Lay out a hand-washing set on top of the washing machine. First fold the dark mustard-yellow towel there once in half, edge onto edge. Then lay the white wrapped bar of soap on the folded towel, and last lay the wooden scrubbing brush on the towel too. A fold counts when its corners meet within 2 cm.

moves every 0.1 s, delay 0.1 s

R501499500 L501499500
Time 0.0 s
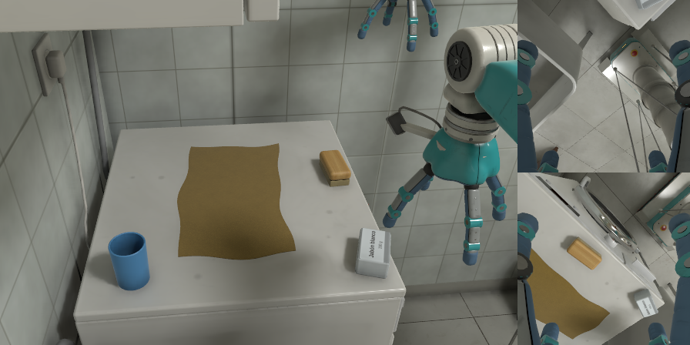C536 R568583488499600500510500400126t500427623i572500623m500572623r428500623e638534509 L561604374500600500491500600126t500573623i573500623m500427623r427500623e584562305

L501498500
R501501500
R501504500e501501497 Le500502500
R501507500e501503496 Le500504501
R501508500e501506496 Le500505501
R500510500e501509497 L500497500e501505501
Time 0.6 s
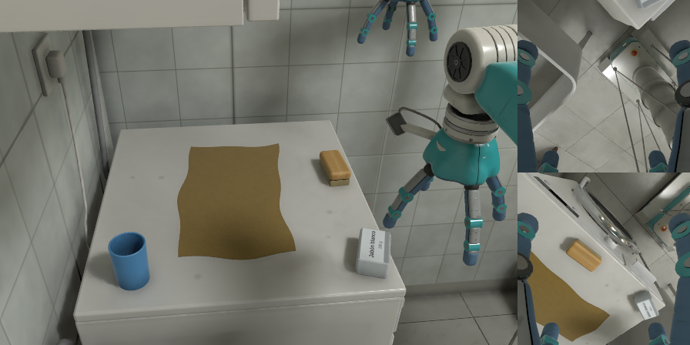C536 R568586488499600500510500400126t500427623i572500623m500572623r428500623e638535509 L561604374500600500491500600126t500573623i573500623m500427623r427500623e584563305

R501513500e500512498 Le500507502
R501514500e500514498 Le500508502
R501516500e500515498 Le501508502
R501518500e500517498 L501498500e501509503
R500519500e500519498 Le501509503
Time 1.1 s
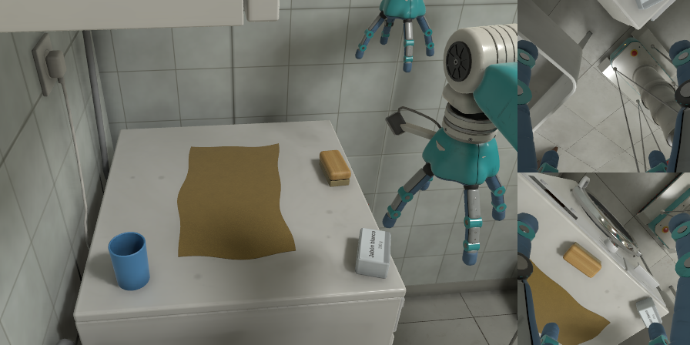C536 R568595488499600500510500400126t500427623i572500623m500572623r428500623e639541507 L561604373500600500491500600126t500573623i573500623m500427623r427500623e584566306

R500519500e500520499 Le501510503
R501520500e500520499 Le501510504
R501521500e500520499 Le501510504
R501521500e500520499 L501498500e501511504
R501521500e500520499 Le501511504
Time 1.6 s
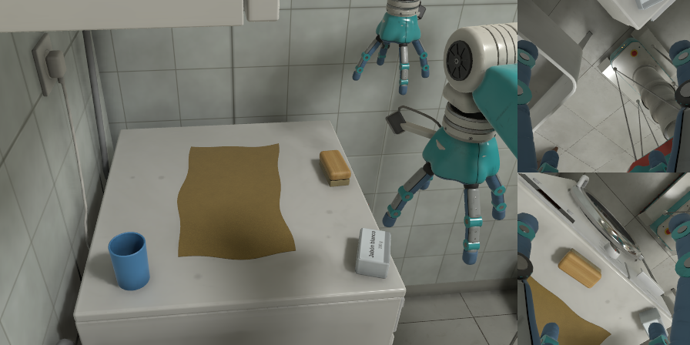C536 R568606488499600500510500400126t500427623i572500623m500572623r428500623e639552507 L561603374500600500491500600126t500573623i573500623m500427623r427500623e585572308

R501520500e500520499 Le501510504
R501520500e500520499 Le501510505
R500518500e500519498 Le501510505
R500517500e500518498 Le501510505
R501516500e500517498 Le501510505
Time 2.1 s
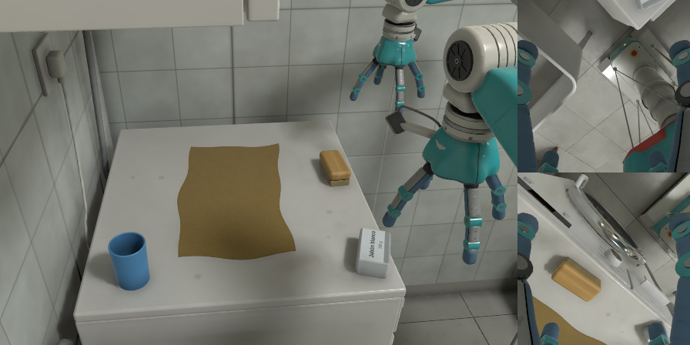C536 R568618488499600500510500400126t500427623i572500623m500572623r428500623e639562506 L561603373500600500491500600126t500573623i573500623m500427623r427500623e585577310

R501514500e501515498 L500499500e501509505
R501512500e501512497 Le501507504
R501510500e501509497 Le501505503
R501508500e501506498
R501505500e501504498 L501500500
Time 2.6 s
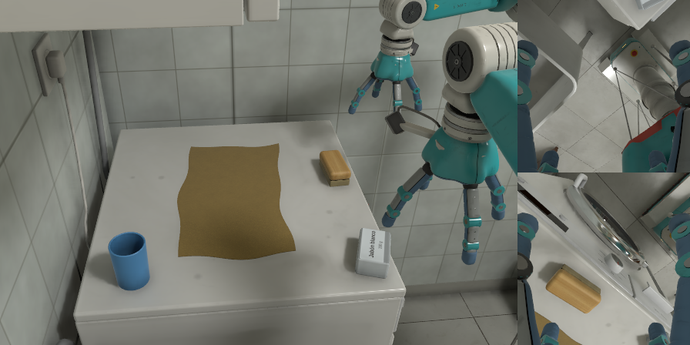C536 R568625488499600500510500400126t500427623i572500623m500572623r428500623e639569505 L561603373500600500491500600126t500573623i573500623m500427623r427500623e586581313

R502503500e501502498
Re501500499
hold
hold
hold
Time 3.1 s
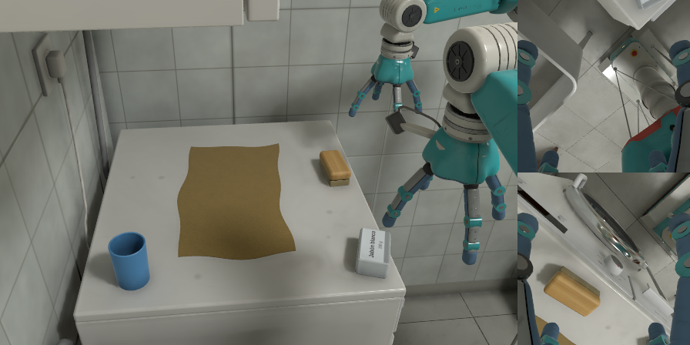C536 R568626488499600500510500400126t500427623i572500623m500572623r428500623e640570504 L561604373500600500491500600126t500573623i573500623m500427623r427500623e586582313

R500499500
hold
Re498511510
Re495523519
Re493528522
Re491529520
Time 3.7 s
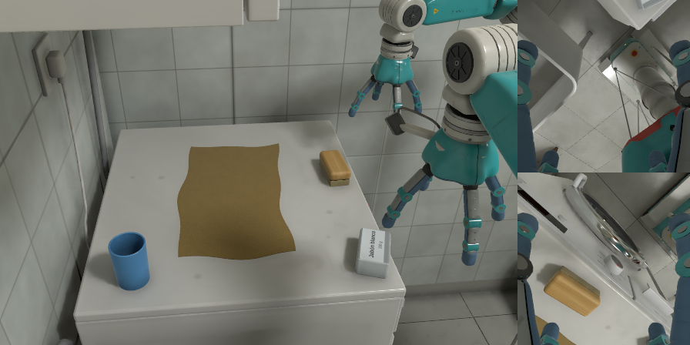C536 R568626488499600500510500400126t500427623i572500623m500572623r428500623e639575508 L561604373500600500491500600126t500573623i573500623m500427623r427500623e586582313

Re490529518 L501498500
Re490527515
Re491522511
Re492517508
Re494512505
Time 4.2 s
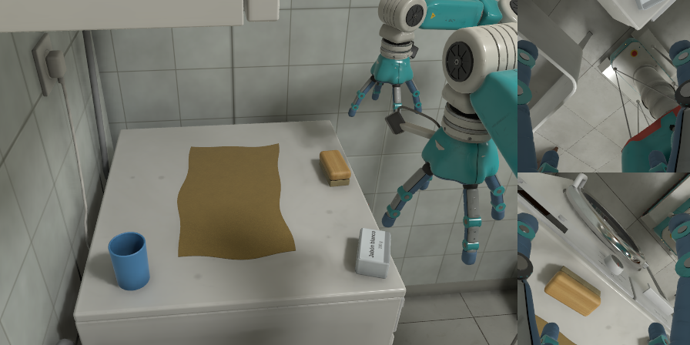C536 R568626488499600500510500400126t500427623i572500623m500572623r428500623e634589517 L561604374500600500491500600126t500573623i573500623m500427623r427500623e586582313

hold
Re498505502
hold
hold
hold
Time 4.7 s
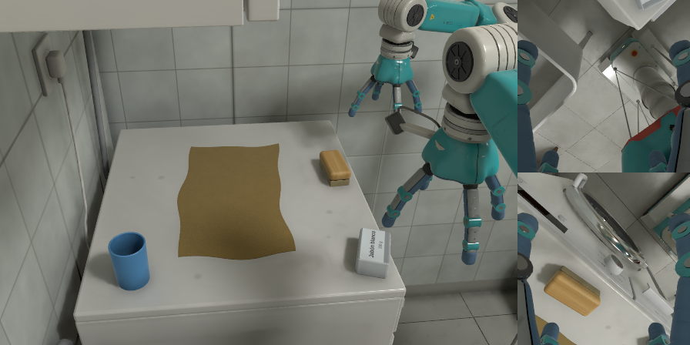C536 R568626488499600500510500400126t500427623i572500623m500572623r428500623e632593518 L561604374500600500491500600126t500573623i573500623m500427623r427500623e586582313

Re498503502
hold
hold
hold
hold
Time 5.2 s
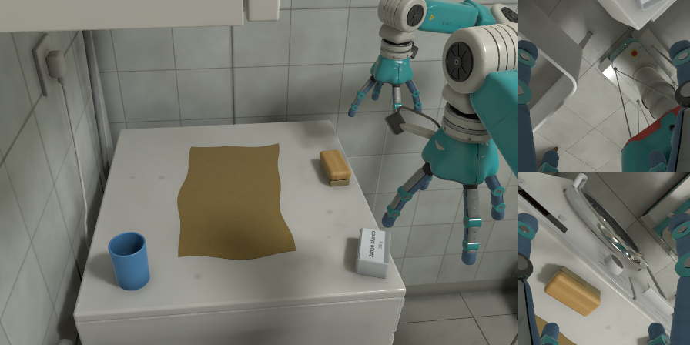C536 R568626488499600500510500400126t500427623i572500623m500572623r428500623e631594519 L561604374500600500491500600126t500573623i573500623m500427623r427500623e586582313

hold
hold
hold
Re498502503
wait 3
R490501492500496500500 L502499496
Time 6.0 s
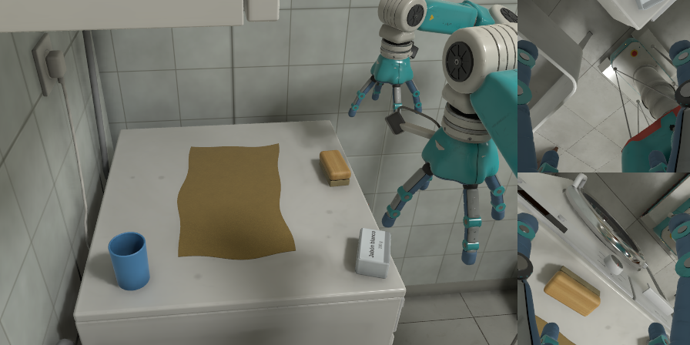C536 R568626488499600500510500400126t500427623i572500623m500572623r428500623e631594519 L561604374500600500491500600126t500573623i573500623m500427623r427500623e586582313

R479502483500492501500e476496494 L504500491e501497488
R468503474500488501500e468490489 L504500487e503493483
R460503467500485502500 L506499485e505491481
R454505463501482502500 L507499483e506491479
R457505465501483502500 L505500480e508490477
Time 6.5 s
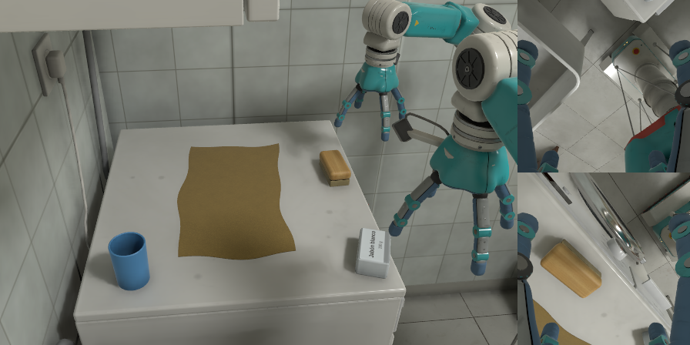C536 R557628479498600499525500403126t500427623i572500623m500572623r428500623e618592515 L562604369500600500491500600126t500573623i573500623m500427623r427500623e587580307

R460505467500485502500 L507500480e509490476
R460504467500485502500 L509499479e510490476
R459505467500484502500 L508499477500499500500e511490476
R459505467500484502500 L507500478e512491477
R460505468501485502500 L508500479e513491478
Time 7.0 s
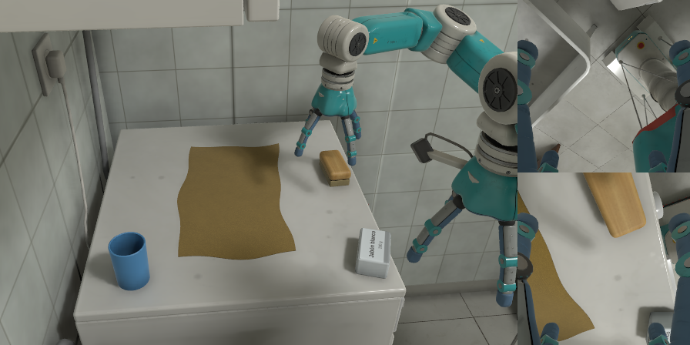C536 R533631461496600499553502415126t500427623i572500623m500572623r428500623e595589501 L565605357500600500490500600126t500573623i573500623m500427623r427500623e592575294

R460505467501485502500 L509500479e511495479
R460505467501485502500 L507500480
R460505468500485502500 L506500483
R461508469500485502500 L506499485
R464514471501486501500 L506499486
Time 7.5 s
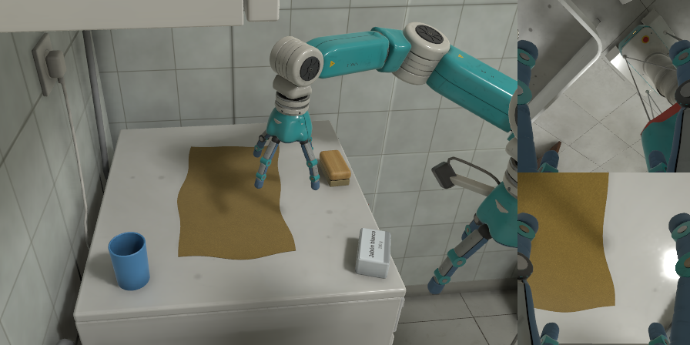C536 R511635444494600499574504433126t500427623i572500623m500572623r428500623e576592479 L569605347500600500490500599126t500573623i573500623m500427623r427500623e597573283

R474524479501490499500 L505499488
R486531489501495498500 L504499490
R495529497500498497500 L504499492
R499521499500499498500 L504499493
R500511500500500499500 L503499495
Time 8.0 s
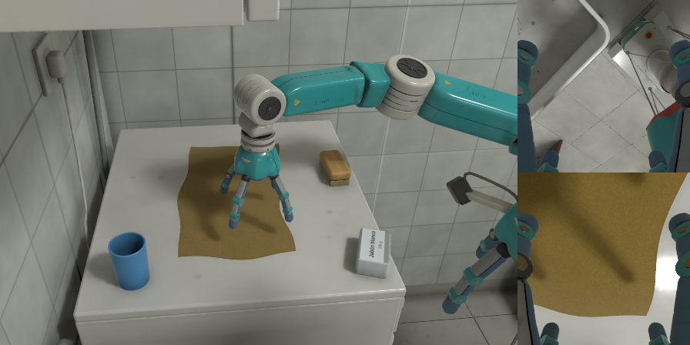C536 R499648434497600500584502446126t500427623i572500623m500572623r428500623e567601462 L571606341500600500490500599126t500573623i573500623m500427623r427500623e600574277

hold
L501498500
hold
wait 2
R502498500
R502497500 L502497500
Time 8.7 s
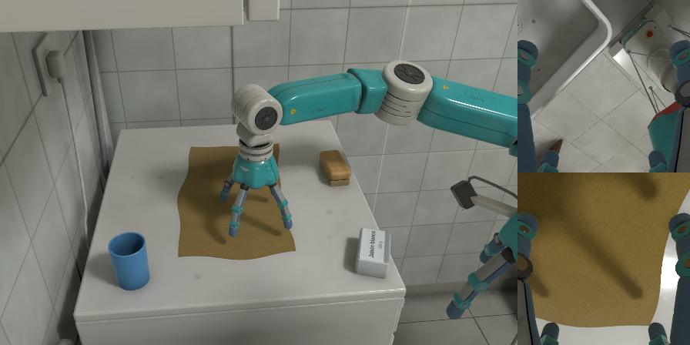C536 R498651434498600500584501446126t500427623i572500623m500572623r428500623e567603462 L571606339500600500490500599126t500573623i573500623m500427623r427500623e600574276

hold
hold
hold
R500511500500500499500
R499522499501500498500
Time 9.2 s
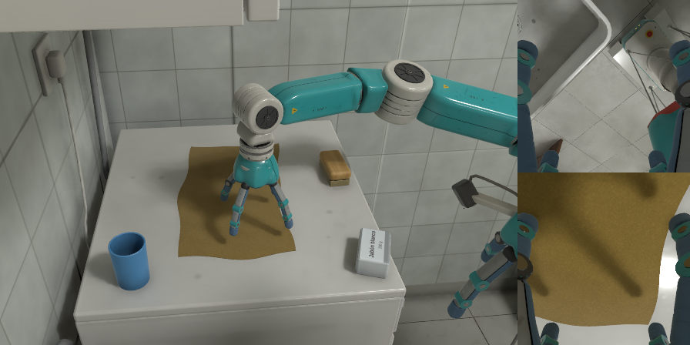C536 R499651434498600500584501446126t500427623i572500623m500572623r428500623e567603462 L571605339500600500490500599126t500573623i573500623m500427623r427500623e600574276

R500522499
R500514500
R501506501
hold
L499500501
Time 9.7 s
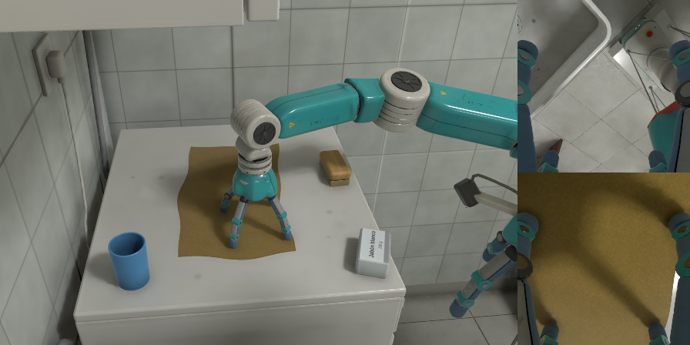C536 R498658434499600500584501446126t500427623i572500623m500573623r427500623e566607461 L572605339500600500490500599126t500573623i573500623m500427623r427500623e600574276

hold
R502505500
R505504496
R508503491
R513502484
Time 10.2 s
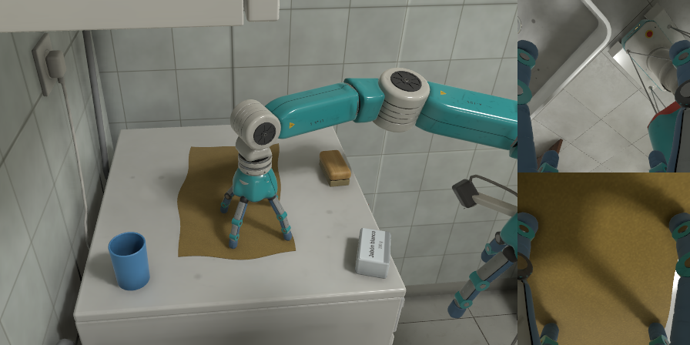C536 R499658434499600500584501446126t500427623i573500623m500572623r427500623e566606462 L571605339500600500490500599126t500573623i573500623m500427623r427500623e600574276

R516503478m500503499
R518503476
R518503476m500507497
R516503479m500508497
R513502483m500509497
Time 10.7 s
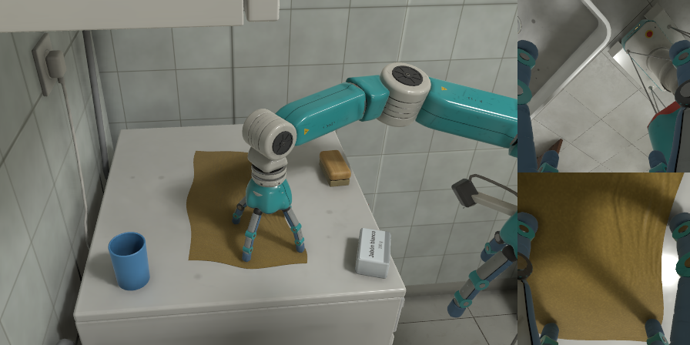C536 R506658424500600500584500446126t500427623i573500623m500567625r427500623e567605463 L571605339500600500490500599126t500573623i573500623m500427623r427500623e600574276

R508498489m500510496
R504491495m500509497
R502477499m500501499
R501467500m500497501
R501475500m500495502
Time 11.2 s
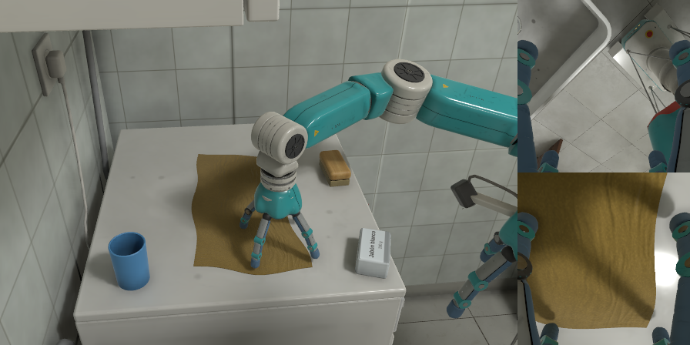C536 R509654420500600500584500446126t500427623i573500623m500578621r427500623e567602463 L571605339500600500490500599126t500573623i573500623m500427623r427500623e600574276

R501490500
hold
hold
hold
Ri504500498r496500498
Ri511500494r489500494
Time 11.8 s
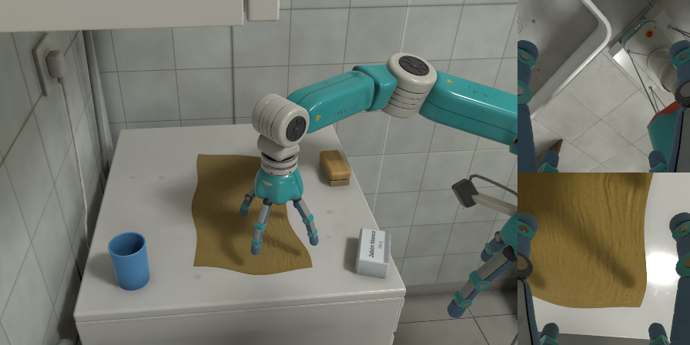C536 R509648420500600500584500446126t500427623i573500623m500573623r427500623e568599462 L571605339500600500490500599126t500573623i573500623m500427623r427500623e600574276

Ri516500491r484500491
Ri519500488r481500488
hold
Ri508500493r492500494
Rr496500497
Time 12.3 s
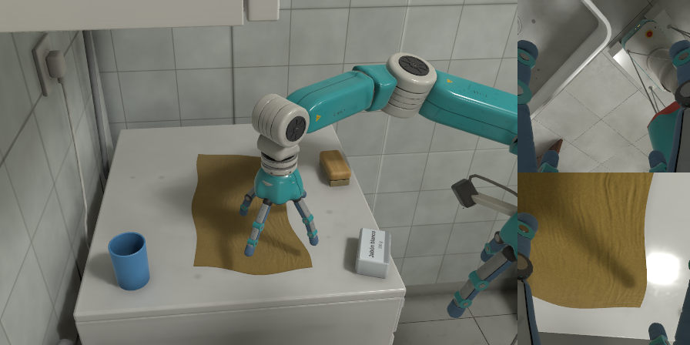C536 R509648420500600500584500446126t500427623i594500611m500573623r406500611e568599462 L571605339500600500490500599126t500573623i573500623m500427623r427500623e600574276

Ri502500498
R501497500t500504500m500496500
R501491500t500512500m500488500
R501484501t500512500m500488500
R501479505500499500500t500510500m500489500
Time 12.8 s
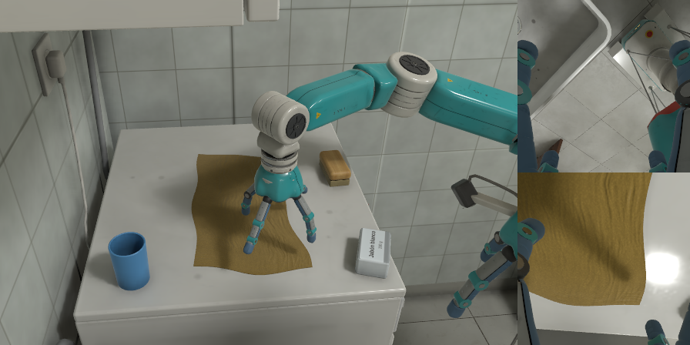C536 R509646420500600500584500446116t500435624i597500608m500565624r404500609e568599462 L571605339500600500490500599126t500573623i573500623m500427623r427500623e600574276

R501479512500497500500t500507500m500489500
R502485522500495500500t500505500m500489500
R503491529500493501500t500505500m500489500
R504497533500493501500t500506499m500489499
R504500533500493500500t500507500m500489496
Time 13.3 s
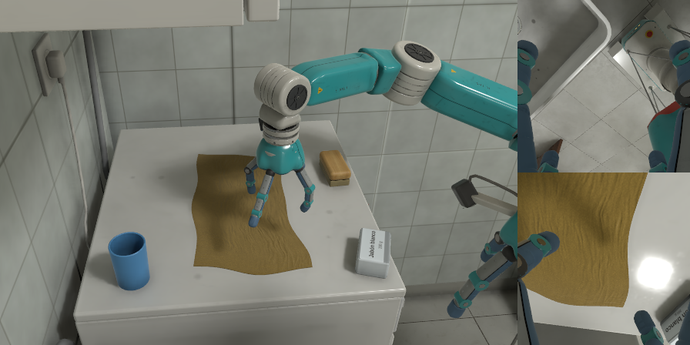C536 R509639430499600500588501453089t500446624i596500608m500549623r405500609e570595467 L571605339500600500490500599126t500573623i573500623m500427623r427500623e600574276

R504501533500492500500t500508500m500488492
R503501533500492500500t500508500m500487489e510499522
R504501533500492501500t500508497m500495495
R504501533500492501500t500508494m500496495
R504501533500492500500t500510492m500498498
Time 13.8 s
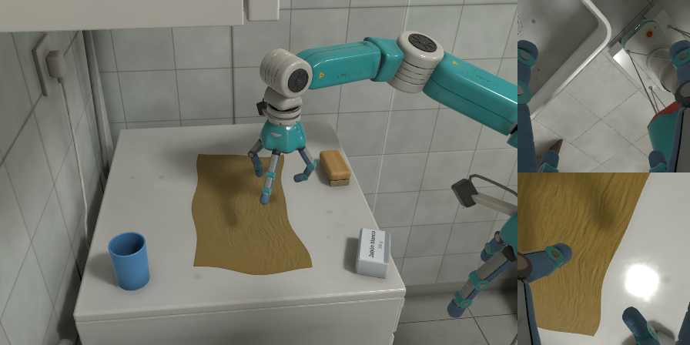C536 R511640448498600500594502467060t500459622i596500608m500532614r405500609e575595480 L571605339500600500490500599126t500573623i573500623m500427623r427500623e600574276

R503501533500493500500t500510492m500500499
R503501533500493500500t500509497i498500502m500493497r501500500
R504501533500492500500t500497502i500500501m500499499r499500499
R504501533500492501500t500498499
R503501533500492501500t500501496
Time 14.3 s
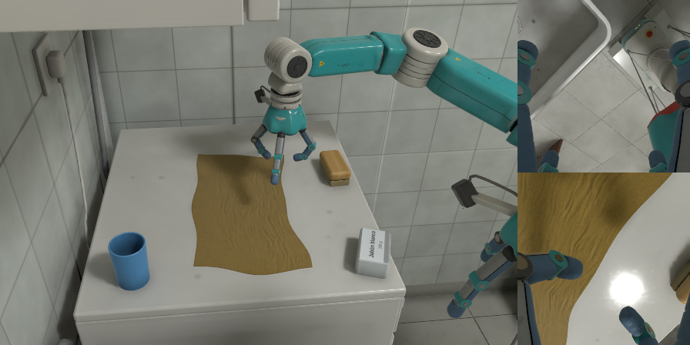C536 R513641466498600500598502480047t500468616i596500608m500528611r406500611e581597490 L571605339500600500490500599126t500573623i573500623m500427623r427500623e600574276

R503500533500493501500t500506497i499500501m500493498r499500499
R504501533501493500500t500510497i498500502m500485493r502500501
R504501533501492500500t500500499i501500499m500501501r498500498
R503502533500492501500i502500498
R503505532500493501500r494500495
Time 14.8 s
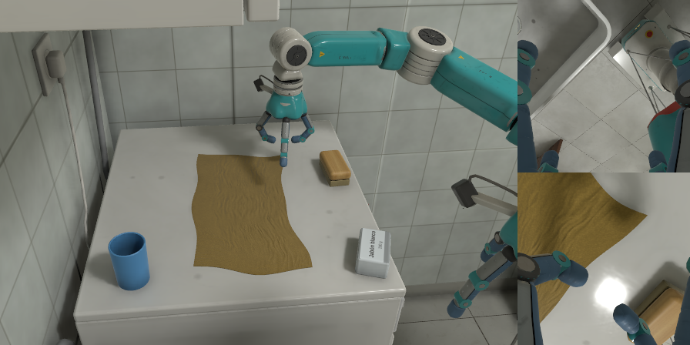C536 R514643483497600500600503495036t500473611i594500610m500523609r408500612e586598497 L571605339500600500490500599126t500573623i573500623m500427623r427500623e600574276

R503509529500494500500m500505501r497500497
R503515521500495500500r497500497
R502519513500497500500
R501519506r498500498
R501517502
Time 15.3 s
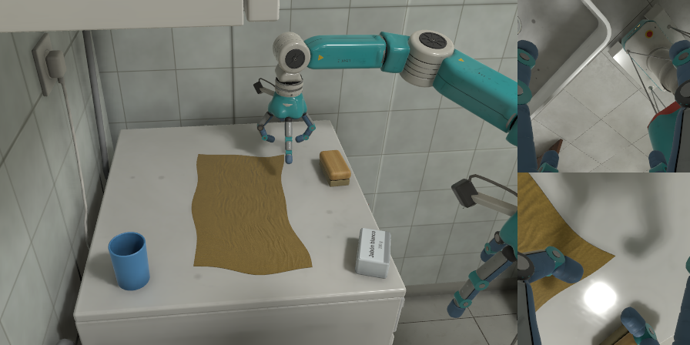C536 R515651495497600500600503504046t500470611i594500610m500530611r406500611e589602501 L571605339500600500490500599126t500573623i573500623m500427623r427500623e600574276

R501515500
R501511500r498500498
R501506500
hold
Rr498500498
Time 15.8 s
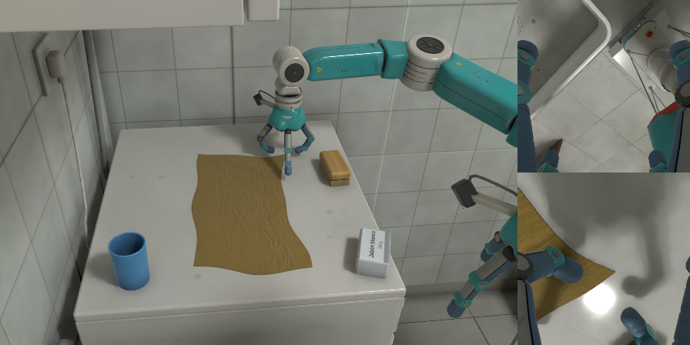C536 R515657495497600500600503504046t500470611i594500610m500530611r407500612e589605502 L571605339500600500490500599126t500573623i573500623m500427623r427500623e600574276

hold
R500498500r498500498
R494500497r498500498
R489502494500501500500r498500498
R491504494r498500498
R497506498
R501508501
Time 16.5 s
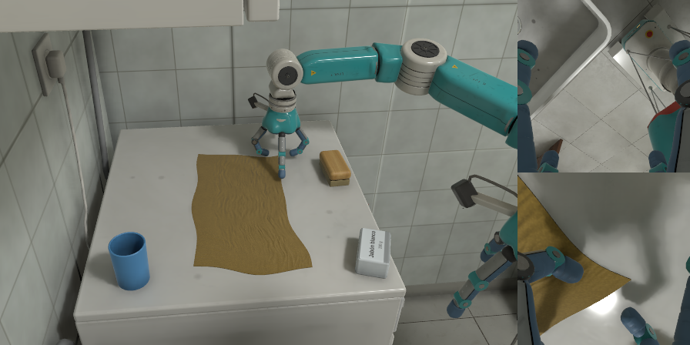C536 R512658493497600500600503503046t500470611i594500610m500530611r409500613e586606499 L571605339500600500490500599126t500573623i573500623m500427623r427500623e600574276

R501509500r496500497
R501506500
R501504500501500500500r497500497
Rr495500495
Rm500500501r495500495
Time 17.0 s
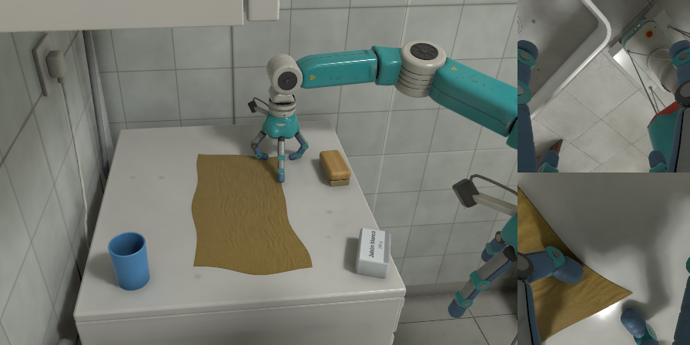C536 R512661493496600499600504502046t500470611i595500610m500530610r406500611e586607499 L571605339500600500490500599126t500573623i573500623m500427623r427500623e600574276

Rt500503500m500497501r496500496
Rm500496501r498500498
hold
Rt500506501m500496501
Rm500496501
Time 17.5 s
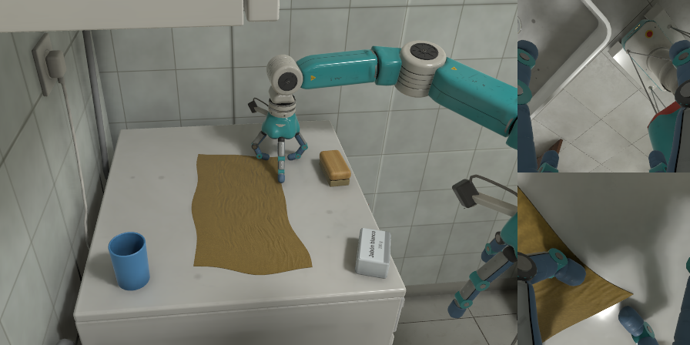C536 R512661493496600500600504502040t500473610i595500610m500526610r405500610e586607499 L571605339500600500490500599126t500573623i573500623m500427623r427500623e600574276

Rm500496501
R501503500t500503501m500496501
Rm500496501
Rt500498500m500496500
Rm500495500
hold
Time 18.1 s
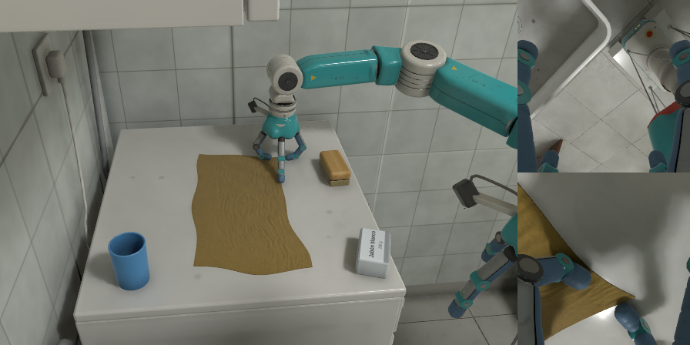C536 R512661493496600500600504502031t500477611i595500610m500521611r405500610e586607499 L571605339500600500490500599126t500573623i573500623m500427623r427500623e600574276

Rm500496501
Rm500496501
Rm500496501
Rm500495501
hold
Rm500495500
Rm500495500
Rm500495500
Rm500495500
Rm500495500
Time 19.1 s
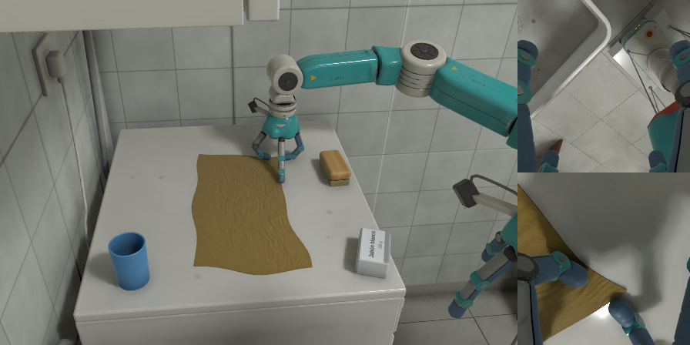C536 R512661493496600500600504502026t500475611i595500610m500515611r405500610e586607499 L571605339500600500490500599126t500573623i573500623m500427623r427500623e600574276

Rm500495500
Rm500495500
Rt500505499i501500499m500496498r499500499
Rt500511496i499500501m500488492r501500501
Rt500515492i496500503m500482485r503500503
Rt500513493i494500505m500482485r506500505
Rt500509496m500488491
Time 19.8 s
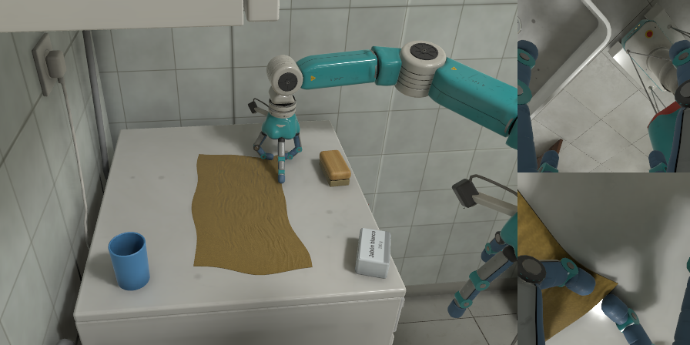C536 R512661493496600499600504502006t500484607i594500610m500504605r405500609e586607499 L571605339500600500490500599126t500573623i573500623m500427623r427500623e600574276

Rt500507498m500491495r507500505
Rt500507498i493500505m500490495r507500505
Rt500508496i493500505m500489493r506500505
Rt500509495m500488492r505500504
Rt500510494m500487490
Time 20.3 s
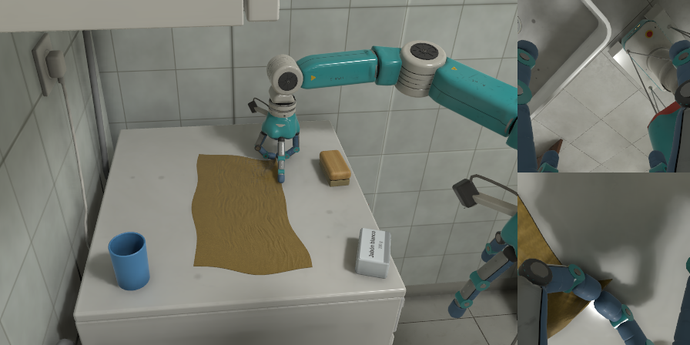C536 R512661493496600499600504502000t500488608i592500612m500500605r406500611e586607499 L571605339500600500490500599126t500573623i573500623m500427623r427500623e600574276

R500500501r507500505
R499497501t500511493r508500506
R497492501501501500500i494500504m500486488
R496487501t500512491i494500504
R493482501501502502500i494500503m500485487
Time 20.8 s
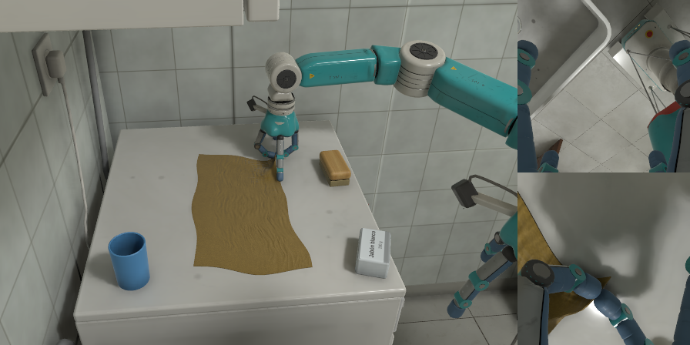C536 R511659493496600500600504502000t500488610i587500616m500500607r413500616e585607499 L571605339500600500490500599126t500573623i573500623m500427623r427500623e600574276

R489479500501502503500i494500503
R486479501501503504500i495500503m500485486
R485482501501503505500t500513490i494500503
R491488501501502503500m500484486
R497494501501501501500i498500501
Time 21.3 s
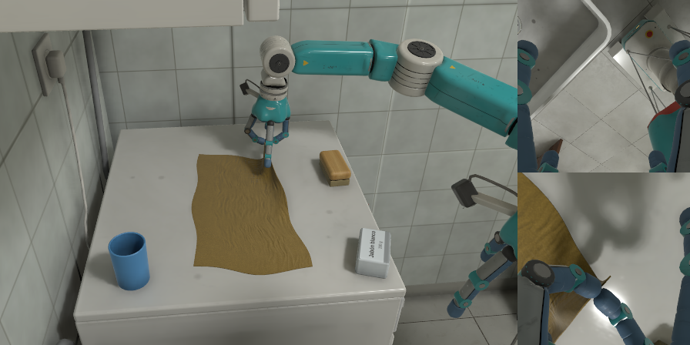C536 R504650494491600501600509497000t500488610i579500621m500499608r417500619e582604494 L571605339500600500490500599126t500573623i573500623m500427623r427500623e600574276

Ri499500500
hold
R501499500t500514489m500484485
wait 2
R501500500m500483485
hold
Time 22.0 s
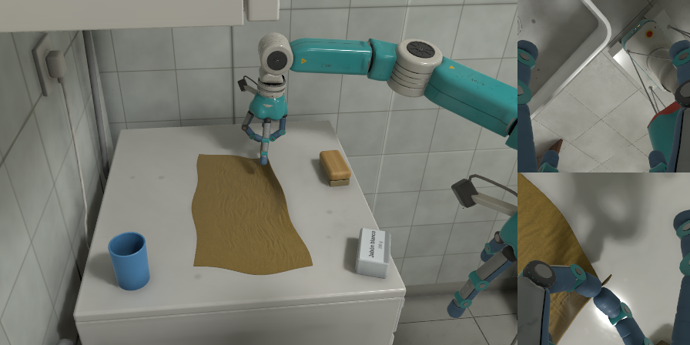C536 R503649494490599502599510497000t500488611i575500622m500499609r417500619e581604493 L571605339500600500490500599126t500573623i573500623m500427623r427500623e600574276

hold
Rm500483484
Rt500515488
R497497500500501503500
R486496501501503508500m500482484
R477496502503505513500e499497497
R473497502503506515500t500515487
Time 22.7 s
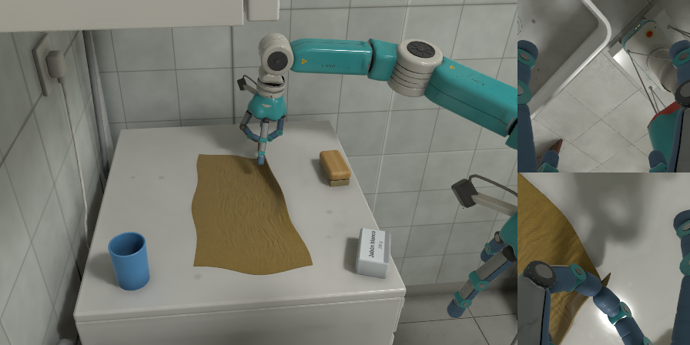C536 R501649494485599503599515495000t500488612i575500622m500498610r417500619e581604493 L571605339500600500490500599126t500573623i573500623m500427623r427500623e600574276

R473498502503506516500
R472501503502506516500m500482483
R472503503502506516500
R473505502501506516500
R474506502501505516500t500516486
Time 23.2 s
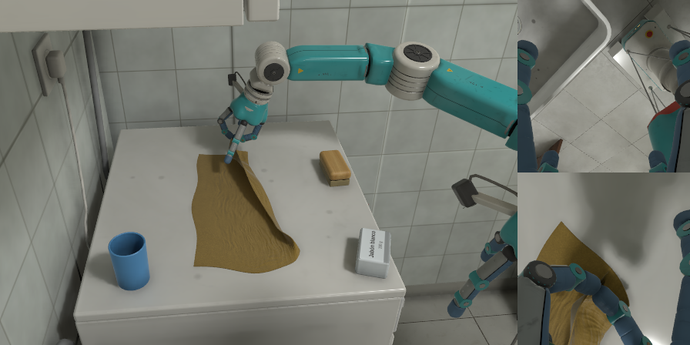C536 R485649496459590511589542486000t500487613i575500622m500498610r417500619e579605491 L571605339500600500490500599126t500573623i573500623m500427623r427500623e600574276

R476508503501505515500
R480509502501504513500
R485508502500503510500
R490507502500502507500
R496503501500501504500
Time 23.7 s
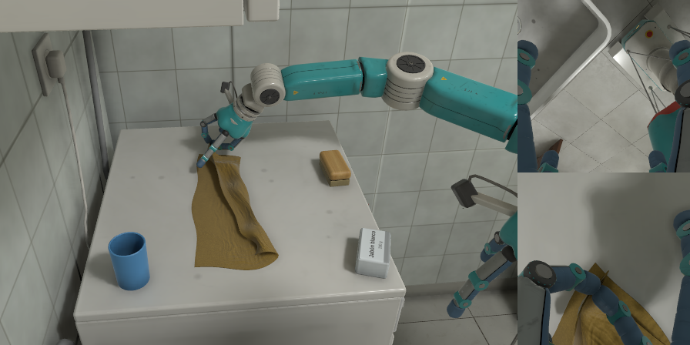C536 R472654497439578516575563480000t500487613i575500622m500498610r417500619e577610490 L571605339500600500490500599126t500573623i573500623m500427623r427500623e600574276

hold
R501498500
hold
hold
hold
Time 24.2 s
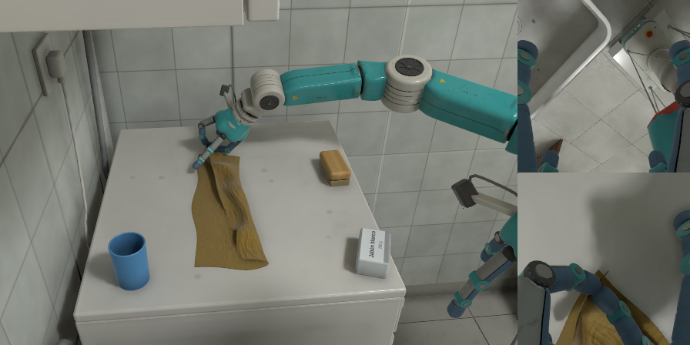C536 R471655497437576517573565479000t500487613i575500622m500498610r417500619e577611490 L571605339500600500490500599126t500573623i573500623m500427623r427500623e600574276

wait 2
Rt500513488i502500499m500487487r496500498
Rt500501494i511500494m500506497r493500495
Rt500488498i514500492m500526501r489500492
Rt500483500i516500490m500529502
Rt500484503i512500491m500527503r494500495
Rm500515501r496500496
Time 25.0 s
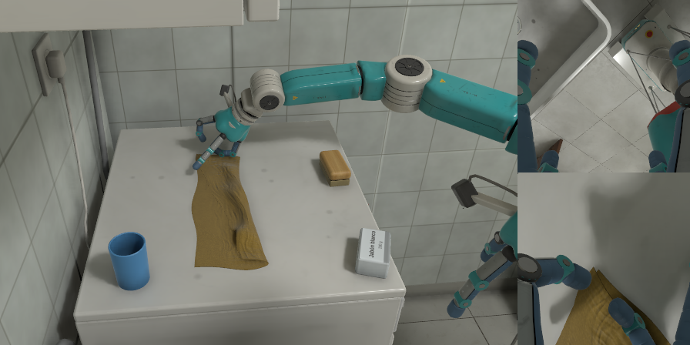C536 R471655497437576517573565479031t500475612i591500613m500519610r407500612e577611490 L571605339500600500490500599126t500573623i573500623m500427623r427500623e600574276

Ri504500497m500511501
Rm500510501r498500498
Rt500500499m500510501
Rm500510502
R501495500t500501499
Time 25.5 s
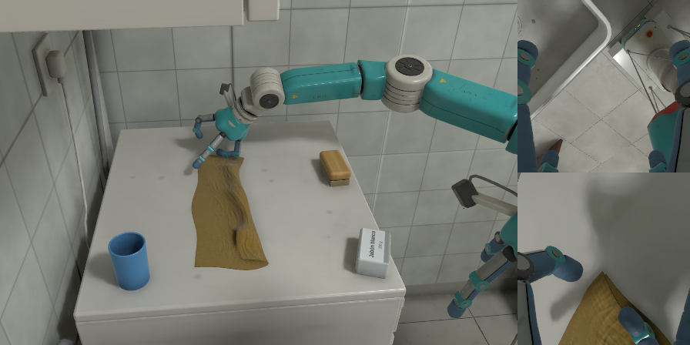C536 R471654497437576517572566479044t500470612i596500608m500527609r404500608e577611490 L571605339500600500490500599126t500573623i573500623m500427623r427500623e600574276

R501486500501500501500m500509502
R503475495499501501500m500507502
R507464488497503500500m500500501
R511468478493505497500m500495500
R514480468490508493500
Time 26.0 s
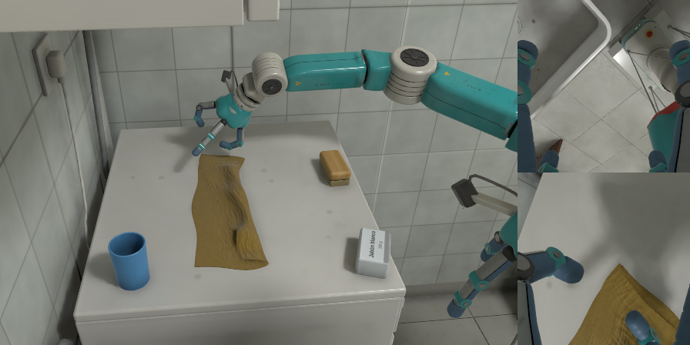C536 R473643494437576517572565475051t500471611i596500609m500535612r404500608e578606490 L571605339500600500490500599126t500573623i573500623m500427623r427500623e600574276

R516491462489510490500m500496499
R516495460489510490500
R517496461489511490500
R517496461489511489500
R517496462490511489500
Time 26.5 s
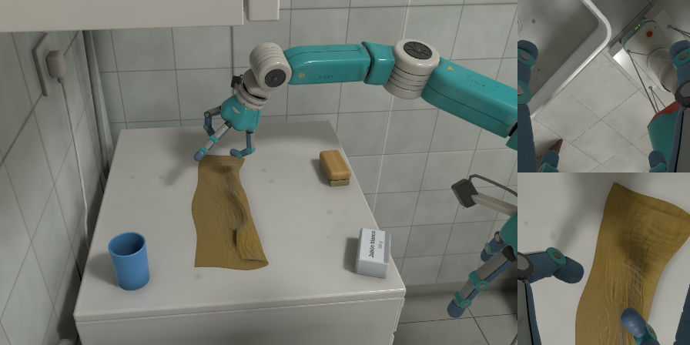C536 R481640474454588510574544450046t500471611i596500609m500530611r404500608e576601485 L571605339500600500490500599126t500573623i573500623m500427623r427500623e600574276

R516496462490511489500
R516498459491512490500
R515499457491513491500
R513503453492515492500
R510506451493516494500
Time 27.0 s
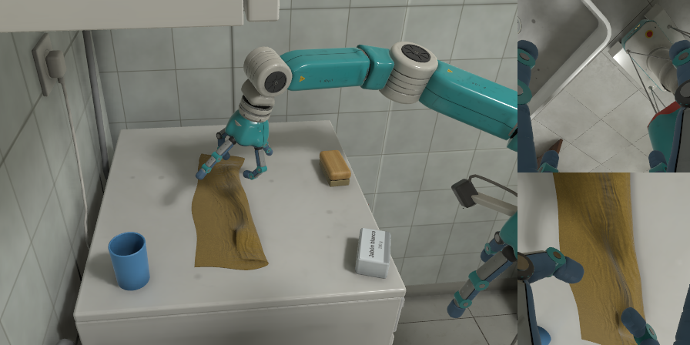C536 R489640451472596501566520428046t500471611i596500609m500530611r404500608e572599476 L571605339500600500490500599126t500573623i573500623m500427623r427500623e600574276

R508508452494515496500e493499477
R508508455495515497500
R507506462496513497500
R505505471496510498500
R503502482497506499500
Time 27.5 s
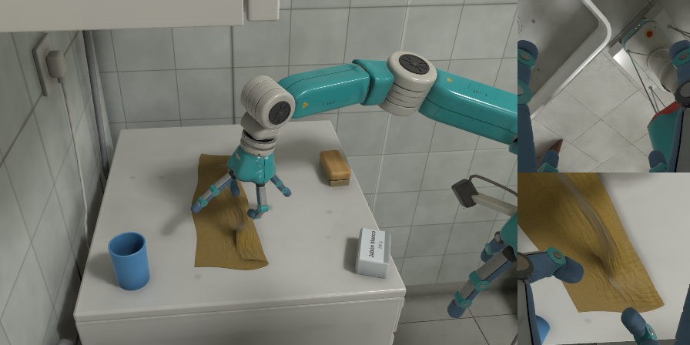C536 R493644428480598498546508411046t500471611i596500609m500530611r404500608e568599463 L571605339500600500490500599126t500573623i573500623m500427623r427500623e600574276

R502500493
hold
hold
hold
R501499500500499500500t500498500m500499500
R501500500502493500500t500503500m500495500
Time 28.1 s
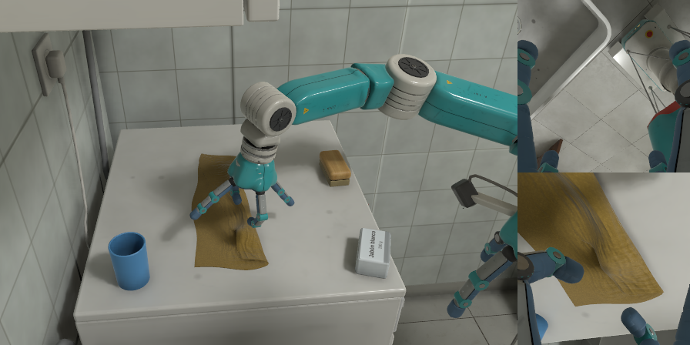C536 R493645424480598497543506410046t500470611i596500609m500530611r404500608e567600461 L571605339500600500490500599126t500573623i573500623m500427623r427500623e600574276

R500501500503487500500t500503500
R500502500503484500500m500495500
R500502500503483499500t500506500m500495500
R501502499503483499500t500506500m500495500
R501503499503484500500m500495500
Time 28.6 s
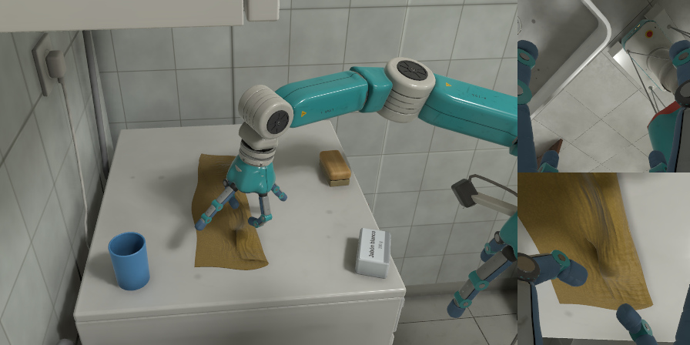C536 R493647424482598497564510424035t500476611i596500609m500524611r404500608e567601460 L571605339500600500490500599126t500573623i573500623m500427623r427500623e600574276

R501503500503484500500t500504500m500495500
R500502500503483500500t500503500m500495500
R500502499503483500500t500503500m500495500
R501502500503484500500t500504500m500495500
R501502500503484500500t500504500m500495500
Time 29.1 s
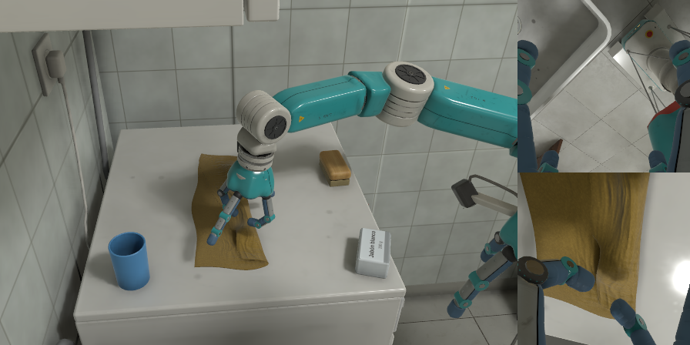C536 R493649424483598497584513448022t500481611i596500609m500517611r404500608e566602459 L571605339500600500490500599126t500573623i573500623m500427623r427500623e600574276

R501502500503484500500t500504500m500495500
R501502499503483499500t500504500m500495500
R500502499503483499500t500505500m500495500
R500502499502483500500t500505500m500495500
R500502500502484500500t500505500m500495500
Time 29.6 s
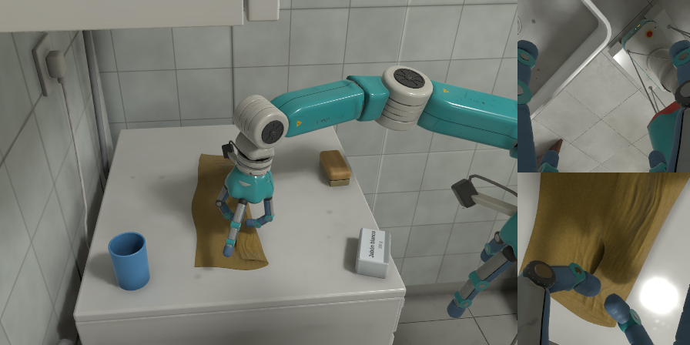C536 R493651424485599498596515477008t500488612i596500609m500510612r404500608e566604458 L571605339500600500490500599126t500573623i573500623m500427623r427500623e600574276

R501502500503484500500t500505500m500494500
R501502499503484500500t500505500
R501502499502483500500m500498499
R500502500502485500500t500504497m500493495r501500501
R500501500501491500500t500505495i495500504m500491493r505500504
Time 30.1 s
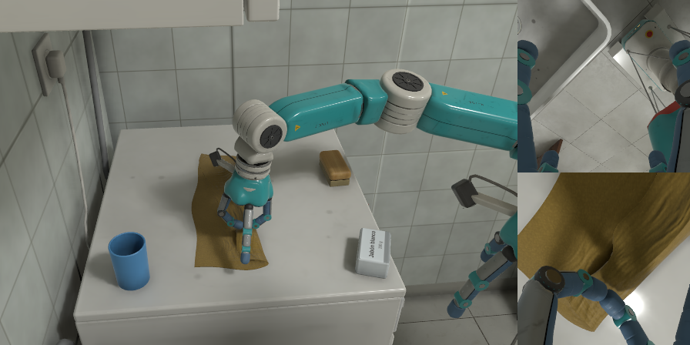C536 R493653423485599498599515508000t500494612i596500609m500505612r404500608e565605457 L571605339500600500490500599126t500573623i573500623m500427623r427500623e600574276

R501499500501497500500t500503498i494500505m500495497
Rr505500504
R501498500500500500500t500502499i496500503r504500503
Rt500502498m500496497r504500503
Rm500497497r504500503
Rt500509500i498500501m500496497
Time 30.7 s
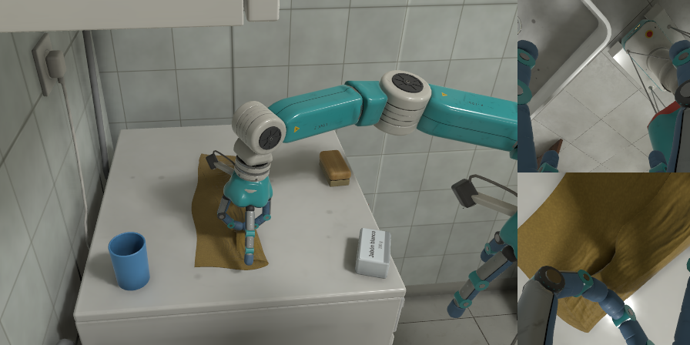C536 R493653423486599498598514513000t500494612i589500614m500504612r411500614e565606456 L571605339500600500490500599126t500573623i573500623m500427623r427500623e600574276

Rt500503505
Rt500488505m500495497
Rt500491502
Rt500491501
Rt500490501
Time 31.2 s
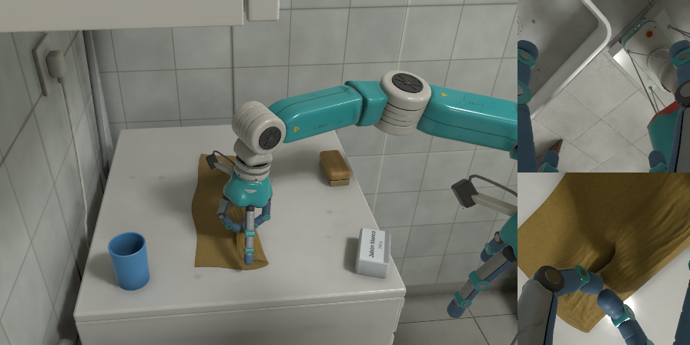C536 R493653423486599498598514513000t500488617i587500615m500502610r413500616e565606457 L571605339500600500490500599126t500573623i573500623m500427623r427500623e600574276

Rt500490501
Rt500490501
hold
hold
hold
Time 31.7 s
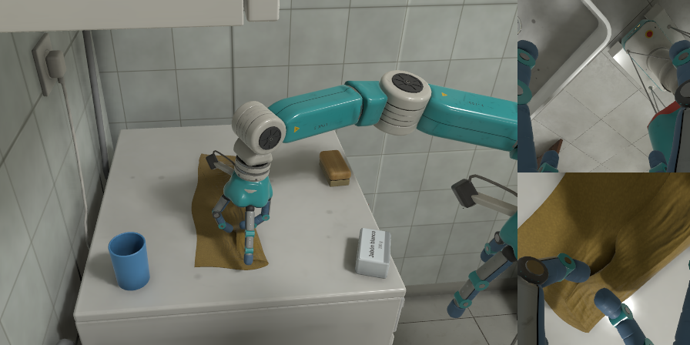C536 R493653423486599498598514513011t500475618i587500615m500500609r413500616e565606457 L571605339500600500490500599126t500573623i573500623m500427623r427500623e600574276

Rt500493500
Rt500489501
hold
Rt500495500
hold
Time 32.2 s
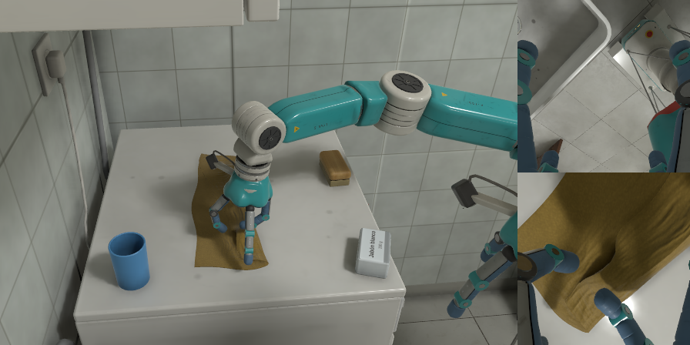C536 R493653423486599498598514513022t500464619i587500615m500500609r413500616e565606457 L571605339500600500490500599126t500573623i573500623m500427623r427500623e600574276

hold
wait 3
R508503501501500496500t500501500
R513507502501500492500
R510509502501500493500
R504508501
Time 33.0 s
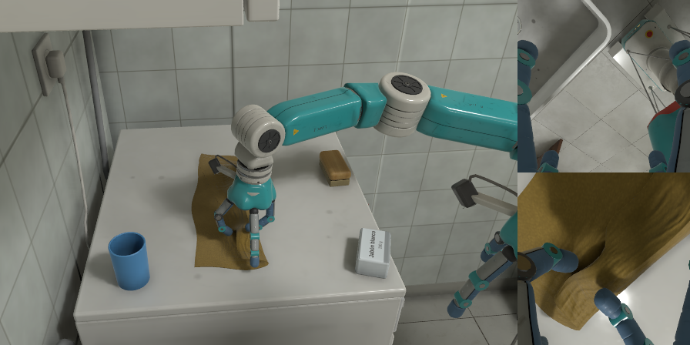C536 R496656424493600499599507513022t500464619i587500615m500500609r413500616e565606456 L571605339500600500490500599126t500573623i573500623m500427623r427500623e600574276

R502506500500500499500
R501503500
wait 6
R501498500
hold
hold
R501498500t500508498
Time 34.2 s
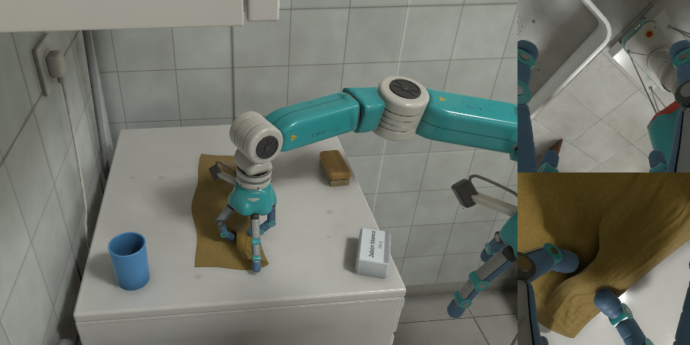C536 R496658424495600499599506513022t500465619i588500615m500500609r413500616e565608456 L571605339500600500490500599126t500573623i573500623m500427623r427500623e600574276

Rt500513501
Rt500510503
Rt500515498
Rt500517495
Rt500518493
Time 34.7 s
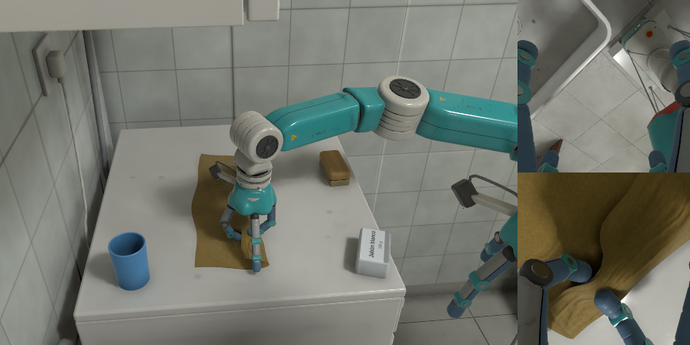C536 R496658424494600499599506513006t500481619i588500615m500500609r413500616e565608456 L571605339500600500490500599126t500573623i573500623m500427623r427500623e600574276

Rt500516494
Rt500516493
Rt500515493
Rt500515492
Rt500516491
Rt500516490
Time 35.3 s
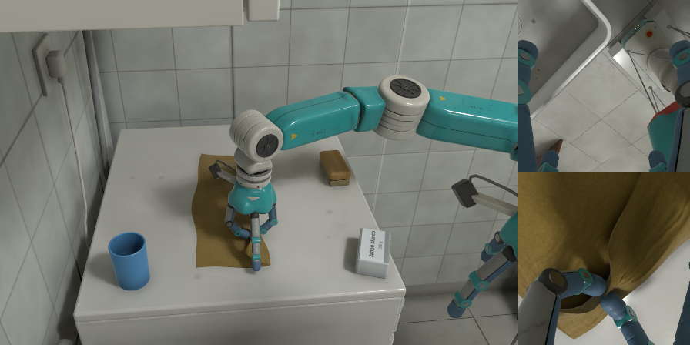C536 R496658424494600499599506513000t500493617i587500615m500506612r413500616e565608456 L571605339500600500490500599126t500573623i573500623m500427623r427500623e600574276

Rt500517489
R500499500500499501500
R497495499500499503500t500517488
R492491499499500507500t500517488
R487487498498501510500
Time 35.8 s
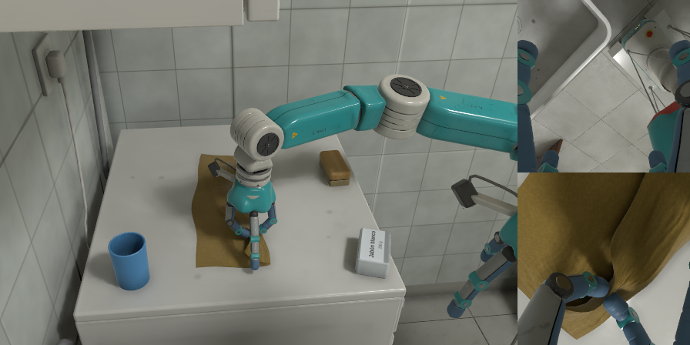C536 R495656424491600499599509514000t500496618i587500615m500509613r413500616e565607456 L571605339500600500490500599126t500573623i573500623m500427623r427500623e600574276

R482488497497501513500t500517487
R478492496497501515500t500517487
R477497495497501516500
R476500495497501516500
R478503496497501514500
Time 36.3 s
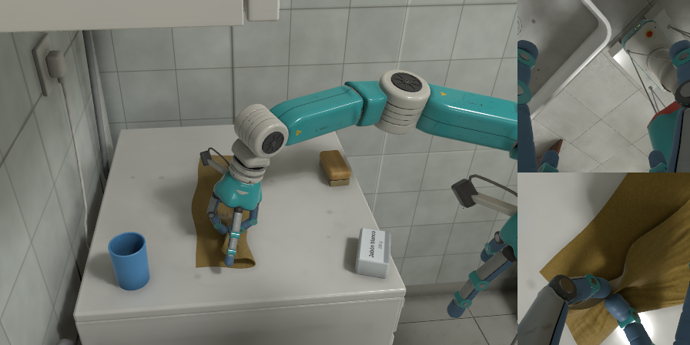C536 R483653421466594495593534511000t500498619i587500615m500511614r413500616e565606458 L571605339500600500490500599126t500573623i573500623m500427623r427500623e600574276

R482504496497501512500
R486504496498501509500
R489503498499501507500
R493503498499500504500
hold
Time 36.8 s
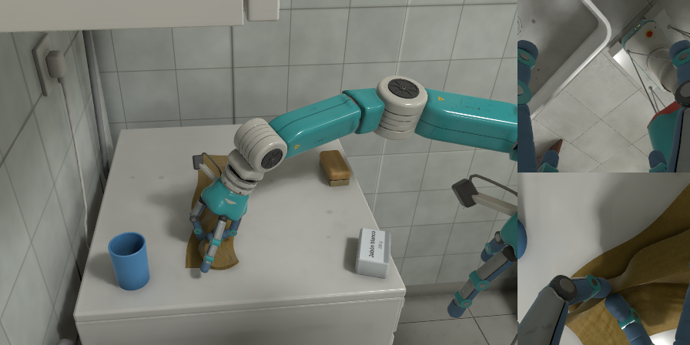C536 R474655420450586492586551508000t500498619i587500615m500511614r413500616e565609458 L571605339500600500490500599126t500573623i573500623m500427623r427500623e600574276

hold
R502496499
R503492499
R504489499
R504488500
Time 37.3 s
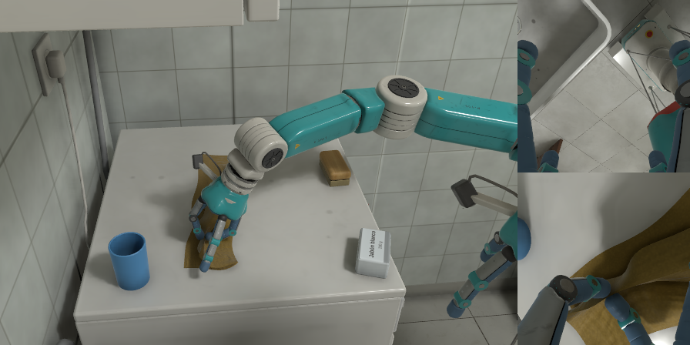C536 R475654419450586492586551508000t500498619i587500615m500511614r413500616e565609459 L571605339500600500490500599126t500573623i573500623m500427623r427500623e600574276

R504489500500500499500
R504491500
R503493499
hold
hold
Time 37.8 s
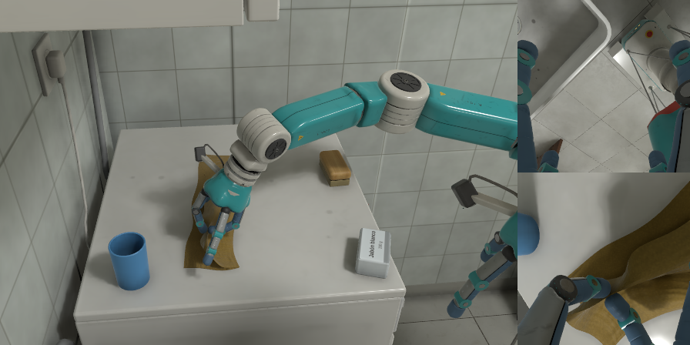C536 R476650419451587492586550508000t500498619i587500615m500511614r413500616e566607460 L571605339500600500490500599126t500573623i573500623m500427623r427500623e600574276

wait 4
Rt500502489i508500494m500497496r491500493
Rt500482490m500505496
Rt500473486m500516495r492500494
Rt500472492i504500497m500523498
Rt500484500m500516500
Rt500497503m500508502
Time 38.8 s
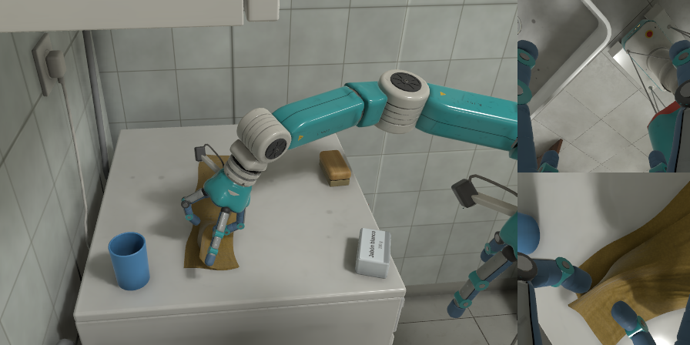C536 R476650419451587492586550508035t500474607i595500609m500522609r404500609e566607460 L571605339500600500490500599126t500573623i573500623m500427623r427500623e600574276

Rm500502502
Rt500502502
hold
hold
R501496501t500500501
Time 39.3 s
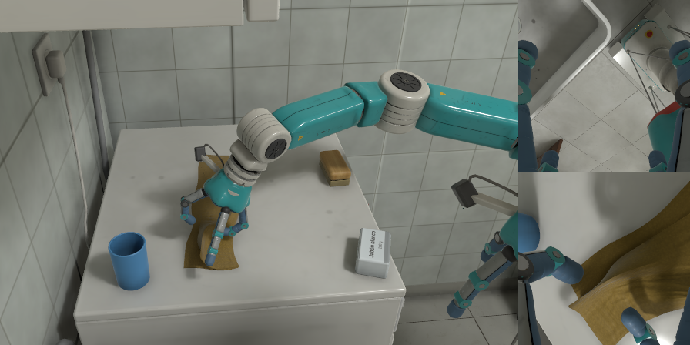C536 R476650419451587492586550508046t500470611i597500608m500530611r404500609e566607460 L571605339500600500490500599126t500573623i573500623m500427623r427500623e600574276

R501488501
R504480500500501500500
R512474499500502497500
R521473498500502493500
R528480497500503488500
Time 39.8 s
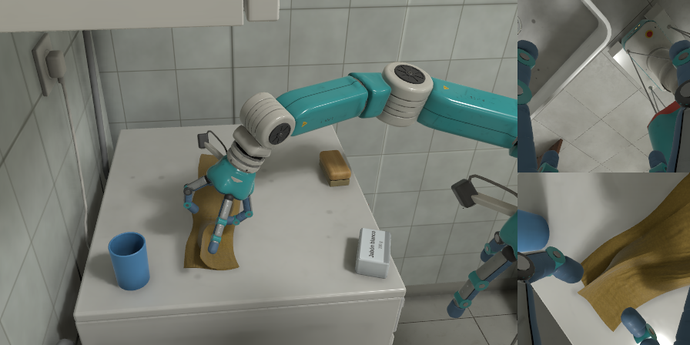C536 R479642419453588492588547506046t500470611i597500608m500530611r404500609e566603460 L571605339500600500490500599126t500573623i573500623m500427623r427500623e600574276

R532488497501504485500
R533493497502504484500
R533493497502503484500
R533493497502503484500
R533493497502504484500
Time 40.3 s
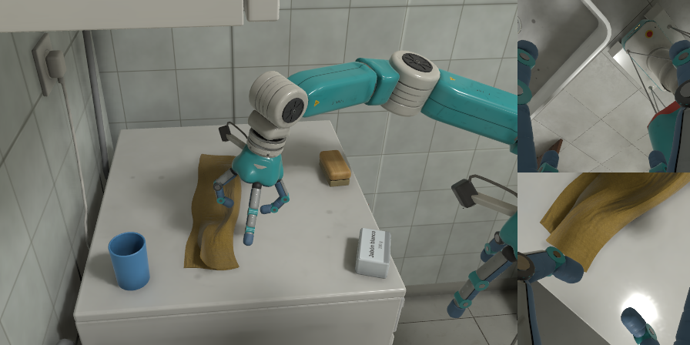C536 R497637418478598497598522501046t500470611i597500608m500530611r404500609e568597459 L571605339500600500490500599126t500573623i573500623m500427623r427500623e600574276

R532494497502504484500
R528495497502504486500
R516496499
hold
R501498501500500499500
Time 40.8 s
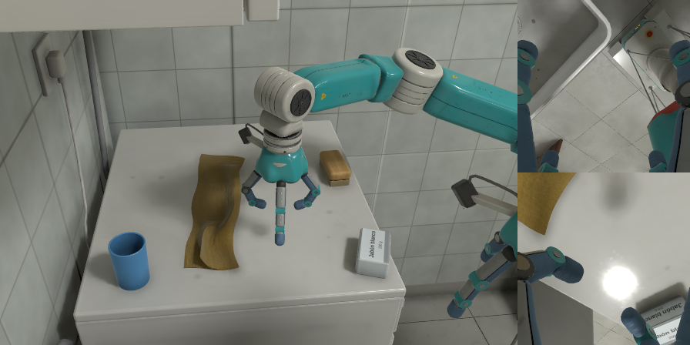C536 R509635416499600500600501496046t500470611i597500608m500530611r404500609e568595458 L571605339500600500490500599126t500573623i573500623m500427623r427500623e600574276

hold
hold
R492501499499499505500t500503500m500495500
R483504500499498509500
R477506500499497511500m500495500
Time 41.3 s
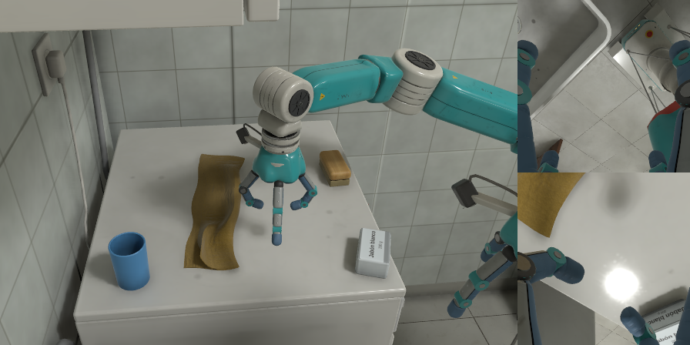C536 R507636416496600499600504497043t500472611i597500608m500528611r404500609e568595457 L571605339500600500490500599126t500573623i573500623m500427623r427500623e600574276

R474507500498497512500t500506500m500495500
R474506500498497513500m500495500
R474506501498497513500t500505500m500495500
R474506500498497514500t500504500m500495500
R473507500498497514500m500495500
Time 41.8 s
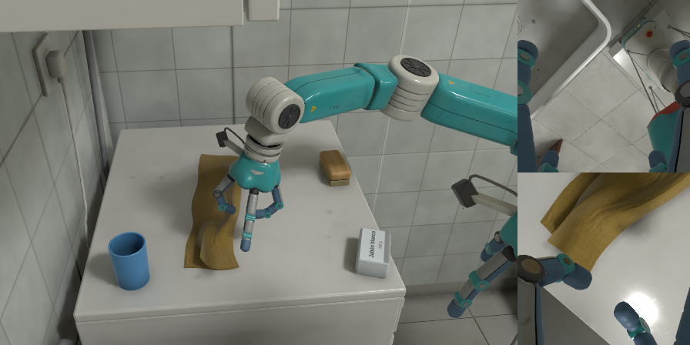C536 R492640416474596495596526502029t500479611i597500608m500521611r404500609e567598457 L571605339500600500490500599126t500573623i573500623m500427623r427500623e600574276

R473506500499497513500t500503500m500495500
R473506500499497513500t500504500m500495500
R474508500499497513500t500504500m500495500
R476510500499498512500t500504500m500495500
R481511500499498510500t500504500m500495500
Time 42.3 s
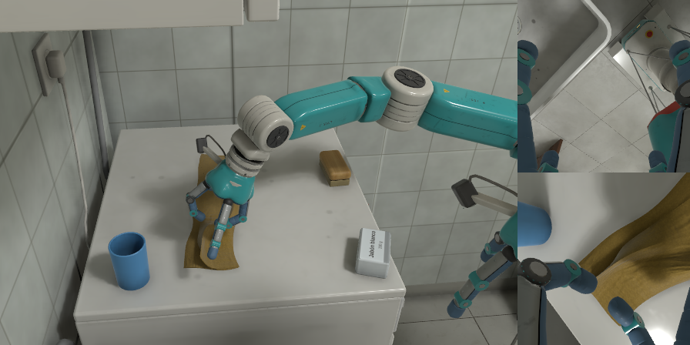C536 R477644416452587492587549506017t500484612i597500608m500514612r404500609e566604457 L571605339500600500490500599126t500573623i573500623m500427623r427500623e600574276

R487513500499499507500t500505500m500494500
R493512501t500505500m500494500
R496512500500500502500t500505500m500494500
R499509499t500505499m500494499
R501508500500500500500t500505499
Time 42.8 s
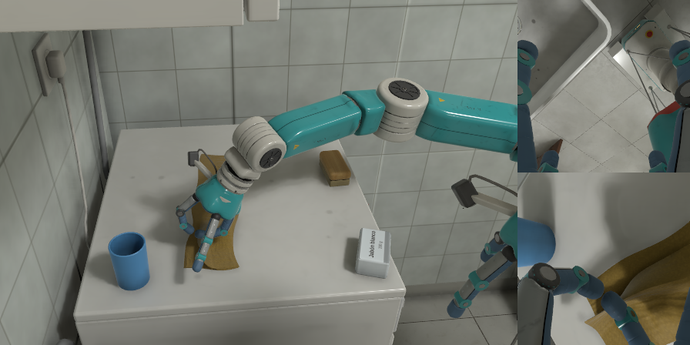C536 R471651416445583490582556507002t500491612i597500608m500506612r404500609e565609456 L571605339500600500490500599126t500573623i573500623m500427623r427500623e600574276

R501507501500500499500t500505500
R501507500t500502498i499500501m500496497
R501506499t500505496i497500503m500492494r503500502
R501505500t500507494i494500505m500488491r505500505
R501504500i493500505m500488492r505500504
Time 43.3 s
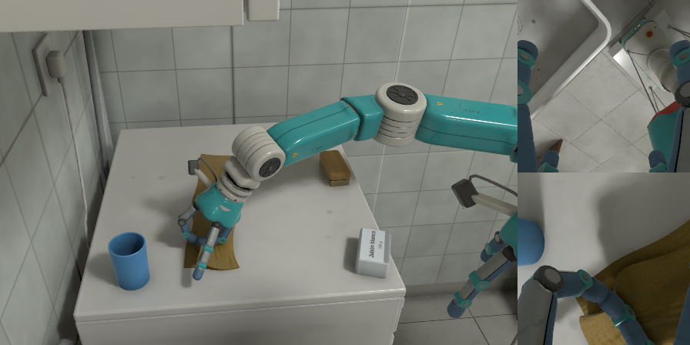C536 R471656416445583490583555507000t500494611i595500610m500503611r406500610e564611456 L571605339500600500490500599126t500573623i573500623m500427623r427500623e600574276

R501503501500500499500i494500505r505500504
Ri495500504r505500504
Ri494500504r505500504
Ri496500503r506500504
Ri497500502
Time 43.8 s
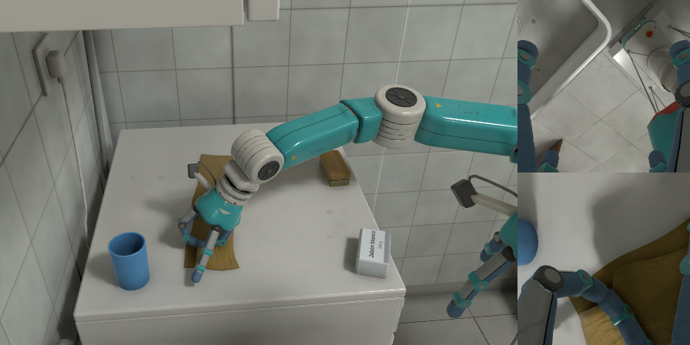C536 R471657416446584490584555507000t500494611i586500617m500502611r412500616e564612455 L571605339500600500490500599126t500573623i573500623m500427623r427500623e600574276

Ri497500502r503500502
R501494500500500501500i499500501r503500502
R501488500i499500500r503500502
R502482500r501500501
R503478500499501500500i501500499
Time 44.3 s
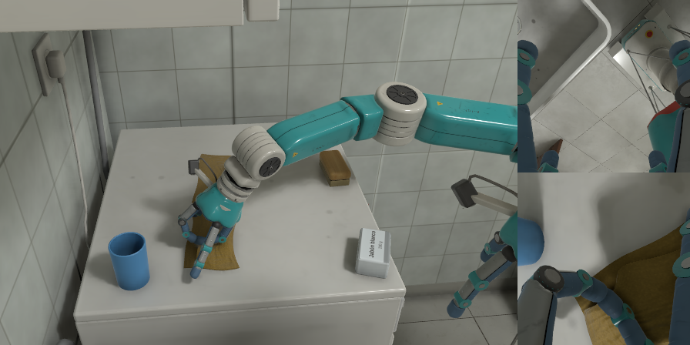C536 R471654416445583490583555507000t500494611i583500619m500502611r418500619e564611456 L571605339500600500490500599126t500573623i573500623m500427623r427500623e600574276

R508476501498504497500i503500498r499500499
R514477502497507494500r498500499
R517479502496509492500t500505497i502500499m500493495r500500499
R517485503496509491500t500502499i503500498m500498498r497500498
R513491502498507494500t500501498i506500496r495500496
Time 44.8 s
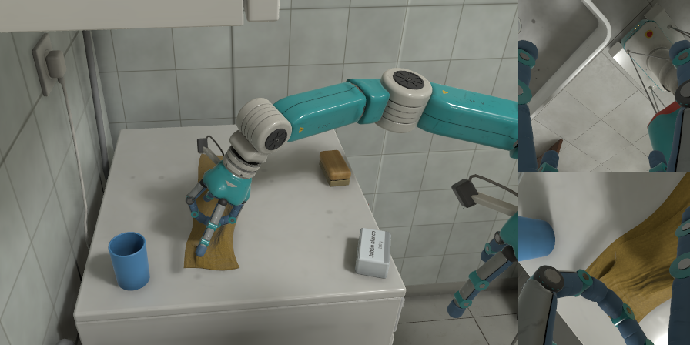C536 R477644417452587491588548495000t500494612i582500620m500502611r419500620e565605457 L571605339500600500490500599126t500573623i573500623m500427623r427500623e600574276

Ri507500495m500498497r492500495
Ri507500495
Rr493500495
Ri506500496m500498498r496500497
R502501502501498498500t500499499i506500496m500501499r497500497
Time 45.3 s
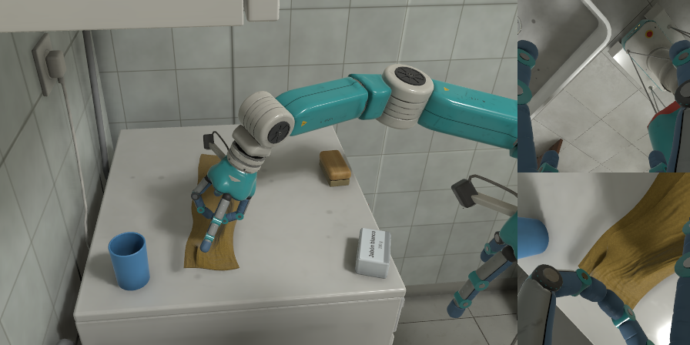C536 R479643418455589492589544491000t500493611i587500616m500503611r413500616e566603458 L571605339500600500490500599126t500573623i573500623m500427623r427500623e600574276

R504506504502496496500t500491501i506500495m500511501r496500497
R507510505504494495500t500484501i506500495m500519501r491500493
R508513506505493494500t500485501i506500495m500519501
R508515506504493494500t500491500i506500495m500512500r494500495
R507516506504493494500i503500497r497500497
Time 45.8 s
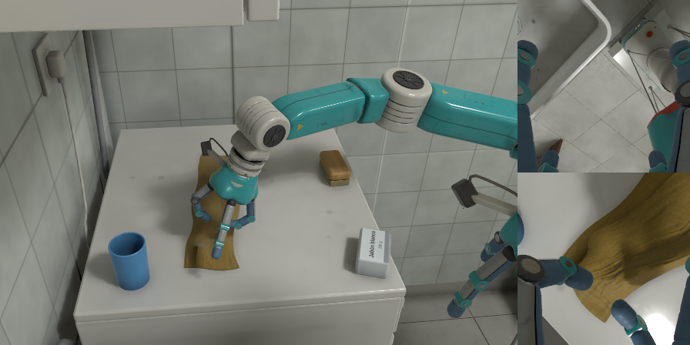C536 R482648420463593494593537501029t500478612i594500610m500520611r406500611e565605457 L571605339500600500490500599126t500573623i573500623m500427623r427500623e600574276

R505515505503495495500r498500498
R504514503502497497500r498500498
R503511502501498498500t500501500r497500497
R501508501m500499500
R501507500
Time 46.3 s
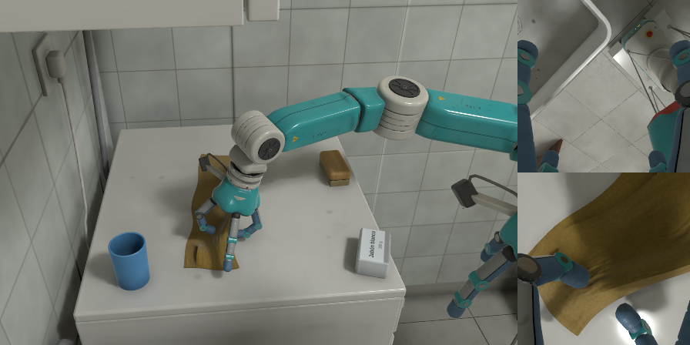C536 R484656422470595495595530510034t500476611i596500608m500524611r406500610e565608457 L571605339500600500490500599126t500573623i573500623m500427623r427500623e600574276

R501506500
R501503500
hold
hold
R501498500500500499500
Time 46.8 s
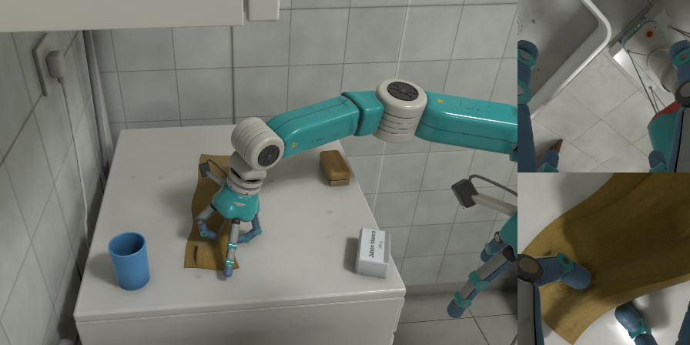C536 R484659422470595495595530509032t500477611i596500608m500523611r406500610e565610457 L571605339500600500490500599126t500573623i573500623m500427623r427500623e600574276

hold
hold
Rt500501500m500499500r498500498
Rt500505500m500495500
hold
R501499500t500504500m500495500
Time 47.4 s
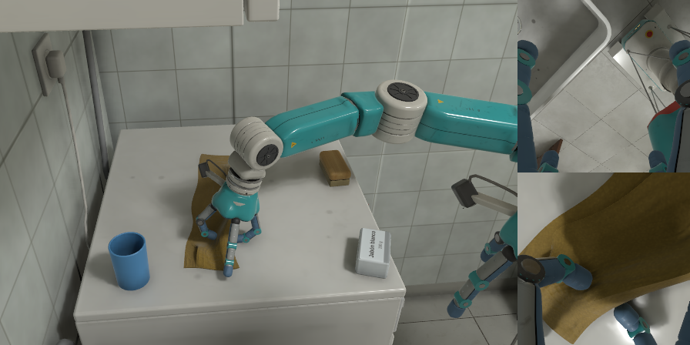C536 R484659422471596495595529509027t500480611i596500608m500520611r406500611e564610456 L571605339500600500490500599126t500573623i573500623m500427623r427500623e600574276

Rt500504500m500495500
Rt500504500m500495500
Rt500504500m500495500
Rt500504500m500495500
Rt500504500m500494500
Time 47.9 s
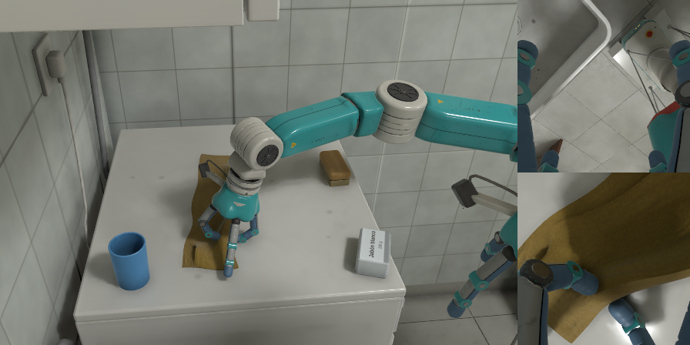C536 R484659422471596495595529509016t500486611i596500608m500515612r406500611e564610456 L571605339500600500490500599126t500573623i573500623m500427623r427500623e600574276

Rt500505499m500494499
Rt500505500m500498499
Rt500501499m500496497
Rt500504497i498500502m500491494r499500499
Rt500507494i495500504m500486491r501500501
Rt500508494i495500504m500485490r504500503
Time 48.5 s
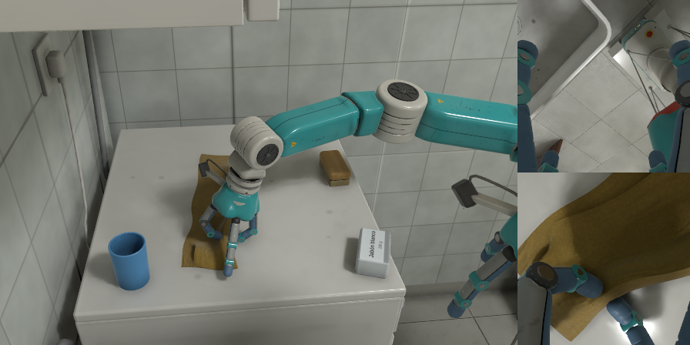C536 R484659422471596495595529509010t500489611i596500609m500512611r406500611e564610456 L571605339500600500490500599126t500573623i573500623m500427623r427500623e600574276

Ri495500504r505500504
Rt500504498i495500504m500490493r505500504
R500499500i495500504r506500504
R500500500i494500504r504500503
Ri494500504
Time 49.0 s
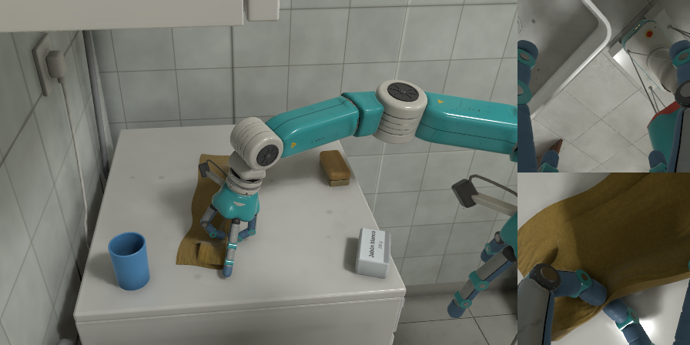C536 R484659422471596495595529510000t500494607i589500615m500507609r413500616e564610456 L571605339500600500490500599126t500573623i573500623m500427623r427500623e600574276

Rr502500501
R501501500i494500504r501500500
hold
Rr503500502
R501502500r505500503
hold
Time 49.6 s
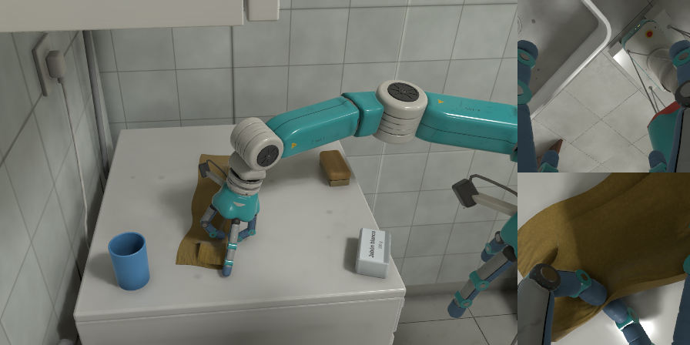C536 R484659422471596496595529510000t500494607i587500616m500507609r416500618e564610456 L571605339500600500490500599126t500573623i573500623m500427623r427500623e600574276

Rr502500501
hold
Rr502500501
hold
R500498500499500501500
R499493500
R498486501499501502500
R496480502499501504500t500505498i496500502r502500501
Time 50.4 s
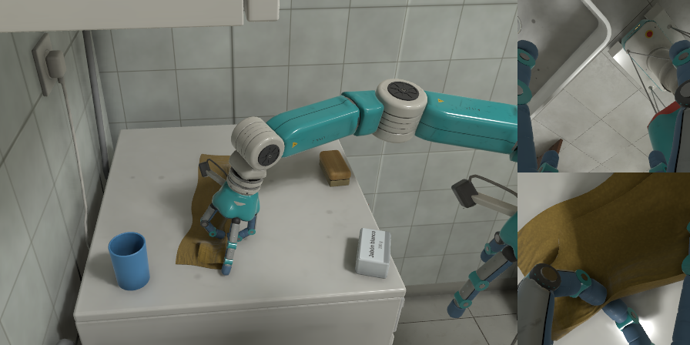C536 R484658422470595496595530510000t500494608i584500618m500507609r420500620e565610457 L571605339500600500490500599126t500573623i573500623m500427623r427500623e600574276

R494476503499500507500
R491476504499500509500i497500501
R489477504499500509500i497500501m500489492
R488478505499500509500i497500502
R488480505499500509500t500505497i497500501
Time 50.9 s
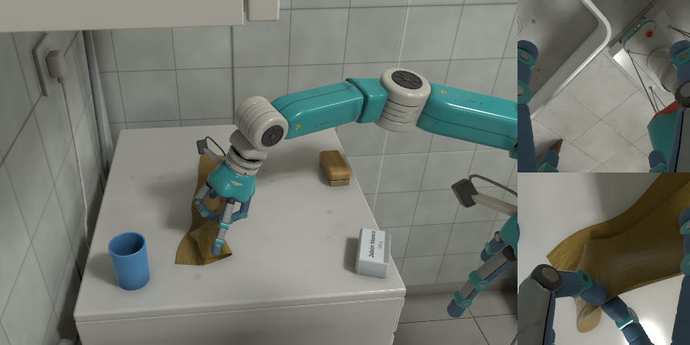C536 R479647423459591494590542509000t500494608i578500620m500507610r422500621e566605459 L571605339500600500490500599126t500573623i573500623m500427623r427500623e600574276

R490483504499500508500
R494489502499500505500e501494501
R498494501500500503500
hold
hold
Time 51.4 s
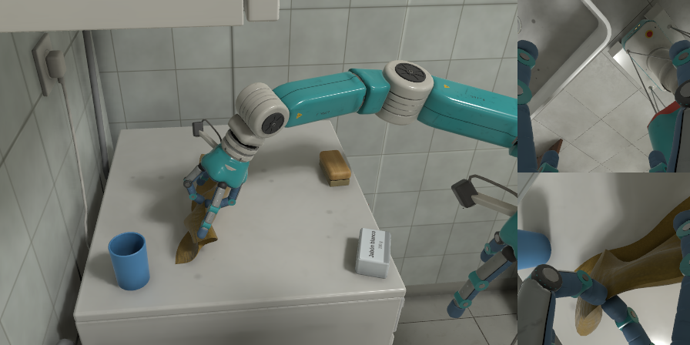C536 R474641425449586493585552508000t500494608i575500622m500507610r422500621e567602461 L571605339500600500490500599126t500573623i573500623m500427623r427500623e600574276

hold
hold
hold
hold
hold
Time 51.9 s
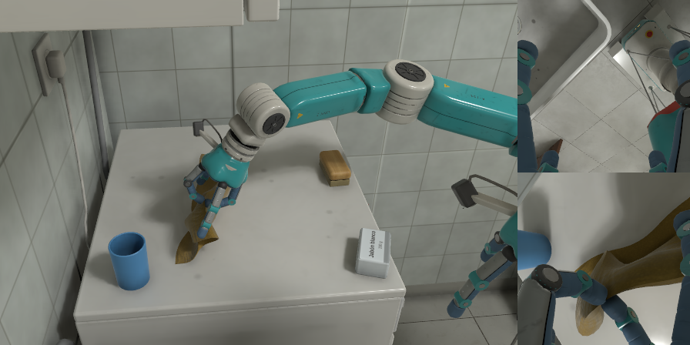C536 R474641425448585493585552508000t500494608i575500622m500507610r422500621e567602461 L571605339500600500490500599126t500573623i573500623m500427623r427500623e600574276

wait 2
R495494502500500504500
R488490504499500508500
R485488505499500510500
R484488505499500511500
R483488505499501512500
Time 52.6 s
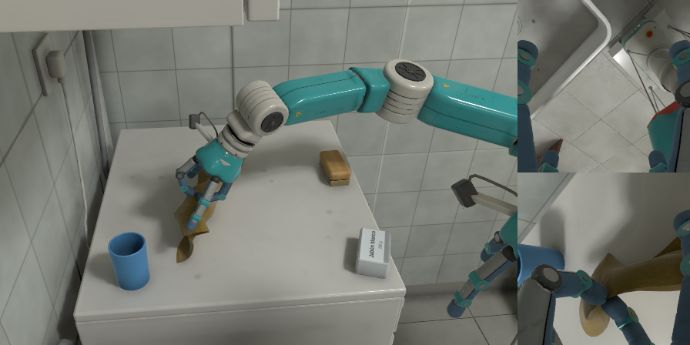C536 R469637427439579493579561508000t500494608i575500622m500507610r422500621e567602461 L571605339500600500490500599126t500573623i573500623m500427623r427500623e600574276

R484489505500501512500
R491492503500500507500
R498496501
hold
hold
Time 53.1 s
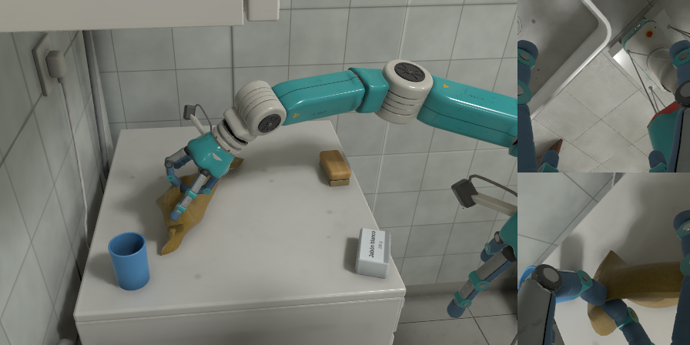C536 R463634428430571492570571507000t500494608i575500622m500507610r422500621e567603462 L571605339500600500490500599126t500573623i573500623m500427623r427500623e600574276

hold
hold
hold
hold
hold
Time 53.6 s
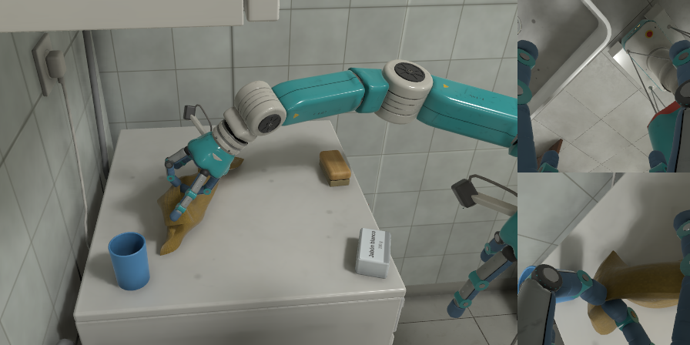C536 R463634428430571492570571507000t500494608i575500622m500507610r422500621e567603462 L571605339500600500490500599126t500573623i573500623m500427623r427500623e600574276

hold
hold
hold
hold
hold
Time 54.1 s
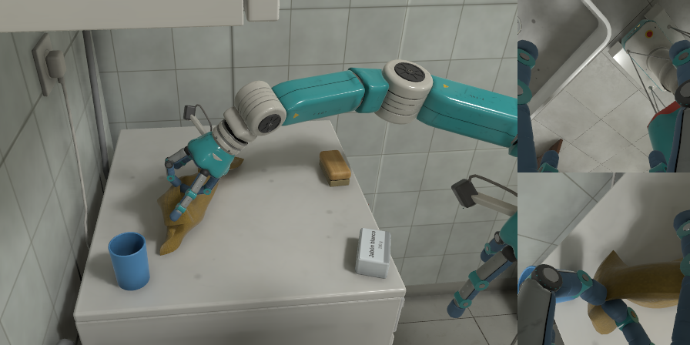C536 R463634428430571492570571507000t500494608i575500622m500507610r422500621e567603462 L571605339500600500490500599126t500573623i573500623m500427623r427500623e600574276

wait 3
R510496501501500495500
R519495501501500490500
R524496500501500487500
R526499499501500486500
R524502498501500486500
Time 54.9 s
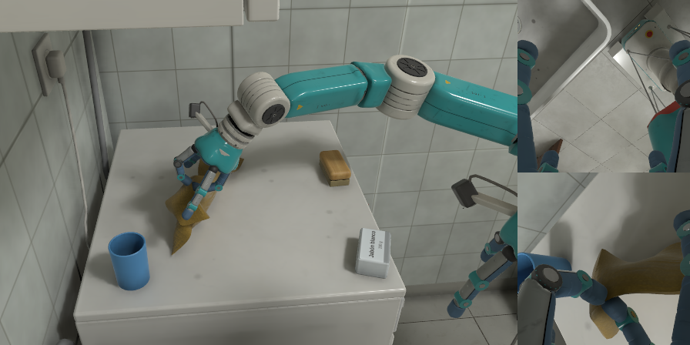C536 R470633429439579493578562508000t500494608i575500622m500507610r422500621e568600463 L571605339500600500490500599126t500573623i573500623m500427623r427500623e600574276

R521503498501500487500
R513502498501500492500
hold
hold
hold
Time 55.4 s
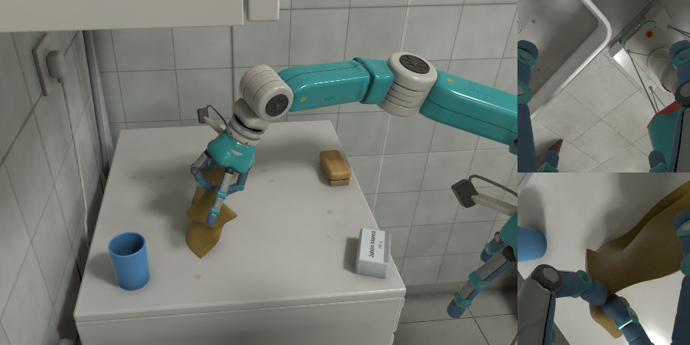C536 R478635428454588495588547508000t500494608i575500622m500507610r422500621e568599462 L571605339500600500490500599126t500573623i573500623m500427623r427500623e600574276

R501498500
hold
hold
hold
hold
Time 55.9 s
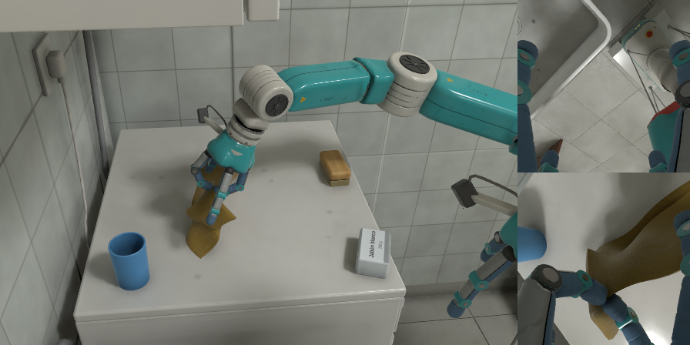C536 R478635428453588495588547508000t500494608i575500622m500507610r422500621e568599462 L571605339500600500490500599126t500573623i573500623m500427623r427500623e600574276

hold
hold
hold
hold
hold
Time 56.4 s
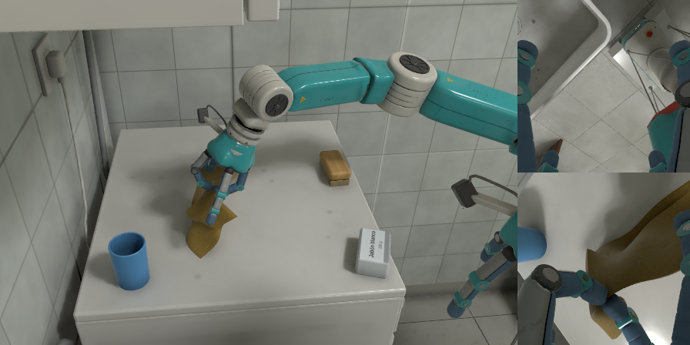C536 R478635428453588495588547508000t500494608i575500622m500507610r422500621e568599462 L571605339500600500490500599126t500573623i573500623m500427623r427500623e600574276

hold
hold
hold
hold
R510501500501500495500
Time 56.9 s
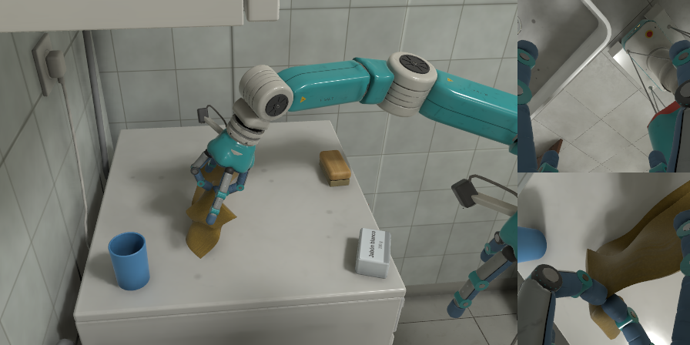C536 R478635428453588495588547508000t500494608i575500622m500507610r422500621e568599462 L571605339500600500490500599126t500573623i573500623m500427623r427500623e600574276

R519504500501500490500
R525506501501500486500
R527509501502500484500
R526512500502500484500
R525514500502500485500
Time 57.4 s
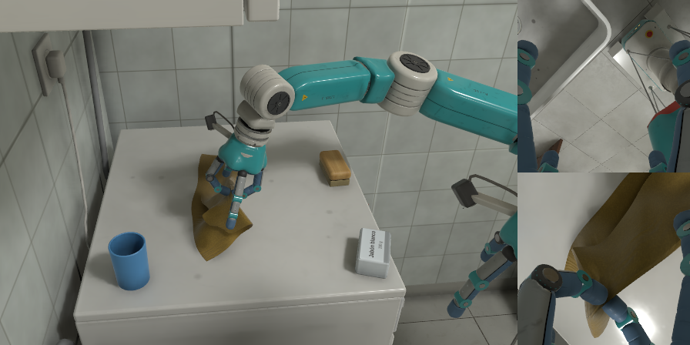C536 R488639428471596496595529509000t500494608i575500622m500507610r422500621e568599462 L571605339500600500490500599126t500573623i573500623m500427623r427500623e600574276

R524516500502500486500
R524518499502500487500
R523519499501500490500
R522518499501500493500
R523516499501500495500
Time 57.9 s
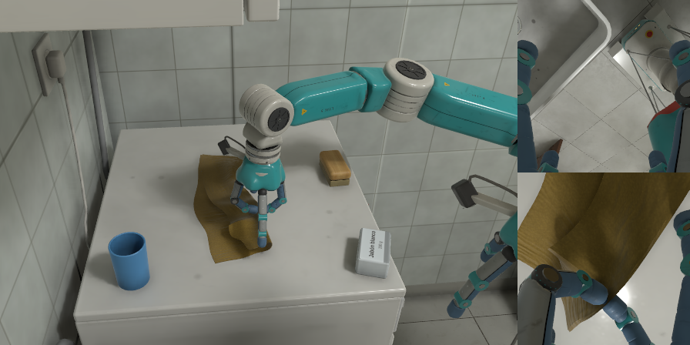C536 R501649427494600499599506510000t500494609i575500622m500507610r422500621e567602463 L571605339500600500490500599126t500573623i573500623m500427623r427500623e600574276

R524514497500500496500
R522510497
R518507498
R510503499
Rm500488491
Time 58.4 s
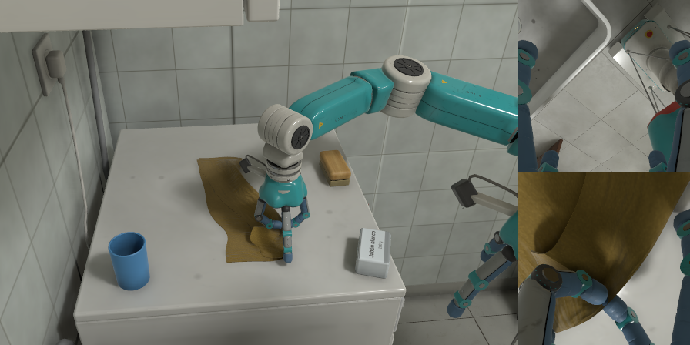C536 R512656426500600500600500510000t500494609i575500622m500507610r422500621e569604471 L571605339500600500490500599126t500573623i573500623m500427623r427500623e600574276

hold
R501498499
hold
Rt500506496
hold
hold
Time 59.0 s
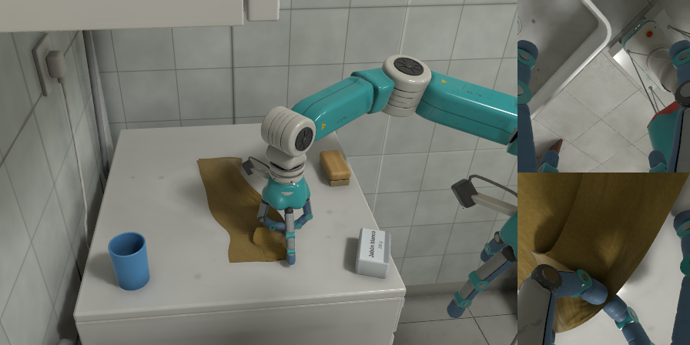C536 R513657426500600500600500510000t500494609i575500622m500507610r422500621e569604472 L571605339500600500490500599126t500573623i573500623m500427623r427500623e600574276

R509498503
R516499506
R519499507
R517499506
R511498504
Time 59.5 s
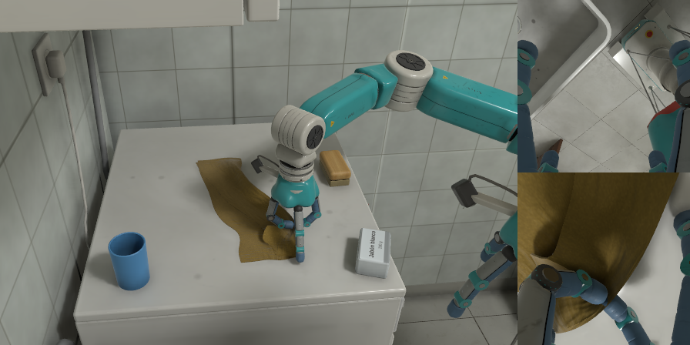C536 R518657428500600500600500510000t500494609i575500622m500507611r422500621e572603477 L571605339500600500490500599126t500573623i573500623m500427623r427500623e600574276

R505498502501500500500
hold
hold
Rt500506496
Rt500502498i503500499m500492493r498500499
Rt500492501i512500494m500505498r491500494
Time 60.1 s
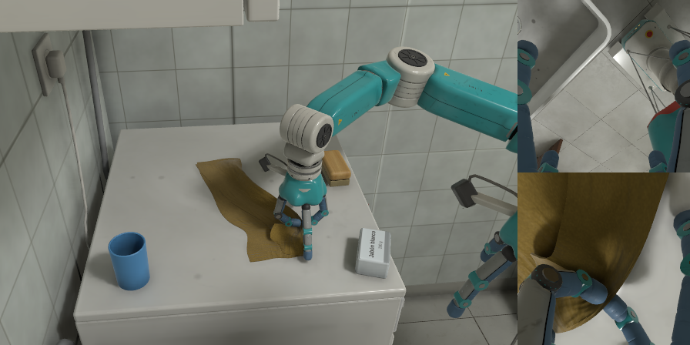C536 R520657429500600501600500510000t500494609i575500622m500507611r422500621e573603479 L571605339500600500490500599126t500573623i573500623m500427623r427500623e600574276

Rt500482503i519500489m500517500r484500489
Rt500481503i514500491m500520502
Ri510500492m500516502r490500493
Rt500494500r494500495
Ri504500497
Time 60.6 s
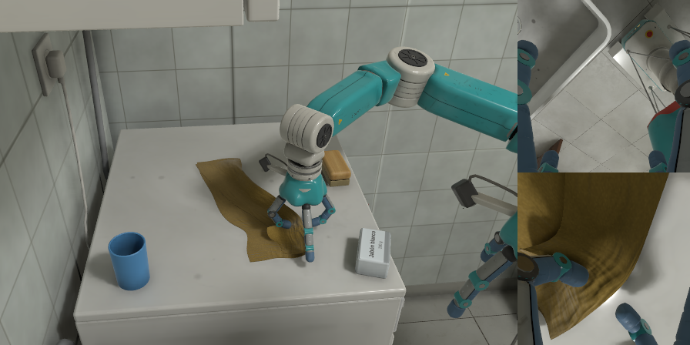C536 R520657429500600501600500510037t500474612i594500611m500525611r406500610e573603479 L571605339500600500490500599126t500573623i573500623m500427623r427500623e600574276

hold
Rr498500498
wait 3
R500493500500499500500r497500497
R500486500500498500500
R499483499500493500500
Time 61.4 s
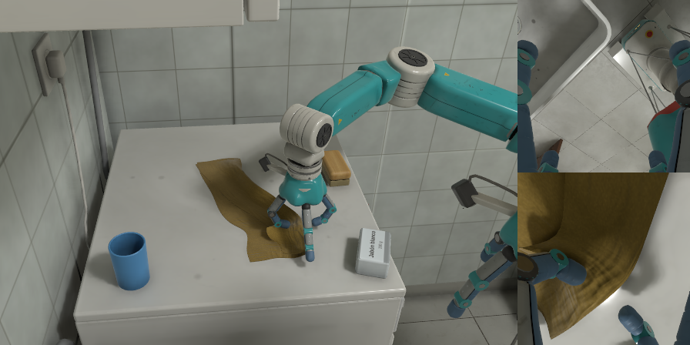C536 R520656429500600501599500510040t500473611i597500608m500527611r406500610e573602479 L571605339500600500490500599126t500573623i573500623m500427623r427500623e600574276

R497485499500487500500
R496489499499484500500
R496493499500483500500
R497495500500483500500
R496496499500483500500
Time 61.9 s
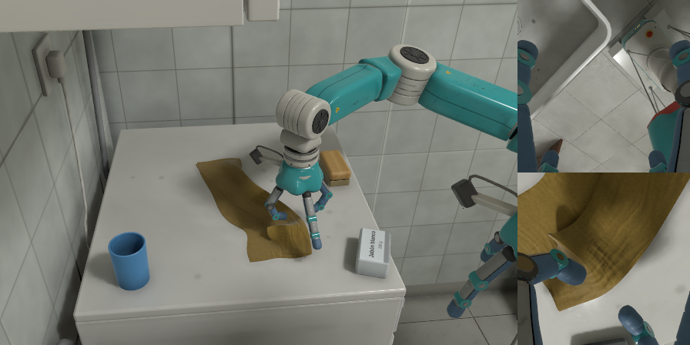C536 R518650429500600500595500532041t500473611i597500608m500527611r406500610e572601477 L571605339500600500490500599126t500573623i573500623m500427623r427500623e600574276

R496497500500483500500
R496497499500483500500
R496497499500483500500
R496498499500483500500
R496498500500483500500
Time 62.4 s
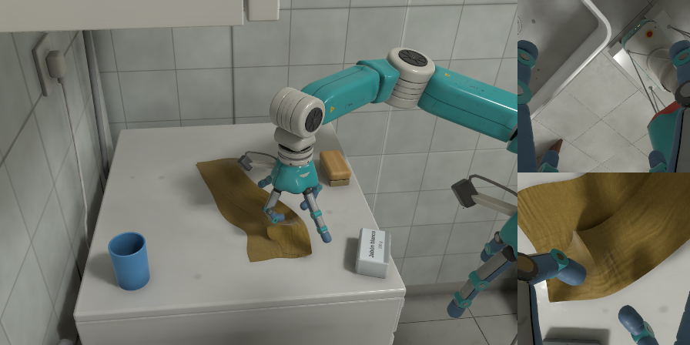C536 R516649428500600500579500561041t500473611i597500608m500527611r406500610e571601475 L571605339500600500490500599126t500573623i573500623m500427623r427500623e600574276

R496498499500483500500
R496498499500483500500
R496498499500482500500
R496498500499483500500
R497498499499483500500
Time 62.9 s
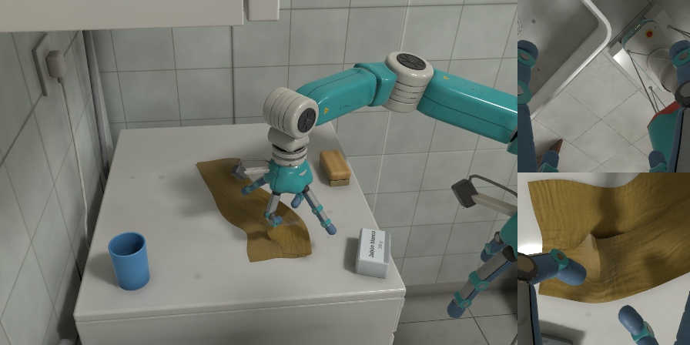C536 R513649428500600501556499583041t500473611i597500608m500527611r406500610e570602472 L571605339500600500490500599126t500573623i573500623m500427623r427500623e600574276

R497498499500483500500e499497495
R496498499500483501500
R496498499500483501500
R496499500500483500500
R496498500500483500500
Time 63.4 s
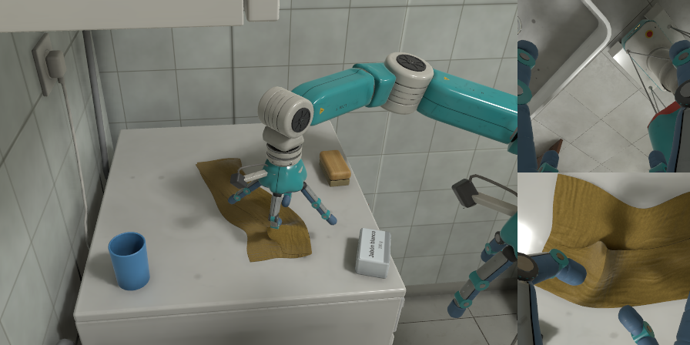C536 R511649427499600500527500596041t500473611i597500608m500527611r406500610e569602470 L571605339500600500490500599126t500573623i573500623m500427623r427500623e600574276

R496498499500483500500
R497498499500488500500
hold
R501498500500499500500
hold
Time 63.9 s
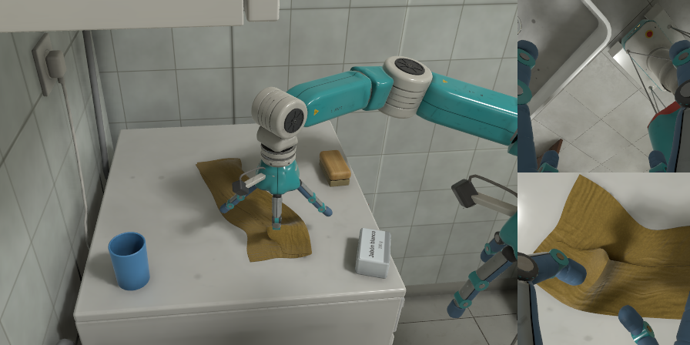C536 R508648427500600500504500600041t500473611i597500608m500527611r406500610e568603468 L571605339500600500490500599126t500573623i573500623m500427623r427500623e600574276

hold
R500503499500495500500
R499508498500488500500
R498514497500486500500
R498516496500486500500
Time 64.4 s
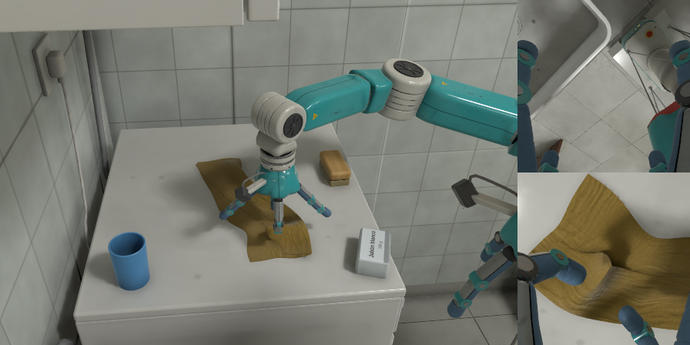C536 R508651426500600500492500600041t500473611i597500608m500527611r406500610e568604467 L571605339500600500490500599126t500573623i573500623m500427623r427500623e600574276

R499516497500490500500
R500515499500494500500
R501509500
hold
R501499501
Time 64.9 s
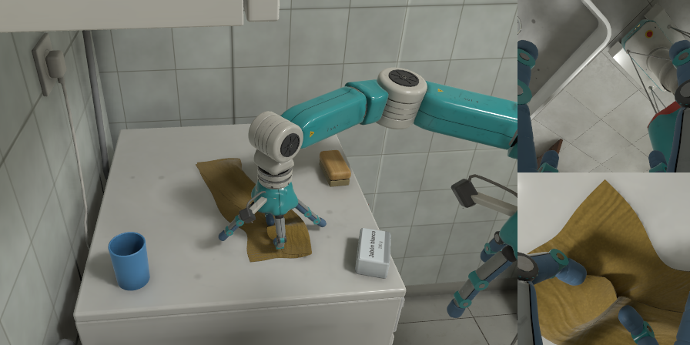C536 R507659425500600500479500598041t500473611i597500608m500527611r406500610e567608467 L571605339500600500490500599126t500573623i573500623m500427623r427500623e600574276

hold
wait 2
Rt500506500m500495500r498500498
hold
Rm500495500
Rt500503500m500495500
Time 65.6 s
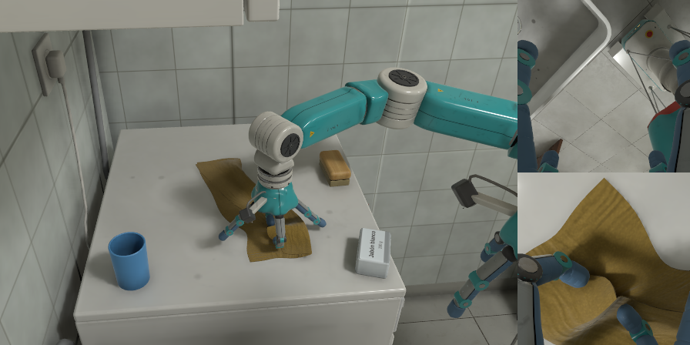C536 R507659426500600500480500598033t500477611i597500608m500524611r406500611e567608467 L571605339500600500490500599126t500573623i573500623m500427623r427500623e600574276

Rt500503500m500495500
Rt500503500m500495500
Rt500504500m500495500
Rt500504500m500495500
Rt500504500m500495500
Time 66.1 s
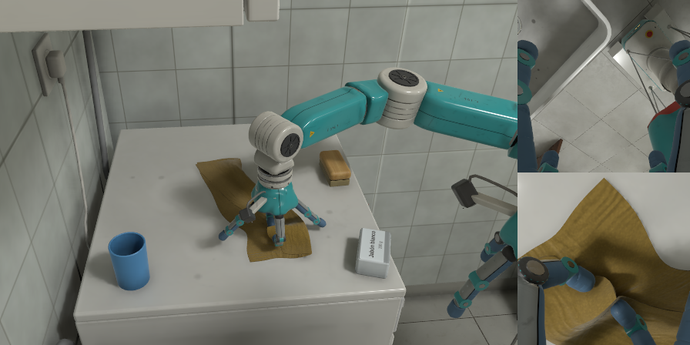C536 R507659426500600500480500598022t500482612i597500608m500517611r406500611e567608467 L571605339500600500490500599126t500573623i573500623m500427623r427500623e600574276

Rt500504500m500495500
Rt500505500m500495500
Rt500505500m500495500
Rt500505500m500495500
Rt500506499m500494499
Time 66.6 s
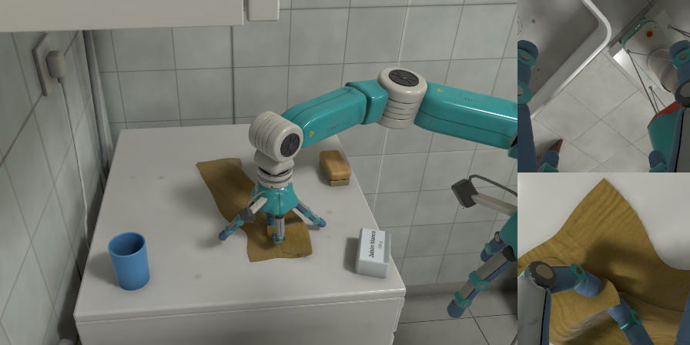C536 R507659426500600500480500598009t500489612i597500608m500511612r406500611e567608467 L571605339500600500490500599126t500573623i573500623m500427623r427500623e600574276

Rt500506499m500494499
Rt500506499m500494499
Rt500503499m500498499
Rt500505495i499500501m500492494r499500499
Rt500509493i496500503m500486490r501500501
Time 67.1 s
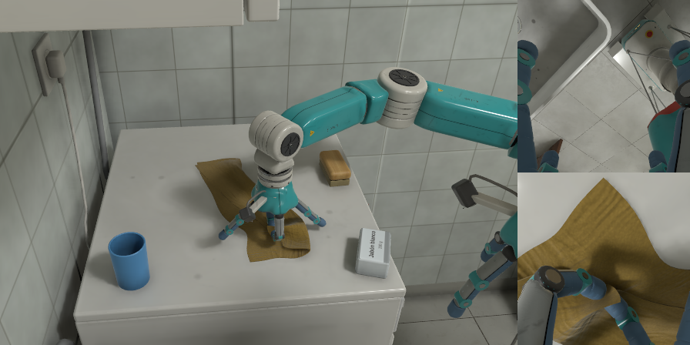C536 R507658426500600500480500598002t500493613i597500608m500508613r406500611e567608467 L571605339500600500490500599126t500573623i573500623m500427623r427500623e600574276

Rt500510492i495500505m500484488r504500503
Ri495500504r505500504
Ri495500504r506500504
Ri495500504r506500504
Ri495500504
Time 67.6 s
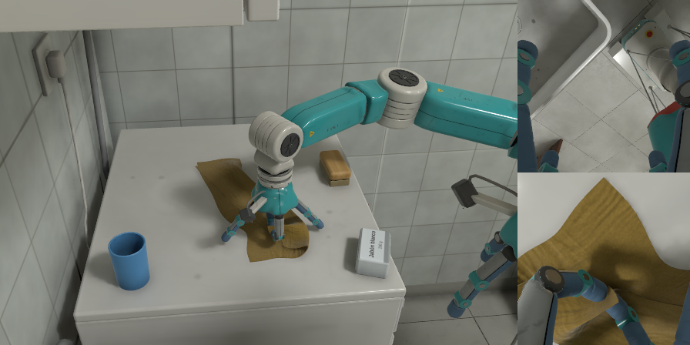C536 R507659426500600500480500598000t500494612i591500613m500508612r411500615e567608467 L571605339500600500490500599126t500573623i573500623m500427623r427500623e600574276

Ri494500504r506500503
R501496500r505500503
R501490503r505500503
R500483507i497500502r505500503
R499478510i497500502r503500502
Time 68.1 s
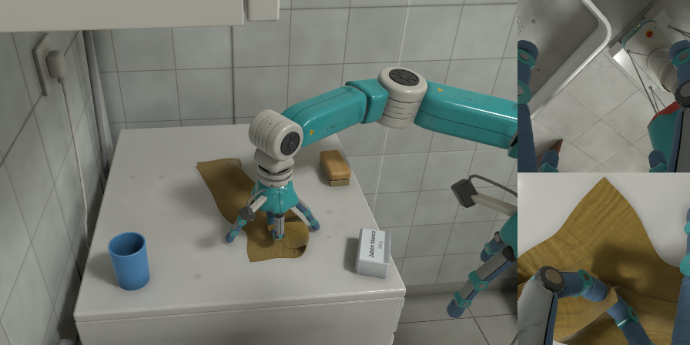C536 R507657426500600500480500598000t500494612i583500618m500508612r419500620e567608467 L571605339500600500490500599126t500573623i573500623m500427623r427500623e600574276

R500476511
R500477510i499500500
R500481508r499500499
R500488504
Ri497500501
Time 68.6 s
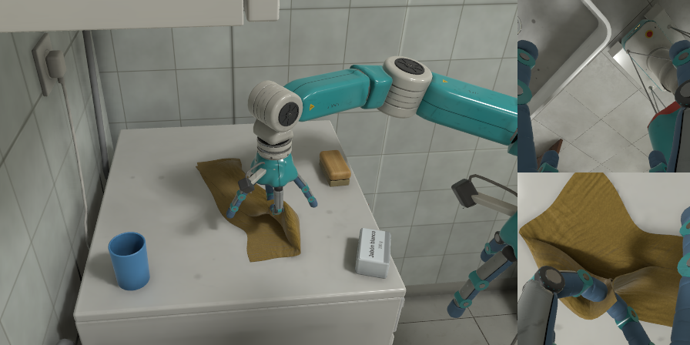C536 R507647431500600500480500598000t500494612i580500620m500507612r422500621e568603468 L571605339500600500490500599126t500573623i573500623m500427623r427500623e600574276

Ri496500502r501500500
Ri496500502r502500501
Ri497500501r503500501
Ri498500501
hold
hold
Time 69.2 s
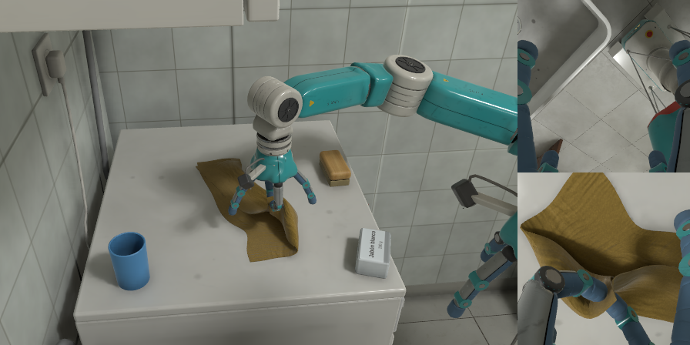C536 R507646431500600500480500598000t500494612i576500622m500507612r424500622e569602468 L571605339500600500490500599126t500573623i573500623m500427623r427500623e600574276

R495499494500500501500
R489501488500500502500
R485502483499499503500
R484502483499499505500
R485502484499500507500
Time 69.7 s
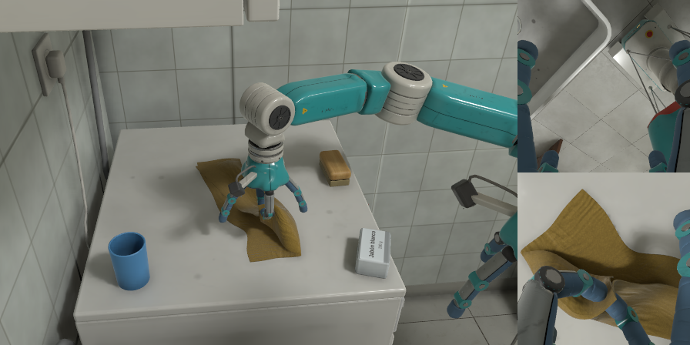C536 R502647426497600499479500598000t500494612i576500622m500507612r425500622e567603462 L571605339500600500490500599126t500573623i573500623m500427623r427500623e600574276

R488502486499500507500
R493500492499500505500
hold
hold
hold
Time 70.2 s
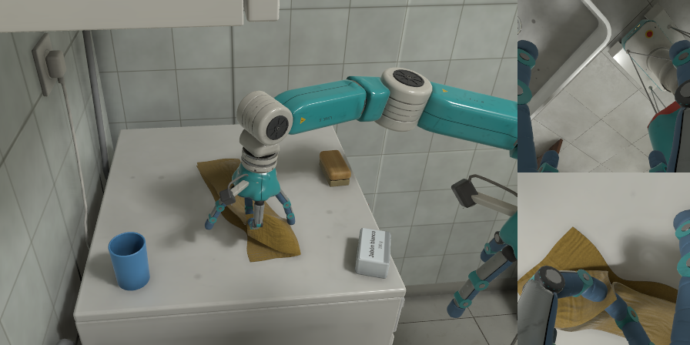C536 R497648422489599498479499598000t500494612i576500622m500507612r425500622e566604457 L571605339500600500490500599126t500573623i573500623m500427623r427500623e600574276

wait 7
R501499500494500499500
R501499500488499497500
R501499501485499497500
R502499500484500497500
R502500500484499497500
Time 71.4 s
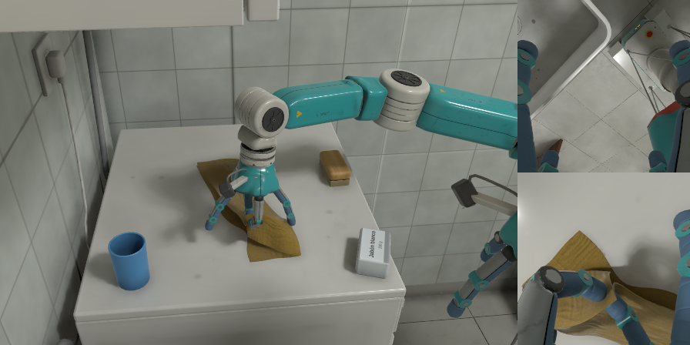C536 R497648421492598484479514597000t500494612i576500622m500507612r425500622e566606461 L571605339500600500490500599126t500573623i573500623m500427623r427500623e600574276

R501500500484499497500
R501501500485499498500
R501501500485499498500
R502501500485500498500
R502502499485500498500
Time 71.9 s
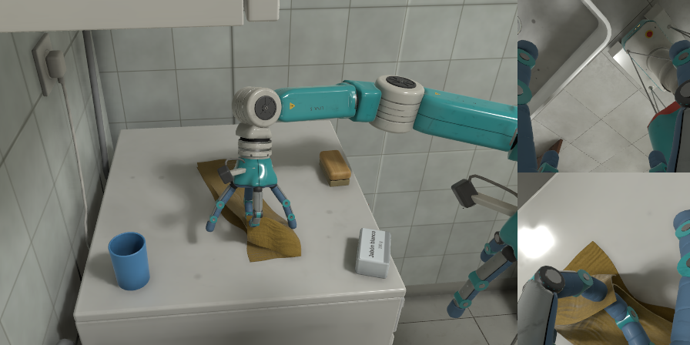C536 R497649421497590457478542588000t500494612i576500622m500507612r425500622e567612468 L571605339500600500490500599126t500573623i573500623m500427623r427500623e600574276

R501502499484499498500
R501502500485499498500
R501501500491500499500
hold
hold
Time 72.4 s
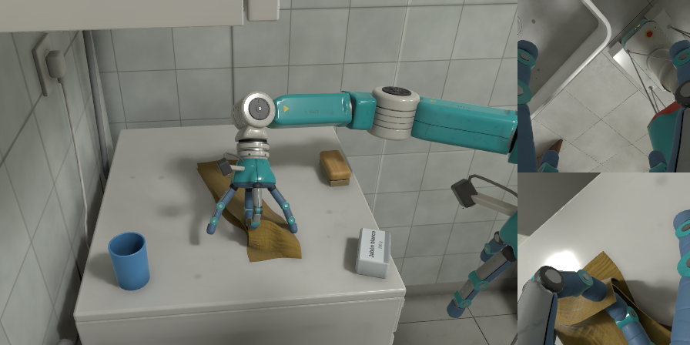C536 R498650420500577436479563575000t500494612i576500622m500507612r424500622e568619472 L571605339500600500490500599126t500573623i573500623m500427623r427500623e600574276

hold
hold
hold
hold
R501499499
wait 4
R502498501507500501500
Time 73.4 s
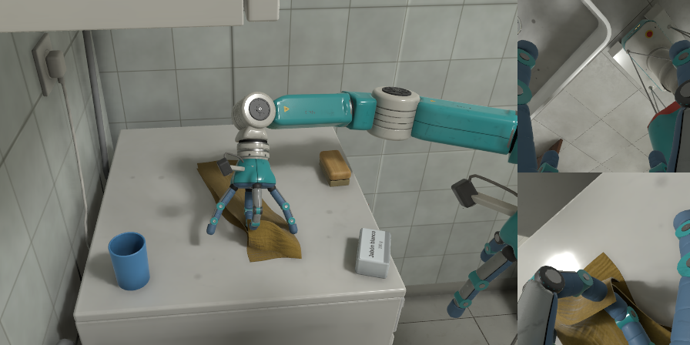C536 R498651420500577436480563575000t500494612i576500622m500507612r424500622e568619472 L571605339500600500490500599126t500573623i573500623m500427623r427500623e600574276

R502498502514500501500
R501498503518500501500
R500499504518500501500
R500500505518500502500
R501502505518500502500
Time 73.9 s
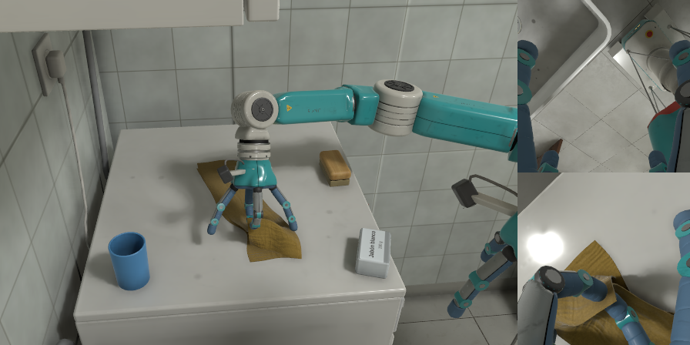C536 R498651422499589455479544588000t500494612i576500622m500507612r424500622e567614468 L571605339500600500490500599126t500573623i573500623m500427623r427500623e600574276

R501504506518501501500
R501506508518501501500
R501507507516500501500
R501508506513500501500
R501505504508500500500
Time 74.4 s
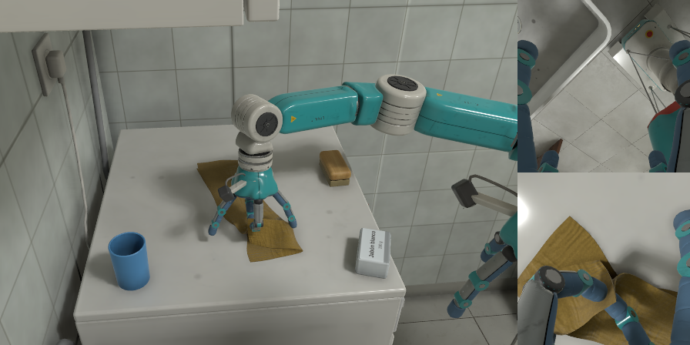C536 R498654425497599486479513597000t500494612i576500622m500507612r424500621e566609462 L571605339500600500490500599126t500573623i573500623m500427623r427500623e600574276

R501501501503500500500
hold
hold
hold
hold
R501498497
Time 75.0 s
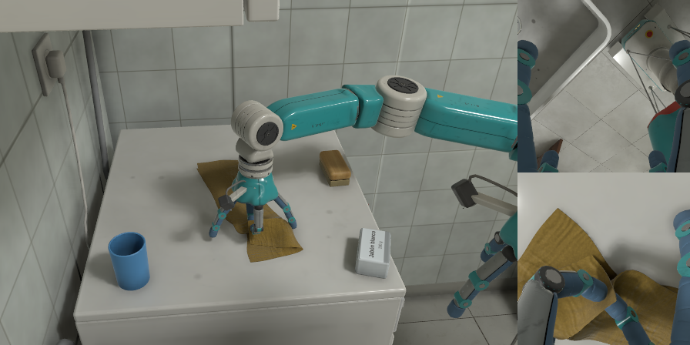C536 R498656427497600493479506598000t500494612i576500622m500507612r424500621e565609460 L571605339500600500490500599126t500573623i573500623m500427623r427500623e600574276

R501498493
R501497490500500501500
R501497490
R501498489499500501500
R501498489
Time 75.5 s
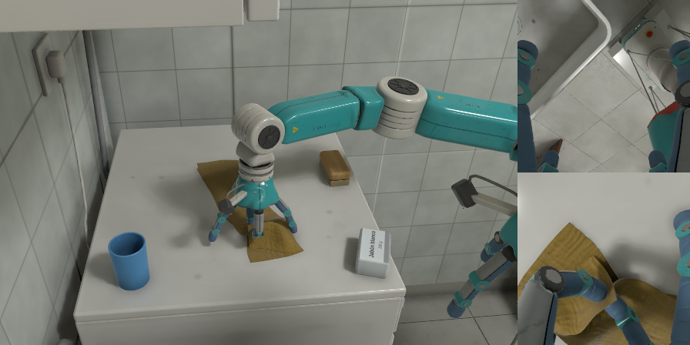C536 R498656423496600493479506598000t500494612i576500622m500507612r424500621e565609459 L571605339500600500490500599126t500573623i573500623m500427623r427500623e600574276

R501498490500500501500
R501498492500500501500
hold
hold
hold
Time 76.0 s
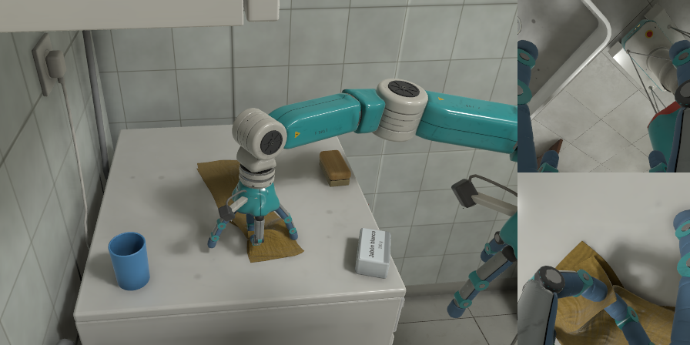C536 R498656419495600492479506598000t500494612i576500622m500507612r424500621e565609456 L571605339500600500490500599126t500573623i573500623m500427623r427500623e600574276

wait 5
Rt500502496i505500497m500493493r495500498
Rt500488499i512500494m500510498r489500494
Rt500479500i515500491m500521499r485500491
Rt500478501i513500491m500523501
Rt500486500m500516501r490500492
Ri505500496r493500494
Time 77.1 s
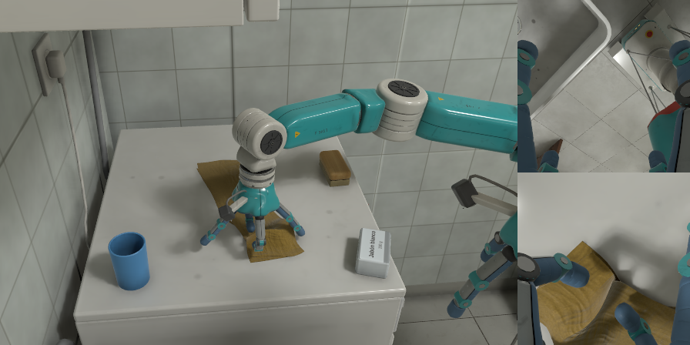C536 R498656419495600492479507598039t500473612i589500614m500525611r409500613e565609456 L571605339500600500490500599126t500573623i573500623m500427623r427500623e600574276

Rr495500496
Rm500501500
Ri503500497
Ri503500497
Ri503500497
R501497500i502500498
R501490500500500501500
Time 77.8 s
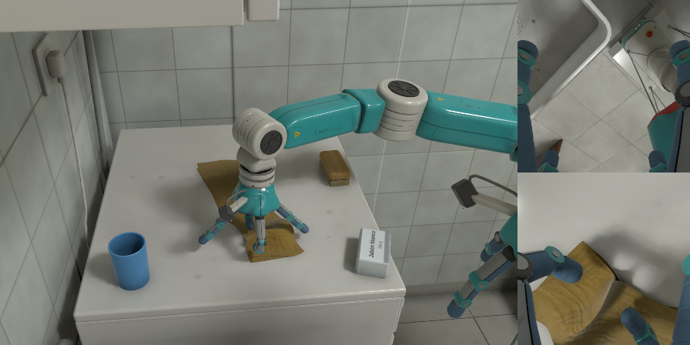C536 R498656419495600492479506598047t500470611i592500612m500530611r403500608e565609456 L571605339500600500490500599126t500573623i573500623m500427623r427500623e600574276

R501482500500501502500i502500498
R499473504500503504500i502500498
R497469509500506505500
R495473515500511505500
R493482520500514506500i504500497
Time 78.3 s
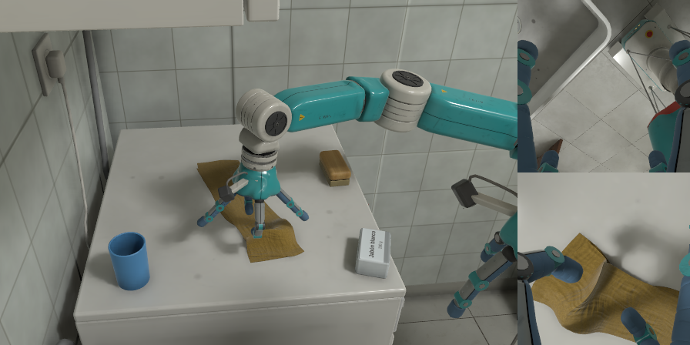C536 R497646420489599493483506598047t500470611i590500614m500530611r403500608e566604458 L571605339500600500490500599126t500573623i573500623m500427623r427500623e600574276

R492489523500516506500
R492494523499516506500
R492496522499516506500i503500497
R492496522499516506500i503500497
R491496522499516506500i503500497
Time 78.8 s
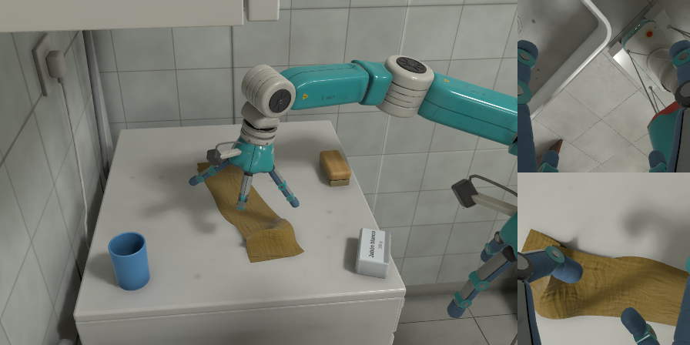C536 R492641432477597496511506599047t500470611i593500611m500530611r403500608e568601466 L571605339500600500490500599126t500573623i573500623m500427623r427500623e600574276

R491496522498516506500
R492496522497516506500
R492497523497516506500
R492498523497515507500
R491499523497515507500
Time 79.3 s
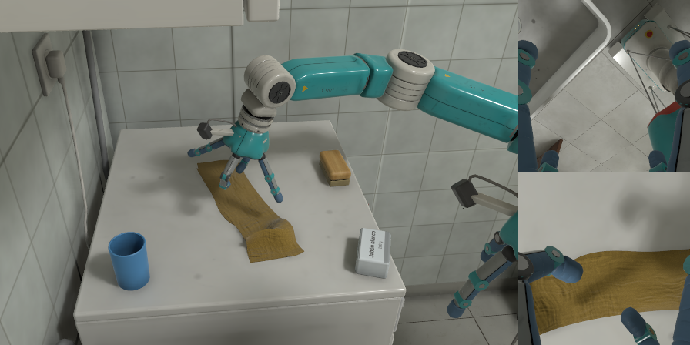C536 R487639444467594501539513591047t500470611i593500611m500530611r403500608e570601473 L571605339500600500490500599126t500573623i573500623m500427623r427500623e600574276

R492499522497515507500
R492500522496516507500
R492501522496515507500
R491501523496515507500
R491502522495514507500
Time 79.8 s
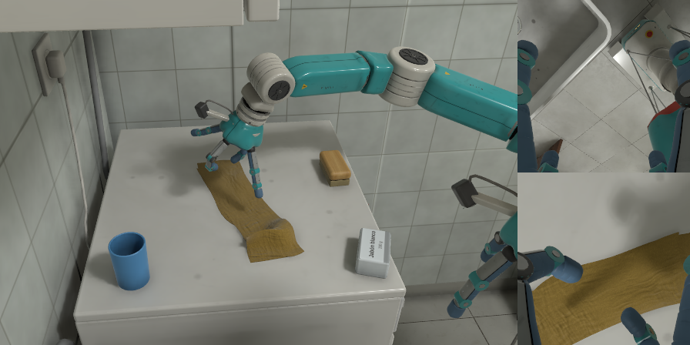C536 R482640456456589506561525575047t500470611i593500611m500530611r403500608e573602479 L571605339500600500490500599126t500573623i573500623m500427623r427500623e600574276

R492502523494514508500
R492501523494514508500e505501510
R492502522494514508500
R491501522494514508500
R491503522494514508500
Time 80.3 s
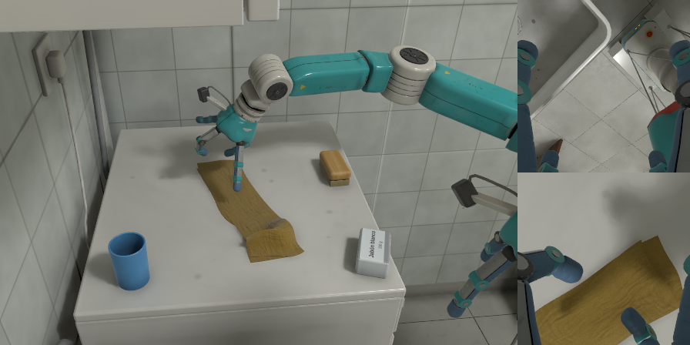C536 R477641468446583510573541554047t500470611i593500611m500530611r403500608e575604484 L571605339500600500490500599126t500573623i573500623m500427623r427500623e600574276

R491502523493513508500
R493501521493512508500
R496500513496508505500
hold
hold
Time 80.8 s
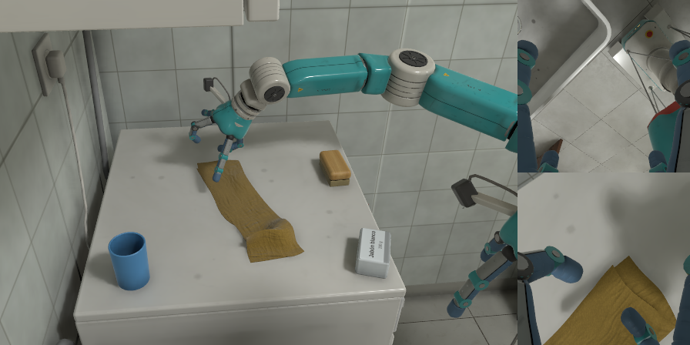C536 R472643479438577514577556532047t500470611i593500611m500530611r403500608e576607487 L571605339500600500490500599126t500573623i573500623m500427623r427500623e600574276

hold
Rt500501500i503500497r501500501
R501498500t500507504i494500505m500498504r510500508
Rt500523508i472500516m500494513r533500520
Rt500537505i441500520m500494518r558500522
Rt500545495i433500514m500490514r564500515
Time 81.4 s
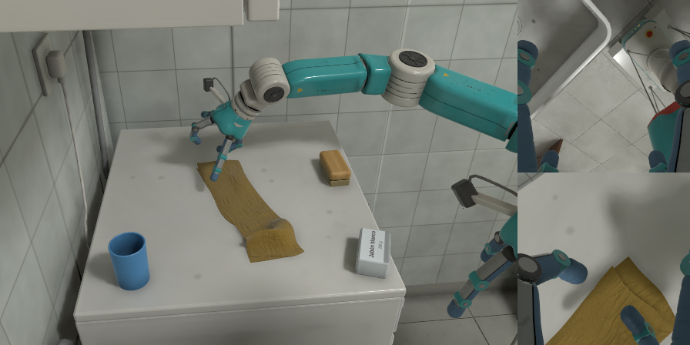C536 R472643479438577514577556532038t500478616i586500617m500529616r413500616e576607487 L571605339500600500490500599126t500573623i573500623m500427623r427500623e600574276

Ri450500505m500489507r547500506
Rt500517492r521500500
Rt500506495i493500499m500498500r508500499
Rt500503497i497500497m500490496r512500495
Rt500495503i495500488m500488486r508500487
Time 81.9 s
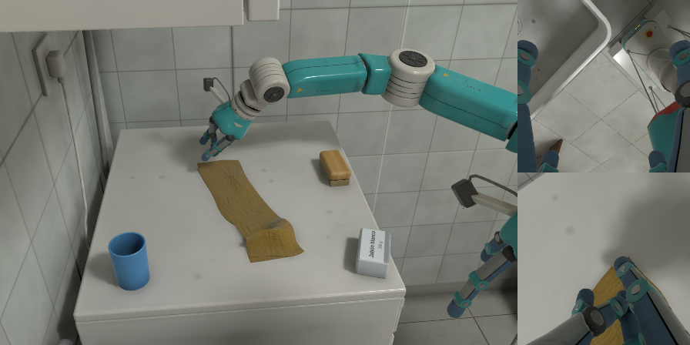C536 R472643479438577514577556532000t500518615i521500631m500526632r478500632e576607487 L571605339500600500490500599126t500573623i573500623m500427623r427500623e600574276

Rt500489506i495500472m500490470r504500472
Rt500484508i502500465m500499463r493500466
Rt500485508i504500474m500495467r490500474
Rt500491505i505500488m500498479
Rt500495502i504500498r496500495
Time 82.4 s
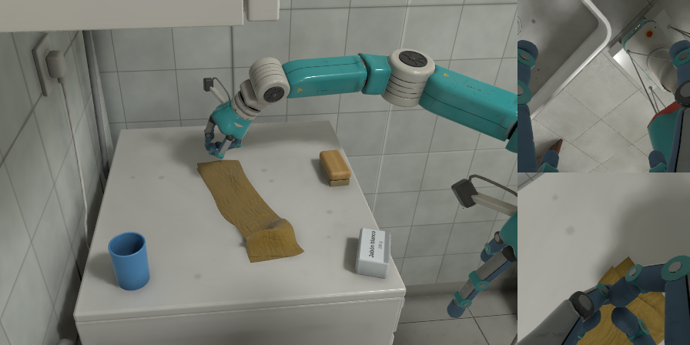C536 R472643479438577514577556532000t500505621i515500597m500517598r485500597e576607487 L571605339500600500490500599126t500573623i573500623m500427623r427500623e600574276

Ri503500497m500502498r498500498
R500499501501499500500
R498505504504495499500r499500499
R496511508507491498500
R495515510508489497500
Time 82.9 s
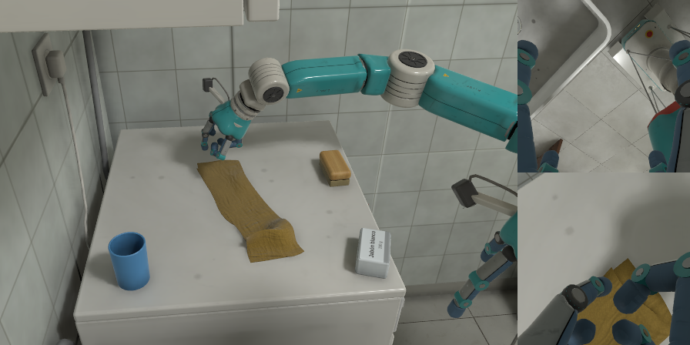C536 R472644480438577514576555535006t500500623i519500591m500519591r481500591e576607486 L571605339500600500490500599126t500573623i573500623m500427623r427500623e600574276

R494515510508489497500
R495515508507490497500
R497516506505492497500
R498514504503495498500
R500512502
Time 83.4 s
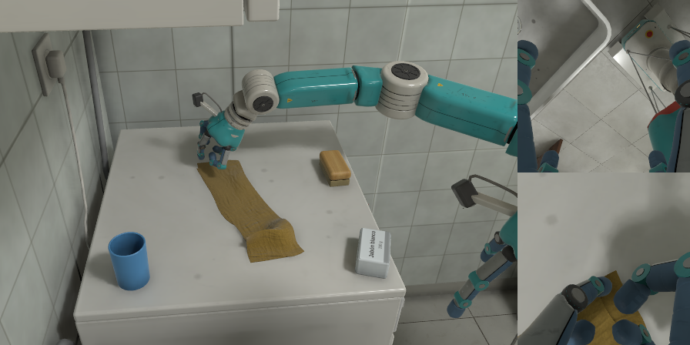C536 R469653485440579513570544555006t500500623i519500591m500519591r481500591e573612483 L571605339500600500490500599126t500573623i573500623m500427623r427500623e600574276

R501510501
R501509501
R501505500
R501504500
L500499500
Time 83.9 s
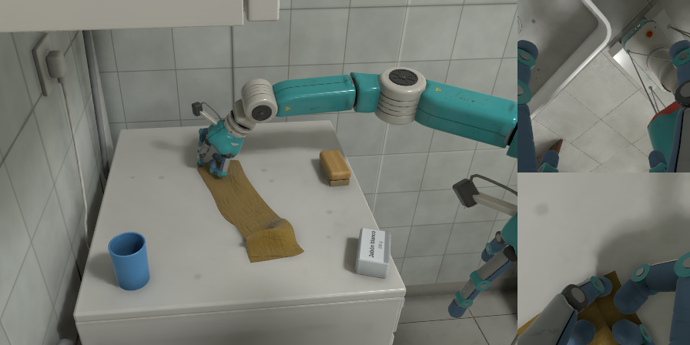C536 R468658485440579513570544557006t500500623i519500591m500519591r481500591e573615483 L571605339500600500490500599126t500573623i573500623m500427623r427500623e600574276

hold
R501502500
R502495499
R502487497
R504487489
R507493482
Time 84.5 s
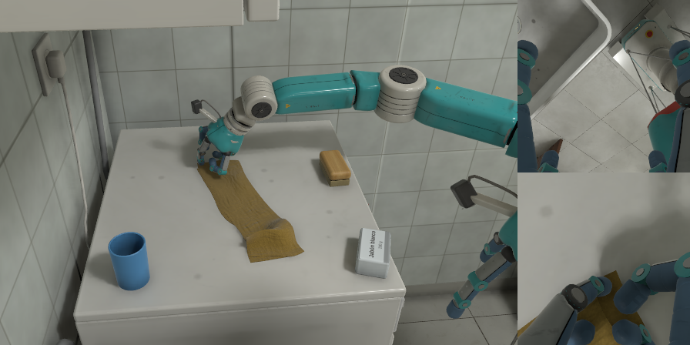C536 R469655484441579513570543557006t500500623i519500591m500519591r481500591e573614483 L571605339500600500490500599126t500573623i573500623m500427623r427500623e600574276

R506502487
R502507495
R501505501
R501500502
R501498504
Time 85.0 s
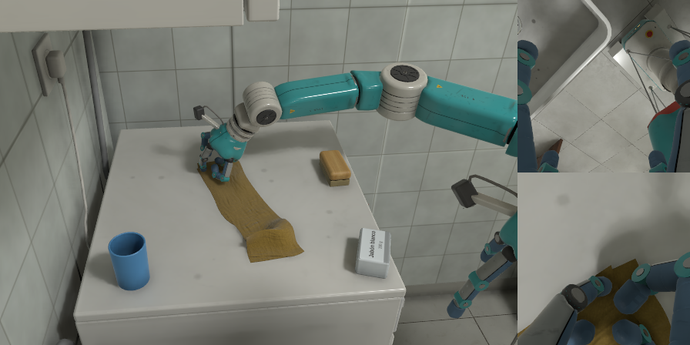C536 R470657480441579513570543557006t500500623i519500591m500519591r481500591e574613484 L571605339500600500490500599126t500573623i573500623m500427623r427500623e600574276

R500498505
R500498506
R500498505
hold
R501499501
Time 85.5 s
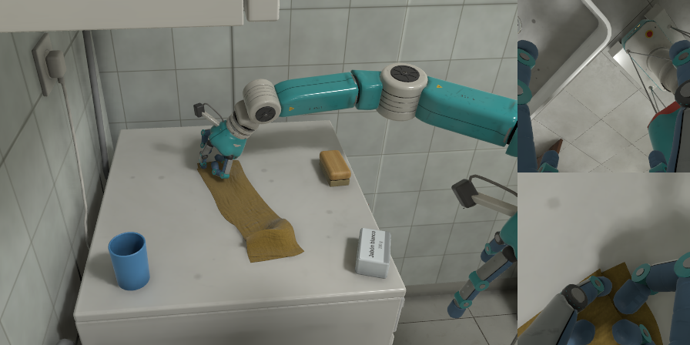C536 R470657482441579513570543557006t500500623i519500591m500519591r481500591e574613485 L571605339500600500490500599126t500573623i573500623m500427623r427500623e600574276

hold
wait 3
R500498501
hold
hold
R501498500
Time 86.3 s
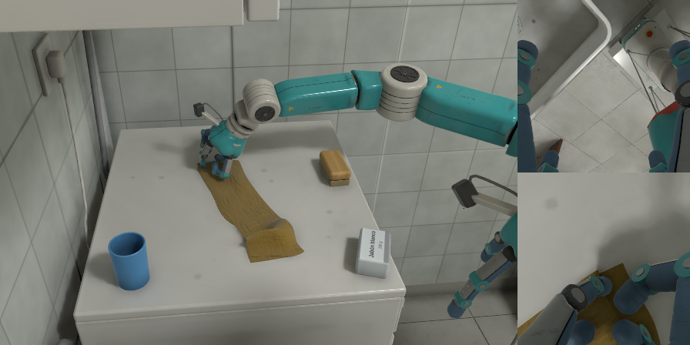C536 R470657483441579513570543557006t500500623i519500591m500519591r481500591e574614485 L571605339500600500490500599126t500573623i573500623m500427623r427500623e600574276

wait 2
R501496499
R502495497
R502496493
R502498491
R501501493
R501502497
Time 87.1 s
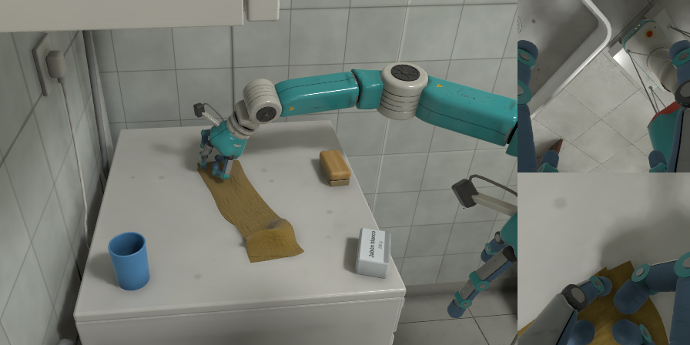C536 R470656480441579513570543557006t500500623i519500591m500519591r481500591e574613484 L571605339500600500490500599126t500573623i573500623m500427623r427500623e600574276

R501502501
R500500502
R500498504
R500498504
R501498505
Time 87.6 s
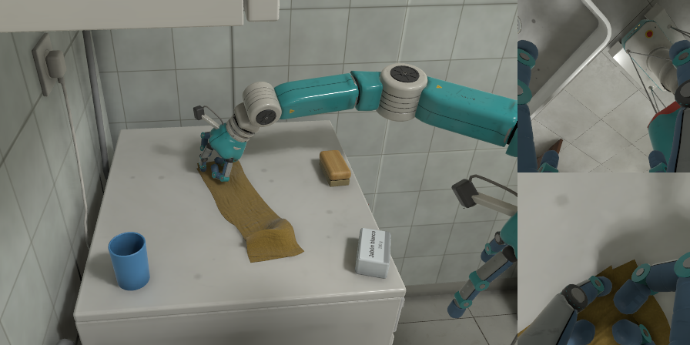C536 R470657480441579513570543557006t500500623i519500591m500519591r481500591e574614484 L571605339500600500490500599126t500573623i573500623m500427623r427500623e600574276

R501499504
hold
R500498501
hold
R501498500
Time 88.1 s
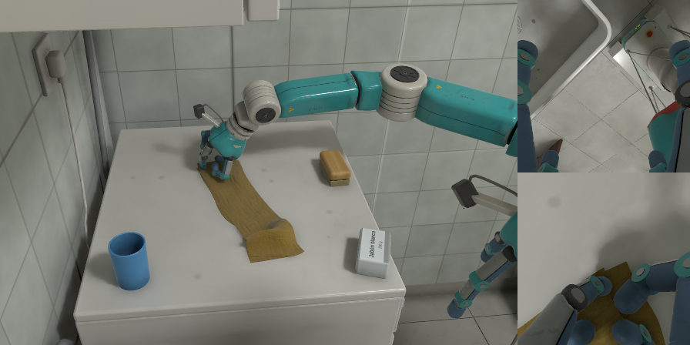C536 R470657482441579513570543557006t500500623i519500591m500519591r481500591e574614484 L571605339500600500490500599126t500573623i573500623m500427623r427500623e600574276

hold
hold
R501496499
R501494498
R501495495
R502498494
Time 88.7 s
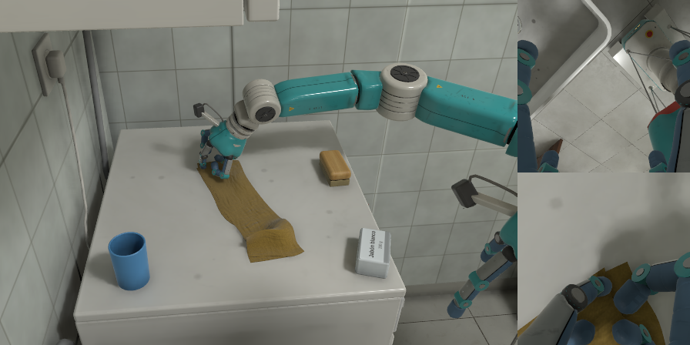C536 R470656481441579513570543557006t500500623i519500591m500519591r481500591e574613484 L571605339500600500490500599126t500573623i573500623m500427623r427500623e600574276

R502502495
R501504499
R500503501
R500500502
R500500504
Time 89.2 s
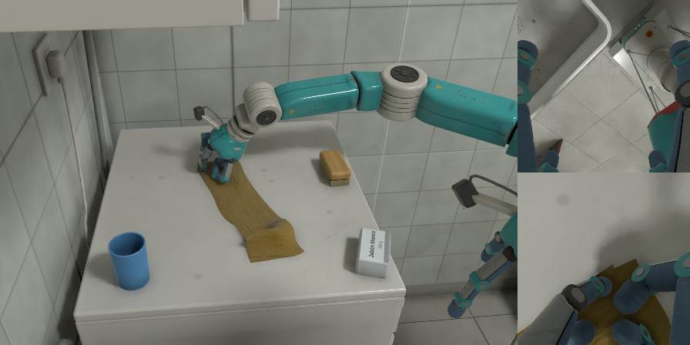C536 R470657480440579513570543557006t500500623i519500591m500519591r481500591e574614484 L571605339500600500490500599126t500573623i573500623m500427623r427500623e600574276

R500500505
R501500506
R501500506
Rt500501500
hold
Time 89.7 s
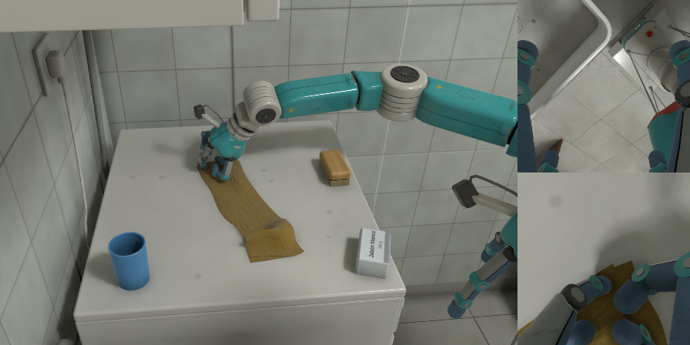C536 R470657482440579513570543557007t500499624i519500591m500519591r481500591e574614485 L571605339500600500490500599126t500573623i573500623m500427623r427500623e600574276

Rt500502499
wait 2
R500500503
R501500505
R501500507
R501500509
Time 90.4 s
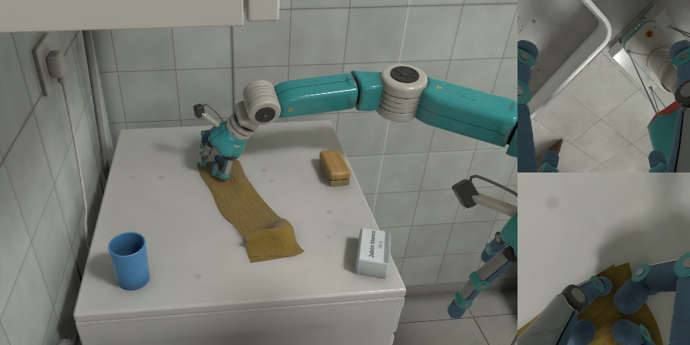C536 R470657483440579513570543557006t500500623i519500591m500519591r481500591e574614485 L571605339500600500490500599126t500573623i573500623m500427623r427500623e600574276

R501500509
R501500508
R501500506t500502499
hold
hold
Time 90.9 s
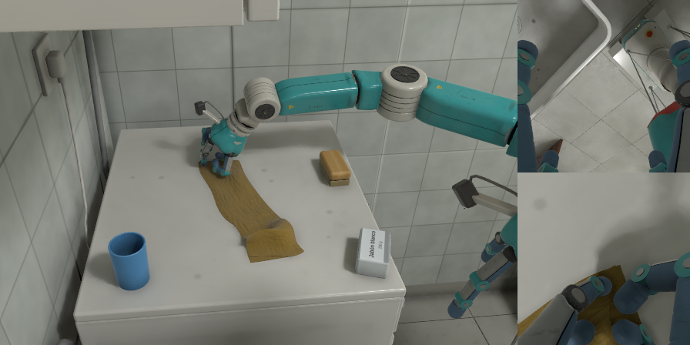C536 R470657486440579512570543557006t500500623i519500591m500519591r481500591e574614485 L571605339500600500490500599126t500573623i573500623m500427623r427500623e600574276

hold
R501492502
R501483501
R503472496501500499500
R506467489501499497500t500499500
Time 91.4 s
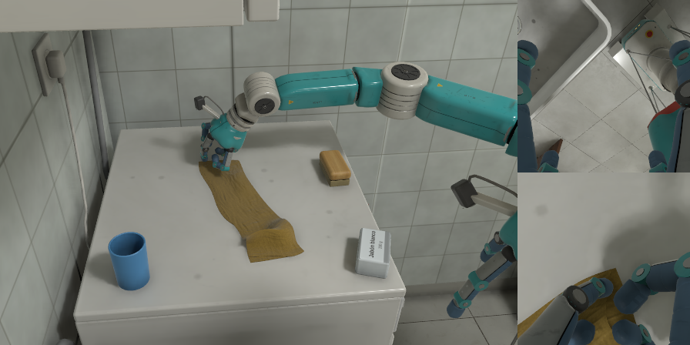C536 R470654486441580513570543557004t500501623i519500591m500519591r481500591e574613485 L571605339500600500490500599126t500573623i573500623m500427623r427500623e600574276

R512470475502498494500
R518479461502498491500
R522487454503498489500
R523491453503498488500
R523493452502497488500
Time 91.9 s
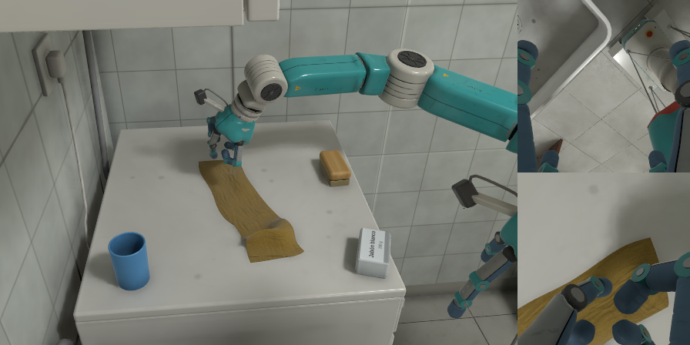C536 R478642468453587515573530561005t500500623i519500591m500519591r481500591e573605481 L571605339500600500490500599126t500573623i573500623m500427623r427500623e600574276

R523494451502497488500
R524495451502497488500
R523495451502497488500
R523498452502497488500
R523501453502497488500
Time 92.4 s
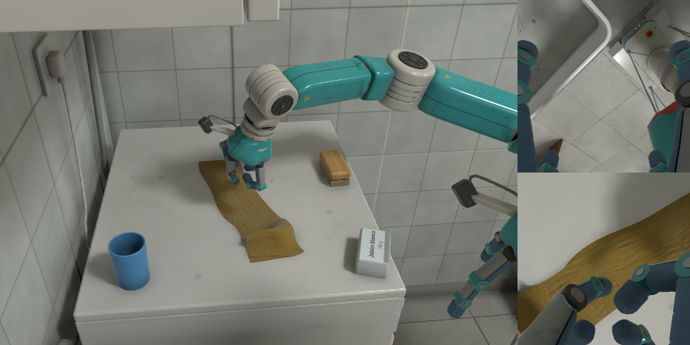C536 R491641442472595516574511566005t500500623i519500591m500519591r481500591e569600470 L571605339500600500490500599126t500573623i573500623m500427623r427500623e600574276

R523504452502496488500
R522506454501496488500
R520506459501497489500
R516505466501498491500
R510502480500498495500
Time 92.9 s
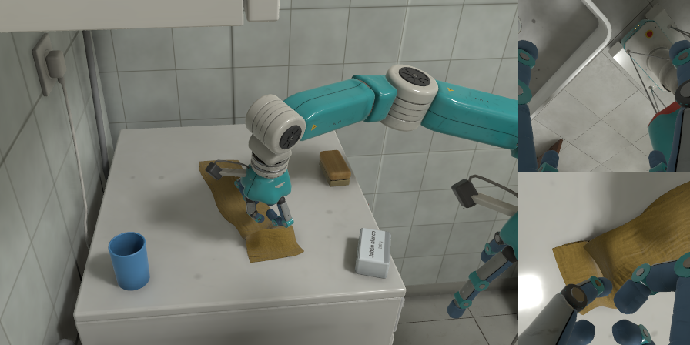C536 R502644418492598518571493571005t500500623i519500591m500519591r481500591e566601452 L571605339500600500490500599126t500573623i573500623m500427623r427500623e600574276

R504499494
hold
hold
R496508498500500503500
R491517497500501505500
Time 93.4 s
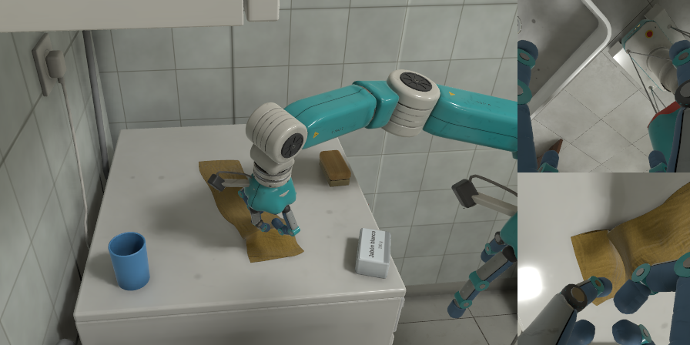C536 R503645415494598517569492572005t500500623i519500591m500519591r481500591e565601448 L571605339500600500490500599126t500573623i573500623m500427623r427500623e600574276

R491521497499501504500
R494519498499500503500
R498516500
R500512501
R500510501
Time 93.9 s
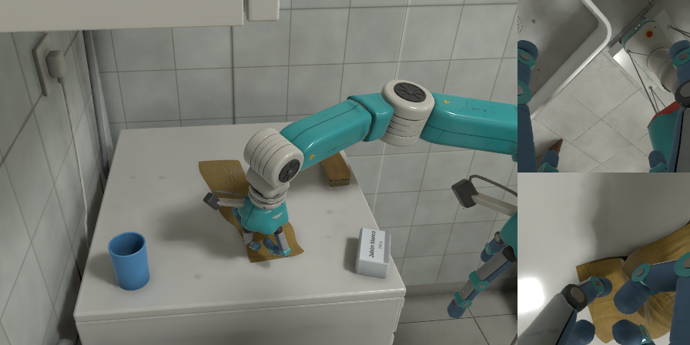C536 R500655414488598517570496571005t500500623i519500591m500519591r481500591e564606448 L571605339500600500490500599126t500573623i573500623m500427623r427500623e600574276

R500507500
R501503499
R502502498t500499501
R503501496t500498502
R504501493500500500500t500497502
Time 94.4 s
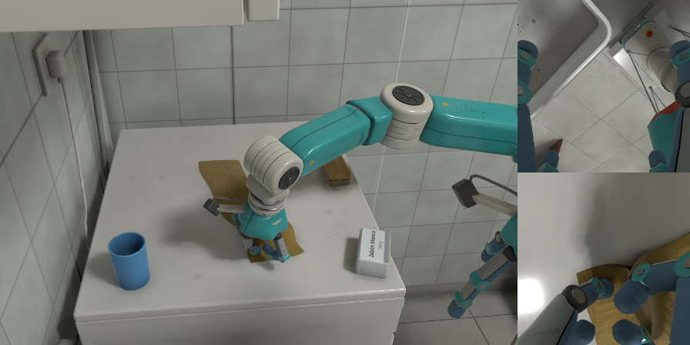C536 R500658414488598517570496571003t500503621i519500591m500519591r481500591e564608448 L571605339500600500490500599126t500573623i573500623m500427623r427500623e600574276

R504501492t500496503
R503501492t500495503
R503501493t500494504
R503501493t500493504
Rt500492504
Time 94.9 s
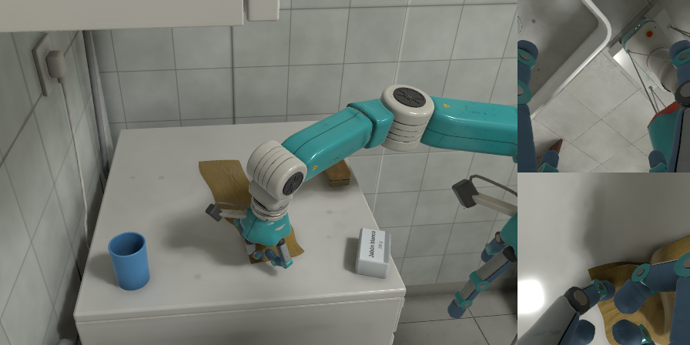C536 R501658410488598517570496571002t500504621i519500591m500519591r481500591e564608446 L571605339500600500490500599126t500573623i573500623m500427623r427500623e600574276

Rt500491505
Rt500491505
Rt500490505
R501500498t500489505
R501495498
R502489499t500490505
R505482502
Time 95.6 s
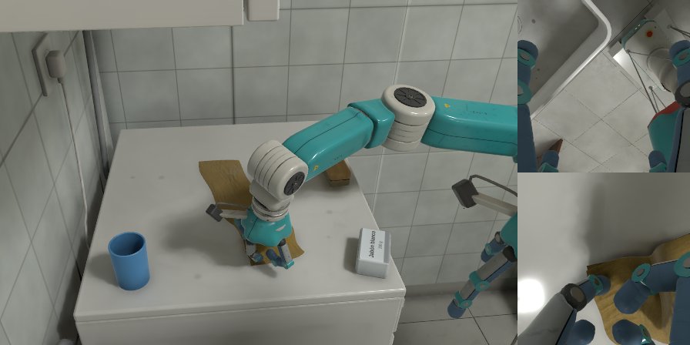C536 R501657409488598517570496571010t500496625i519500591m500519591r481500591e564608446 L571605339500600500490500599126t500573623i573500623m500427623r427500623e600574276

R510478505500500499500t500501500e503485509
R519479508500500497500t500506497
R528482511500500496500t500507497
R530487512500501496500
R527489511500501497500t500502499
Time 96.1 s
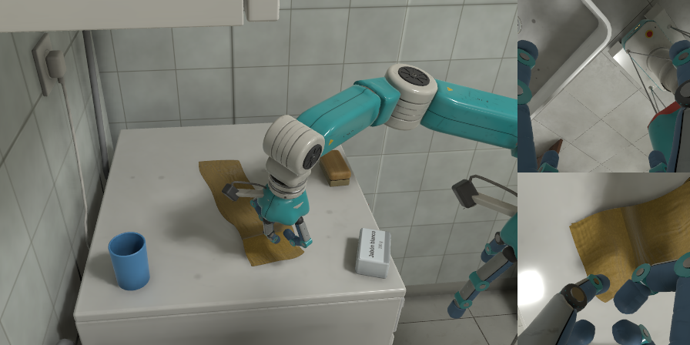C536 R510648413492598517570494571007t500499624i519500591m500519591r481500591e566601453 L571605339500600500490500599126t500573623i573500623m500427623r427500623e600574276

R516493506500500498500
R506497502
hold
hold
R502511501
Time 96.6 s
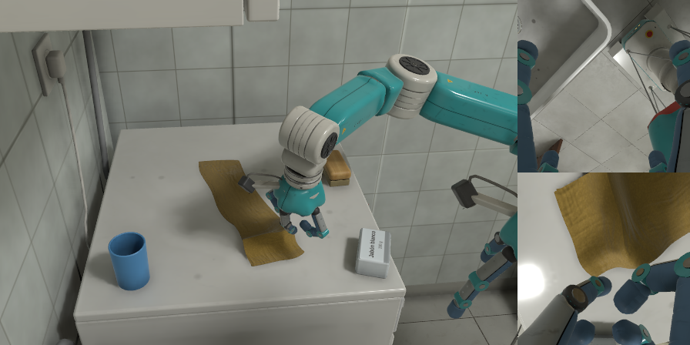C536 R516646415494598517570492571006t500500624i519500591m500519591r481500591e567599460 L571605339500600500490500599126t500573623i573500623m500427623r427500623e600574276

R504523502
R505525503
R504519502
R503513501
R502509500
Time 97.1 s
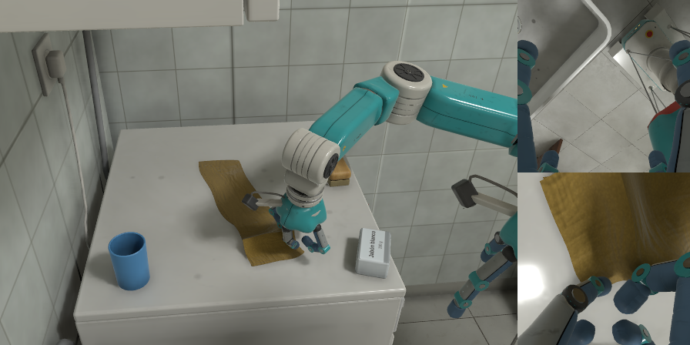C536 R517656416495598517570492571006t500500624i519500591m500519591r481500591e567603463 L571605339500600500490500599126t500573623i573500623m500427623r427500623e600574276

R501505499
R502502498
R504502495
R505501492
R505501490t500497502
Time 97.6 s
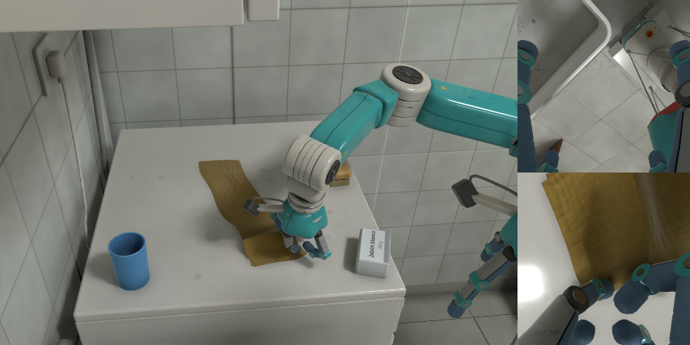C536 R518658415494598517570492571003t500503622i519500591m500519591r481500591e566605462 L571605339500600500490500599126t500573623i573500623m500427623r427500623e600574276

R504501489t500496502
R504500490t500495503
R504500491t500493504
R503500493
Rt500492504
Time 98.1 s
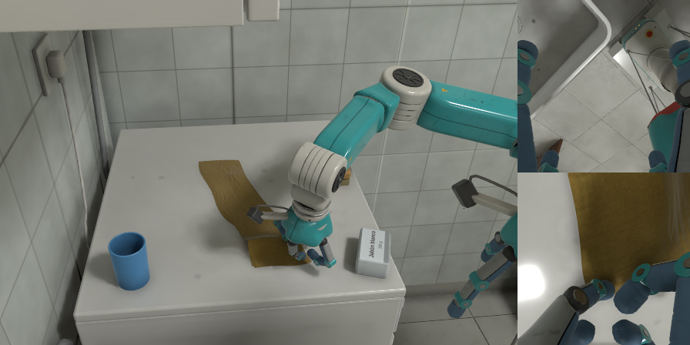C536 R519658410494598517570492571003t500503621i519500591m500519591r481500591e566605459 L571605339500600500490500599126t500573623i573500623m500427623r427500623e600574276

hold
Rt500491505
R501499499
R501492499t500491505
R501484500500501500500t500491505
R503476500498505500500t500495502
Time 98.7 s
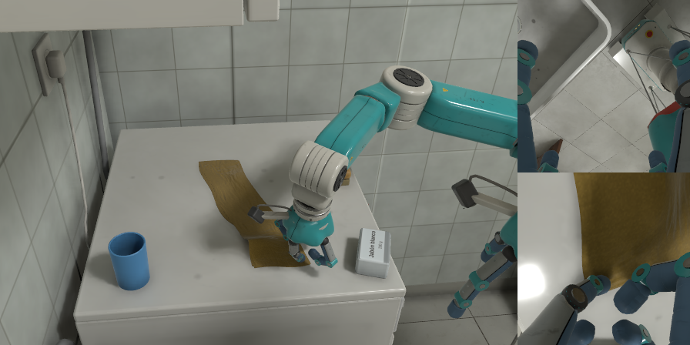C536 R520656410495598517570492571010t500496625i519500591m500519591r481500591e566604459 L571605339500600500490500599126t500573623i573500623m500427623r427500623e600574276

R507472501496510500500t500503498
R509474501495513501500t500506497
R509479501495514501500
R509484501495514500500
R509486501495514500500
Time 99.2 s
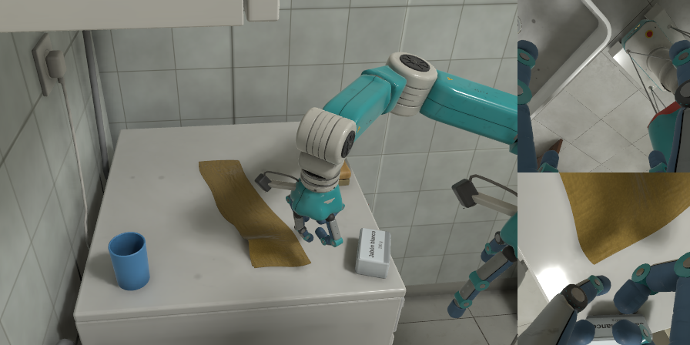C536 R523644410497599510583497556007t500499624i519500591m500519591r481500591e568599462 L571605339500600500490500599126t500573623i573500623m500427623r427500623e600574276

R509487501495514499500
R509488501495514499500
R509488501495515499500
R509489501496514499500
R506493501497509499500
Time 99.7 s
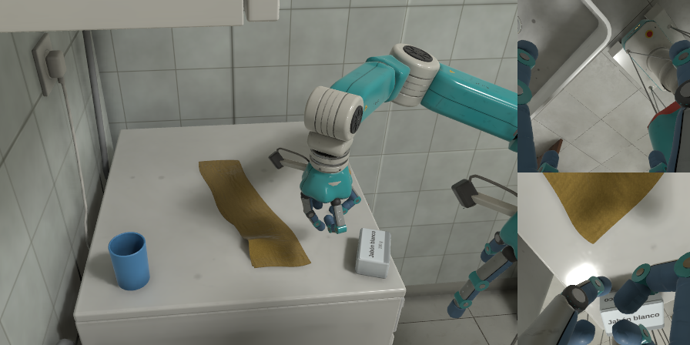C536 R528639410500600502595500532006t500500624i519500591m500519591r481500591e570596467 L571605339500600500490500599126t500573623i573500623m500427623r427500623e600574276

R502497500499503500500
hold
hold
R501498500r500500501
Rt500490504i505500511m500503510r495500511
Rt500466507i528500528m500517526r472500528
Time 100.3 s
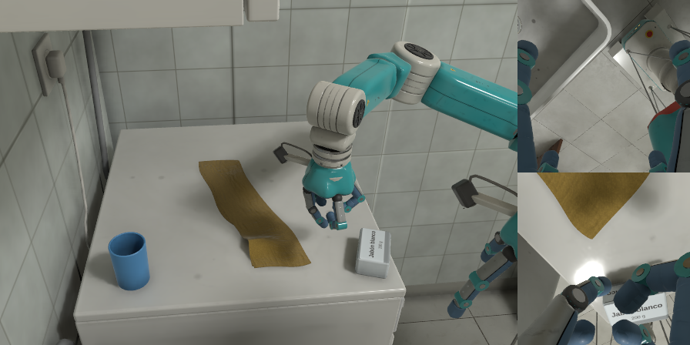C536 R528638410500600500596500527006t500499624i519500591m500519591r481500592e570596468 L571605339500600500490500599126t500573623i573500623m500427623r427500623e600574276

Rt500448505i557500526m500540532r443500526
Rt500446498i566500508m500547521r435500509
Rt500459492i550500492m500534507r449500491
Rt500477493i527500487m500520499
Rr489500492
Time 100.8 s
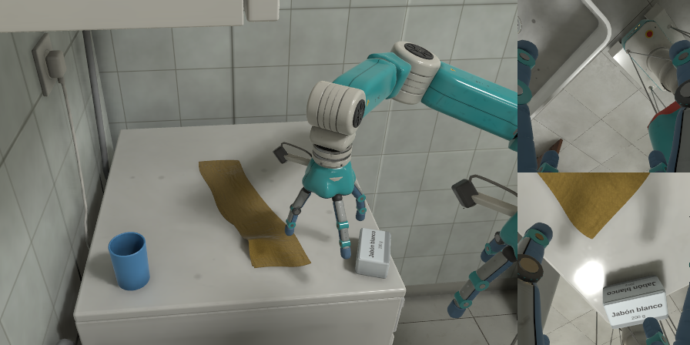C536 R528638410500600500596500527119t500434626i589500614m500566624r411500614e570596468 L571605339500600500490500599126t500573623i573500623m500427623r427500623e600574276

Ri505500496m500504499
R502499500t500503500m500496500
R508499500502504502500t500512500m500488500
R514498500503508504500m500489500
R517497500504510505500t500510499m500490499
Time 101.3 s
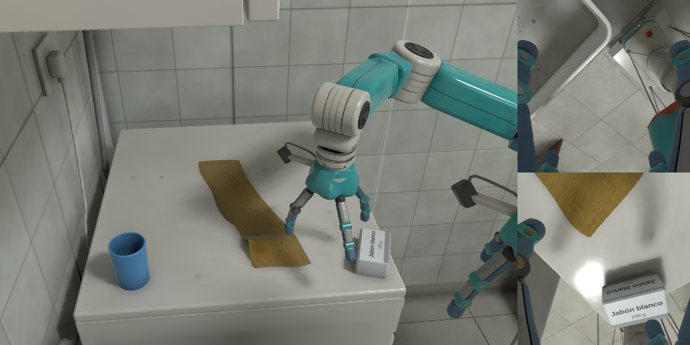C536 R530638410498600502597501523115t500436624i596500608m500564624r404500609e571595469 L571605339500600500490500599126t500573623i573500623m500427623r427500623e600574276

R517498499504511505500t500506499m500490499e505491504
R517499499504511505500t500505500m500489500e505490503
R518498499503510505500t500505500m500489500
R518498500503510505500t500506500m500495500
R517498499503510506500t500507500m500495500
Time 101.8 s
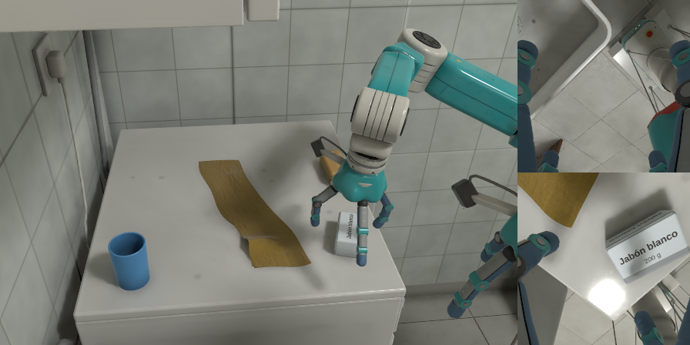C536 R539637410490599509599510504089t500446623i596500608m500549623r404500609e573591471 L571605339500600500490500599126t500573623i573500623m500427623r427500623e600574276

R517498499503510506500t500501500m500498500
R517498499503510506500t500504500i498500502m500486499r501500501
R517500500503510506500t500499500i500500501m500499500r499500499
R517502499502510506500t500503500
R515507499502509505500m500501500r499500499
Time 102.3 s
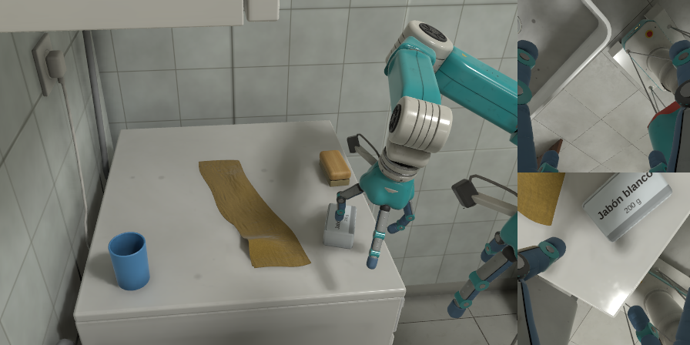C536 R548638409481597517597521486078t500451623i596500609m500542623r404500609e575587471 L571605339500600500490500599126t500573623i573500623m500427623r427500623e600574276

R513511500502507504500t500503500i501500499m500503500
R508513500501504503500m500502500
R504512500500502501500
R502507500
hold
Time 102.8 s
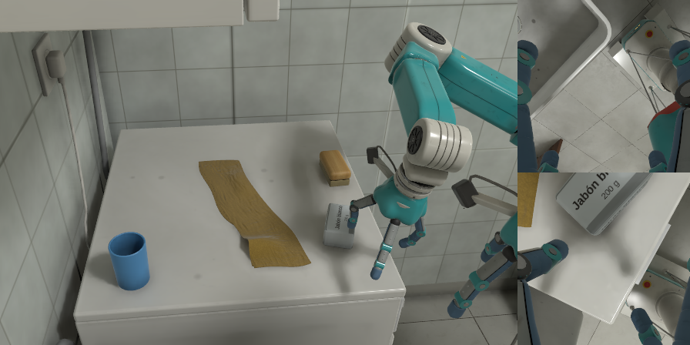C536 R552644409478595521594527478078t500454623i595500610m500545623r404500608e574588470 L571605339500600500490500599126t500573623i573500623m500427623r427500623e600574276

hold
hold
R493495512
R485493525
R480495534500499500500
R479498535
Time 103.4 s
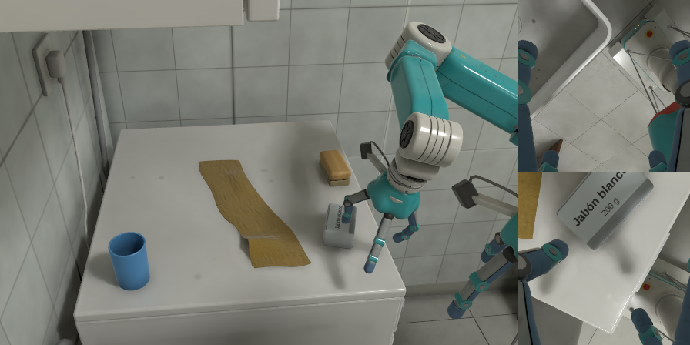C536 R549643414478595521594526478078t500454623i595500610m500546623r404500608e575588474 L571605339500600500490500599126t500573623i573500623m500427623r427500623e600574276

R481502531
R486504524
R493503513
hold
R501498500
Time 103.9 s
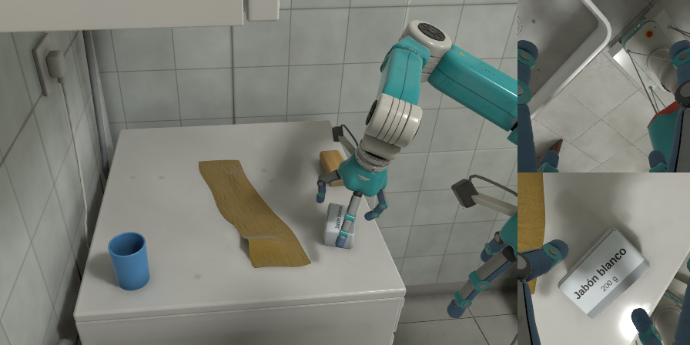C536 R540644428478595521594526479078t500454623i595500610m500546623r404500608e579592484 L571605339500600500490500599126t500573623i573500623m500427623r427500623e600574276

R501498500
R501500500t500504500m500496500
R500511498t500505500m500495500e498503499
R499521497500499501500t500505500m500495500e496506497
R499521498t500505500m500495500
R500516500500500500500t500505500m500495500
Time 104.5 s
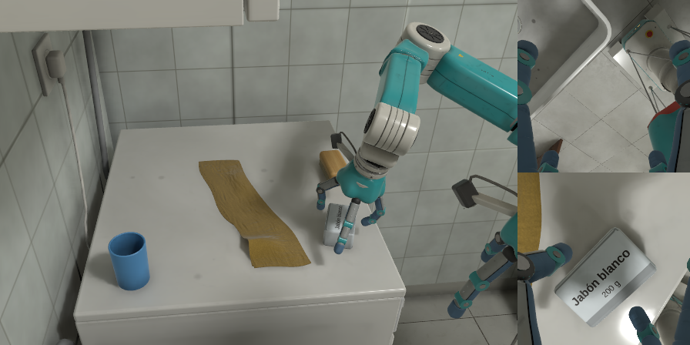C536 R540649428477595521594527479070t500458623i595500610m500542623r404500608e579593484 L571605339500600500490500599126t500573623i573500623m500427623r427500623e600574276

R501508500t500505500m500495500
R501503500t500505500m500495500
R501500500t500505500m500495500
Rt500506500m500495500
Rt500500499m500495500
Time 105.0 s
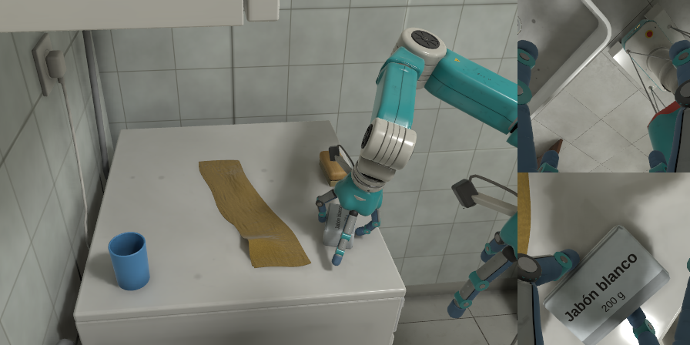C536 R539654428477595521594527479057t500465623i595500610m500535623r404500608e578595484 L571605339500600500490500599126t500573623i573500623m500427623r427500623e600574276

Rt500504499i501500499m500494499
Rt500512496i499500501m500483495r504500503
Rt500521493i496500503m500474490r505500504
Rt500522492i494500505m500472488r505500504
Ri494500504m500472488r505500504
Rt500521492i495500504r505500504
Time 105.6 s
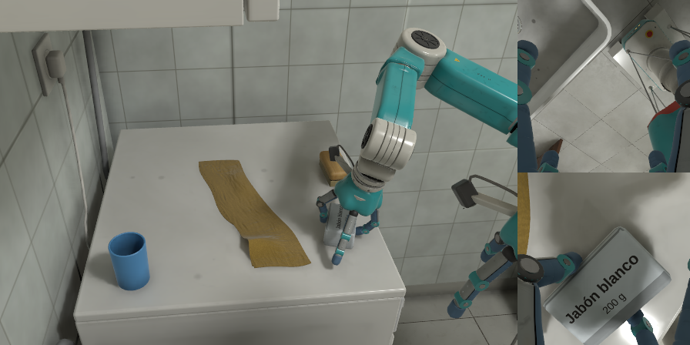C536 R539654428478595521594527479051t500468623i591500613m500532623r408500612e578595484 L571605339500600500490500599126t500573623i573500623m500427623r427500623e600574276

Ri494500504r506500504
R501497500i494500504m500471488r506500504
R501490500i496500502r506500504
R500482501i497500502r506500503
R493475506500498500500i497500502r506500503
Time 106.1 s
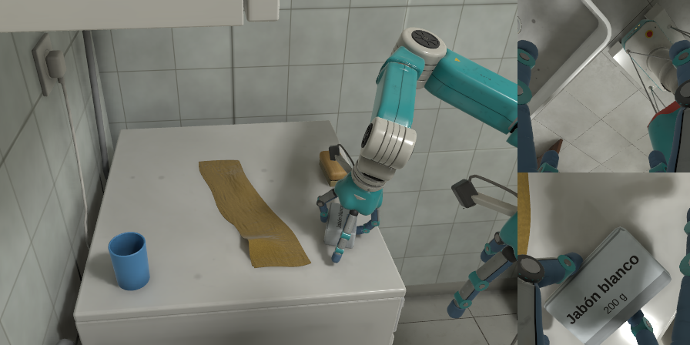C536 R539653428478595521594527479051t500468623i583500618m500532623r416500617e578594484 L571605339500600500490500599126t500573623i573500623m500427623r427500623e600574276

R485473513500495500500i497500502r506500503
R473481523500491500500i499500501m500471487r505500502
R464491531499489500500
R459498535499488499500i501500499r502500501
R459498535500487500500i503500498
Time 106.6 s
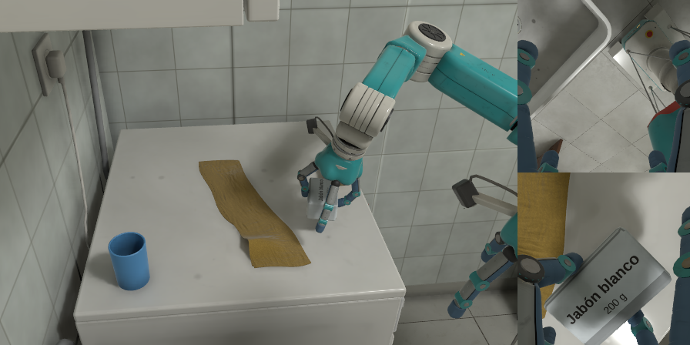C536 R528644437476595518596526490051t500468623i581500620m500533623r424500621e581593488 L571605339500600500490500599126t500573623i573500623m500427623r427500623e600574276

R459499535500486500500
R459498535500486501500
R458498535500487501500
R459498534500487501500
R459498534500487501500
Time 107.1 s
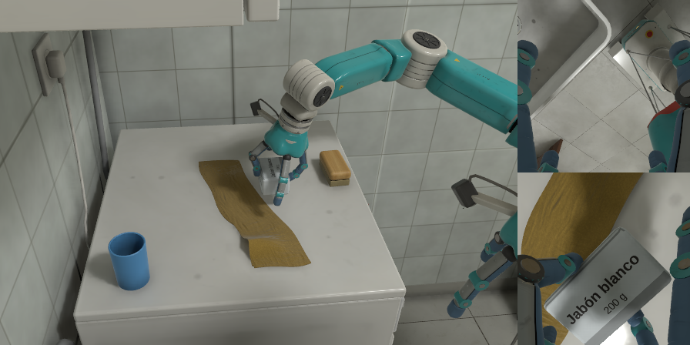C536 R505644456473596511596526513051t500468623i582500619m500533623r424500622e580598490 L571605339500600500490500599126t500573623i573500623m500427623r427500623e600574276

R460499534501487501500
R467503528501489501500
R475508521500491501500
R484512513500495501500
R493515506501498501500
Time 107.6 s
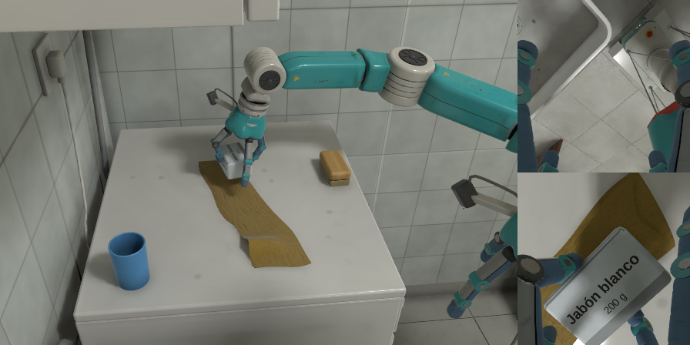C536 R486646472470595505591526533051t500468623i582500619m500533623r424500622e573604481 L571605339500600500490500599126t500573623i573500623m500427623r427500623e600574276

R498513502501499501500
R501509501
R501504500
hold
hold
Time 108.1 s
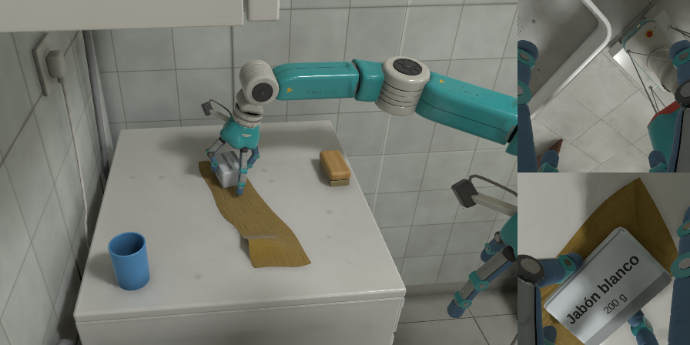C536 R484653474470595505590527535051t500468623i582500619m500533623r424500622e572608480 L571605339500600500490500599126t500573623i573500623m500427623r427500623e600574276

hold
R501499500t500510497i501500499m500484495
Rt500501500i501500500m500499500
Rt500499500m500501500
Rt500498500i501500499m500502500
Rt500497500m500503500
Rt500493500i504500497m500507500r494500497
Rt500490500i509500494m500510500r487500493
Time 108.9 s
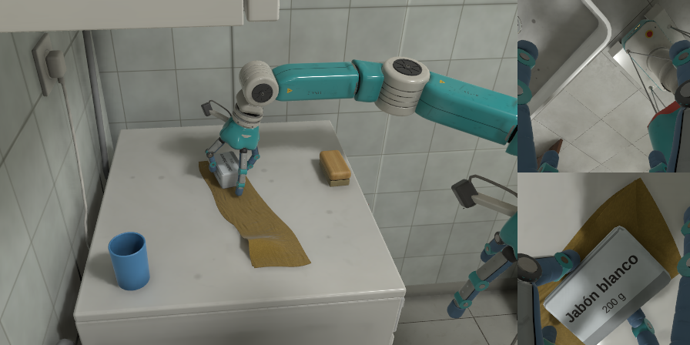C536 R484653474469595505590527535057t500465623i582500619m500535623r424500622e572608480 L571605339500600500490500599126t500573623i573500623m500427623r427500623e600574276

R501497500t500492500i511500492m500508500r486500492
R501489500500500501500i509500493r487500491
R502477500500500502500r491500493
R506466501500500503500r494500495
R513461501500501502500i503500497r496500497
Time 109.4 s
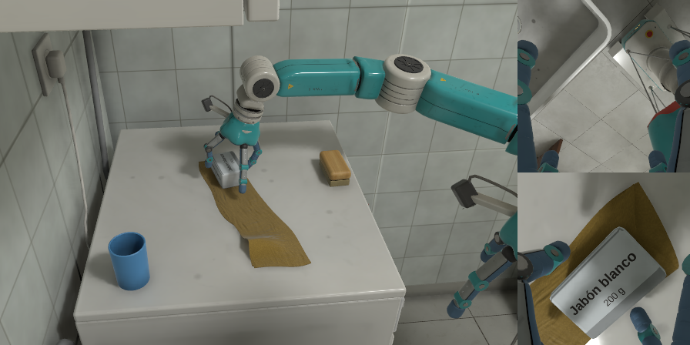C536 R484649474468595505589528535076t500455623i592500612m500544623r408500612e573606480 L571605339500600500490500599126t500573623i573500623m500427623r427500623e600574276

R529472503500504498500e519480523
R545487504500506494500i502500498
R554496506500507491500i505500496
R556499505500507491500
R555499504500507491500
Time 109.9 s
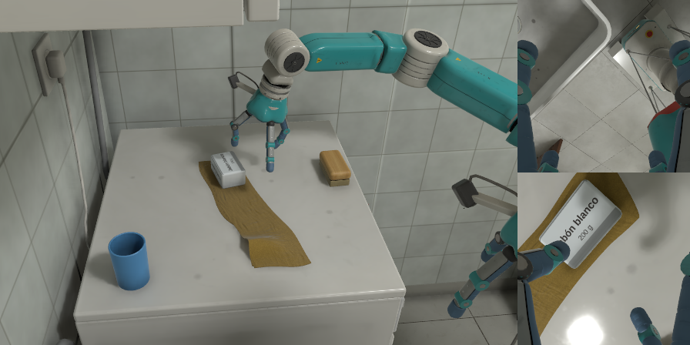C536 R501638475474596508593523529076t500455623i592500613m500545623r404500609e583598493 L571605339500600500490500599126t500573623i573500623m500427623r427500623e600574276

R555499505500507491500
R554499505501508490500
R554500505501508490500
R548503504501506492500
R541507504500505493500
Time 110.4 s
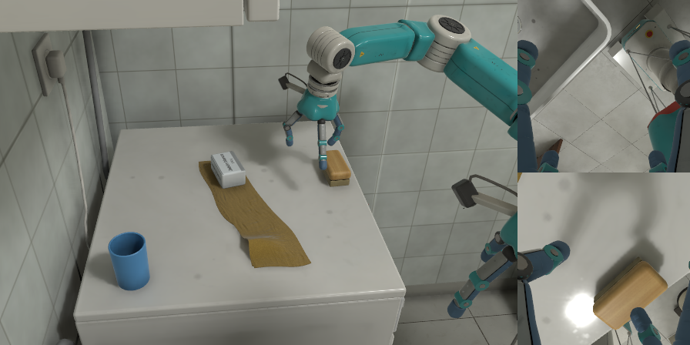C536 R531639478491599511599507515076t500455623i596500609m500545623r404500609e598595506 L571605339500600500490500599126t500573623i573500623m500427623r427500623e600574276

R526513502500504495500
R512517501
R504512500
hold
hold
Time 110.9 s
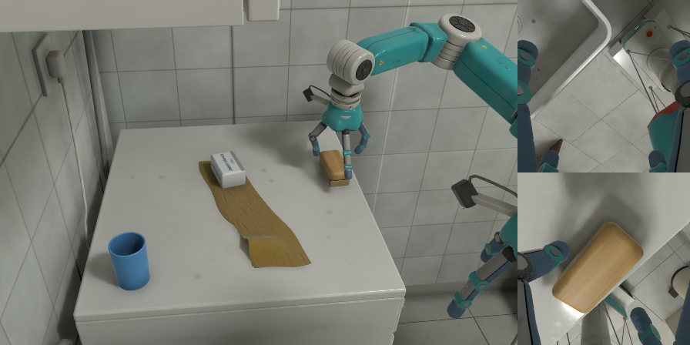C536 R543646479499599512600500510076t500455623i596500609m500545623r404500609e605596511 L571605339500600500490500599126t500573623i573500623m500427623r427500623e600574276

hold
R500506498500498500500t500504500m500496500e499499499
R500513496500496500500t500505500m500495500e499499499
R500516497t500505500m500495500
R500514499t500505500m500495500
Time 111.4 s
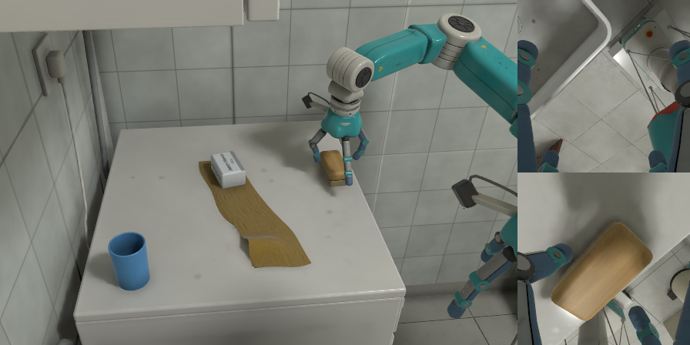C536 R543649478498599512599500513069t500459623i596500609m500541623r404500609e605596511 L571605339500600500490500599126t500573623i573500623m500427623r427500623e600574276

R501509500t500505500m500495500
R501504500t500505500m500495500
Rt500505500m500495500
Rt500506500m500494500
Rt500506500m500494500
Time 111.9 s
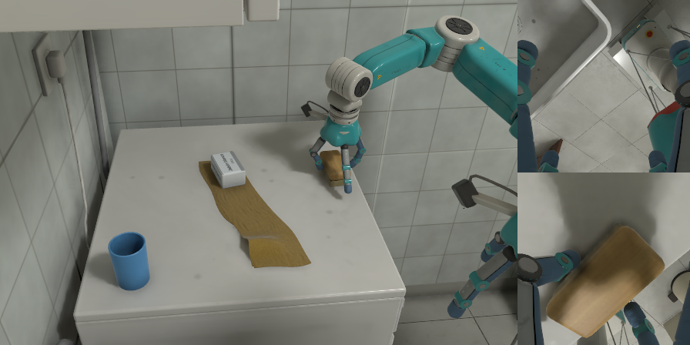C536 R543653477498599512599500513055t500466623i596500609m500535623r404500609e604597511 L571605339500600500490500599126t500573623i573500623m500427623r427500623e600574276

Rt500506500m500494500
Rt500506500m500494500
R501499500t500501500m500499500
Rt500508497i499500500m500488496r501500501
Rt500515493i497500503m500477490r503500503
Rt500520490i494500505m500471485r506500505
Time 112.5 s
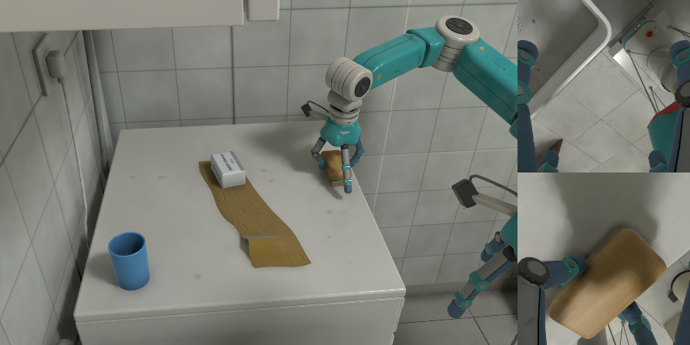C536 R543653477498599512599500513045t500472624i595500609m500530624r404500609e604597511 L571605339500600500490500599126t500573623i573500623m500427623r427500623e600574276

Rt500519491i494500505m500472486r506500505
R501497500t500519491i494500504m500471486r506500504
R501490500t500519492i495500503r505500504
R499482499500499500500i496500503r506500504
R493475494500498500500i494500503r506500504
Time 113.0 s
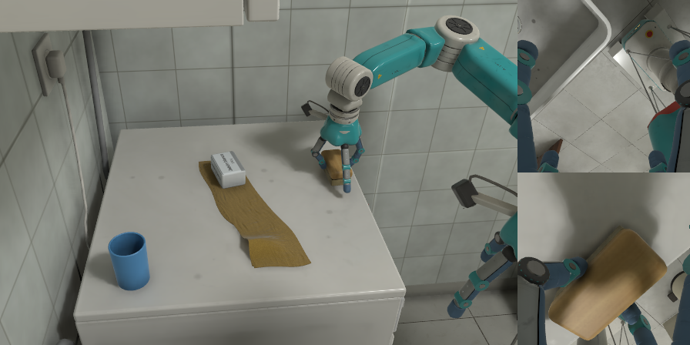C536 R543652478498599512599500513042t500473623i586500616m500529623r412500615e604597511 L571605339500600500490500599126t500573623i573500623m500427623r427500623e600574276

R485473487500497500500
R474481478500495500500
R464492470500492500500i496500502r503500501
R459498466500491500500i495500502r502500501
R458498465500491500500r503500501
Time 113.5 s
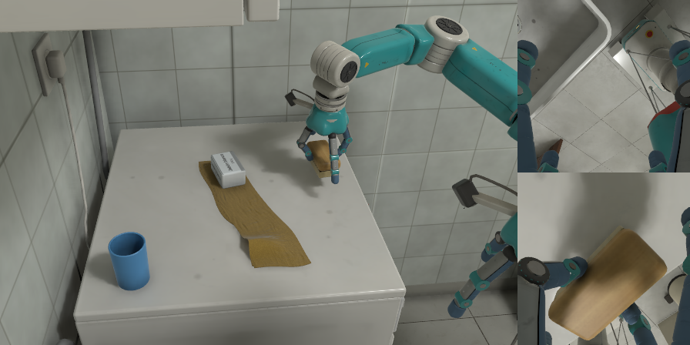C536 R532643469498599512598500521042t500473623i580500620m500528623r418500619e593596502 L571605339500600500490500599126t500573623i573500623m500427623r427500623e600574276

R460498465500491501500r504500502
R460498466500491501500
R460498466500492501500
R461499467500492501500
R468505473500493501500
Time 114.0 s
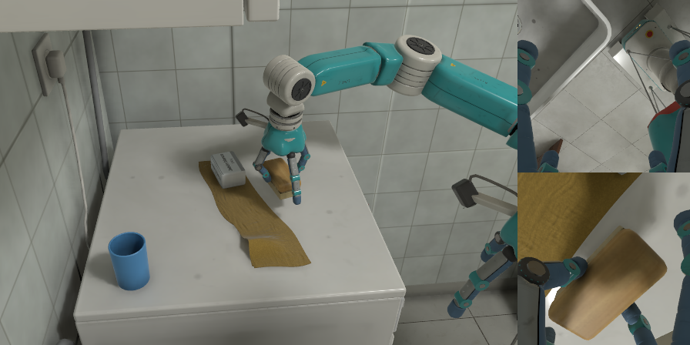C536 R509643450496599511593499537042t500473623i575500621m500528623r423500621e574598479 L571605339500600500490500599126t500573623i573500623m500427623r427500623e600574276

R477512481500495501500
R487516490500497501500
R494516496
R499514500
R501510500
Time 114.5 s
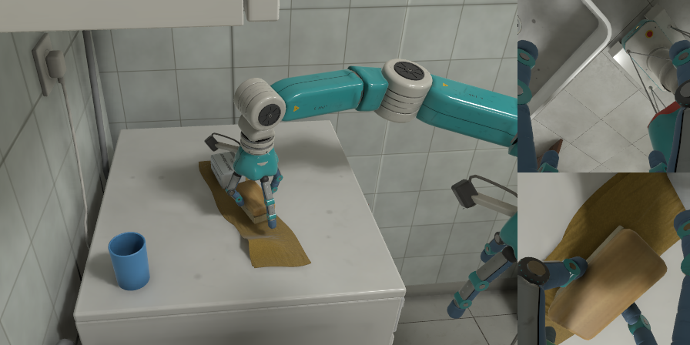C536 R498650441495599511589500545042t500473623i575500621m500528623r423500621e567603464 L571605339500600500490500599126t500573623i573500623m500427623r427500623e600574276

R501504501
R501500500
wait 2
Rt500510497m500485495r501500500
R501499500t500499500m500499500r501500500
Rt500499500m500501500r499500500
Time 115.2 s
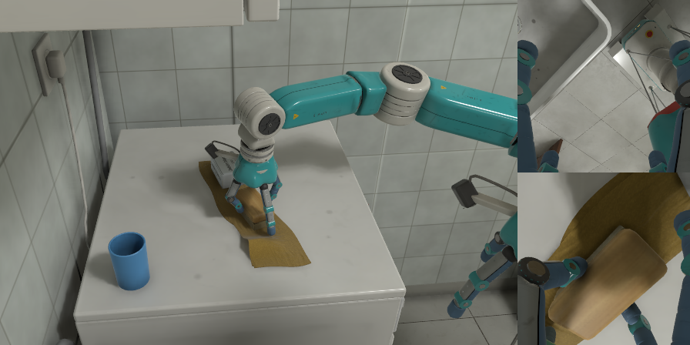C536 R498653441494599511590500545042t500473623i575500621m500529623r423500622e567605465 L571605339500600500490500599126t500573623i573500623m500427623r427500623e600574276

Rt500498500m500502500r499500500
Rt500497500m500503500
Rt500492500i506500497m500507500r495500497
Rt500486500i513500493m500514500r489500494
Rt500488500i513500493m500512500r489500493
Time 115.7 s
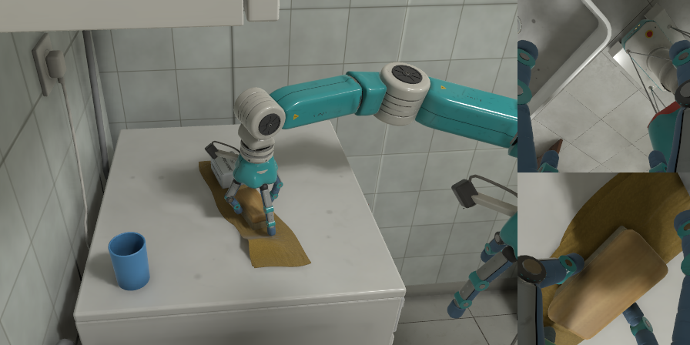C536 R498653441494599511590500545052t500468623i576500621m500533623r422500621e567605465 L571605339500600500490500599126t500573623i573500623m500427623r427500623e600574276

Rt500492500i513500491m500508500r490500493
Ri509500493
Ri507500495r495500496
hold
Ri502500498r495500496
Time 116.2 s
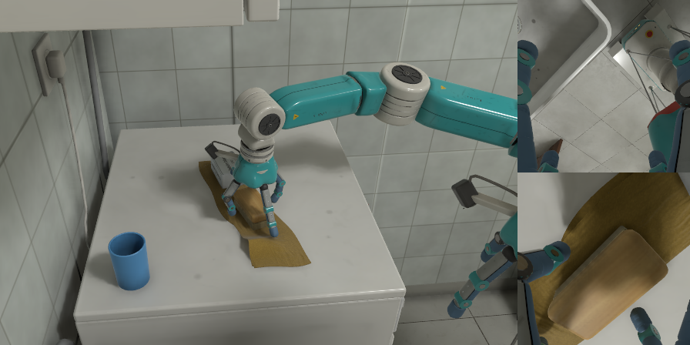C536 R498653441494599511590500545076t500456623i594500610m500545623r412500615e567605465 L571605339500600500490500599126t500573623i573500623m500427623r427500623e600574276

hold
Rr496500497
Ri503500497
R501493500i503500497r497500497
R501485500r497500497
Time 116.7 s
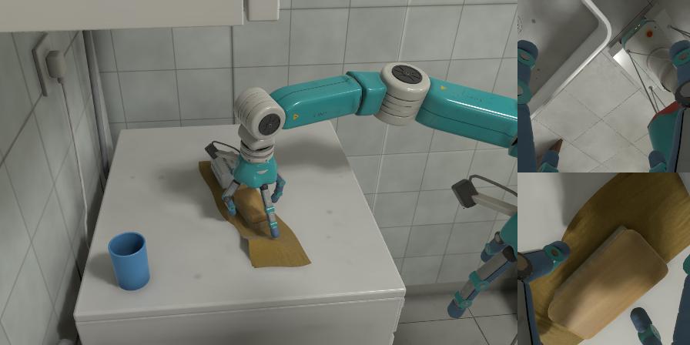C536 R498653441494599511590500545076t500455623i593500611m500545623r408500612e567605465 L571605339500600500490500599126t500573623i573500623m500427623r427500623e600574276

R502475500i503500497r497500497
R502466500r494500495
R509461501
R521461501499500499500r497500497
R533466503497500498500r498500498e515479529
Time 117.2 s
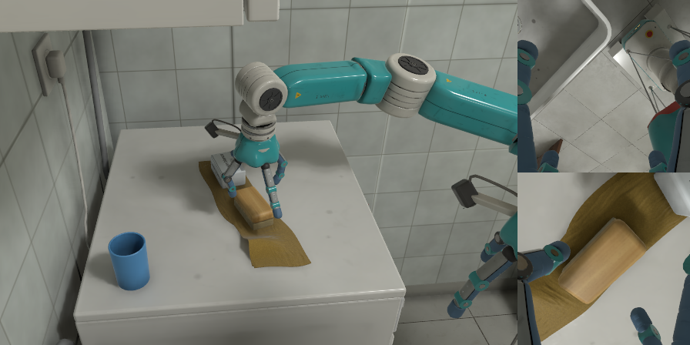C536 R499640441494599511589500545076t500455623i593500611m500545623r405500610e568599463 L571605339500600500490500599126t500573623i573500623m500427623r427500623e600574276

R541472503496500498500
R545477503496500498500r497500497
R545479503496500498500
R542480503497500497500
R538482502497500498500
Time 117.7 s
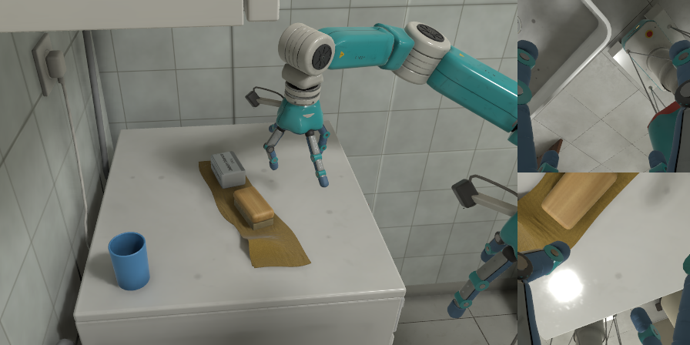C536 R520626442497600505589501545076t500455623i593500611m500545623r406500610e578590481 L571605339500600500490500599126t500573623i573500623m500427623r427500623e600574276

R531485501497500498500
R524488501
R516492501499500499500
hold
R502498500
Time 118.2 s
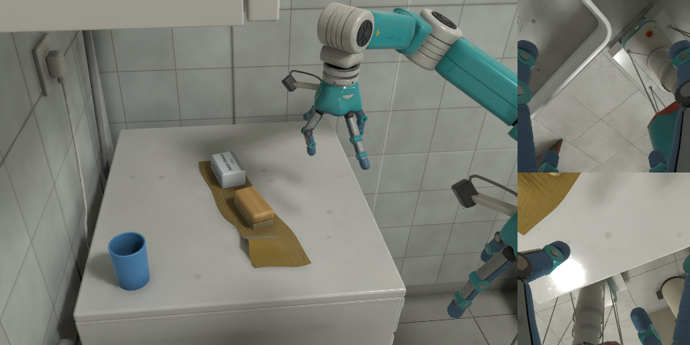C536 R535619443499600501589500545076t500455623i593500611m500545623r406500610e585587490 L571605339500600500490500599126t500573623i573500623m500427623r427500623e600574276

hold
hold
hold
hold
hold
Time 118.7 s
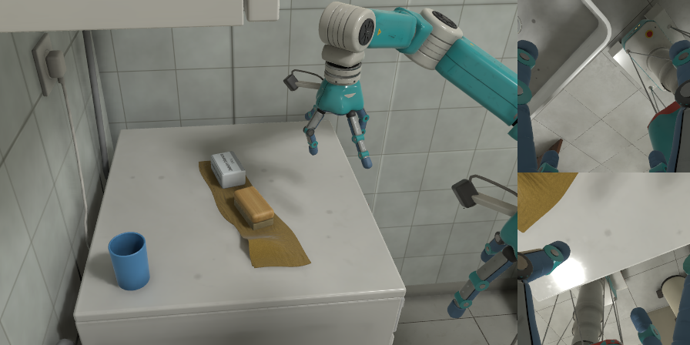C536 R535619443500600501589500545076t500455623i593500611m500545623r406500610e585587490 L571605339500600500490500599126t500573623i573500623m500427623r427500623e600574276

hold
hold
hold
hold
hold
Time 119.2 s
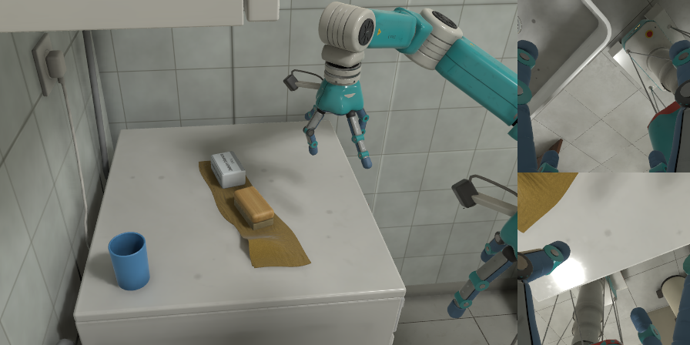C536 R535619443500600501589500545076t500455623i593500611m500545623r406500610e585587490 L571605339500600500490500599126t500573623i573500623m500427623r427500623e600574276

done
